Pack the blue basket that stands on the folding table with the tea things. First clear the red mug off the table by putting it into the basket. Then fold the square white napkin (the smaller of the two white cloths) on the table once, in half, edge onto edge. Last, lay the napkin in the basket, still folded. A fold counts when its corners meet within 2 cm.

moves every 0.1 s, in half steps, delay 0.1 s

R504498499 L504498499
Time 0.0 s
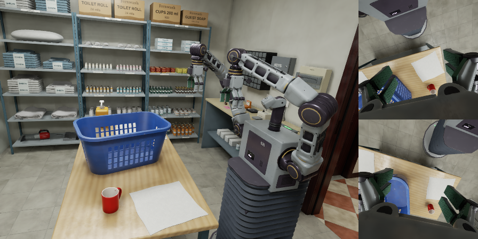C519 R528567582499600499527499404112e594558641 L568570513499600500528500404112e637553450

R503512503499500501500
R503534511499500504500e487526538
R501558521497500506500e486542561
R501578530494498508500
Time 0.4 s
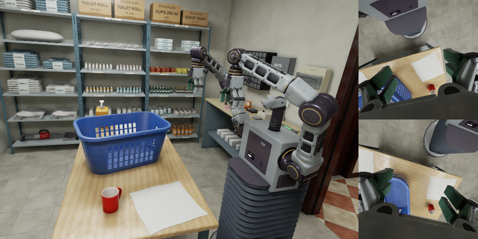C519 R528572583498600499527499404112e593560645 L568570512500600500528500404112e637553450

R501590533494498508500
R502594534494500508500e514552570
R501596533494500508500e513558568
R501596533493498510500e506568567
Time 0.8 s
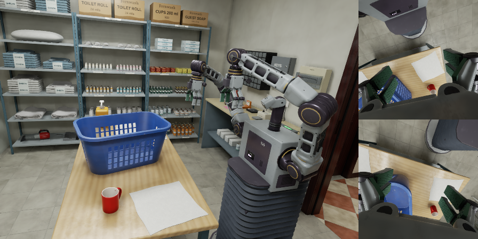C519 R527593591491599494528497404112e595572661 L568570513500600500528500404112e637553450

R499596534493498510500e502580565
R499596534494500508500e499590562
R500590531496500510500
R501582527497498508500
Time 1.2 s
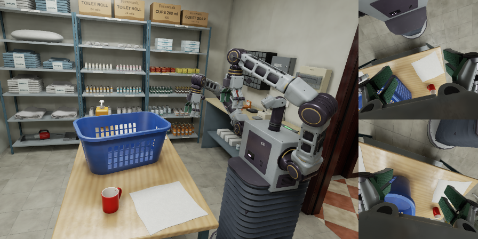C519 R527615598485598489529494405112e596589676 L568570513500600500528500404112e637553450

R502572525496498507500
R503556520497500506500
R503542514499500504500e498560516
R501536510499500504500e500552511
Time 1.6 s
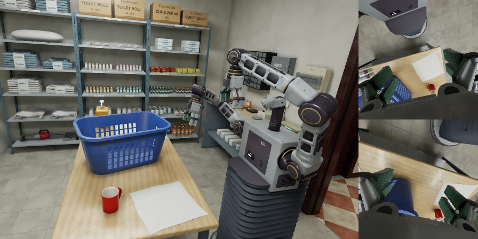C519 R526630603480597486530493405112e594611684 L568570513500600500528500404112e637553450

R501536510499500504500
R501536510499500504500
R501538507499500504500
R500538500497500506500 L501498499
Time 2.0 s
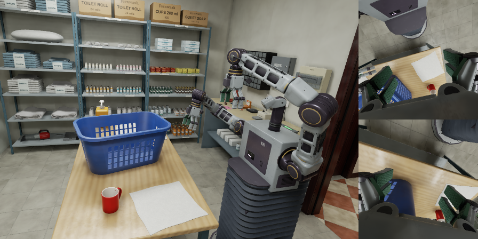C519 R526639605476596484531492405112e592628686 L568570513500600500528500404112e637553450

R497538497496500507500
R499538496496498507500
R497538491496498510500
R493534467493496518500
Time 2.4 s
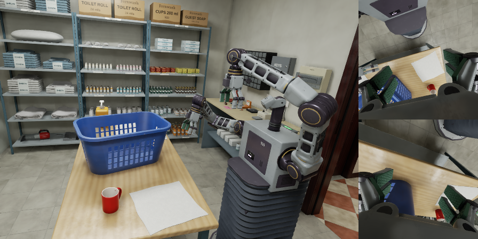C519 R525648604472594480532490406112e588650683 L568570513500600500528500404112e637553450

R488526439490494527500
R486504416488494531500e490514490
R485484406487492529500
R487474418487494524500
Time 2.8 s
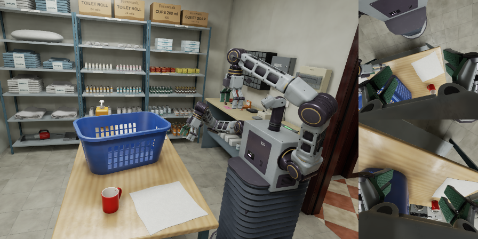C519 R522652591456585472538489408112e588659680 L568570513500600500528500404112e637553450

R490478438491496517500
R492478449493496513500
R489478452493496513500e464506480
R485480445491496514500e450536462
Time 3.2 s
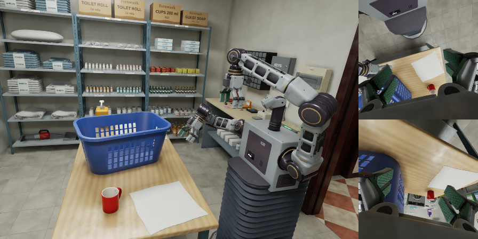C519 R519648578447578466542489410112e583650680 L568570513500600500528500404112e637552450

R480482436490496515500e444540451
R478480432491496517500
R472482422493496518500
R462484412491494520500
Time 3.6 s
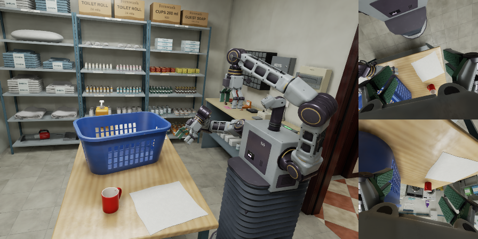C519 R514644564440569460546489412112e571657671 L568570513500600500528500404112e637553450

R452490407493494515500
R446496410497496511500e441530413
R441504413498498510500e448526414
R436510417498498507500e457518422
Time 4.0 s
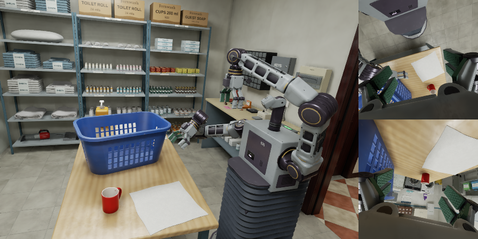C519 R503643544435562456550491414112e557664653 L568570513500600500528500404112e637552450

R433514420498496507500e466512430
R431514423498496507500e470508432
R430518425500498506500e474508433
R429518427500498506500e477506433
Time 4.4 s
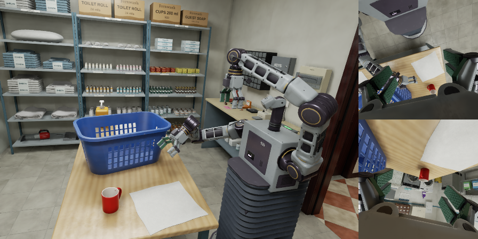C519 R488647526434559454553493415112e549667637 L568570513500600500528500404112e637553450

R428518425500498508500e478502432
R428518425498498507500e481500432
R429518427498498507500e483496430
R429520427500498506500e483484436
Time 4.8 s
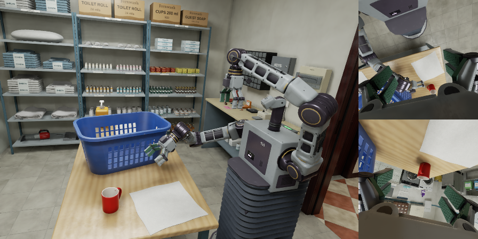C519 R472651510432556453555496416112e544667622 L568570513500600500528500404112e637553450

R429518427498498507500e480468442
R428516428498498507500e481460440
R430518431500496506500e483456436
R433516434500496506500e485452436
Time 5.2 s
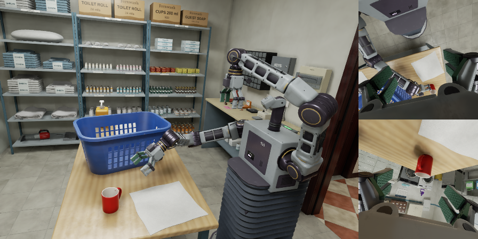C519 R457656493431554452556498417112e539661608 L568570512500600500528500404112e637553450

R443512447e492462440
R458508463499500504500e498476452
R478504483e499482476
Re499492493
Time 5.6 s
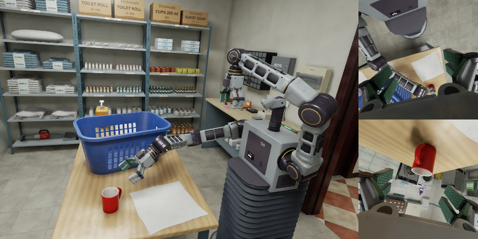C519 R446659481430552451558500418112e537653595 L568570512500600500528500404112e637553450

hold
hold
hold
hold
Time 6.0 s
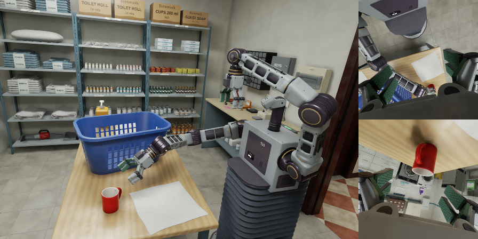C519 R445659482430552451558500418112e537652595 L568570512500600500528500404112e637553450

R501496501
R501494501
R503494503
hold
hold
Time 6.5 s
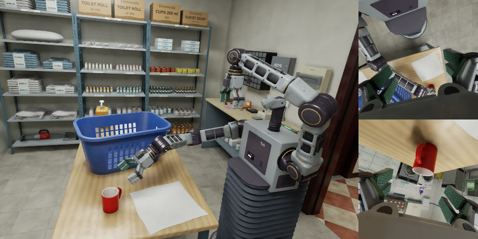C519 R445659482430552451558500418112e537651595 L568570512500600500528500404112e637553450

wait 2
Re496480501
R503496500e493464507
Re493458510
Re493460504
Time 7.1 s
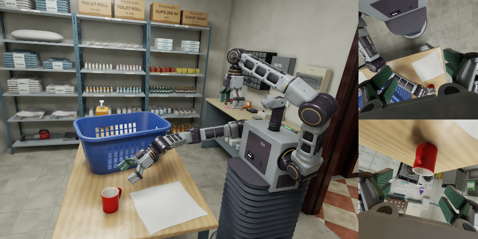C519 R445659482430552451557500418112e536648596 L568570512500600500528500404112e637552450

Re496464504
Re497460506
R503496500e496458499
Re499460499
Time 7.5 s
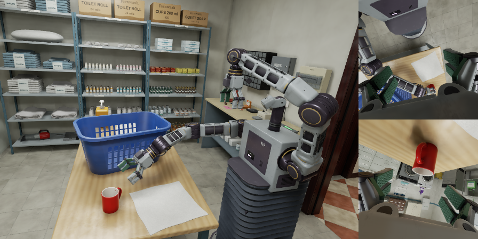C519 R445659482430551451557500418112e535639598 L568570512500600500528500404112e637552450

Re497462497
R503494500e501460496
Re502462493
Re503462492
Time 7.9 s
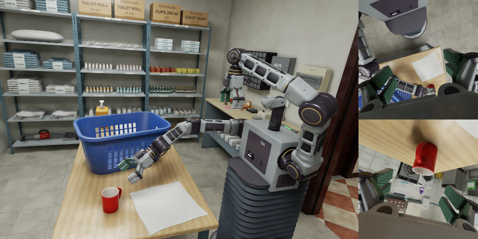C519 R445659482430551451557500418112e535630599 L568570512500600500528500404112e637552450

R504496501e504462493
R506496500e506464492
Re506462486
Re507462485
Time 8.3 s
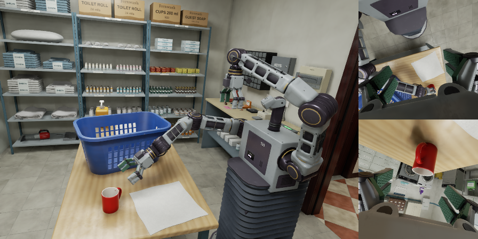C519 R445659482430551451557500418112e535621599 L568570512500600500528500404112e637553450

Re509464486
Re509466483
R503498500e510466479
Re512466478
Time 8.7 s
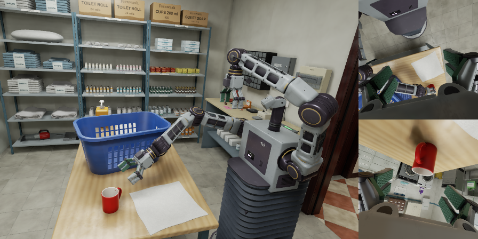C519 R445659482430551451557500418112e537613596 L568570512500600500528500404112e637552450

hold
Re504492490
hold
hold
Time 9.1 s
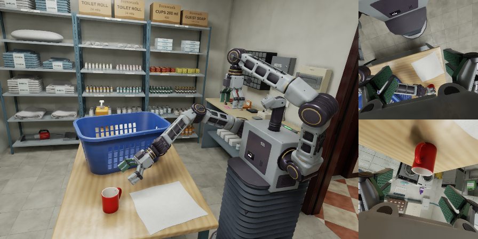C519 R445659482430552451557500418112e539607594 L568570512500600500528500404112e637552450

hold
R493514493499498501500
R483530483497496503500
R474544476497496503500
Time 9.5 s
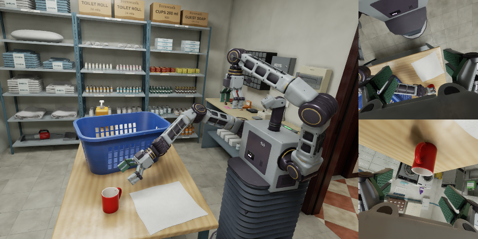C519 R445660481430551450558500419112e539608593 L568570512500600500528500404112e637552450

R468546473496496504500
R469542474
R474534476499498501500
R475526477
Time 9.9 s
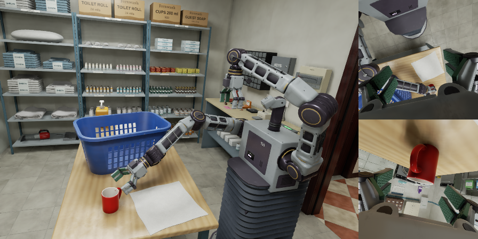C519 R438670475431549447560500420112e538618584 L568570512500600500528500404112e637552450

R473524478
R475520480
R478518483
R489510491
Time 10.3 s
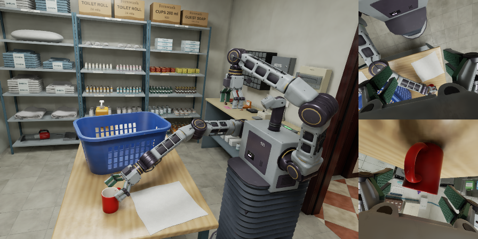C519 R431676470431549447561499421112e540629573 L568570512500600500528500404112e637552450

hold
hold
R506496506499500501460
R506496506500500500460
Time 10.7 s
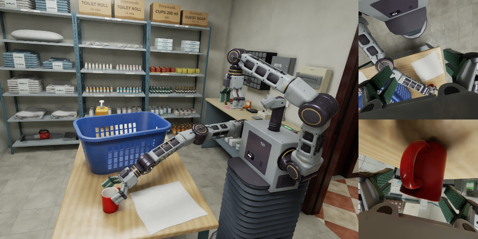C519 R429678468431549447561500421112e542633568 L568570512500600500528500404112e637552450

R506498503500500500460
R506496503500500500460
R507496504500500500460
R506496506500500500490
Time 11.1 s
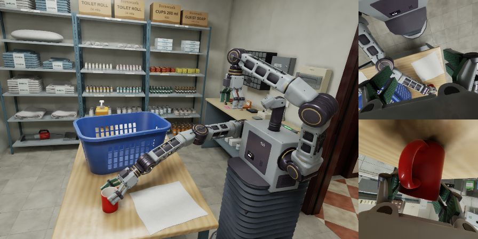C519 R429678468431549447561499421077e542634568 L568570512500600500528500404112e637552450

R506496506500500500490
R507496504500502500490
hold
hold
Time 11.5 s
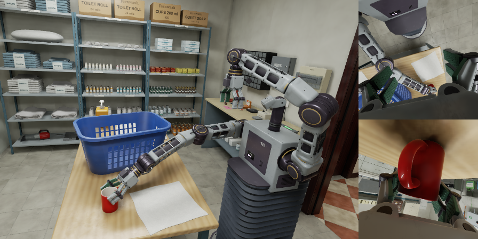C519 R429678468431549447561499420077e542633568 L568570512500600500528500404112e637552450

hold
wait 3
R510478510
R515464519
R516464531499504501500
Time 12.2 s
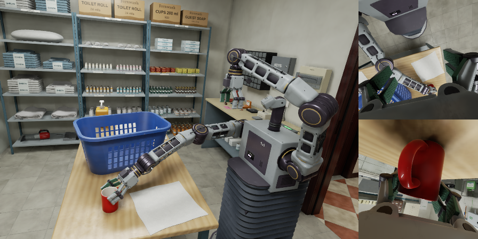C519 R429677469431549447560499420077e542632569 L568570512500600500528500404112e637552450

R522478540500508500500e484464546
R523488547500512500500e486470549
R523492556500514500500e488470551
R524496563500516500500e491474556
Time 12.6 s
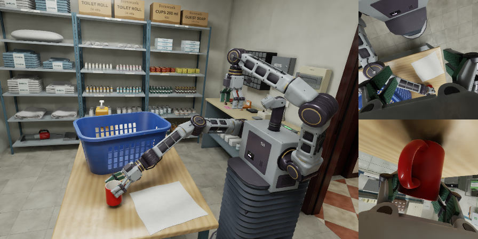C519 R433673476427548451556499417077e538622580 L568570512500600500528500404112e637552450

R527492568500516500500
R529494573500518500500
R527494574500518500500
R527496574501518499500
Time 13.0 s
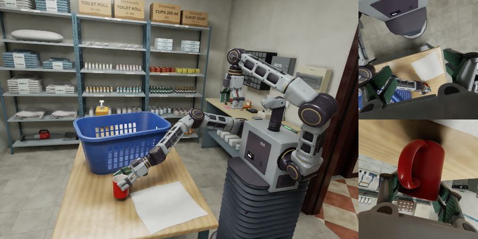C519 R438672491422548460545499411077e537616595 L568570512500600500528500404112e637552450

R527496574501520499500
R527494574500520500500
R527494574500520500500
R524496571501518499500
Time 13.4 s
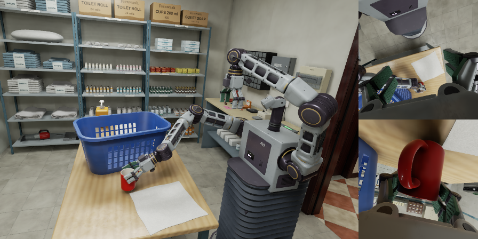C519 R443672506417548471532499405077e537612608 L568570512500600500528500404112e637553450

R519496557503516500500
R515500541503514500500
R511506526
R508512517500504500500
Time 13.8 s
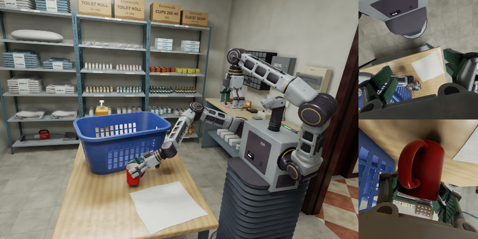C519 R448673519414548481521500402077e538610615 L568570513500600500528500404112e637553450

R504518510
R503520503500500500521
R503510500
hold
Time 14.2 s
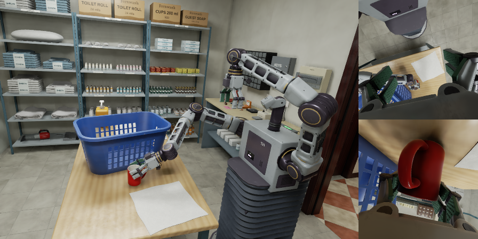C519 R448677521414548483520500402080e538612617 L568570513500600500528500404112e637553450

hold
hold
R501498501502500493500
R500498500502502484500e502488487
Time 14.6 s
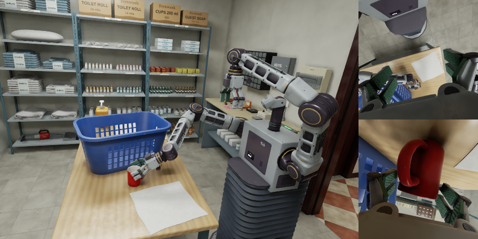C519 R448677521414548483520500402098e538612617 L568570513500600500528500404112e637552450

R501496499503502477500
R503498500506502472500
R503498500505502468500
R501496499505504468500
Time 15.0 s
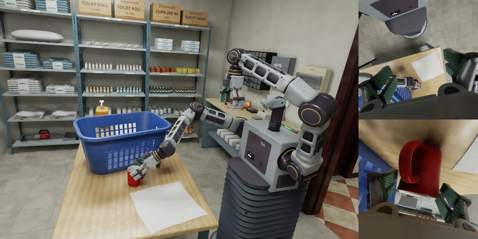C519 R448678522423562485518499402098e538610614 L568570512500600500528500404112e637553450

R501496499506504466500
R501496501506502466500
R503498500505502468500
R503498500505504468500
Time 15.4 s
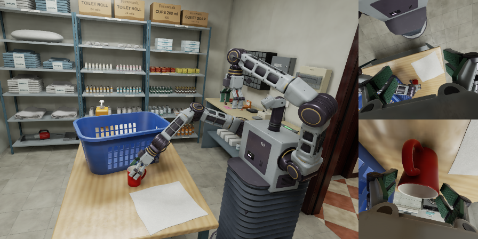C519 R448678521440579490516499401098e538610609 L568570512500600500528500404112e637553450

R503498500506504466500
R501496501505504468500
R503498500505502468500
R503498500505502470500
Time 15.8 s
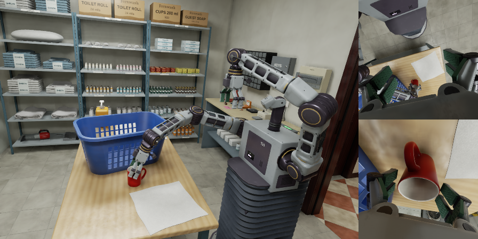C519 R448678521461592494512499401098e537614601 L568570512500600500528500404112e637553450

R503496500503502477500
R503496500503502486500
R503496500502502493500
R504498501
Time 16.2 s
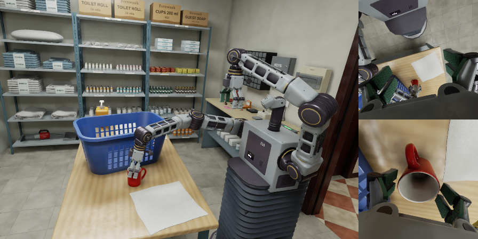C519 R448678521478598497511499401098e537618590 L568570512500600500528500404112e637553450

hold
R503496503501500501460
R501496501500500500460
R503496500500500500460
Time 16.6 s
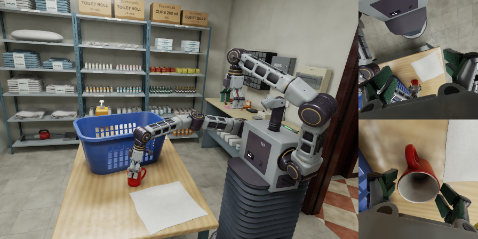C519 R448678521479598498511500401095e537619588 L568570513500600500528500404112e637553450

R503498500500500500460
R504498499500500500490
R506498500500500500490
R506498500500500500490
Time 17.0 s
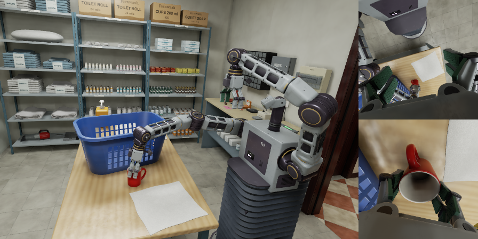C519 R447678521480598498510500401078e537619588 L568570512500600500528500404112e637553450

hold
R503498500
hold
hold
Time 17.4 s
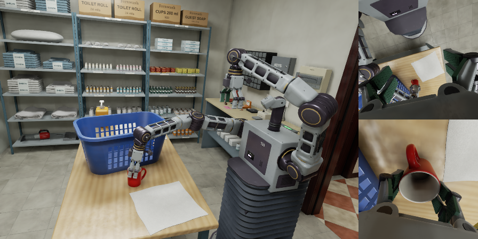C519 R448678521480598497510500401078e537619588 L568570512500600500528500404112e637553450

hold
R504496501 L503496500
R504490501e500494492 L503488500e494492500
R503478500e502484490 L503478500e494482500
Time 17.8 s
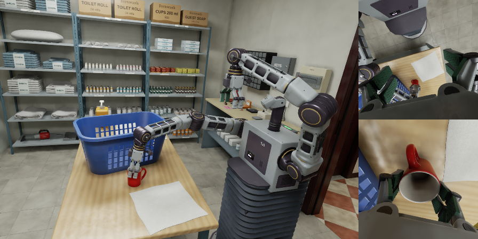C519 R448678521480598497510500401078e537619588 L568570512500600500528500404112e637553450

R503464500e500474489 L504468501e494470500
R504456501e502468490 L506462500e494464500
R506446503e502460490 L504454501e494460503
R504440501e503458489 L504446501e491460506
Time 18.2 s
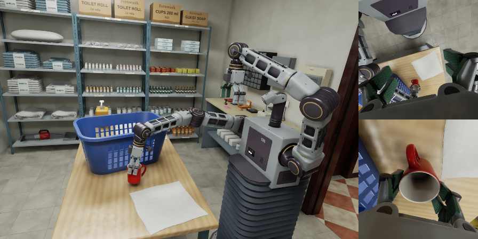C519 R447671521480598497511500401078e537613588 L568563512500600500528500404112e637547450

R504444501e502462487 L503448500e490460504
R504452501e502466487 L503454500e493460501
R503456500e500466489 L503458500e493460501
R503456500e500464489 L503458500e493460501
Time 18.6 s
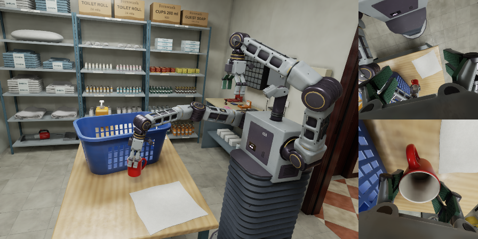C519 R448660521480598497510500401078e537603588 L568552512500600500528500404112e637537451

R504452501e500464489 L503456500e493460501
R504450501e502464490 L504454501e493460501
R504454501e500464489 L504456501e494460500
R504454501e502464487 L504458501e493460498
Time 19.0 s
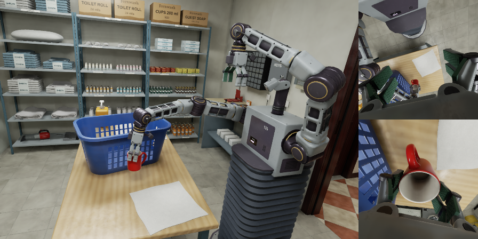C519 R447651521480598497511500401078e537594588 L568543513500600500528500404112e637528451

R506452500e502464487 L503456500e492460500
R506452500e500464489 L503456500e493460501
R504454501e500464489 L504456499e493460501
R503452503e502464487 L506454500e493460501
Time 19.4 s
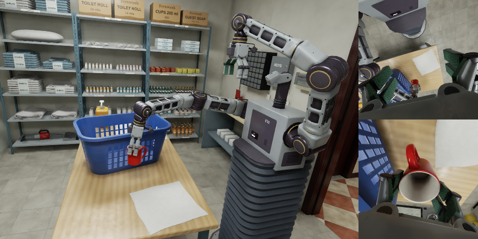C519 R448642521480598497510500401078e537584588 L568534512500600500528500404112e637519451

R504452501e502464487 L504454501e493460501
R506452500e502464487 L504456501e493458501
R504452501e502464487 L503456500e493458501
R504454501e502464487 L503456500e492458500
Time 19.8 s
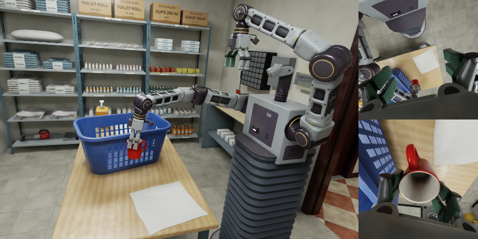C519 R448632521480598497510500401078e537575588 L568524513500600500528500404112e637510451

R504454501e500464489 L503456500e492458500
R504454501e500464489 L504456501e494458500
R504454501e502464487 L504458501e494458500
R506460500e502468487 L506464500e494460497
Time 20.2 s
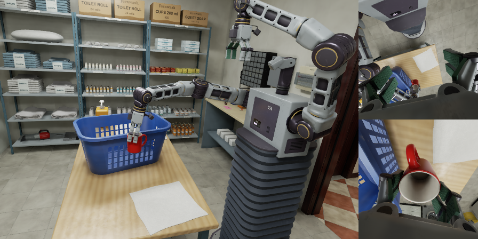C519 R447623521480598497510500401078e537566588 L568515513500600500528500404112e637500451

R506470500e500476489 L504472499e494466497
R504480501e500488489 L503482500e493480498
hold
hold
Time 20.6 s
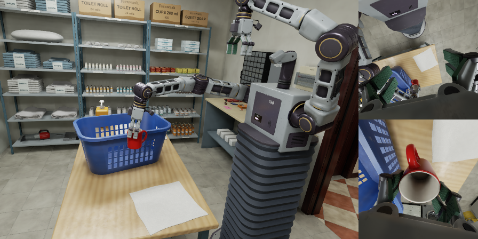C519 R447618521479598497511499401078e537559588 L568510512500600500528500404112e637492450

hold
hold
hold
R507470513500502500500
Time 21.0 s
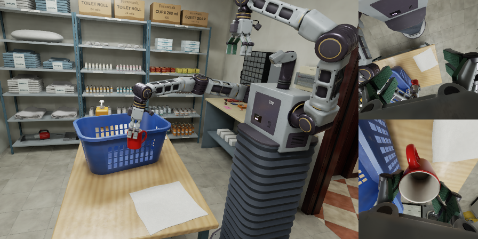C519 R447619521480598497511500401078e537559589 L568511512500600500528500404112e637493450

R508444526500506500500
R508420543500508500500
R510414557500510500500
R509422578500514500500
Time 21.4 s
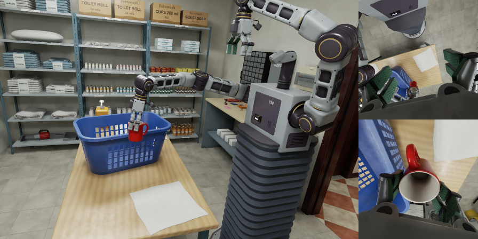C519 R448607527479598498506500400078e537554594 L568511512500600500528500404112e637493450

R511440595501516499500 L504496501
R512462605501516499500
R512482611500516500500
R511492612500514500500e516490582
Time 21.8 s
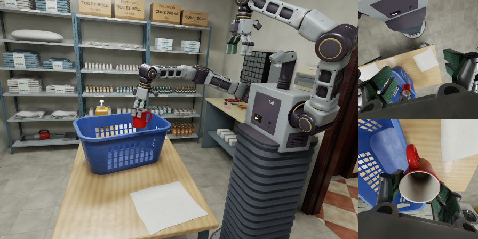C519 R450597547479598501495500400078e539547611 L568510513500600500528500404112e637493450

R511494612501514499500
R512494611501514499500
R514498609501516499500
R514516603501516499500
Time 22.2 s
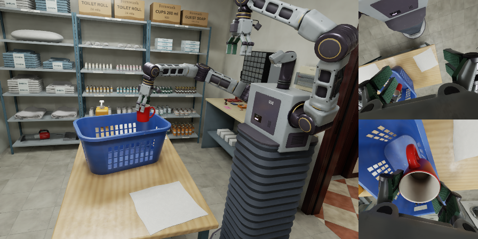C519 R452597572479598503484500401078e543545631 L568510513500600500528500404112e637493450

R511534595501516499500
R512562575
R509582552500504500500e509528533
R507598527
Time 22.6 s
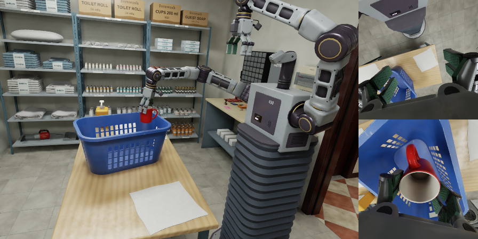C519 R454608591480598505475500403078e548550645 L568510513500600500528500404112e637493450

R504600510
R504602501
R506602497
R506604497
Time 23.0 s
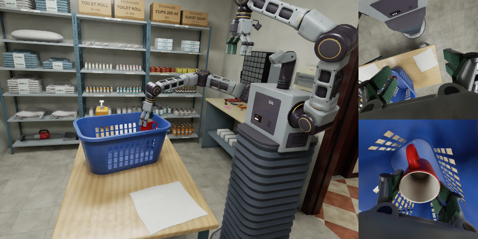C519 R453632594480598505475500403078e548557648 L568510513500600500528500404112e637493450

R504604499e482536478
R504602499e481536474
R504598499e483538474
R504582499
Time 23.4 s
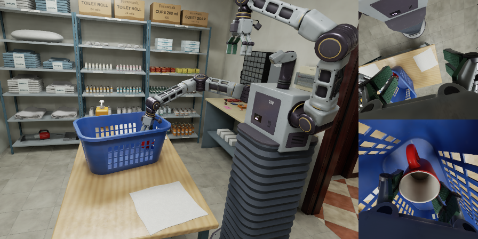C519 R454655594480598505475500403078e545565645 L568510513500600500528500404112e637493450

R503560497
R503536497
R506526497500502500500
R504522499
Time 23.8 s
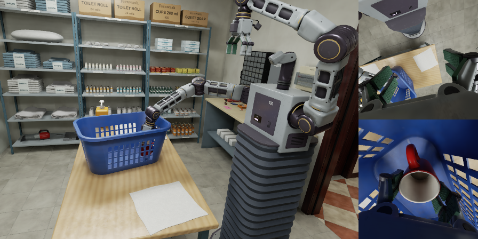C519 R454669594480598505475500403078e543571642 L568510513500600500528500404112e637494450

R504520499
R504520499
R504518499
R504510499
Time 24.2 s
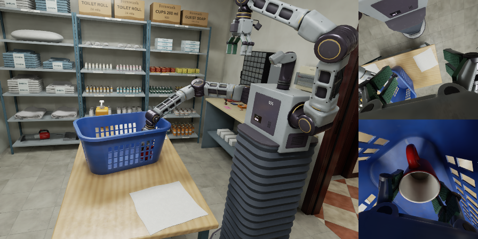C519 R454675594480598505474500403078e543574640 L568510513500600500528500404112e637494450

hold
hold
hold
hold
hold
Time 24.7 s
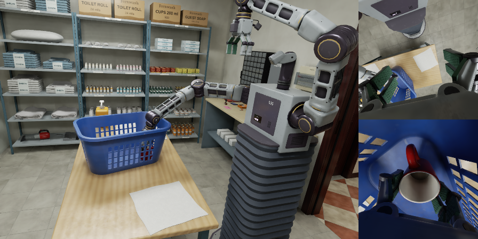C519 R454676593480598505474500403078e542575640 L568510513500600500528500404112e637494450

R504492496
hold
hold
hold
R504494499500500500520
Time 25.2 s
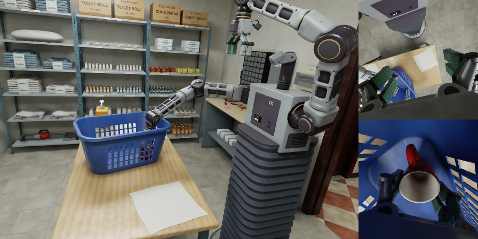C519 R454676593480598505474500403078e542575640 L568510513500600500528500404112e637494450

hold
hold
hold
hold
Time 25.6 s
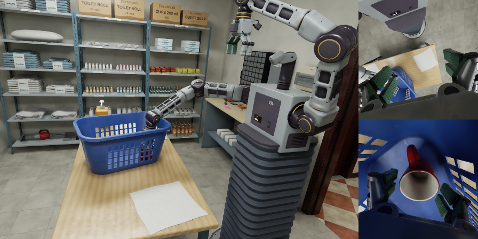C519 R454675593480598505474500403098e542575640 L568510513500600500528500404112e637494450

hold
R504490499 L501502496500502500500
R507468499 L496520490500506500500e476508478
R509444497 L488540481500512500500e460524458
R510426496 L479560473500516500500e449538447
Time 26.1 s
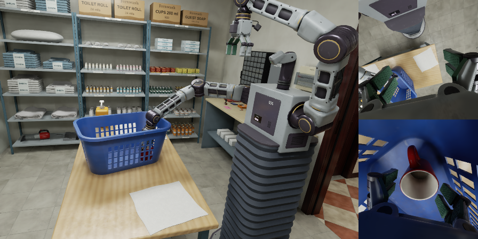C519 R455673593480598505474500403098e543573641 L567512512500600500526500403112e636494448

R513420496 L475574466499520499500
R510408496500502500500 L471580464499524499500
R507400499500506500500 L471580467499524499500
R506392500500508497500 L471582467499524499500e474534467
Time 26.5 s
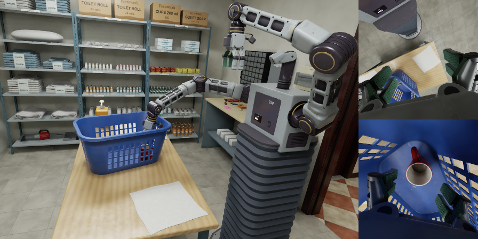C519 R456657592479598505474500403098e546566646 L561528506500600499511499401112e628502437

R506390497500508497500 L472582466499524499500e478534469
R507388496499508499500 L472582466499524499500e476536470
R509390489499510499500 L471582464500524500500e475536471
R513396471500512497500 L469582466500524500500e476536476
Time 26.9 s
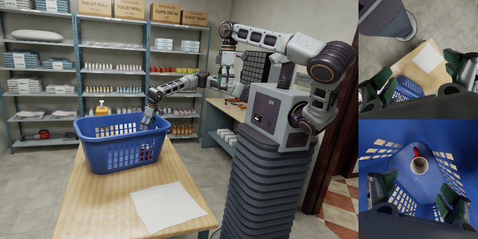C519 R457634592480598506468499405098e548558649 L554546499502600498492498400112e623510430

R521408447499514496500 L469582463499524499500e475538477
R529434424499518496500 L471582464499524499500e475538480
R533456407499522496500 L469582466500522500496e475538480
R536480399499522496500 L469582466500522500500e475538483
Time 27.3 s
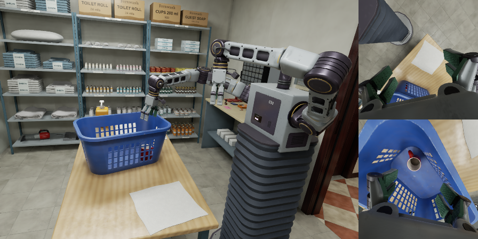C519 R461615582483598506458498409098e548551644 L546565492502600497474497403112e619517424

R538490396497520497500 L471582464499524499491e475538485
R538496396499520499500 L472582466499524499500e475538488
R537496397499520499496 L472580468499524499493e475538488
R537498397497518497500 L471582467500524500500e473540490
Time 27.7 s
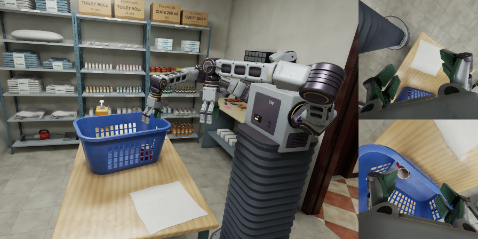C519 R468613560486599508444498417098e543548632 L539583484503600496457497410102e614525421

R538496399497518497490 L469582466500524500493e473540493
R538498399499518499500 L471582467499522499500e473540495
R537498397499518499492 L469582468499524499493e470540498
R536498399499518499500 L469582468499524499500e472540500
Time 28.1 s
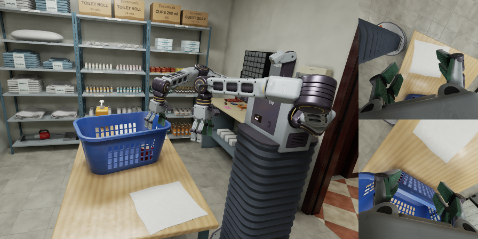C519 R475613538489599508432499426087e540546616 L532602477504600494442498419090e610534419

R537504400499518499490 L469582468499524499493e472538502
R537522406497520497500 L471582470500524500500
R532540416497522497500 L471580470500526500492
R525566437499518499500 L472578471499528499500
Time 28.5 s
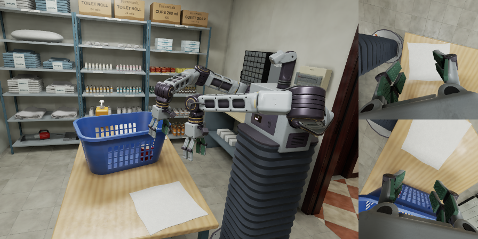C519 R482615516492599509422499437071e538548598 L525620470504600493428498431077e604542418

R516588462499514499500 L472576474499526499500e472538511
R507602487499512499500 L474580476499518499500e469542514
R501604507499510501500 L473580478500512500500e469546514
R498602516499508501500 L476580478500510500500e471546514
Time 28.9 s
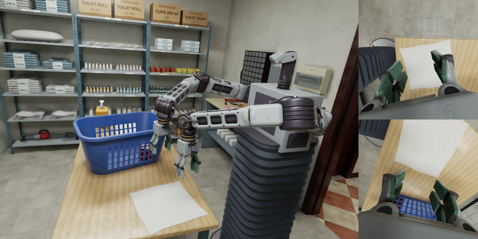C519 R486633505495599510415501447071e538557587 L518638463505600492416500445070e599551419

R498590516497506500500 L479572481499510501500e476540515
R500570511499504501500 L486556486500508500500
R501546510500504500500 L492534491
R503520506 L497512497500502503500
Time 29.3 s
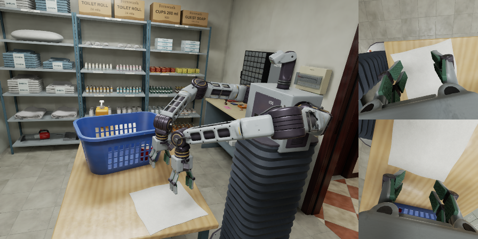C519 R485654508495599510413500451071e536566587 L513655459506599491412501452070e595559422

hold
hold
hold
hold
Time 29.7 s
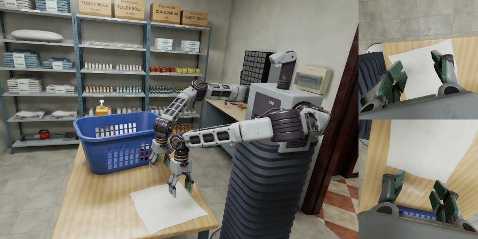C519 R485656508495599510412501452071e536568586 L513657458505600491412500453070e594560421

hold
R501498504 L501496504
R500500506
L504494504
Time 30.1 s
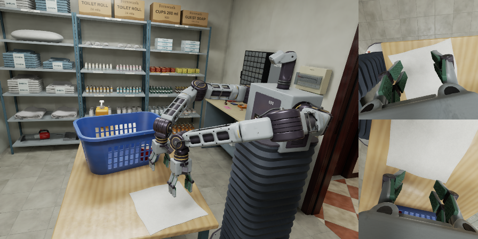C519 R485657508495599510412501452070e536568586 L513657459505600491412500453070e594560422

hold
hold
R503496503
R503506503 L501506501
R501528504 L501528501
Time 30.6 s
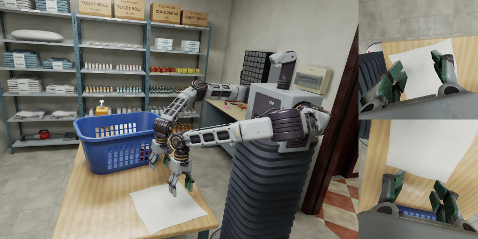C519 R484657508495599510412501452071e536568586 L513656459505600491412500452070e594560421

R503556506499500501500 L503556500499500499500
R503582506e505548479 L503584500e474546522
R504596504e509558469 L503596500e477550525
R504596504e512564469 L504594501e477554522
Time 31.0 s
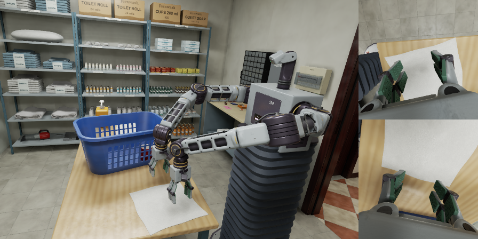C519 R484669509495599509412500452071e537574585 L513668459506599491412501452070e592566424

R503582506499502501500e513558473 L504580501e483550522
R504558504 L504556501
R504536504 L503536500
R506526503 L503526503
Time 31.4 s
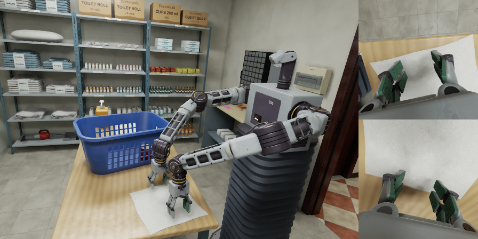C519 R484687509495599509412500453071e539585580 L513686458506599491412501452070e588575427

R503526503 L503524503
R500524503 L503524503
R503520503 L503520500
hold
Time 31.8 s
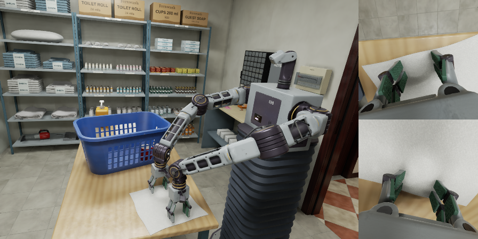C519 R484693510495599509412500453070e540589578 L513692459506599491412501453070e588579429

R506502503 L501498501
hold
hold
L501502501
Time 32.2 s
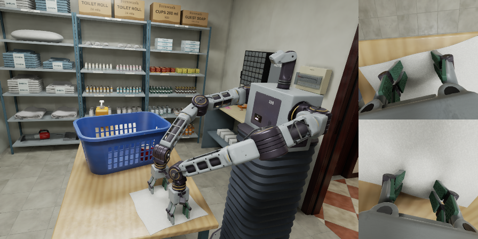C519 R484694509494599508412499453071e540590578 L513694459505599491412500452070e587580429

L501504501
L501502501
hold
hold
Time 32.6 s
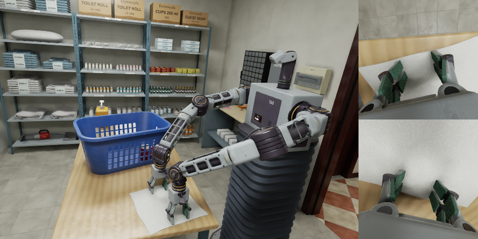C519 R484694509494599508412499453071e540590578 L513694459505599491412500452070e587581429

R504498501501500499490 L504498501499500499484
R504496501501500499490 L504496501499500499466
R504494501500498500490 L503496503
R504496504500498500490
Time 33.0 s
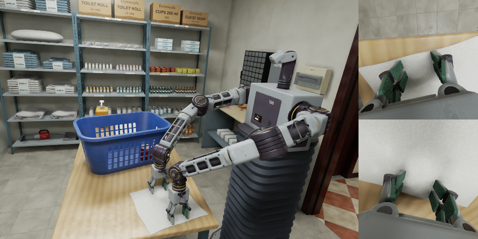C519 R484694509495599509412499453063e540590578 L513694459505599490412499452062e587580429

R504496504500500500490 L506500503
R504498504501500499490
R503498503503500500490
R503500503501500501490
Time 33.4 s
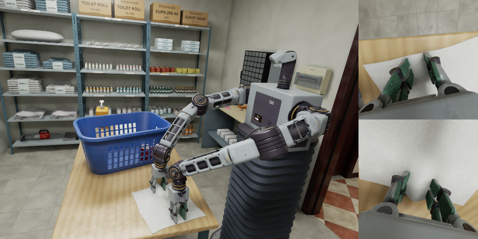C519 R484693509495600508412499452046e540589578 L513694459505599491412500452037e587580429

R504500504500500500500
hold
hold
hold
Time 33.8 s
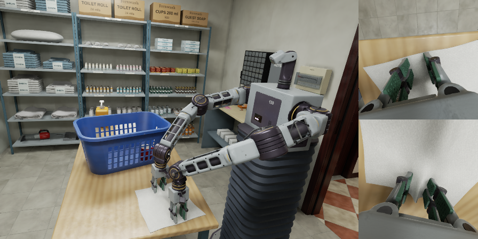C519 R485693509495600508412499452036e540589579 L513694459505599491412500452037e587580429

R501502504503500500490 L503502500500500500490
R501502504503500500490 L503502500500500500490
R504502504500500500490 L504502499499500499490
L504502499499500499490
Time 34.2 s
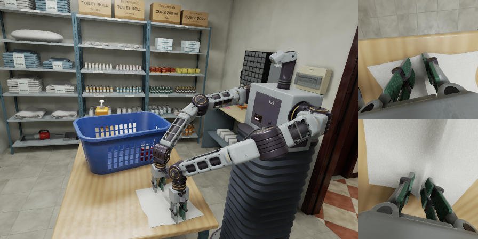C519 R484693509494599509412499453026e540589578 L513694459505599491412500452028e587580429

L503502500499500499490
R501502504503500500497
hold
hold
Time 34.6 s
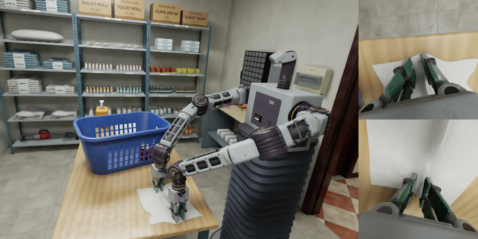C519 R484693509495599508412499453017e540589578 L513693459506599491412501452024e587580429

R503502506500500500492 L504504499500500500490
R503504506500500500492 L504506499
R501504504501500501495 L506506500497500500490
L506506500497500500490
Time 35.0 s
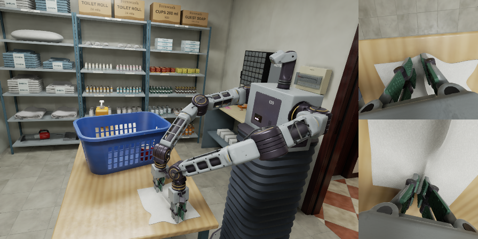C519 R484693509495600508412499453009e540589578 L513694459505599491412500452022e588580429

L503508500499500499490
R503504506501500499500
hold
hold
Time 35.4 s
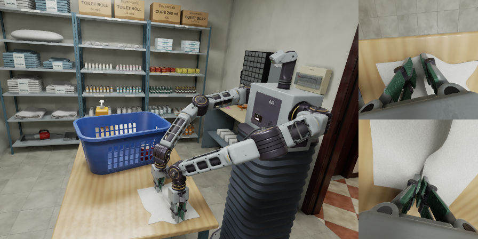C519 R484693509495600508412499452003e540590578 L513694459505599491412500452022e587581429

hold
L506504500
L506502500
hold
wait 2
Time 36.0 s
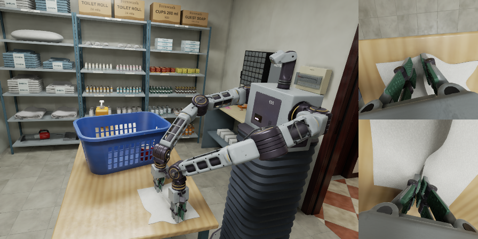C519 R484693509495600508412499452003e540590578 L513693459505599491412500452022e587580429

L504500499
L504498499
hold
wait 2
L503492500500500500518
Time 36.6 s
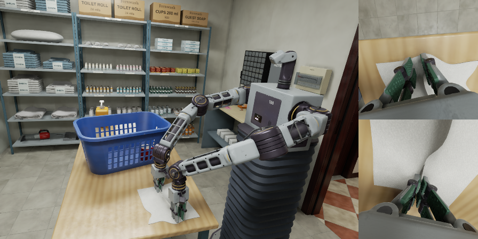C519 R484693509495600508412499452003e540590578 L513693459505599491412500452022e587580429

L503486500500500500540
L503480500500500500540e497490503
L501476501500500500540
L496478510
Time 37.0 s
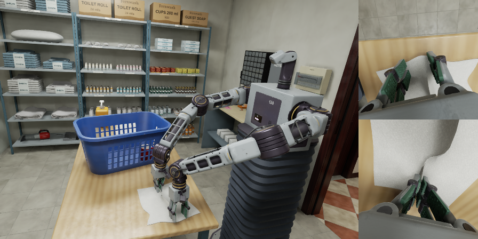C519 R484693509495600508412499452003e540590578 L513691459505599491412500452062e588579428

L490484518
L487492521
L487496518
L493496513
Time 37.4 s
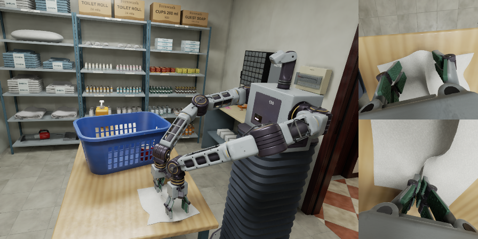C519 R484693509495600508412499453003e540590578 L511689462505599491412500452074e587578430

hold
L501498501
hold
L500500503
L493510501
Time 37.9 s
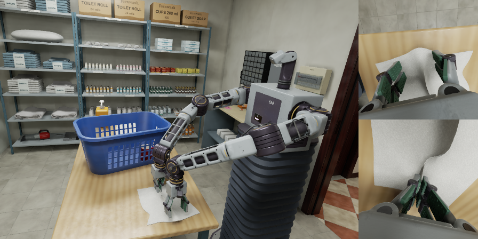C519 R484693509495600508412499453003e540590578 L510689462505599491412500452074e586578431

L486522500
L490524501
L499520501
L501512501
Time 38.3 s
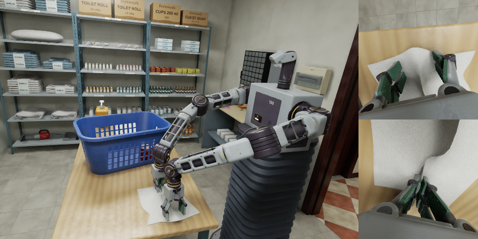C519 R484693509495600508412499452003e540590578 L507693462506599491412501452075e584582434

L501506501499500501486
L503500503
L504496501499500499471
L507498502
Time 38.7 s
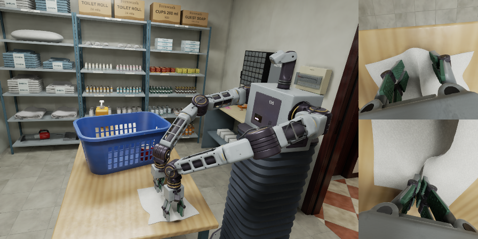C519 R484693509495600508412499453003e540590578 L507694462504599491412499452058e584583434

hold
hold
L504500501500500497490
L504500501500500497490
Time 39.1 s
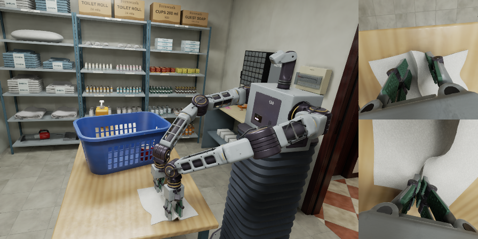C519 R484693509495600508412499453003e540590578 L507693462504599490412499452043e584582434

L506502503500500497493
L506502503
L506502503500502500497
Le493504510
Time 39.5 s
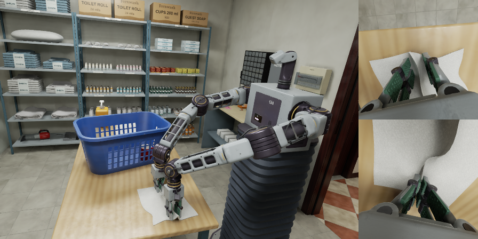C519 R484693509495600508412499453003e540590578 L507693462505599491412500452029e584583434

L504502501500500497500
hold
hold
hold
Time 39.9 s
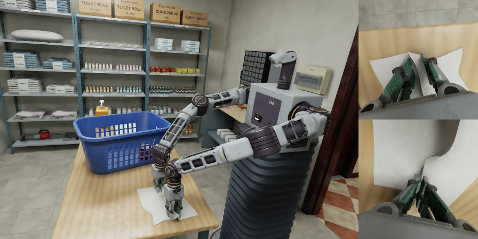C519 R484693509495600508412499453003e540590578 L507693462505599491412500452028e584582434

L504502501499500499490
L504504501499500499490
L504504501499502499490
L506502503501502499497
hold
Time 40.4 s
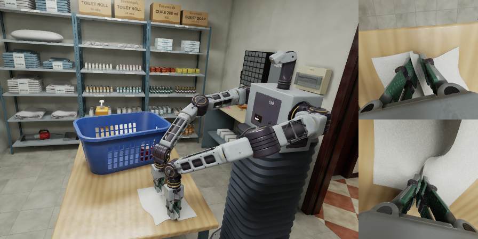C519 R484693509495600508412499453003e540590578 L507693462505599490412500452018e584582435

L506502500499500499497
hold
hold
L504504501499500499493
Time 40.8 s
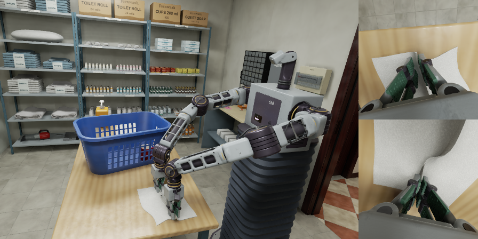C519 R484693509495600508412499453003e540590578 L507694462505599491412500452013e584582434

L504506501499500499493
hold
L503504500500500500495
hold
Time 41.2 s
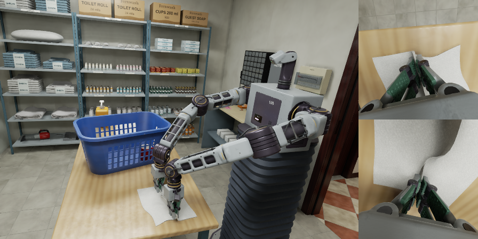C519 R484693509495600508412499453003e540590578 L507694463505599491412500452003e584582435

hold
R494482500501500501500 L499482496
R485460496 L490460490497500500500
R479434490500500503500 L482434487497500503500
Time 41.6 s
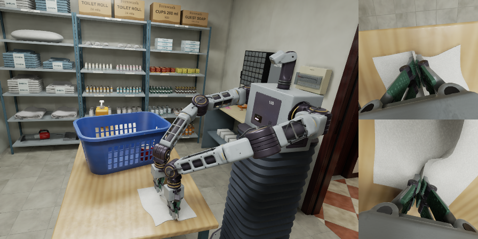C519 R484693509495599509412499453003e540589578 L507693462505599491412500452002e584582434

R476420487499500504500 L479420484e500466497
R472414488499500504500 L479414481499500504500e500460497
R472416488497498503500 L478414483e499468501
R473418487497498503500 L479418484499500501500e499470504
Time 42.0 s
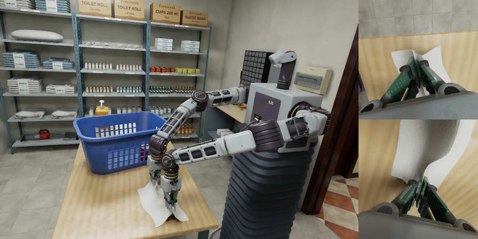C519 R478678506492599508412497453003e539582578 L502678458502599489412497452002e585573431

R471418487499500504500 L476418481497500503500
R471418487 L475418483
R473422490499500504500 L480422486497500503500
R493454501496500510500 L499454496494502508500
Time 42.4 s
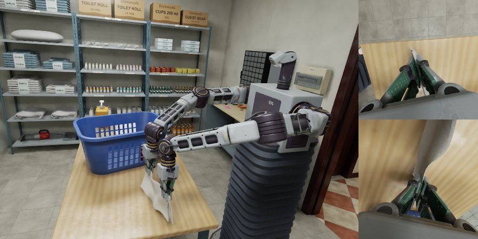C519 R471660503490599507412494452003e539576575 L497660454501599488412495453002e586566430

R513482510493498513500 L515488504491502514500
R525504517491498514500 L528510515491502514500
R529520522491498517500 L534522518493502515500e510490487
R536534523491498517500 L539534520491502517500e509496489
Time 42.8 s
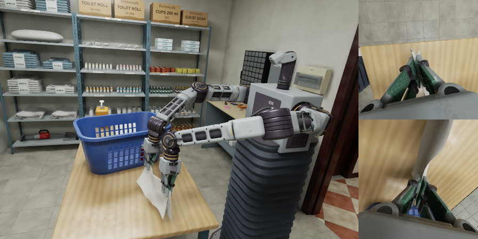C519 R472655503482598502414485452003e537569583 L498656454492598483412486454002e590561427

R543540525491498514500 L543540522491502517500e513514482
R545542526493498513500e495490535 L546544525493502513500e510528485
R548540526494500511500 L546542525494500511500e504524490
R549538528494500508500 L549540525494500508500e506530489
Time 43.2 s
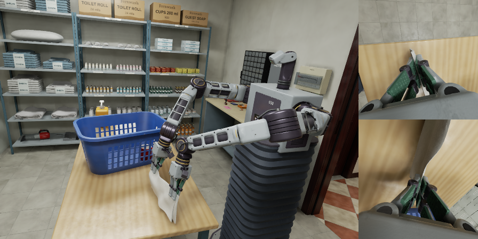C519 R480664508471595496417472452003e535565594 L507665459481596478414473457002e593562422

R550540529496500507500e497512528 L551540526496502507500e506538489
R550540529496498507500e495528532 L548540526496502507500e501530496
R549540528497498506500e497532528 L548538526496500507500e499526499
R548540526497500506500e498528527 L549540528496500507500e494524506
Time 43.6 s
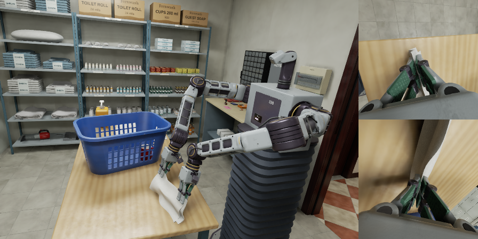C519 R490673514465593492419465452003e535565601 L517674464475594475416466458002e595567420

R548538526497500506500e500538528 L546538525496500507500e494530503
R546538528497500506500e500540531 L546538525496502504500e504546496
R545536526499500504500e501532518 L546536525499502504500e506544494
R545536523499500504500 L545536523499500504500
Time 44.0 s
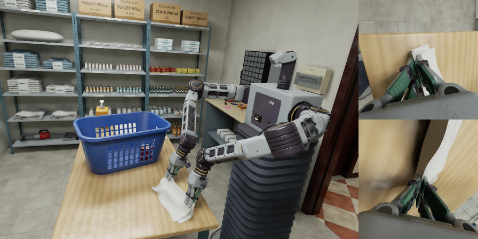C519 R500682520461591489421461453003e535572608 L527683470471592472417461460002e595574419

R541532522499500504500 L539532520497500506500
R534526520 L534526518
R520514512499500501500 L520512512
hold
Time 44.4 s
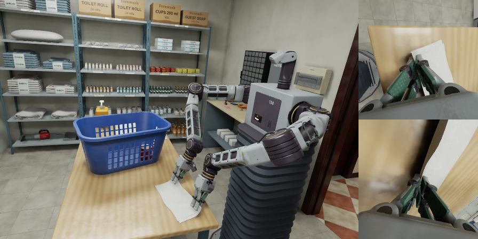C519 R508690524458590488422458453003e535577611 L535690474468590472418458460002e595580420

hold
L501498499
hold
hold
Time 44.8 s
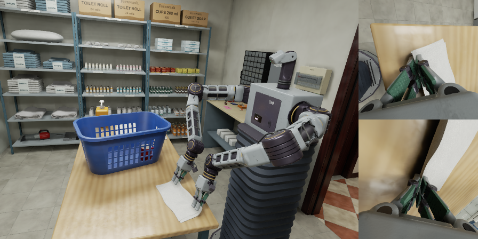C519 R509690524458590488422458453003e535577612 L536691475468590472418458460002e595580420

R503496500
L504498499
hold
hold
hold
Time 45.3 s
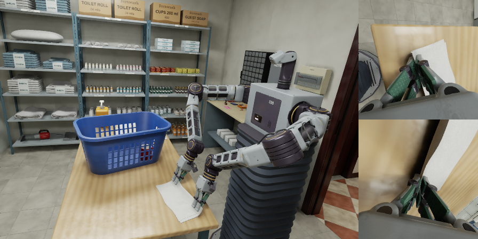C519 R509690524458590488422458453003e535577612 L536691474468590472418458460002e595580419

hold
R501498501500500500517 L501496501499500501518
hold
hold
hold
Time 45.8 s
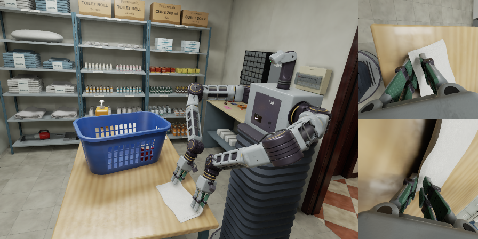C519 R509690524458590488422458453020e535577612 L536691474467590471418458461021e595580420

R503496500500500500515 L503498500500500500514
hold
hold
hold
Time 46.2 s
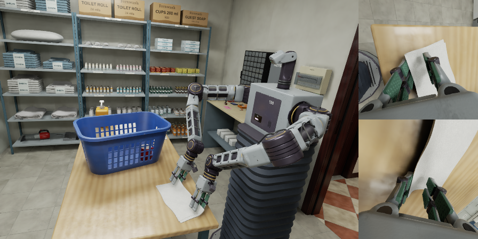C519 R509690524458590488422458453035e535577611 L536691474467590471418458461034e595580419

R507486502 L507486504
R517468506 L513466510
R524450507 L520448512
R525440506 L528440509
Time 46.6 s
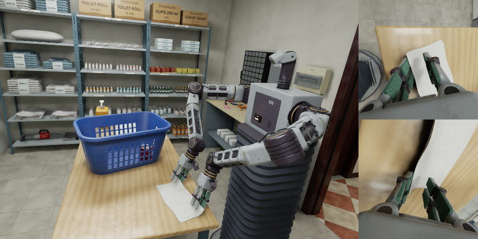C519 R511686525458590488422458453035e535575613 L538687476467590471418458460035e596579419

R527440502502500493508 L530442499503498492505e517464480
R525442498503500477500 L530452488510498479500
R521444485503500469516e501466499 L531456478515496472508
R522446468502500465500 L539454468519496468500
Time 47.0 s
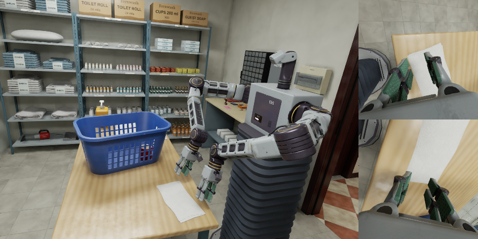C519 R517674525468594489418466453046e536568617 L544676474476594475415467458042e601572414

R523456449503500466506 L543448461520496466505
R522474434503500472500 L547448457519496465500
R521484424502500476505 L552442450515496472507
R518490421500500477500 L553436440509498483500
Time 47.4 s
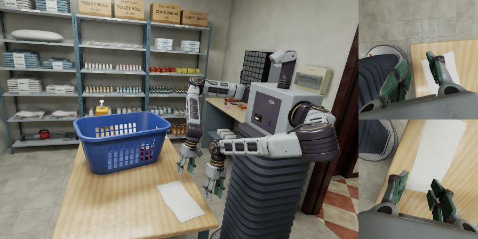C519 R521667513489599491413486453059e535566611 L553665465500599488412494453051e613566405

R515490430500500480504 L558436436504498490506
R514492445502500484500 L558436433
R510492465500500492500 L556436434499500499506e602492471
Re502504482 L555436436e599498479
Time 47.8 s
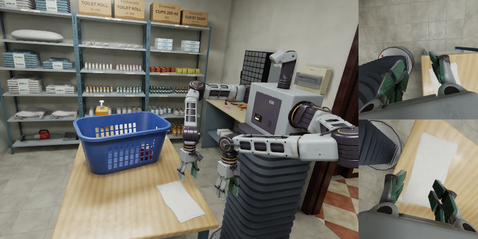C519 R524665498503600493412499453065e535571598 L565652451505599491412500452063e634564396

L548446446500500497503e587506486
L536456457
L522474473
L509486489499500499500
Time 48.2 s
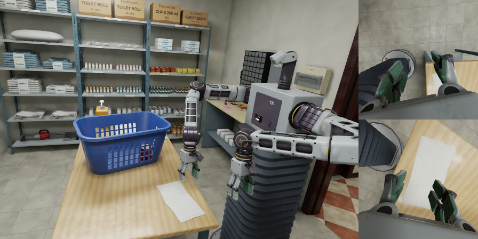C519 R524665498503600492412499453065e535571596 L574641440505599491412500452070e654565393

hold
R501498501
hold
hold
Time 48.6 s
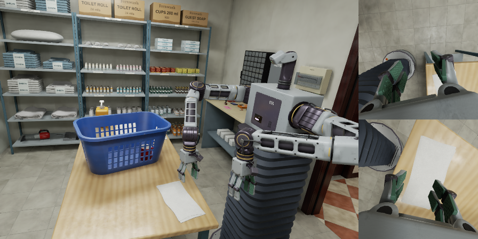C519 R524665497503600492412499453066e535571596 L574641438505599491412500452070e656566393

hold
R501496504 L503496506
hold
hold
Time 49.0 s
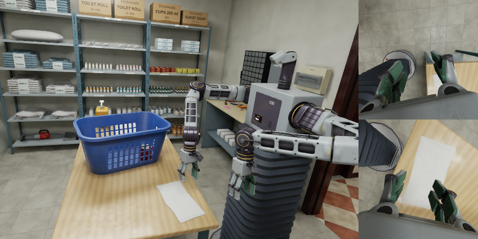C519 R524665497503600492412499453066e535571596 L574641439506599491412500452070e656566393

R501498504
hold
R504500504
R508518509
R514542514
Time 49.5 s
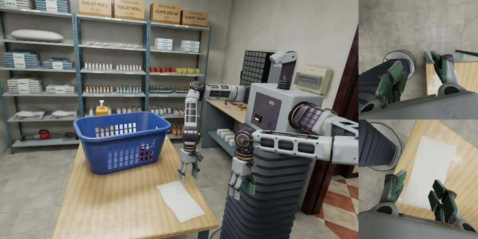C519 R524666498503600492412499453066e535571596 L574641439506599491412500452070e656566393

R518564519500500497500
R521574522
R518566519500498500500
R513550513
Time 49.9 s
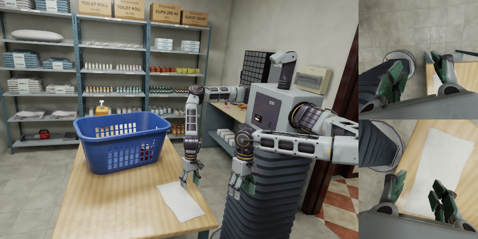C519 R528680501505600493412501453066e535578597 L574641439506599491412500452070e656566393

R507542507
R504540504
R503540503e504520485
R500534503500500500487
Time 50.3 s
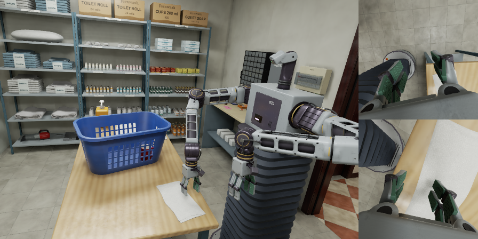C519 R529690502505600493412500452065e536583595 L574641439506599491412500452070e656566393

R496516499
R492502497500500500474
R490496496
R489498497499502499484
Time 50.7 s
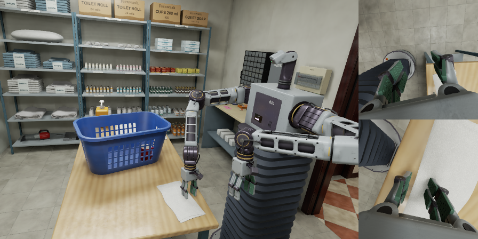C519 R527693501504600493412500452039e536585593 L574641439506599491412500452070e656565393

R487498496
R489500497500500500482
R489500497
R490500496500500500491
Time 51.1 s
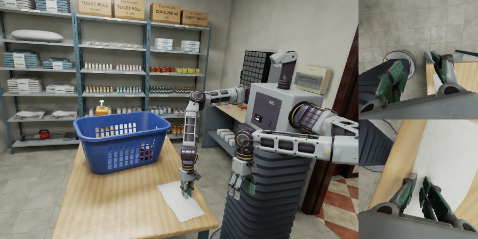C519 R524694500504600493412500452013e536586592 L574641439506599491412500452070e656565393

R489502494500500500494
R489502494
R493500498500500500495
hold
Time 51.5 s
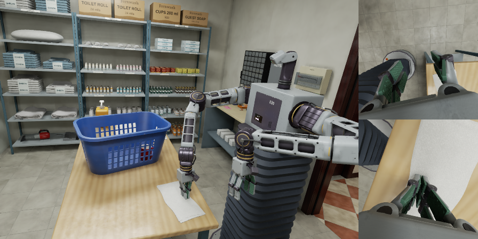C519 R522694498505600493412501452001e537587589 L574641439505599491412500452070e656565393

hold
R501484504497500500500
R504470504499500501540
R514468509500500506500
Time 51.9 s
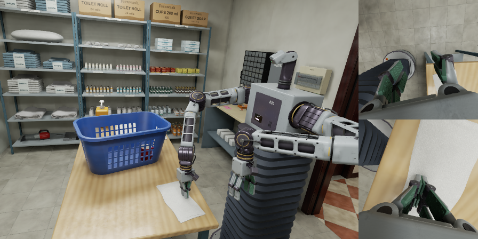C519 R522692499505600492412500452000e537587590 L574641439506599491412500452070e656565393

R525478515503500509540
R532492519501500507540
R531504517500500503533
R520514512
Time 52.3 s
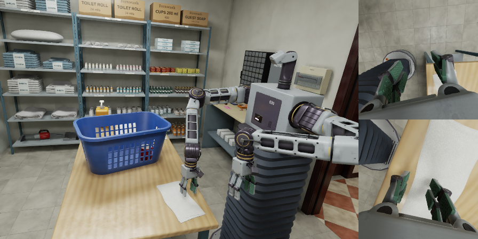C519 R527689501500600493412496452057e536582592 L574641439505599491412500452070e656565393

R508520506
R501520501
R501514501
R501508501
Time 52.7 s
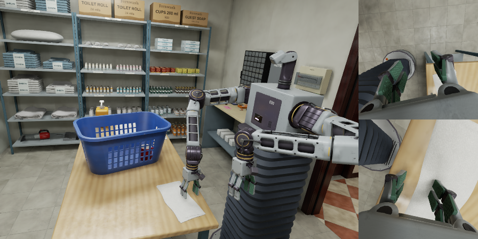C519 R528694502500600493412497452065e536584592 L574641439506599491412500452070e656565393

R501504504
hold
hold
hold
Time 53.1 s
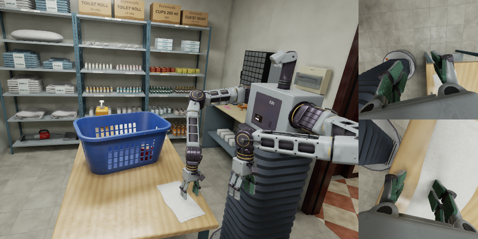C519 R528694502500600494412497452065e536585592 L574641439505599491412500452070e656565393

R501504504
R501506504
R501508504
hold
hold
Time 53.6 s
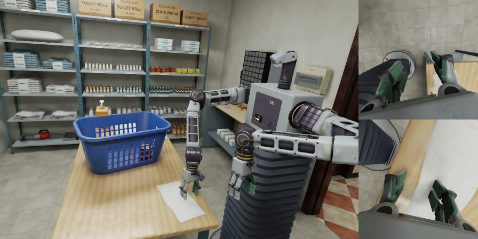C519 R528694502500600494412497452066e536585592 L574641439505599491412500452070e656565393

hold
hold
R497504500499500501488
R493502498497500503477
R489502497
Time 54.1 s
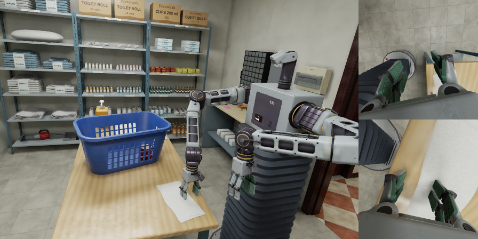C519 R528694502500600495412498452065e536585591 L574641439506599491412500452070e656565393

R486504497496500504480
R487506496
R486506494496500504488
R486506494
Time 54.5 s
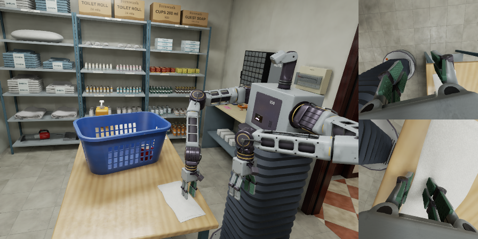C519 R526694501499600494412497453035e536585591 L574641439505599491412500452070e656565393

R487508496496498504490
R489508497497498503490
R487510498497500503490
R487510498497500500490
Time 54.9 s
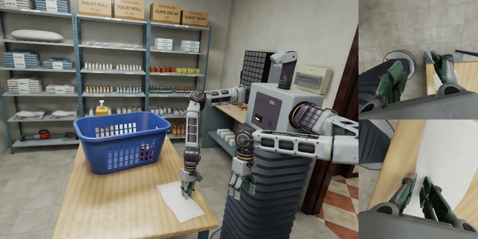C519 R524694499498600494412495453019e537585590 L574641439505599491412500452070e656565393

R490510498497498500493
R490512498497498500494
R493512498
R496512501
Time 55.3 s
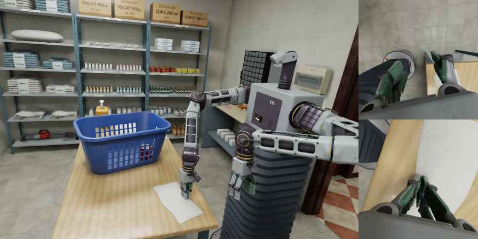C519 R522694498497600493412495452004e537586589 L574641439505599491412500452070e656565393

hold
hold
hold
R500502503499500499510
R503492503501500499536
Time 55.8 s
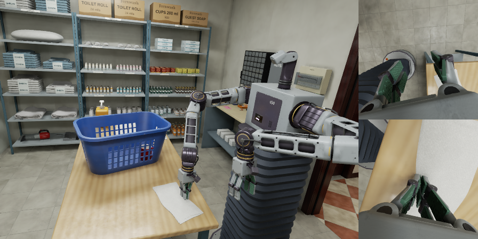C519 R521694498497600493412495452004e537586588 L574641439505599491412500452070e656565393

R503482503504500496500
R504474501504500493540
R500480500503500494540
R497490500500500497526
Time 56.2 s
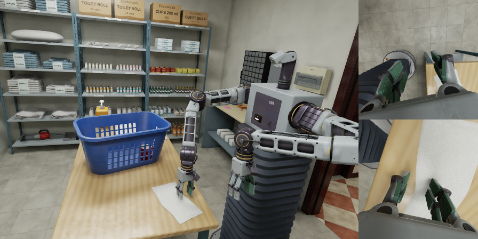C519 R521691498501600496412499453057e537585588 L574641439506599491412500452070e656565393

hold
hold
hold
hold
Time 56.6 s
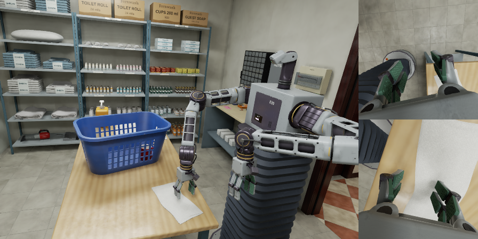C519 R521691498502600496412500452076e537585588 L574641439505599491412500452070e656565393

R497510500
R496520499
R497520500
R500514503
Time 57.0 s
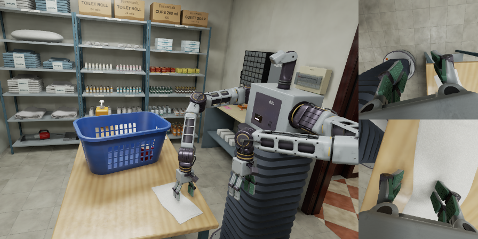C519 R520694497502600496412500452076e537587586 L574641439506599491412500452070e656565393

R500510503
R503508503
R504508504
hold
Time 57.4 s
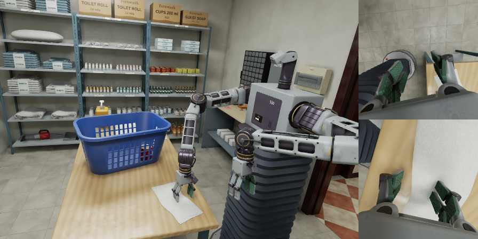C519 R519695497501600496412499453077e538588586 L574641439505599491412500452070e656565393

hold
R500504503500498497488
R496502501500498497478
R493502498
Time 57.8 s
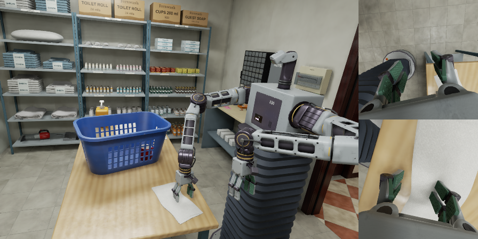C519 R519695496501600496412499452071e538588585 L574641439506599491412500452070e656565393

R494504500500500497481
R494506500
R494506500500500497490
R493506498499500499490
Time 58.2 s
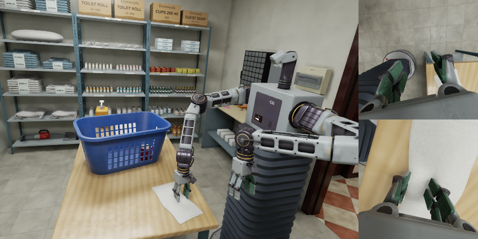C519 R517694495501600497412499452045e538588584 L574641439505599491412500452070e656565393

R493508498499500499490
R493508498499500499490
R492508497499500499490
R492510497499500499490
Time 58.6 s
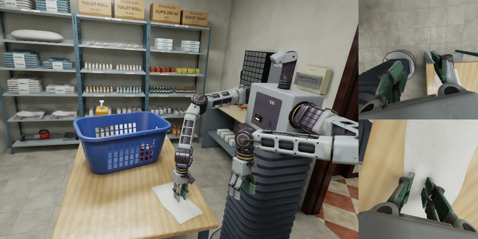C519 R515694494500600497412499452027e539589583 L574641439505599491412500452070e656565393

R492510497499500499490
R493510498499500499490
R492510500497500500492
R492510500499500501494
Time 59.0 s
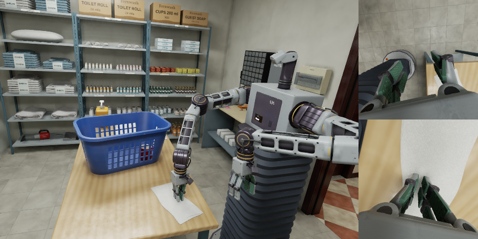C519 R513694493501600497412499452009e539590581 L574641439505599491412500452070e656565393

R494510500
R497510500
hold
hold
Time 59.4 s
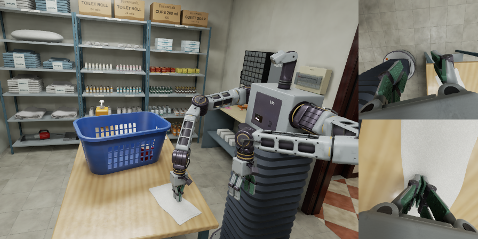C519 R512694492500600497412499453001e540590580 L574641439505599491412500452070e656565393

R501506504499498499500
R503502506500500497500
R513502507500504497500
R524502510499506499500e497494506
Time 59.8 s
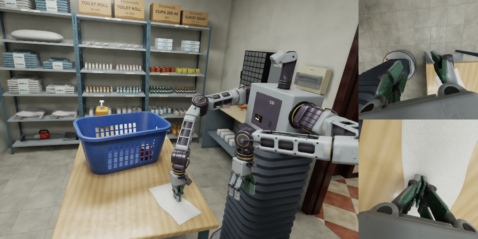C519 R512694492501600498412500453001e540591580 L574641439506599491412500452070e656565393

R532502513499506499500
R534502515500508500500
R534502515500508500500
R531502515499508499500
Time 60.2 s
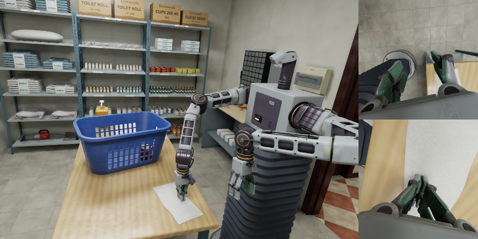C519 R517694494501600498409500458001e539588582 L574641439505599491412500452070e656566393

R529500513499510499500
R529502513501508499500
R520502509501504499500
R510500507499502499500
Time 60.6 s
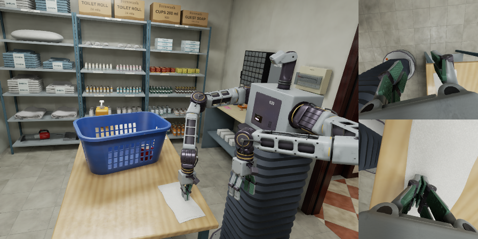C519 R523694496501600498407500463001e538586584 L574641439506599491412500452070e656566393

R504500504
hold
R504500504
R517500506500502500500
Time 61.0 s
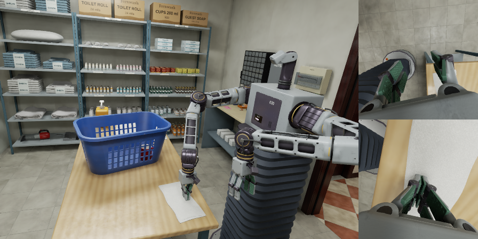C519 R523694496501600497407500463001e538586585 L574641439506599491412500452070e656566393

R530500510
R537500512500504500500
R538500513
R538500513500504500500
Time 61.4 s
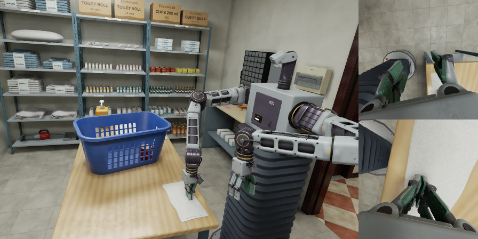C519 R529694498501600498406500465001e537585586 L574641439506599491412500452070e656566393

R537500515
R538500513501504499500
R539500515
R538500513500504500500
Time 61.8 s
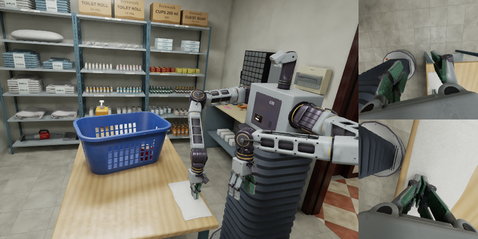C519 R536694500501600498405500467001e537584587 L574641439506599491412500452070e656566393

R537500515500504500500
R537500515
R532498513500502500500
R521488507
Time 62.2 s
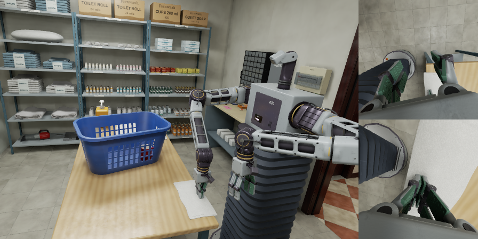C519 R543694502500600498405500469001e536583589 L574641439506599491412500452070e656566393

R510476504500502500539
R510468504501504501500
R517468509501504504540
R531482512500502508540e500480492
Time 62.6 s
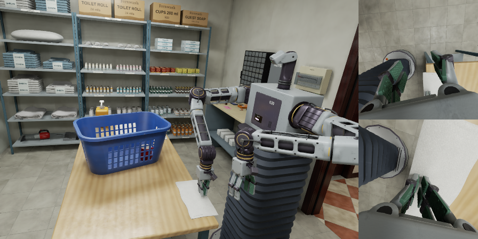C519 R546690503499600499404499471017e536580590 L574641439506599491412500452070e656566393

R539498515498500513540e502482484
R528506509495500518539
R513510504493500524500
R501508501491500528500
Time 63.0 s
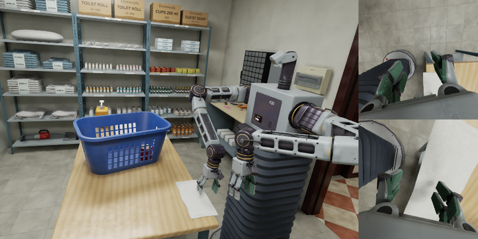C519 R552690505488599497405487472085e536576588 L574641439506599491412500452070e656566393

R499510504491500531500
R499512501491500534500
R499514501490500535500
R499514501490500535500
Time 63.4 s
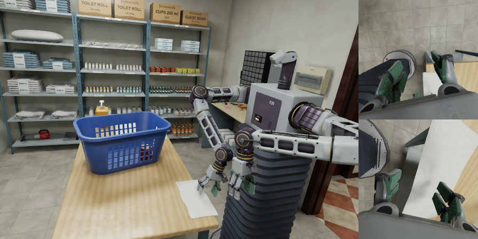C519 R551693505465593490411464474085e537576583 L574641439506599491412500452070e656566393

R497512503490500535500
R496512501490500535500
R494512500490500535500
R494512500491500534500
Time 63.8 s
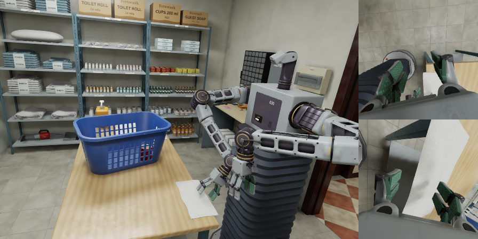C519 R550696504442580483423440477085e539581576 L574641439506599491412500452070e656566393

R496508501492500530500
R496506501494500523500
R496504501496500515500
hold
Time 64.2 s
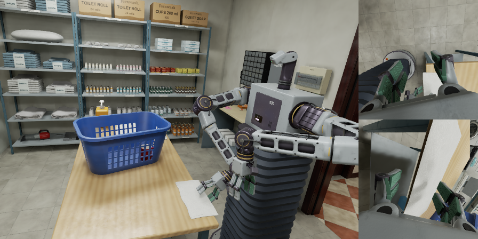C519 R549698504428566479437425481085e543588569 L574641439506599491412500452070e656566393

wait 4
R500498503
hold
R500498503499500501500
R501498501
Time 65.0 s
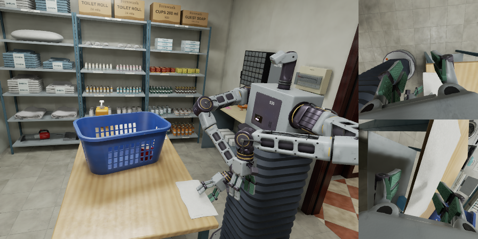C519 R549698504427565478438424481085e544589568 L574641439506599491412500452070e656566393

Re501496496
hold
hold
R496494501500500500487
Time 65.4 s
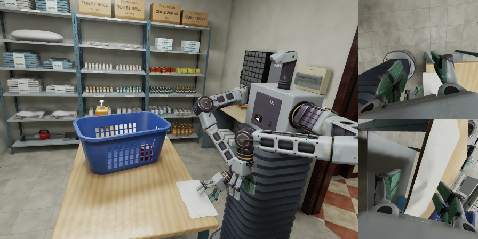C519 R549698504427564478438424482085e544589568 L574641439506599491412500452070e656565393

R490490498500500500471
R492484500
R499480501500502500472
R504480504
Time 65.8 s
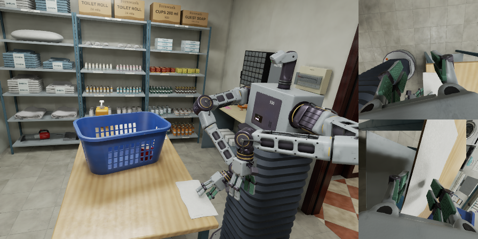C519 R547696503427565478438424481054e543587568 L574641439506599491412500452070e656565393

R507480504500500500477
R507480504
R504482501499500501480
R500484500
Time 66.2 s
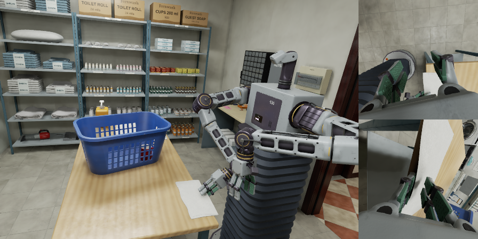C519 R548693504427565479438424481023e543585569 L574641439506599491412500452070e656565393

R501490501
hold
hold
R500496503500500500488
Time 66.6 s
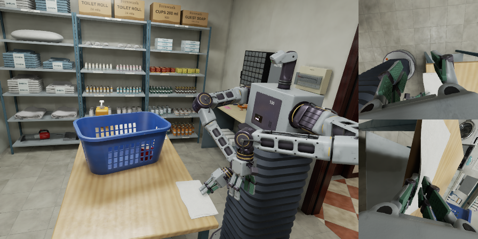C519 R548691503427564478438424482012e542584569 L574641439506599491412500452070e656565393

hold
R501498501
hold
hold
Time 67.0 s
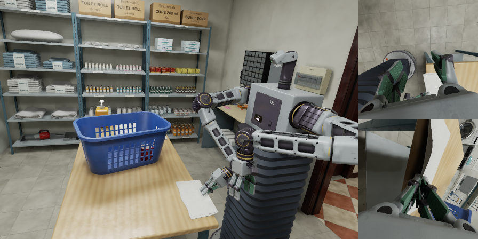C519 R548691503427565479438424482002e542584569 L574641439506599491412500452070e656565393

hold
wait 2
R500478503500500497500
R497456503502500493500
R493444501503500492500
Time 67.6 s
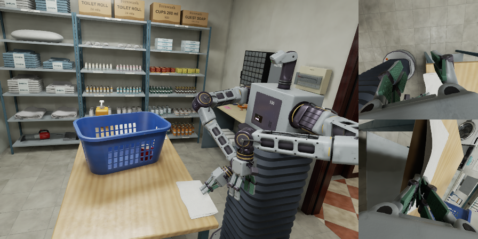C519 R548689503428566479437425482002e542583570 L574641439506599491412500452070e656565393

R493442498503500492500
R489440497503500492500e490448524 Le497500500
R486440497503500489500e491444528
R479438495504502485500
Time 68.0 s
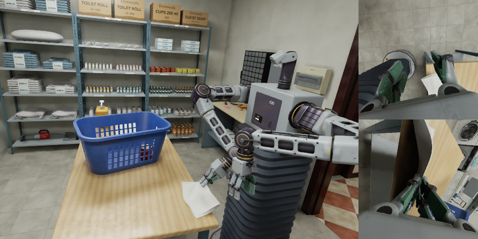C519 R546677503432571480432430480002e539572575 L574641439505599491412500452070e656565393

R472436494505502479500
R465436492506504477500
R462434492506504477500
R463434491506504477500
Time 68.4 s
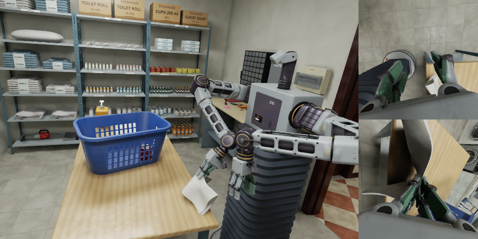C519 R539663501444581485422442479002e537561585 L574641439506599491412500452070e656565393

R463432494503506477500
R463426497503514477500
R460420499505518476500e502472525
R463418502505520476500
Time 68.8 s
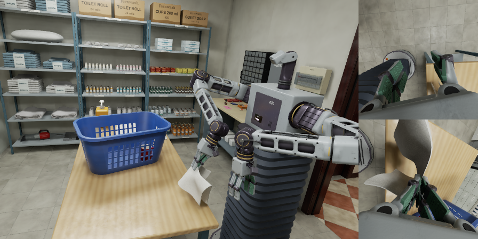C519 R531648500458590491411457484002e537554593 L574641439506599491412500452070e656565393

R466420502503520477500
R472436502502516482500
R479454504502510487500
R490474504
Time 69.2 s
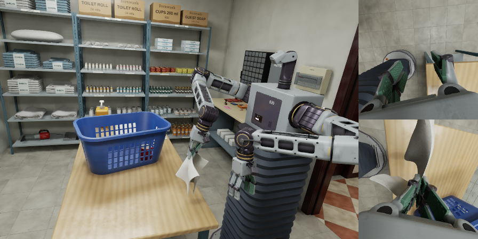C519 R524634499472596498404471494002e538549598 L574641439506599491412500452070e656565393

R497490503501502499500
R501496501500502500500
R503498503
hold
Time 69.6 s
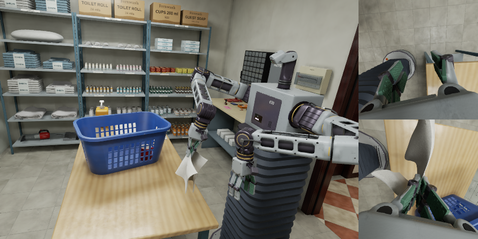C519 R523632499473596499404473496002e538549598 L574641439506599491412500452070e656565393

hold
hold
hold
hold
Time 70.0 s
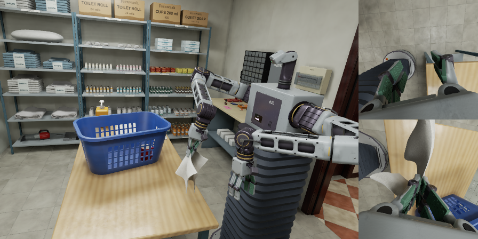C519 R523632500473596499404473496002e538549598 L574641439506599491412500452070e656565393

hold
hold
hold
hold
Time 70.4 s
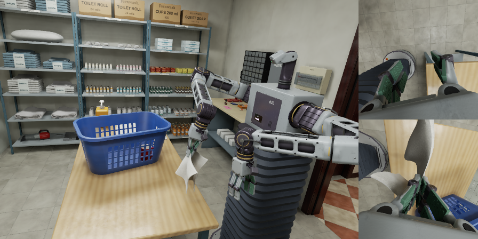C519 R523632499473596499404473496002e538549598 L574641439506599491412500452070e656565393

hold
hold
hold
hold
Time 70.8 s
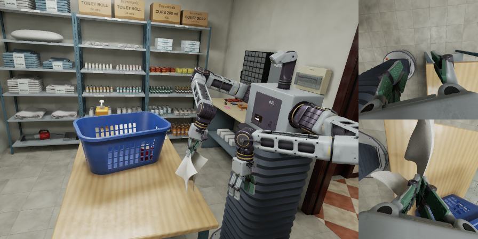C519 R523632500473596499404473496002e538549598 L574641439506599491412500452070e656565393

hold
hold
hold
hold
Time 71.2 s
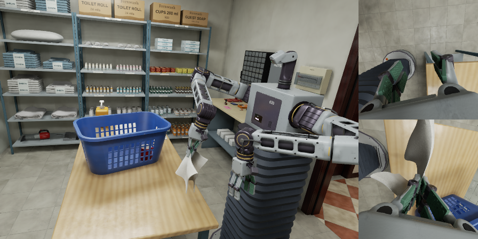C519 R523632499473596499404473496002e538549598 L574641439506599491412500452070e656565393

hold
R497474506499504501500
R490448510499506501500
R484422512499510501500
R479406515499514501500
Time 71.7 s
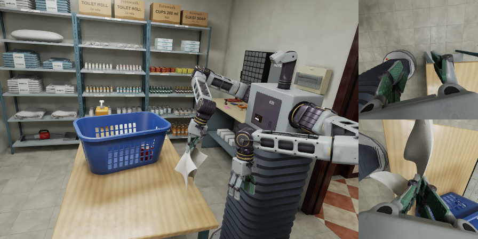C519 R521625500472596499404472499002e538547599 L574641439506599491412500452070e656565393

R479396515497516503500e515458510
R477396517499516504500
R476396518500516503500
R473400524499516501500
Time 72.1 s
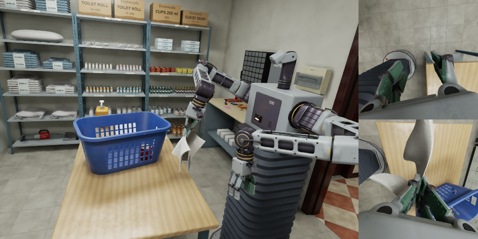C519 R516603503470595501405470511002e542538603 L574641439506599491412500452070e656565393

R463404533497516503500
R454414545499516504500
R447428557497518503500
R440446567496520504500
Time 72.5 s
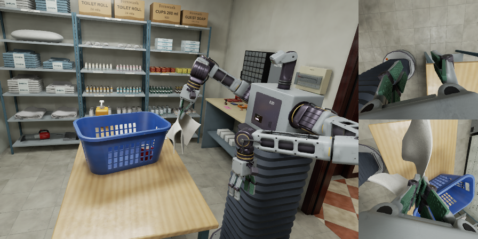C519 R507584510469595503408469523002e544532608 L574641439506599491412500452070e656565393

R434462575496520507500
R432478580497518506500e506500544
R434488581497518506500
R434490581497516506500
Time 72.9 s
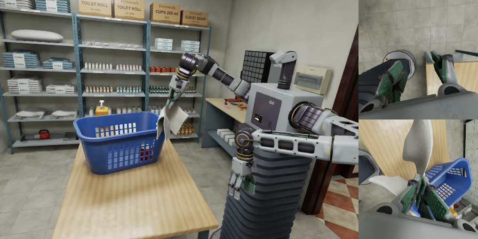C519 R492577527466594504413467537002e546532618 L574641439506599491412500452070e656565393

R432494582496516504500
R431494584496516504500
R432496582497516506500
R432496582497516506500
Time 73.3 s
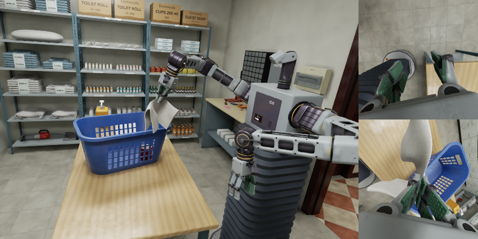C519 R477576544464593506419466548002e547534628 L574641439506599491412500452070e656565393

R432494582497516506500e504510521
R432494582496516504500e504508518
R432492582496516504500
R432492582497516506500
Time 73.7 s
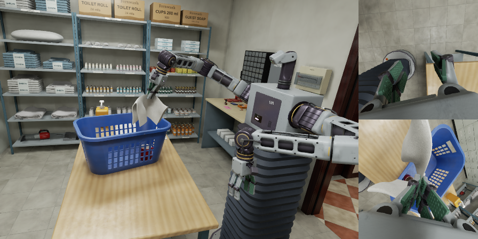C519 R462576561462592508426465558002e548537634 L574641439506599491412500452070e656566393

R434494581497514506500
R434496581497514506500
R432496582496516507500
R432496580496518507500
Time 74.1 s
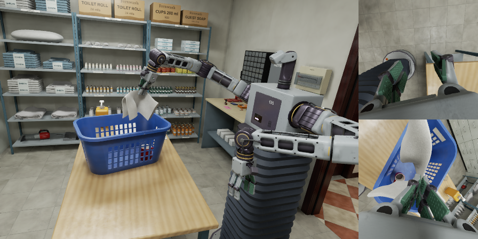C519 R447575579460591510434464566002e548540636 L574641439506599491412500452070e656565393

R435506577496520507500
R437520573496520507500
R444536563497514506500
R454552550
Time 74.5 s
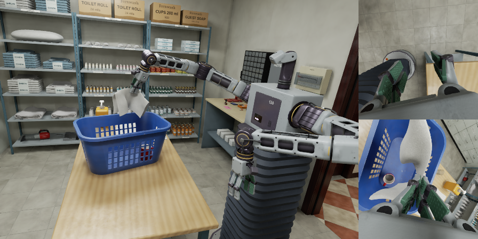C519 R432578595458590512446465576002e546543635 L574641439506599491412500452070e656565393

R467566535500502503500e483530486
R477576522e486528488
R484580512
R490584507
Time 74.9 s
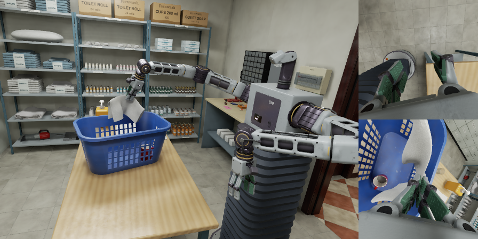C519 R425593602458590513447464577002e543549633 L574641439506599491412500452070e656565393

R494584503
R494584503
R493584504
R493580504
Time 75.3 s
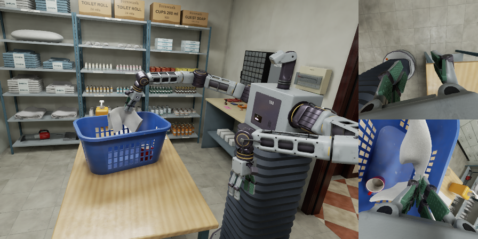C519 R422612603458590513447464577002e541557634 L574641439506599491412500452070e656565393

R497568503
R500548503
R501522501
hold
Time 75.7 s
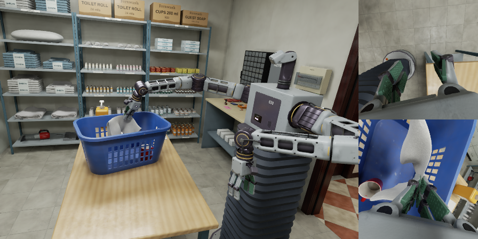C519 R420626604458590513447464577002e540563633 L574641439506599491412500452070e656565393

hold
hold
hold
hold
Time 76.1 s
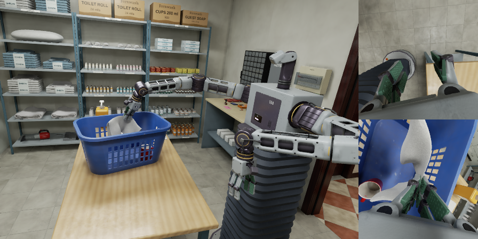C519 R421626604457590513447464577002e540563632 L574641439506599491412500452070e656565393

R504496499
R507496499
R506496500
hold
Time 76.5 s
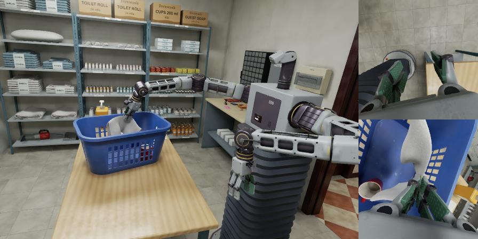C519 R421626603457590513447464577002e540563633 L574641439506599491412500452070e656565393

hold
hold
hold
hold
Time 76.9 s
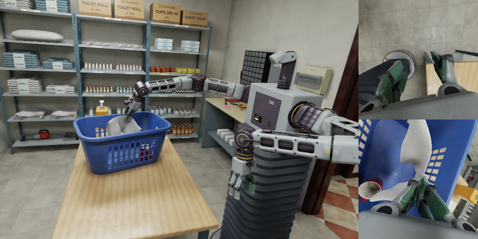C519 R421626603458590513447464577002e540563633 L574641439506599491412500452070e656565393

hold
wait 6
R504500501500502500500
R507518510499506499500
R510538519497512497500
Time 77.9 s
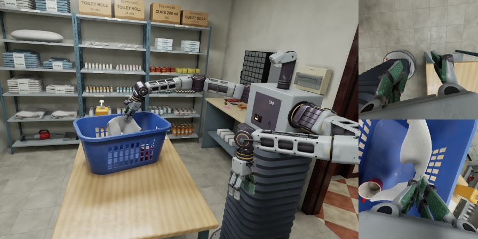C519 R421626603458590513448464577002e540563632 L574641439506599491412500452070e656565393

R511558528496516499500
R512572536496520499500
R514578537494522497500
R514576534494522497500
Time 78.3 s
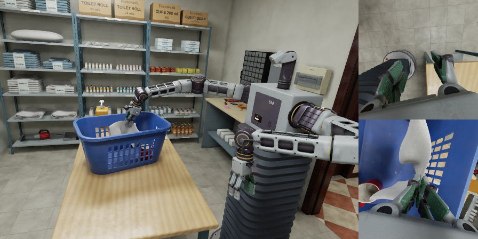C519 R422639609461591515456467584002e540568633 L574641439506599491412500452070e656565393

R514574531496520499500
R511572523497518500500
R507568504500506503500
R503564486504492507500
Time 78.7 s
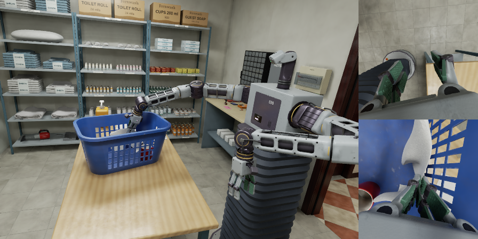C519 R424656615465592517469471590002e539576632 L574641439506599491412500452070e656565393

R500560475507486510500
R498558472507484513500e496526473
R499556467507484513500
R503552463507484510500
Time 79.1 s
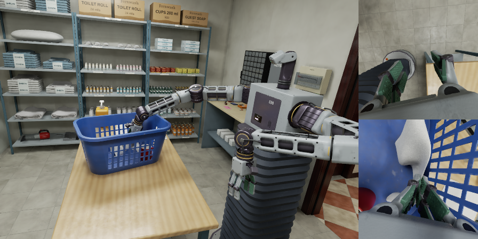C519 R423670611458589518463465586002e539582628 L574641439506599491412500452070e656565393

R513542456503482500500
R521530449499480490500
R529522444499478484500
R533518440499478482500
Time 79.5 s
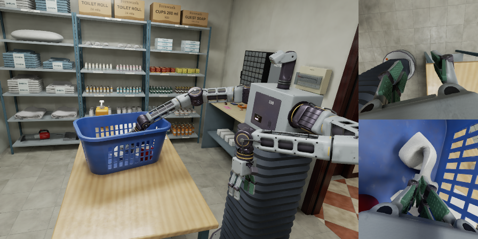C519 R425680602455588514452463580002e538587624 L574641439506599491412500452070e656565393

R533516440497480480500
R532516441499480482500
R528512451499482484500
R522508462499488487500
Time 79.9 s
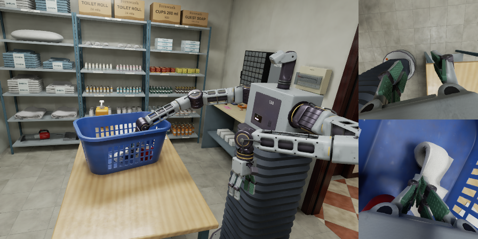C519 R431685589466594507436471571002e537590618 L574641439506599491412500452070e656565393

R514504483499494493500
hold
hold
hold
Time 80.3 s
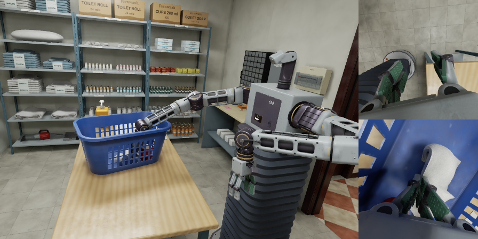C519 R433687583472596505430476567002e537592614 L574641439506599491412500452070e656565393

hold
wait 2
R503496503
hold
hold
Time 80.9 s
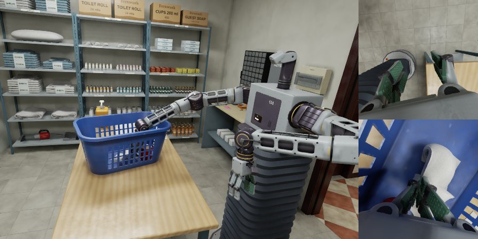C519 R433687583472596505430476568002e537592614 L574641439506599491412500452070e656565393

hold
R499472504497502503500
R491446506493504504500
R486424508490504504500
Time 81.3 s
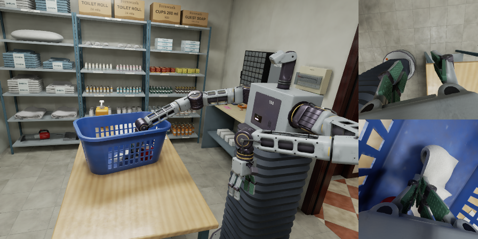C519 R432683584470595504431476569002e537591616 L574641439506599491412500452070e656565393

R484414510487504504500
R484408510489506505500
R489406508489506505500
R494402508486506505500
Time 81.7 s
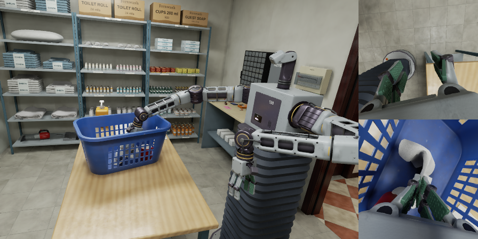C519 R429666585467594497435479573002e537583624 L574641439506599491412500452070e656565393

R497394508482506507500
R500390508483504508500e512458544
R503388509483504508500e516456540
R504388507482504507500
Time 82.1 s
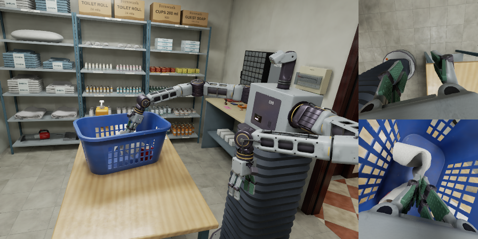C519 R428644587461591488439485578002e540573635 L574641439506599491412500452070e656565393

R503388506482504507500
R503388503484504507500
R504388501484506507500
R506390500484506507500
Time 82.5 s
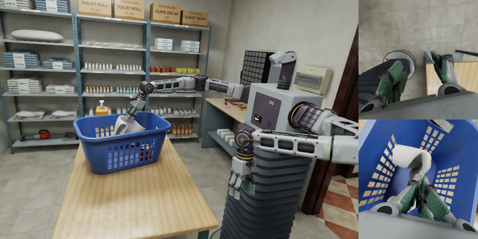C519 R428620588456587478442491581002e545565644 L574641439506599491412500452070e656566393

R507390496486508508500 L501498501
R510390490489508508500 L496496510503494506500
R512390486491508508500 L487494518505488511500
R513390485491508508500e507464499 L480494528508482514500
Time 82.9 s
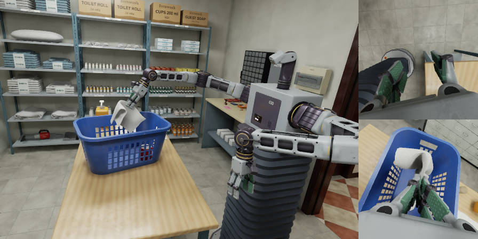C519 R429597587449581472448496585002e548560649 L573640441503600492414499449070e656566393

R516392479491510508500 L471494536512478519500
R522398468489510508500 L468494542512476521500
R533412451490510507500 L468492542514474523503
R542432434494510506500 L468492542514474523500
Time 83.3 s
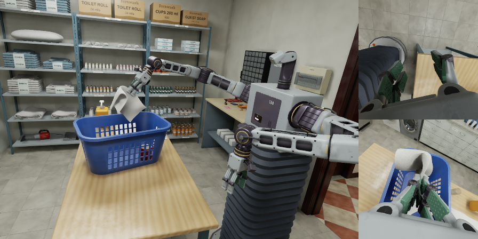C519 R433575581442576470454500589002e551552650 L566640449491600500424493436070e655565393

R552456419497510503500 L470492541514474523500
R558480410500508500500 L468492539512476524500
R558494408500506500500e491476470 L467492540512474524500
R557500409500506500500 L467492540512474521500
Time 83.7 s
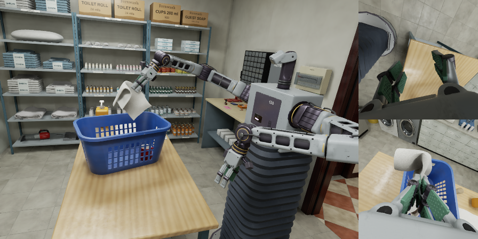C519 R443567563439574473460500592002e551547648 L559638457473596506439488421073e654566393

R558498410500508500500 L467492540512474521500
R559500409500508500500 L468492542512474524500e475494502
R559500409500506500500 L468492542512474524500
R558502410500506500500 L470492541512476524500
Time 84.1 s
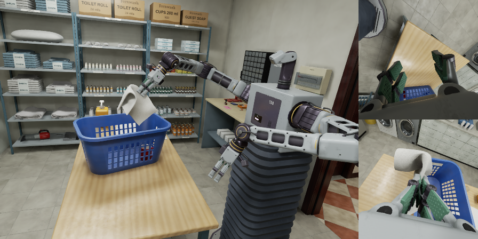C519 R455568543437574477465500594002e549542640 L552637466457590508458488410073e649565393

R558508410500508500500e485478439 L470492541514476523500
R554526415499508499500e485482439 L471492536514474523500
R551542420500506500500 L474492536512474524500
R543562433 L477492536512474524500
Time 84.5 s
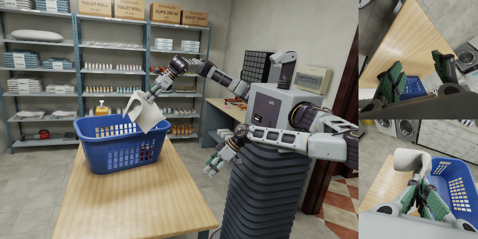C519 R467572524436574480471500596002e546538629 L545636474442581507478492403073e641566394

R536576443 L477494536511476523503
R528588454 L475496541510478521500
R523596464 L472494546507478518500
R520598469e484530466 L469496555503480517500e405510540
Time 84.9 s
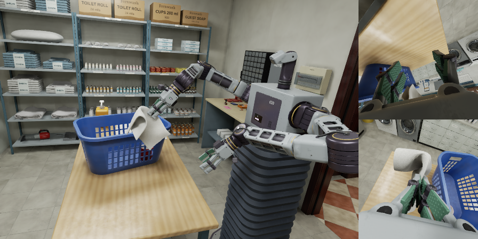C519 R474590511436574481471500596002e542541620 L539636482429570502496498400076e631569397

R517596472e484532463 L466496566498480518500e390514553
R519596471e484536460 L468498573497480517500e391542563
R520598472e485540459 L469500572497480517500e407572568
R519596471 L472502572497478520500e415588574
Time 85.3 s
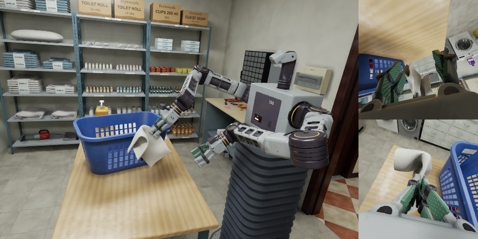C519 R477612504436574481471500596002e539547613 L532635496422562490512499401076e609574407

R517588472 L475502569497478520500e422578584
R514568478 L481500558498482516500
R513548485 L487498544497488511500
R510524493499502499500 L495498524498494507500
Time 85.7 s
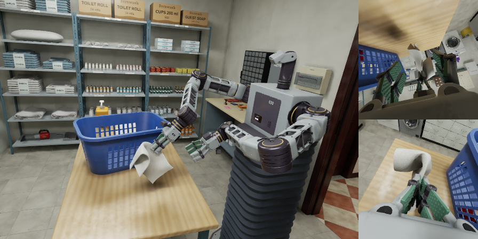C519 R480630498436574481471500596002e536555605 L526636510417552477526500404076e593589424

L503498509500498503500
R503496500500500500500
hold
R501496501
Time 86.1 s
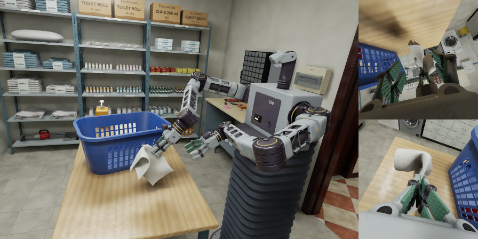C519 R480632498436574481471500596002e536557603 L526636512417550475528500404076e590591428

hold
R500498503 L500498500
L500498497
L500498497
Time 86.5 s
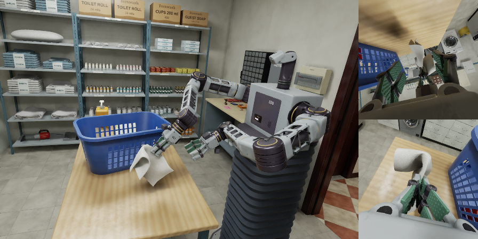C519 R480632498436574481471500596002e536557603 L526637511417550476528500404076e590591428

hold
hold
R501496501
hold
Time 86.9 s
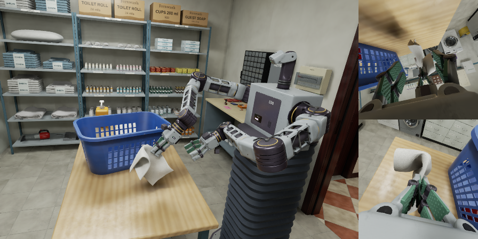C519 R480632498436574481471500596002e536557603 L525637511417550476528500404076e590591428

hold
hold
hold
hold
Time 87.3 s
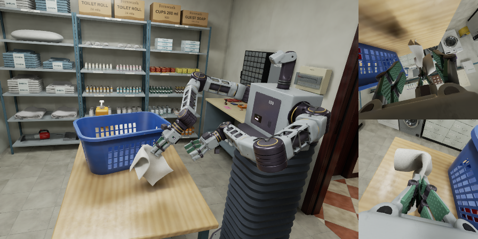C519 R480632498436574481471500596002e536557603 L525637511417550476528500404076e590591428

hold
hold
hold
hold
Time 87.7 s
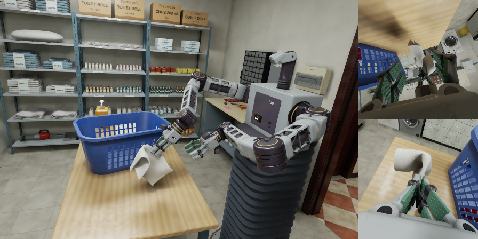C519 R480632498436574481471500596002e536557603 L525637511417550476528500404076e590591428

hold
hold
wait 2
L487508493500504506500
L472520483503508511500
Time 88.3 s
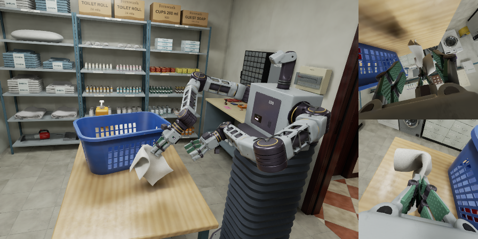C519 R480632498436574481471500596002e536557603 L525637511417550476528500404076e590591428

L457532472505512517500e526506472
L448538467505514520500e527504471
L447538465507516521500e529508472
L448536469507516521500e526514478
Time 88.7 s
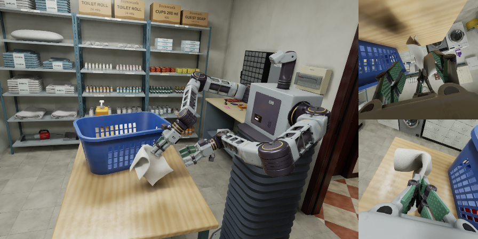C519 R480632498436574481471500596002e536557603 L516643506410541483521505402076e595592423

L455530477504512516500e517514486
L463520485504508510500e506508497
L468514492503504506500
L466512494
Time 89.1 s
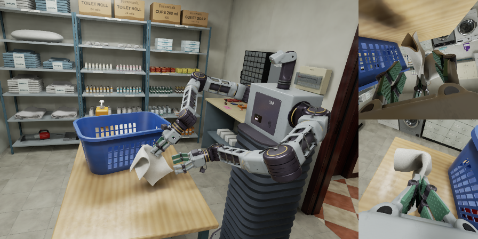C519 R480632498436574481471500596002e536557603 L506650500405531492511511401076e598594420

L465510495
L465508498
L467508498e486498514
L470506498
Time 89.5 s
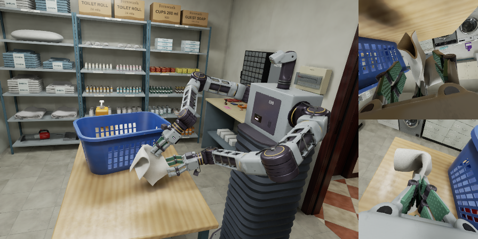C519 R480632498436574481471500596002e536557603 L498653499405530493511511401076e597596422

L483502500
hold
hold
hold
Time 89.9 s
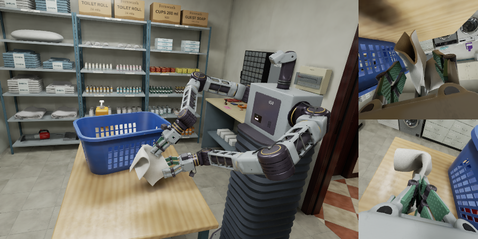C519 R480632498436574481471500596002e536557604 L493655499405530493511511401076e595596424

hold
hold
L503496503
hold
hold
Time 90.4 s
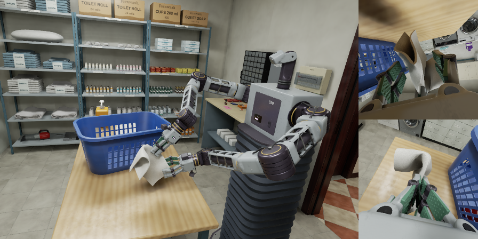C519 R480632498436574481471500596002e536557604 L494655499405530493511511401076e595596424

hold
L503496500500500500476
L507496502
L508496503500500500460
L510494502500500500464
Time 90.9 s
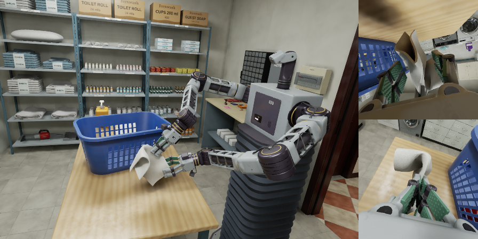C519 R480632498436574481471500596002e536557604 L494654499405530493511511401066e595596423

L510494502
hold
hold
L503496500500500500490
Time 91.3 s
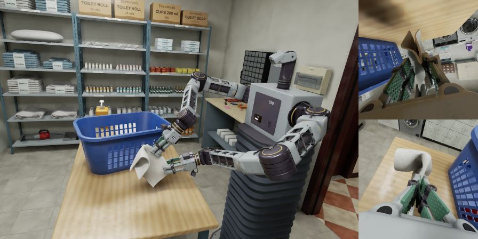C519 R480632498436574481471500596002e536557604 L496654499405530493511511401030e596596423

L503496500500500500490
L501496501499500501490
L501498501499500501490
L504498501500500500500
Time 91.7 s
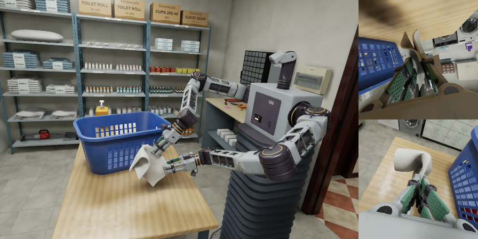C519 R480632498436574481471500596002e536557604 L496654499405530493511511401020e596596423

L503496500
hold
hold
hold
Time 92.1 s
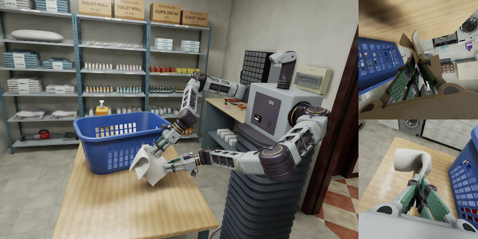C519 R480632498436574481471500596002e536557604 L496654499405530493511511401010e596596423

hold
hold
hold
hold
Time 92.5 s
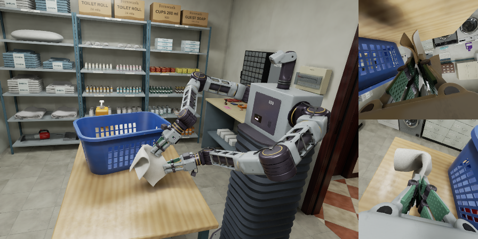C519 R480632498436574481471500596002e536557604 L496654499405530493511511401010e596596423

hold
hold
hold
hold
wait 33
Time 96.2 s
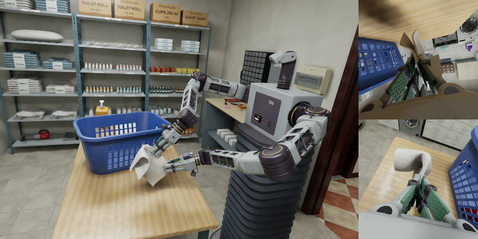C519 R480632498436574481471500596002e536557604 L496654499405530493511511401010e596596423

L501498501500500500495
L501498501500500500495
L503496503500500500495
hold
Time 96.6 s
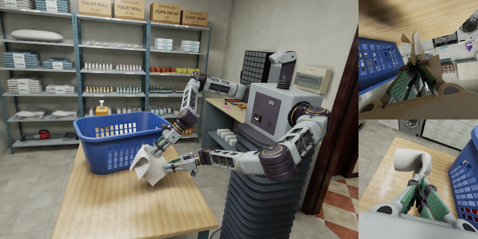C519 R480632498436574481471500596002e536557604 L496654499405530493511511401003e596596423

L503496500
hold
hold
hold
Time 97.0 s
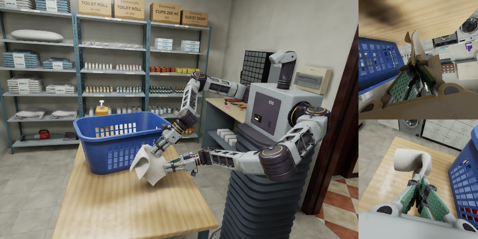C519 R480632498436574481471500596002e536557604 L496654499405530493511511401003e596596423

hold
hold
hold
hold
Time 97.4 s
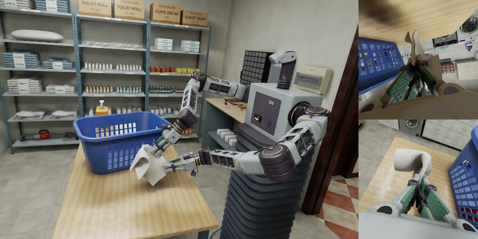C519 R480632498436574481471500596002e536557604 L496654499405530493511511401003e596596423

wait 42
R510502510502500493500 L514498514502498490500
R518508522504500487500 L529498530503496480500e484488512
R525514534506500480500 L543496547503494469500e476480521
R530518540507500473500 L551496556502490459500e470482529
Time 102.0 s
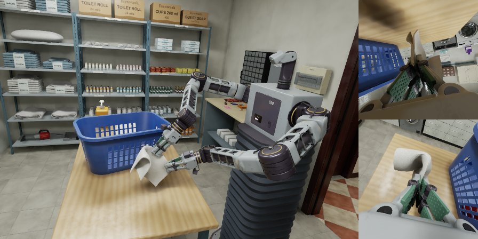C519 R481634500439578482471500596002e536557605 L498654502407537492513511401003e595594424

R532520544509500469500 L557492565501490452500e473506538
R535524544509500469500 L558492566502490448500e472516543
R535522544509500469500 L556490563502490448500
R533522543509500469500 L551488562502492451500
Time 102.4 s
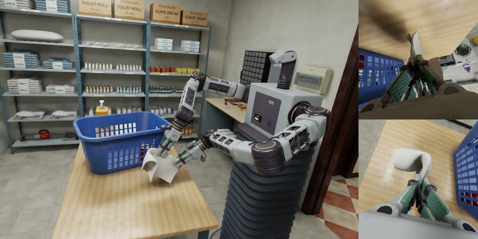C519 R488639509457589487472500596002e536558611 L510653514425565487523507403003e589594430

R532520544509500469500 L550488557504496455500
R533520543509500469500 L549488553505496459500
R529520536510500470500 L542490543506498463500
R526520527509500472500 L533494534508500470500e487502527
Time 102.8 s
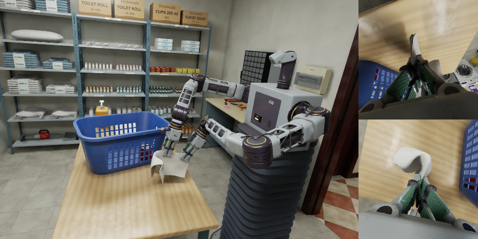C519 R495644518478597493471501596002e536562616 L520651527451586486528501404003e583595440

R524530522506500477500 L526510524507500479500e493506518
R521542516504500485500 L524526516504500485500
R517552506504502490500 L520540506503500489500
R514556495504502493500 L517548497503500492500
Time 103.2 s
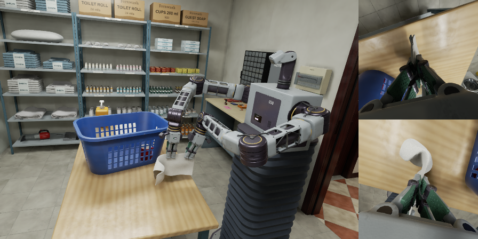C519 R499651524495600498471501596002e536566617 L525654533467594490528500404003e582596445

R517556480506500497500 L519550482507500496500
R522550468508500500500 L522546468510500499500
R526544458511500503500e494516428 L528544459513500502500
R529540452513500504500 L530542454514500503500e545516440
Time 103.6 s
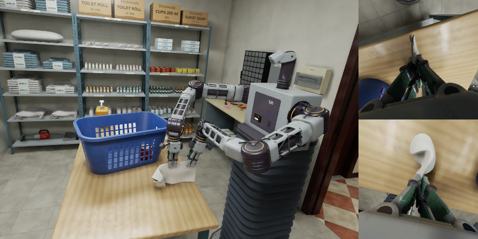C519 R503664521499600503472497596002e535572609 L529665530471596494528502404003e586602440

R530538451513500504500 L530540451514502503500
R529538452513502504500 L529538452514502503500
R528540454513500504500 L528538454514500503500
R528538454513500504500 L528538457513500504500
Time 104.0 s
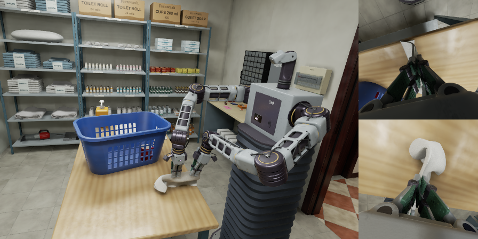C519 R508673510497599513472487595002e535576593 L534674519469595504527513405003e596606427

R526532455511500506500 L526534458513500504500
R525528457510500504500 L525530457511500503500e550500457
R523526458510500504500 L523526458511500503500
R520526458510500504500 L522524459511500503500
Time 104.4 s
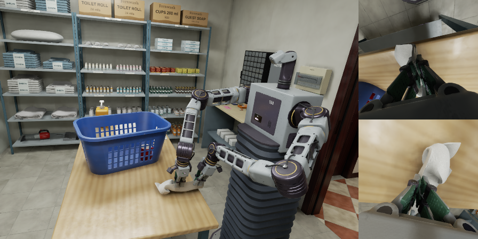C519 R513681500494597522472477593002e539582577 L540682509466593513527523406003e609608417

R520524458510500504500 L522524459510500502500
R522522459508500506500 L522524459508500503500
R520520464507500504500 L520520464508500503500
R517518469506500503500 L519518471507500502500
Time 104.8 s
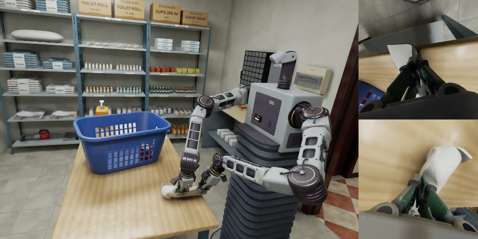C519 R518687490492595530473469591002e547588562 L544688500464591520527530409003e620607409

R510510485 L512514483504500501500
R504502496501500501500 L506508494
hold
hold
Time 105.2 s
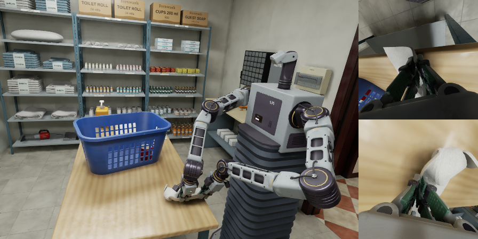C519 R520689486491594533473466590002e552592555 L546690495462589524526535410006e626607406

R500496503
hold
hold
hold
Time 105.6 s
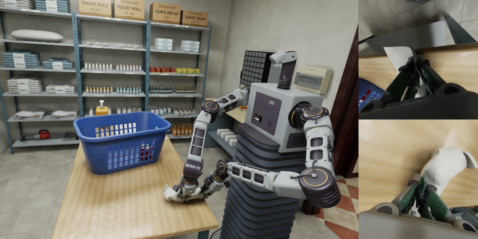C519 R520689486491594533473466590002e552592555 L546690495462589524526535410006e626607406

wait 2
R503496503499500501528 L501500501496500499524
R501492501 L503494500
R503478497 L507474499
R506460492 L517458495e510476485
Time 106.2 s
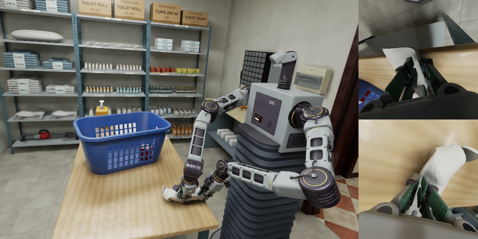C519 R520689486490594532473466590016e551591555 L546690495463590523527534410025e626607406

R509448486 L524448488e519468479
R510446487 L527444482e526468478
R510448493500498500500 L529442472497502497500e530464476
R511450503500494500507 L529446461494502494505e531460478
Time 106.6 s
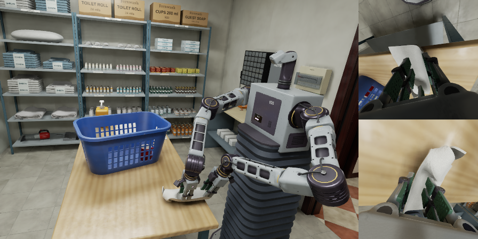C519 R521680483490594532473466590030e551586555 L550680492463590523526534410030e631601402

R513456513503482500500 L531446448490504490500
R512462519503472500512 L534446434486506488507
R517466526501466501500 L537448426486506488500
R519464531501464501506 L535450421486504488504
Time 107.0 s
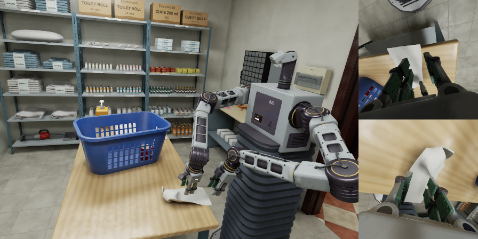C519 R523671484486594532463465586043e547579559 L557668480468593518525526407039e640591396

R525468537503464500500 L534452420486504486500
R529476536504464501506 L532452418486502486503
R528486529506464506500 L530456416486498488500
R525492523507466510506 L528458414486498488503
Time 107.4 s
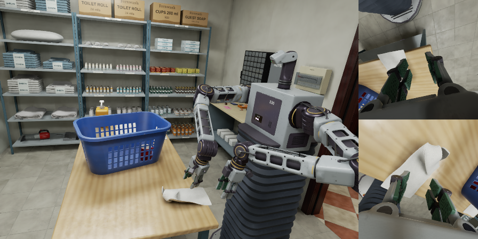C519 R528665491476593528441463572055e542570567 L564658463477597509525515404045e653583393

R527496522507466513500 L527460416486498488500
R529502519507466513506 L524462421487498490500
R532504519507468513500 L519470439490498493500
R534506520505468514506 L515478458493498493500
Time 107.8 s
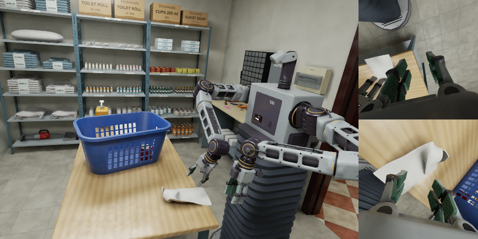C519 R534665495461589524428454552066e542565569 L570650444484599500527504404049e664578393

R534508520505466514500 L507488479
R534508520507466513506
R535508519507466513500
R534508518505468514506
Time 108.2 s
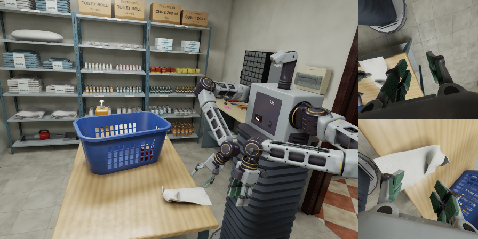C519 R541667499447583517423444531077e543561567 L571648438487599497528501404049e667577393

R531510517505468514500
R529512516507466513500
R531520515504466513500e506508486
R534528515501466513500e502530490
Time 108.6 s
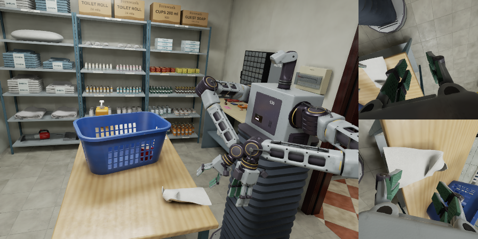C519 R547670502436576506424435508083e546559563 L571648438487599497528500404049e667577393

R534540515500466514500e500544489
R529548513498468516500e496558496
R525548509497468514500e502552490 L501496501
R521548507498472513500e501554496 Le496498499
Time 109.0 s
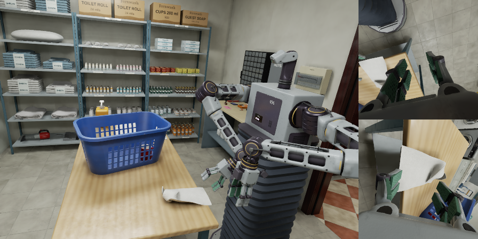C519 R554678504429569489432428490083e545567561 L571648438487599497528500404049e667576393

R513548504498484507500e499558504 L501494501499500501500
R507558504e500564506 L503498503
R501552504e506548497
R500544503
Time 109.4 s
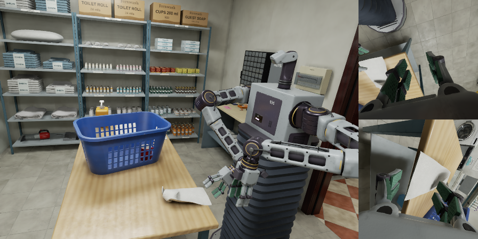C519 R557690504427565479438424482083e546580561 L572648438487599496528500404049e667576393

R501522501
hold
R503498503
hold
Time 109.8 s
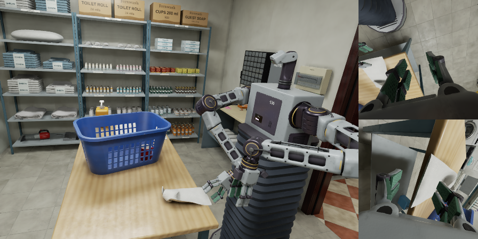C519 R557696504427565479438424482083e547584560 L572648438487599496528500404049e667576393

hold
hold
hold
L501496504
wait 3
R487500504499506501497
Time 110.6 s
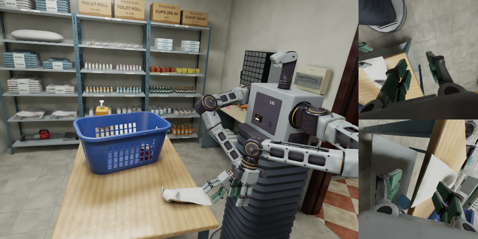C519 R557696505427565479438424482083e547584560 L571648439487599496528500404049e667576393

R470504504499510501500
R460504499500508500488
R462502495500502500475
R475494494500500500500
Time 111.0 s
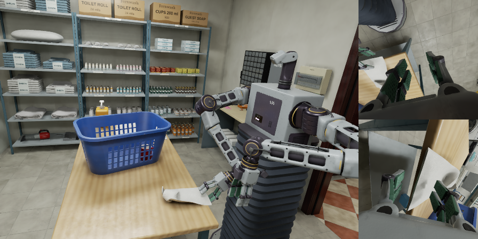C519 R550697504426565482437424485066e546585561 L571648439487599496528500404049e667576393

R490488498500500500480
R501482501
R507480504500500500475
R506480503
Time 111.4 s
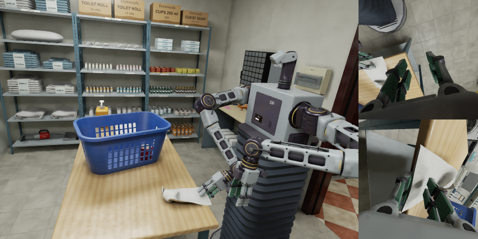C519 R548695503426565482437424485035e545583562 L571648439487599496528500404049e667576393

R503484503500500500483
R496486499
R490488498499500501485
R494496500
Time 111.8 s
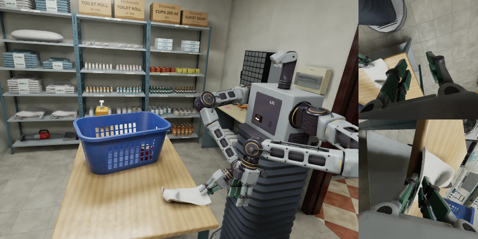C519 R548693503426565482437424485010e545581563 L572648439487599496528500404049e667576393

R499500501
hold
R501496501
R501494501
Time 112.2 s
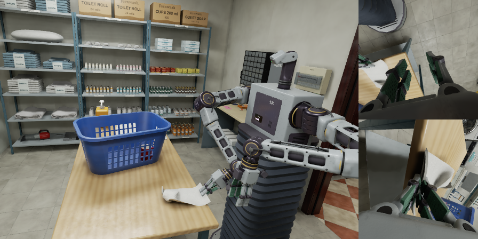C519 R547693503426565482437424485002e545581563 L571648439487599496528500404049e667576393

R503494503
hold
hold
hold
R494476500502500493500
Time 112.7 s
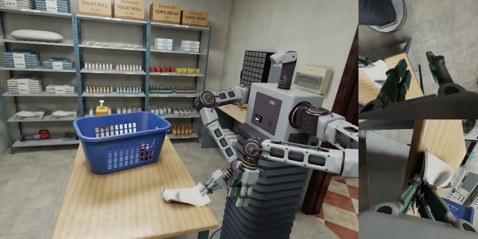C519 R547692503426565482437424485002e545580563 L571648439487599496528500404049e667576393

R487452498504500485500
R480434497505500479500e479428545
R479426498505498476500e482422548
R476422495505498476500
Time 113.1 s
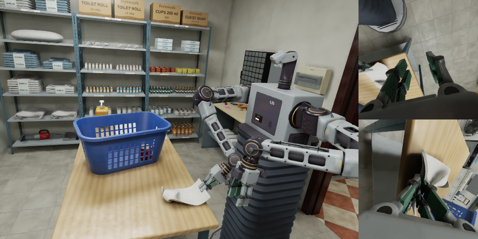C519 R545684502432572484430430483002e542571569 L571648439487599496528500404049e667576393

R472420494506498477500
R463420494507496476500
R455414494507494473500
R448410492506494475500
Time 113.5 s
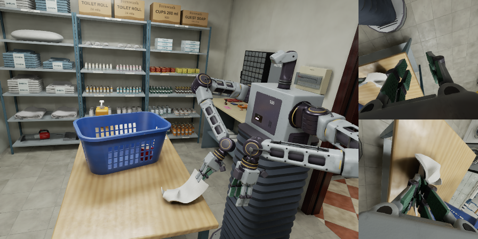C519 R538668501446583486420445478002e539556581 L572648439487599496528500404049e667576393

R445408492506494475500
R448408492507496473500
R451406495507496473500
R458408496506494477500
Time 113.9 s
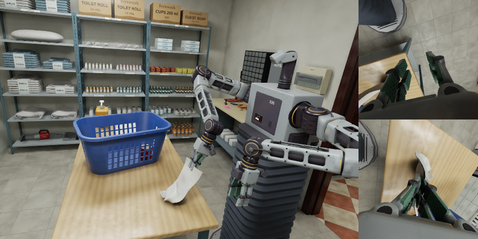C519 R527648499464593489411463473002e539547594 L571648439487599496528500404049e667576393

R465412498505494482500
R470412498506496486500
R477414500506496486500e507482496
R482414501506496486500
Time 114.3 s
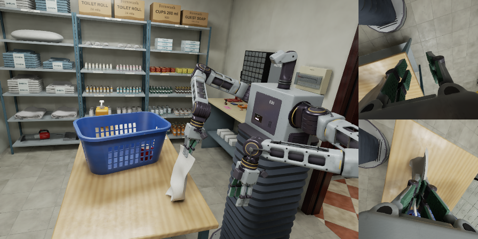C519 R519629498479597492408477468002e539544599 L571648439487599496528500404049e667576393

R483416503506496486500
R486428503504496490500
R490448501503496492500
R496472501
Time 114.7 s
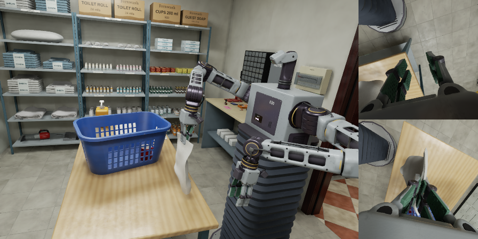C519 R515612497489599495407488464002e541540599 L572648439487599496528500404049e667576393

hold
hold
hold
hold
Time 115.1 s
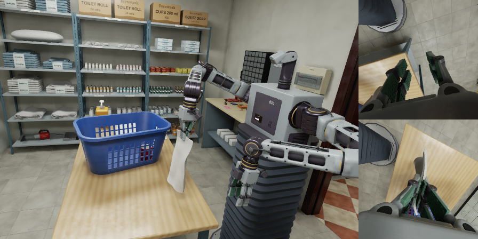C519 R514609497491599496407490464002e541540598 L571648439487599496528500404049e667576393

hold
R503498506
hold
hold
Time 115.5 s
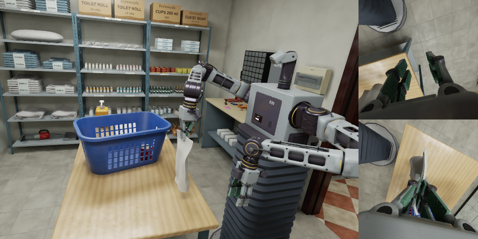C519 R514609497491599496407490464002e541540598 L571648439487599496528500404049e667576393

hold
hold
hold
hold
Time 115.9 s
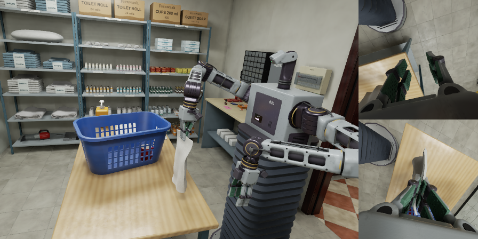C519 R514609497491599496407490464002e541540599 L571648439487599496528500404049e667576393

hold
hold
hold
hold
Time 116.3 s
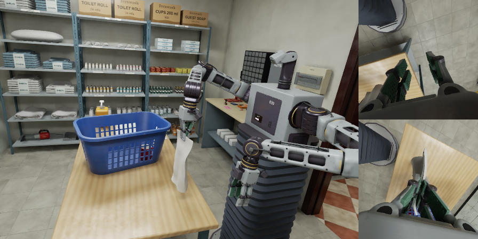C519 R514609497491599496407490464002e541540599 L571648439487599496528500404049e667576393

hold
hold
hold
hold
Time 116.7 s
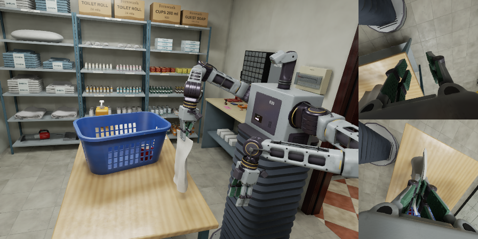C519 R514609497491599496407490464002e541540599 L571648439487599496528500404049e667576393

hold
hold
hold
hold
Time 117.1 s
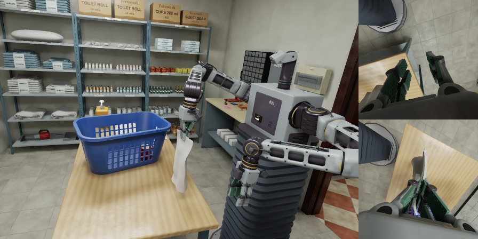C519 R514609497491599496407490464002e541540599 L571648439487599496528500404049e667576393

hold
hold
hold
L494492508501504507504
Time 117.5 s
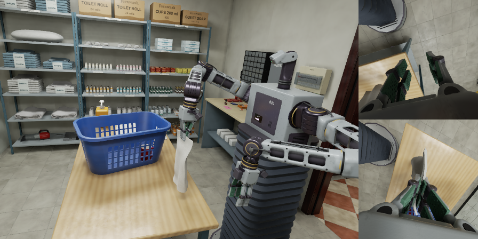C519 R514609497491599496407490464002e541540599 L571648439487599496528500404049e667576393

L487486515501510516509
L483480522502514523500
L478476529505518528505
L475474529507520533500
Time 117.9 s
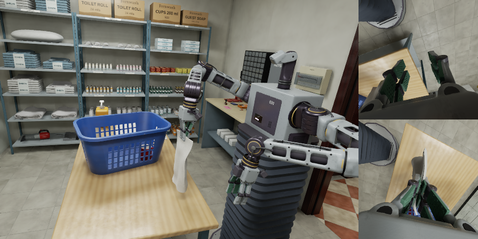C519 R514609497491599496407490464002e541540599 L569646441477597498521504402057e669576393

L474472531505520534506
L474472528505520534500
L474472531505520534505
L474474531505520534500
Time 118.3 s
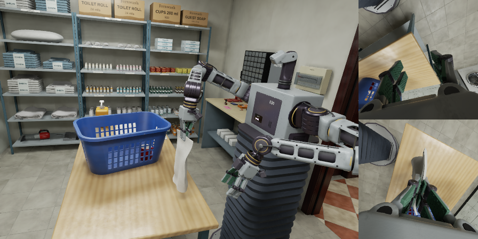C519 R514609498491599496407490464002e541540599 L563640447455589507505511401068e676574394

L475474529504522533505
L475472529504522533500
L475472529507520533505
L474472531507520533500
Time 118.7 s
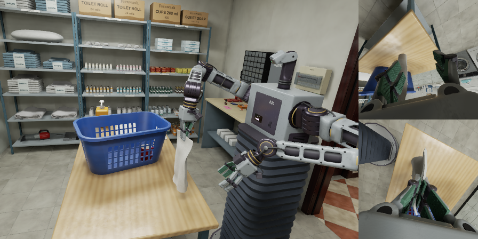C519 R514609497491599496407490464002e541540598 L557635453437575519486513402078e681573395

L474472531505520534506
L475472529505520534500
L477472531505520534505
L477474531505522534500
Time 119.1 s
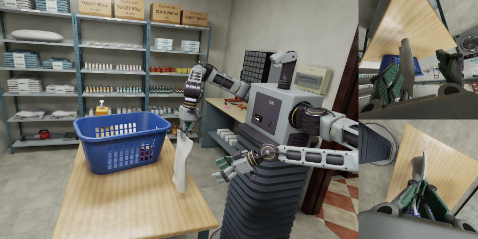C519 R514609497491599496407490464002e541540598 L552630459424557532469511406088e682573395

L475472529507522533505
L477472531505520531500
L477474528504518530503
L481480521504512524500
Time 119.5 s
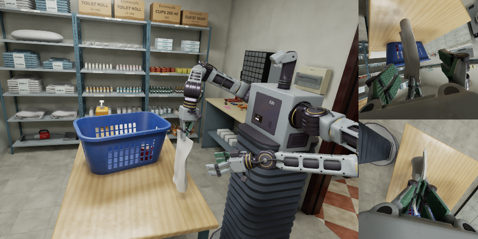C519 R514609497491599496407490464002e541540598 L546624465419537546452505412098e679575395

L488486517503510517500
L496490513501506510500
L501494507
hold
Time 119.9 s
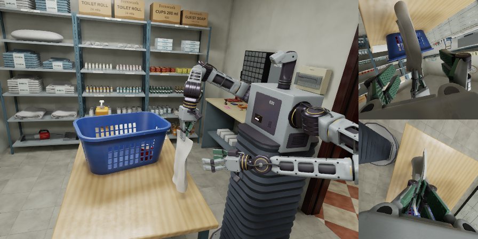C519 R514609497491599496407490464002e541540598 L543621468419525553445500416100e676576394

hold
hold
hold
hold
L501498507
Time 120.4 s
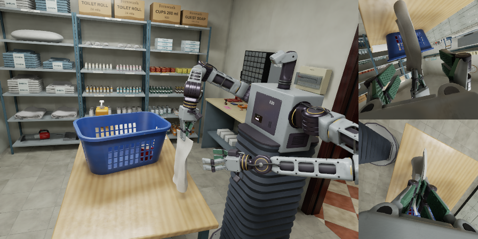C519 R514609498491599496407490464002e541540599 L543621468419524553445500416100e676576394

hold
hold
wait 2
R497474506499500504500
R491446508497498508500
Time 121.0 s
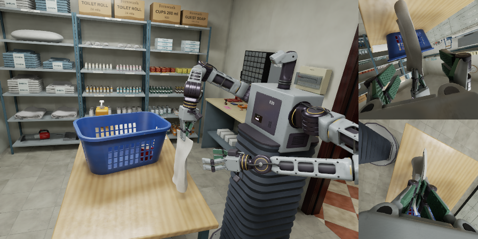C519 R514609497491599496407490464002e541540598 L543621468419524553445500416100e676576394

R487418513494496511500
R484404515494496514500
R483394514493496515500e521458519
R481394515493496518500
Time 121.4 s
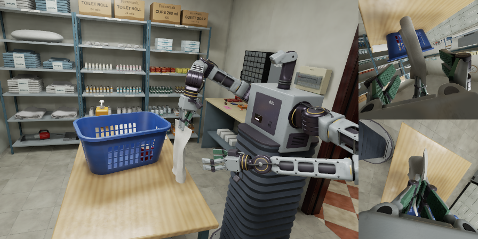C519 R511594499483598492409481462002e544534603 L543621468419524553445500417100e676576394

R483392514493496518500
R481394515493496518500
R474396519493496518500
R467400526491496517500
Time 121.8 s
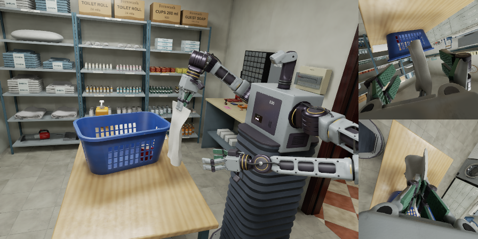C519 R507571502470594486414467461002e548526608 L543621468419524554445500417100e676576394

R454410539491496517500
R443424550493496518500e512490536
R433446560491496517500e508500543
R425464567491498517500
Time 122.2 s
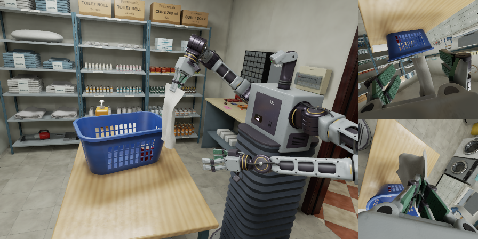C519 R497552509459589480420454460002e552522615 L543621468419524554445500417100e676576394

R421482571493498515500
R421494571493498513500
R421502571493498513500
R421502574493498513500
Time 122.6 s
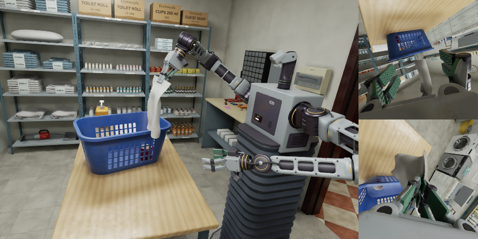C519 R480548523451583474426444462002e552526626 L543621469419525554445500417100e676576394

R421502574493498513500e498528538
R422502572494498511500e498526533
R422504572494498511500e497528528
R422502572493498513500
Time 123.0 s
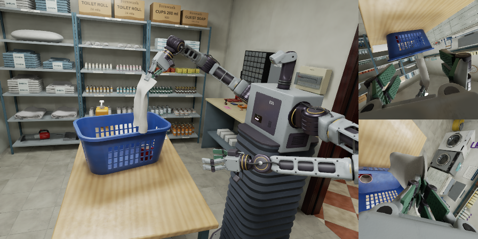C519 R462549538445577469432437463002e551532636 L543621469419525553445500417100e676576394

R421502574493498513500
R422502572494498511500
R421502571494498511500
R421502571493498513500
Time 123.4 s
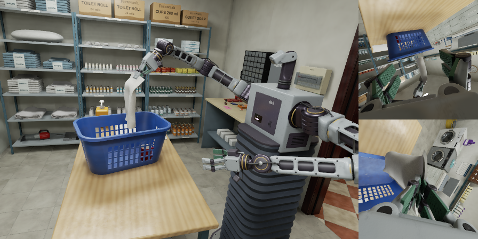C519 R445550554440571464438430465002e550539641 L543621469419525553445500417100e676576394

R423502569493498513500
R424502571494498514500
R423508569494498514500
R424516565491498514500e482528481
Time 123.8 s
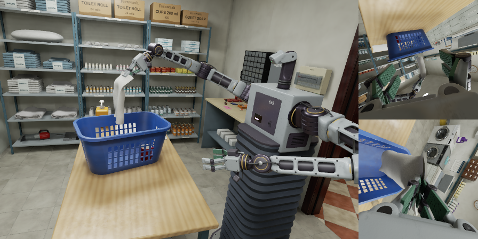C519 R427551569435564460445423467002e548545641 L543621469419525553445500417100e676576394

R428536555491498514500e481532480
R436552546494500514500
R449570530494500511500
R462580518494500511500
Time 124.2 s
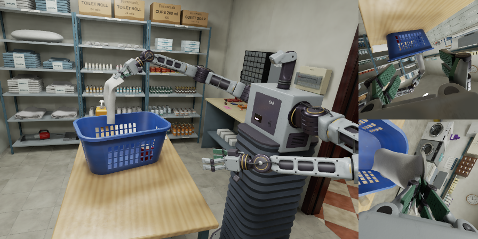C519 R411559581430556456453417470002e545552638 L543621469419525553445500417100e676576394

R472586505494500511500
R480588500494500508500
R482590498494502508500
R482592498494502508500
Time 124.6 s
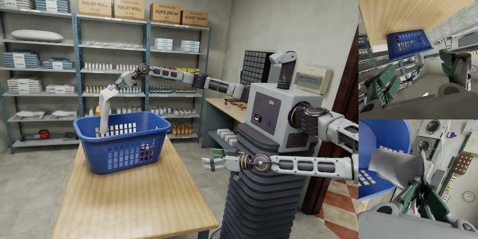C519 R403578583427549453458413473002e542562638 L543621469419525553445500417100e676576394

R480592497494500508500
R480592497496500507500
R480590497496500507500
R482584498496500510500
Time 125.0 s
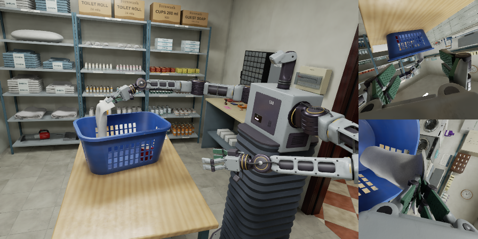C519 R398599583424544452463410477002e540574635 L543621469419525553445500417100e676576394

R486568500
R493548498497502506500
R500522500
hold
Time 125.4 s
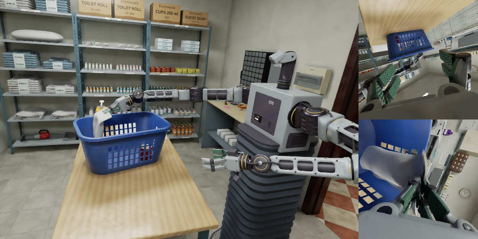C519 R393614582422539451467408479002e539585627 L543621469419525553445500417100e676576394

hold
hold
hold
hold
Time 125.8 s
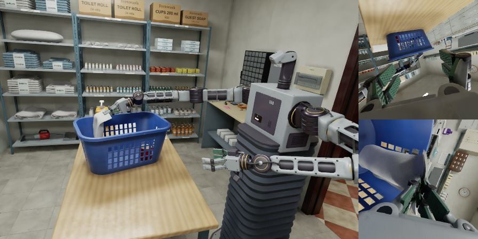C519 R393616583422538451468408480002e539586627 L543621469419525553445500417100e676576394

R506494497
R510494496
R510494496
hold
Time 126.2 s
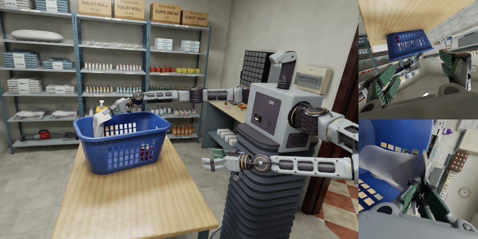C519 R393616582422538451468408480002e539585627 L543621469419525553445500417100e676576394

hold
hold
hold
hold
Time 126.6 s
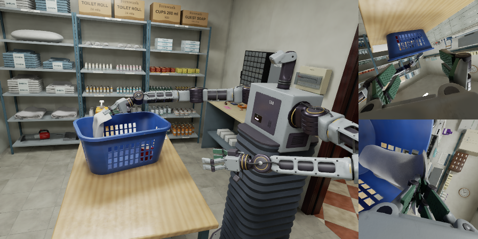C519 R394615582422538451468408479002e539585628 L543621469419525553445500417100e676576394

hold
hold
hold
hold
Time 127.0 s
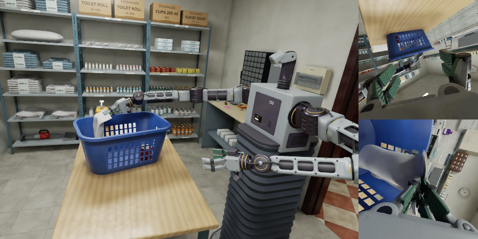C519 R394615582422538451468408480002e539585628 L543621469419525553445500417100e676576394

hold
hold
hold
hold
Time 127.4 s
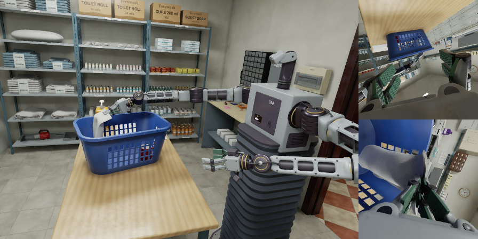C519 R394615582422538451468408480002e539585628 L543621469419525553445500417100e676576394

hold
hold
hold
hold
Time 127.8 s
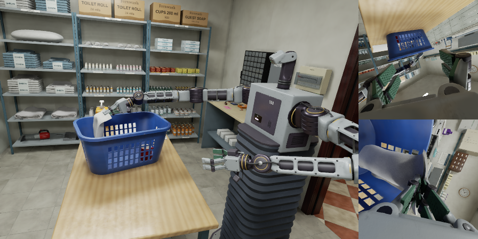C519 R394615582422538451468408480002e539585628 L543621469419525553445500417100e676576394

hold
hold
R507498502
R514514506503498494500
R521534513506498489500
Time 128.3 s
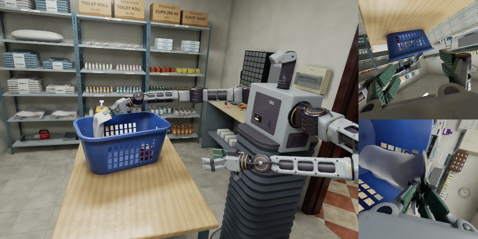C519 R394616582422538451468408480002e539585628 L543621469419525553445500417100e676576394

R528542517509498486500
R534544520512496483500
R539538526514496480500
R546534530516498476500
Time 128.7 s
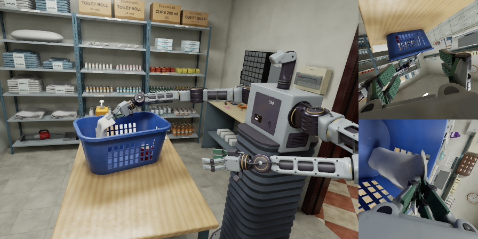C519 R398625585427549452459413473002e540586631 L543621469419525554445500417100e676576394

R552536536516498473500e501474518
R552536536516498473500e501478513
R550538535517498475500
R549542533519498476500
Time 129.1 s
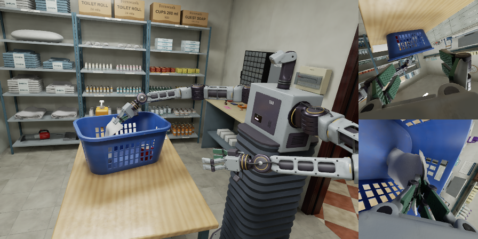C519 R408634593438566458445425463002e542581638 L543621469419525553445500417100e676576394

R545542532517498478500
R545546532517500478500
R546548530517500478500
R545548529517500478500
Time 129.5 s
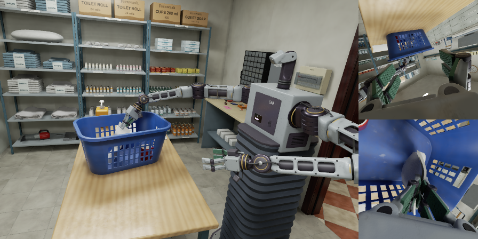C519 R417644600450580467434440454002e543579641 L543621469419525553445500417100e676576394

R545548529517500478500
R545550529516500479500
R541548528517500480500
R538546525517500480500
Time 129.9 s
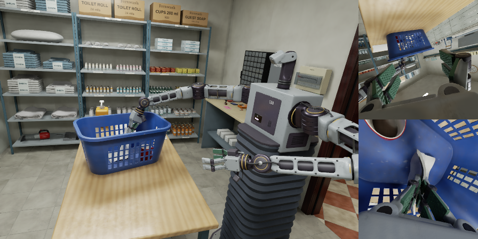C519 R426655606464591478426458448002e544580642 L543621469419525553445500417100e676576394

R535544522516500482500
R534542520514500486500
R531540517514500486500
R531540517516500485500
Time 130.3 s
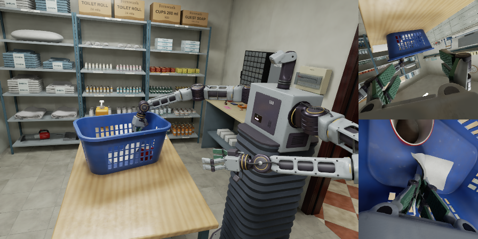C519 R433666611476596489421474444002e543582639 L543621469419525553445500417100e676576394

R529540516516502485500
R531540517514502486500
R531540517514500486500
R531540517514500486500
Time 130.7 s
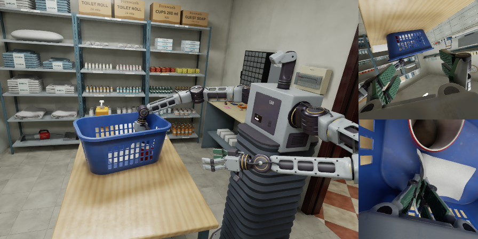C519 R439675615487599500419489443002e541585634 L543621469419525553445500417100e676576394

R528538515514500486500
R524530513511500489500
R517514506507500493500
R508502503
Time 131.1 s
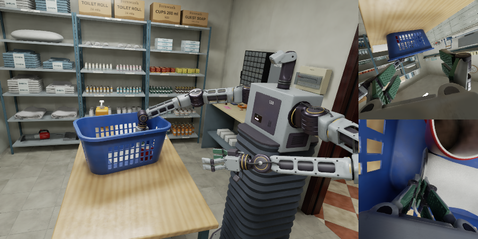C519 R444684619497600509418502442002e540590628 L543621469419525553445500417100e676576394

hold
hold
hold
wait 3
R510494502501500499532
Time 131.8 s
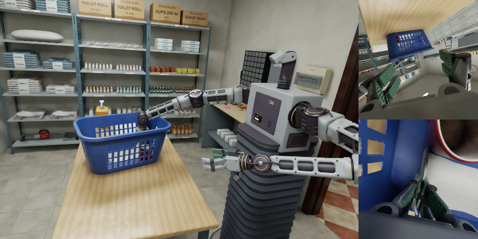C519 R444685619498599510418504442002e540591627 L543621469419525553445500417100e676576394

R514490506503500497500
R517482509504500496500
R518474510506500494500
R517468506503500494500
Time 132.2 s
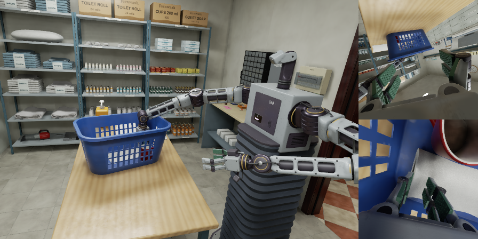C519 R446683620500599513419507442035e540589629 L543621469419525554445500417100e676576394

R513462502501500496500
R507450499500500500500
R503438494499500501500
R502430493497500503500e498462513
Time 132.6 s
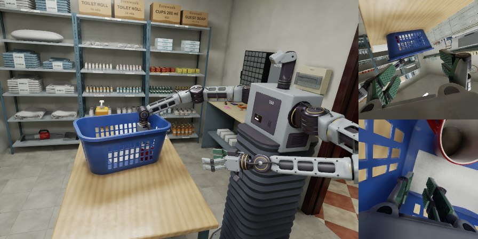C519 R448674620501599514419509442035e541584633 L543621469419525553445500417100e676576394

R499428490497500503500
R497428491499500504500
R493426487497500506506
R488418484496500507500
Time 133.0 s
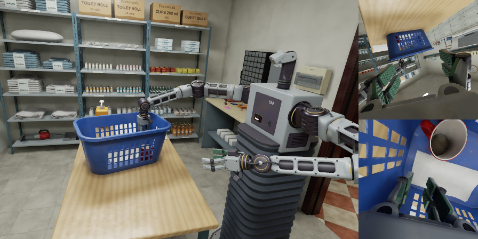C519 R447659618498599512419506442035e542575638 L543621469419525553445500417100e676576394

R483410477494500508510
R481404474494500508500
R478402474496500510515
R478398474496500510500
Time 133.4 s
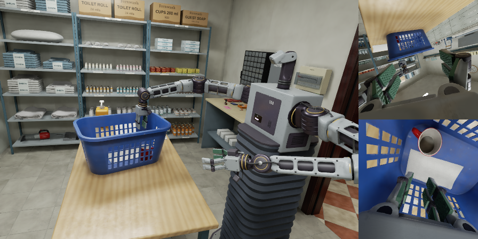C519 R442640613492599508418498442035e543568640 L543621469419525553445500417100e676576394

R479400473496500510518
R479400473494500508500
R478402474494500508504
R479404476496502510500
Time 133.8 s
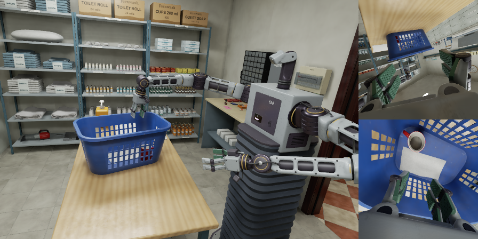C519 R437619607485599504419490442056e542561638 L543621469419525553445500417100e676576394

R479410476496500510500e494464462
R485428481498500507500e492472460
R492448489499500504500
R499474496
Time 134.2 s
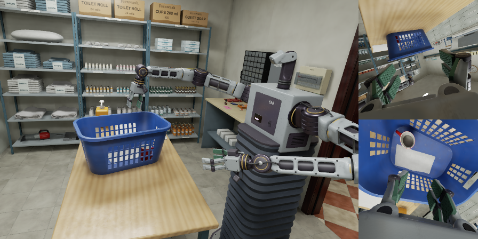C519 R433602603479598502419484443058e541554632 L543621469419525553445500417100e676576394

R501490499499500501503
hold
hold
hold
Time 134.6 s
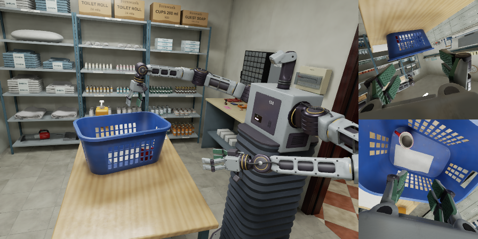C519 R432600602479598501419483443061e541553631 L543621469419525553445500417100e676576394

R504496501
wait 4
R503498503
hold
hold
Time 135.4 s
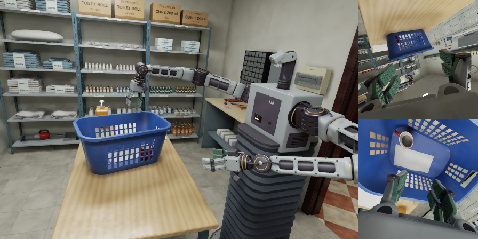C519 R432600602479598501419483443061e541553631 L543621469419525553445500417100e676576394

hold
hold
hold
hold
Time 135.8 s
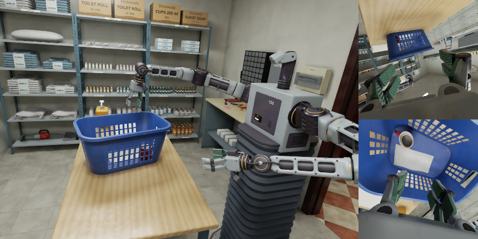C519 R432600603479598501419483443061e541554631 L543621469419525553445500417100e676576394

hold
hold
hold
hold
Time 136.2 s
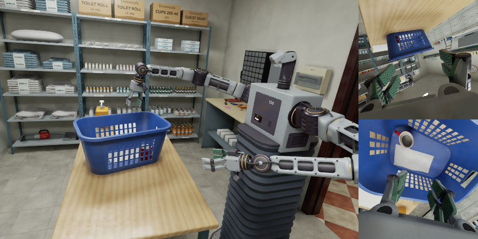C519 R432600603479598501419483443061e541554631 L543621469419525553445500417100e676576394

done
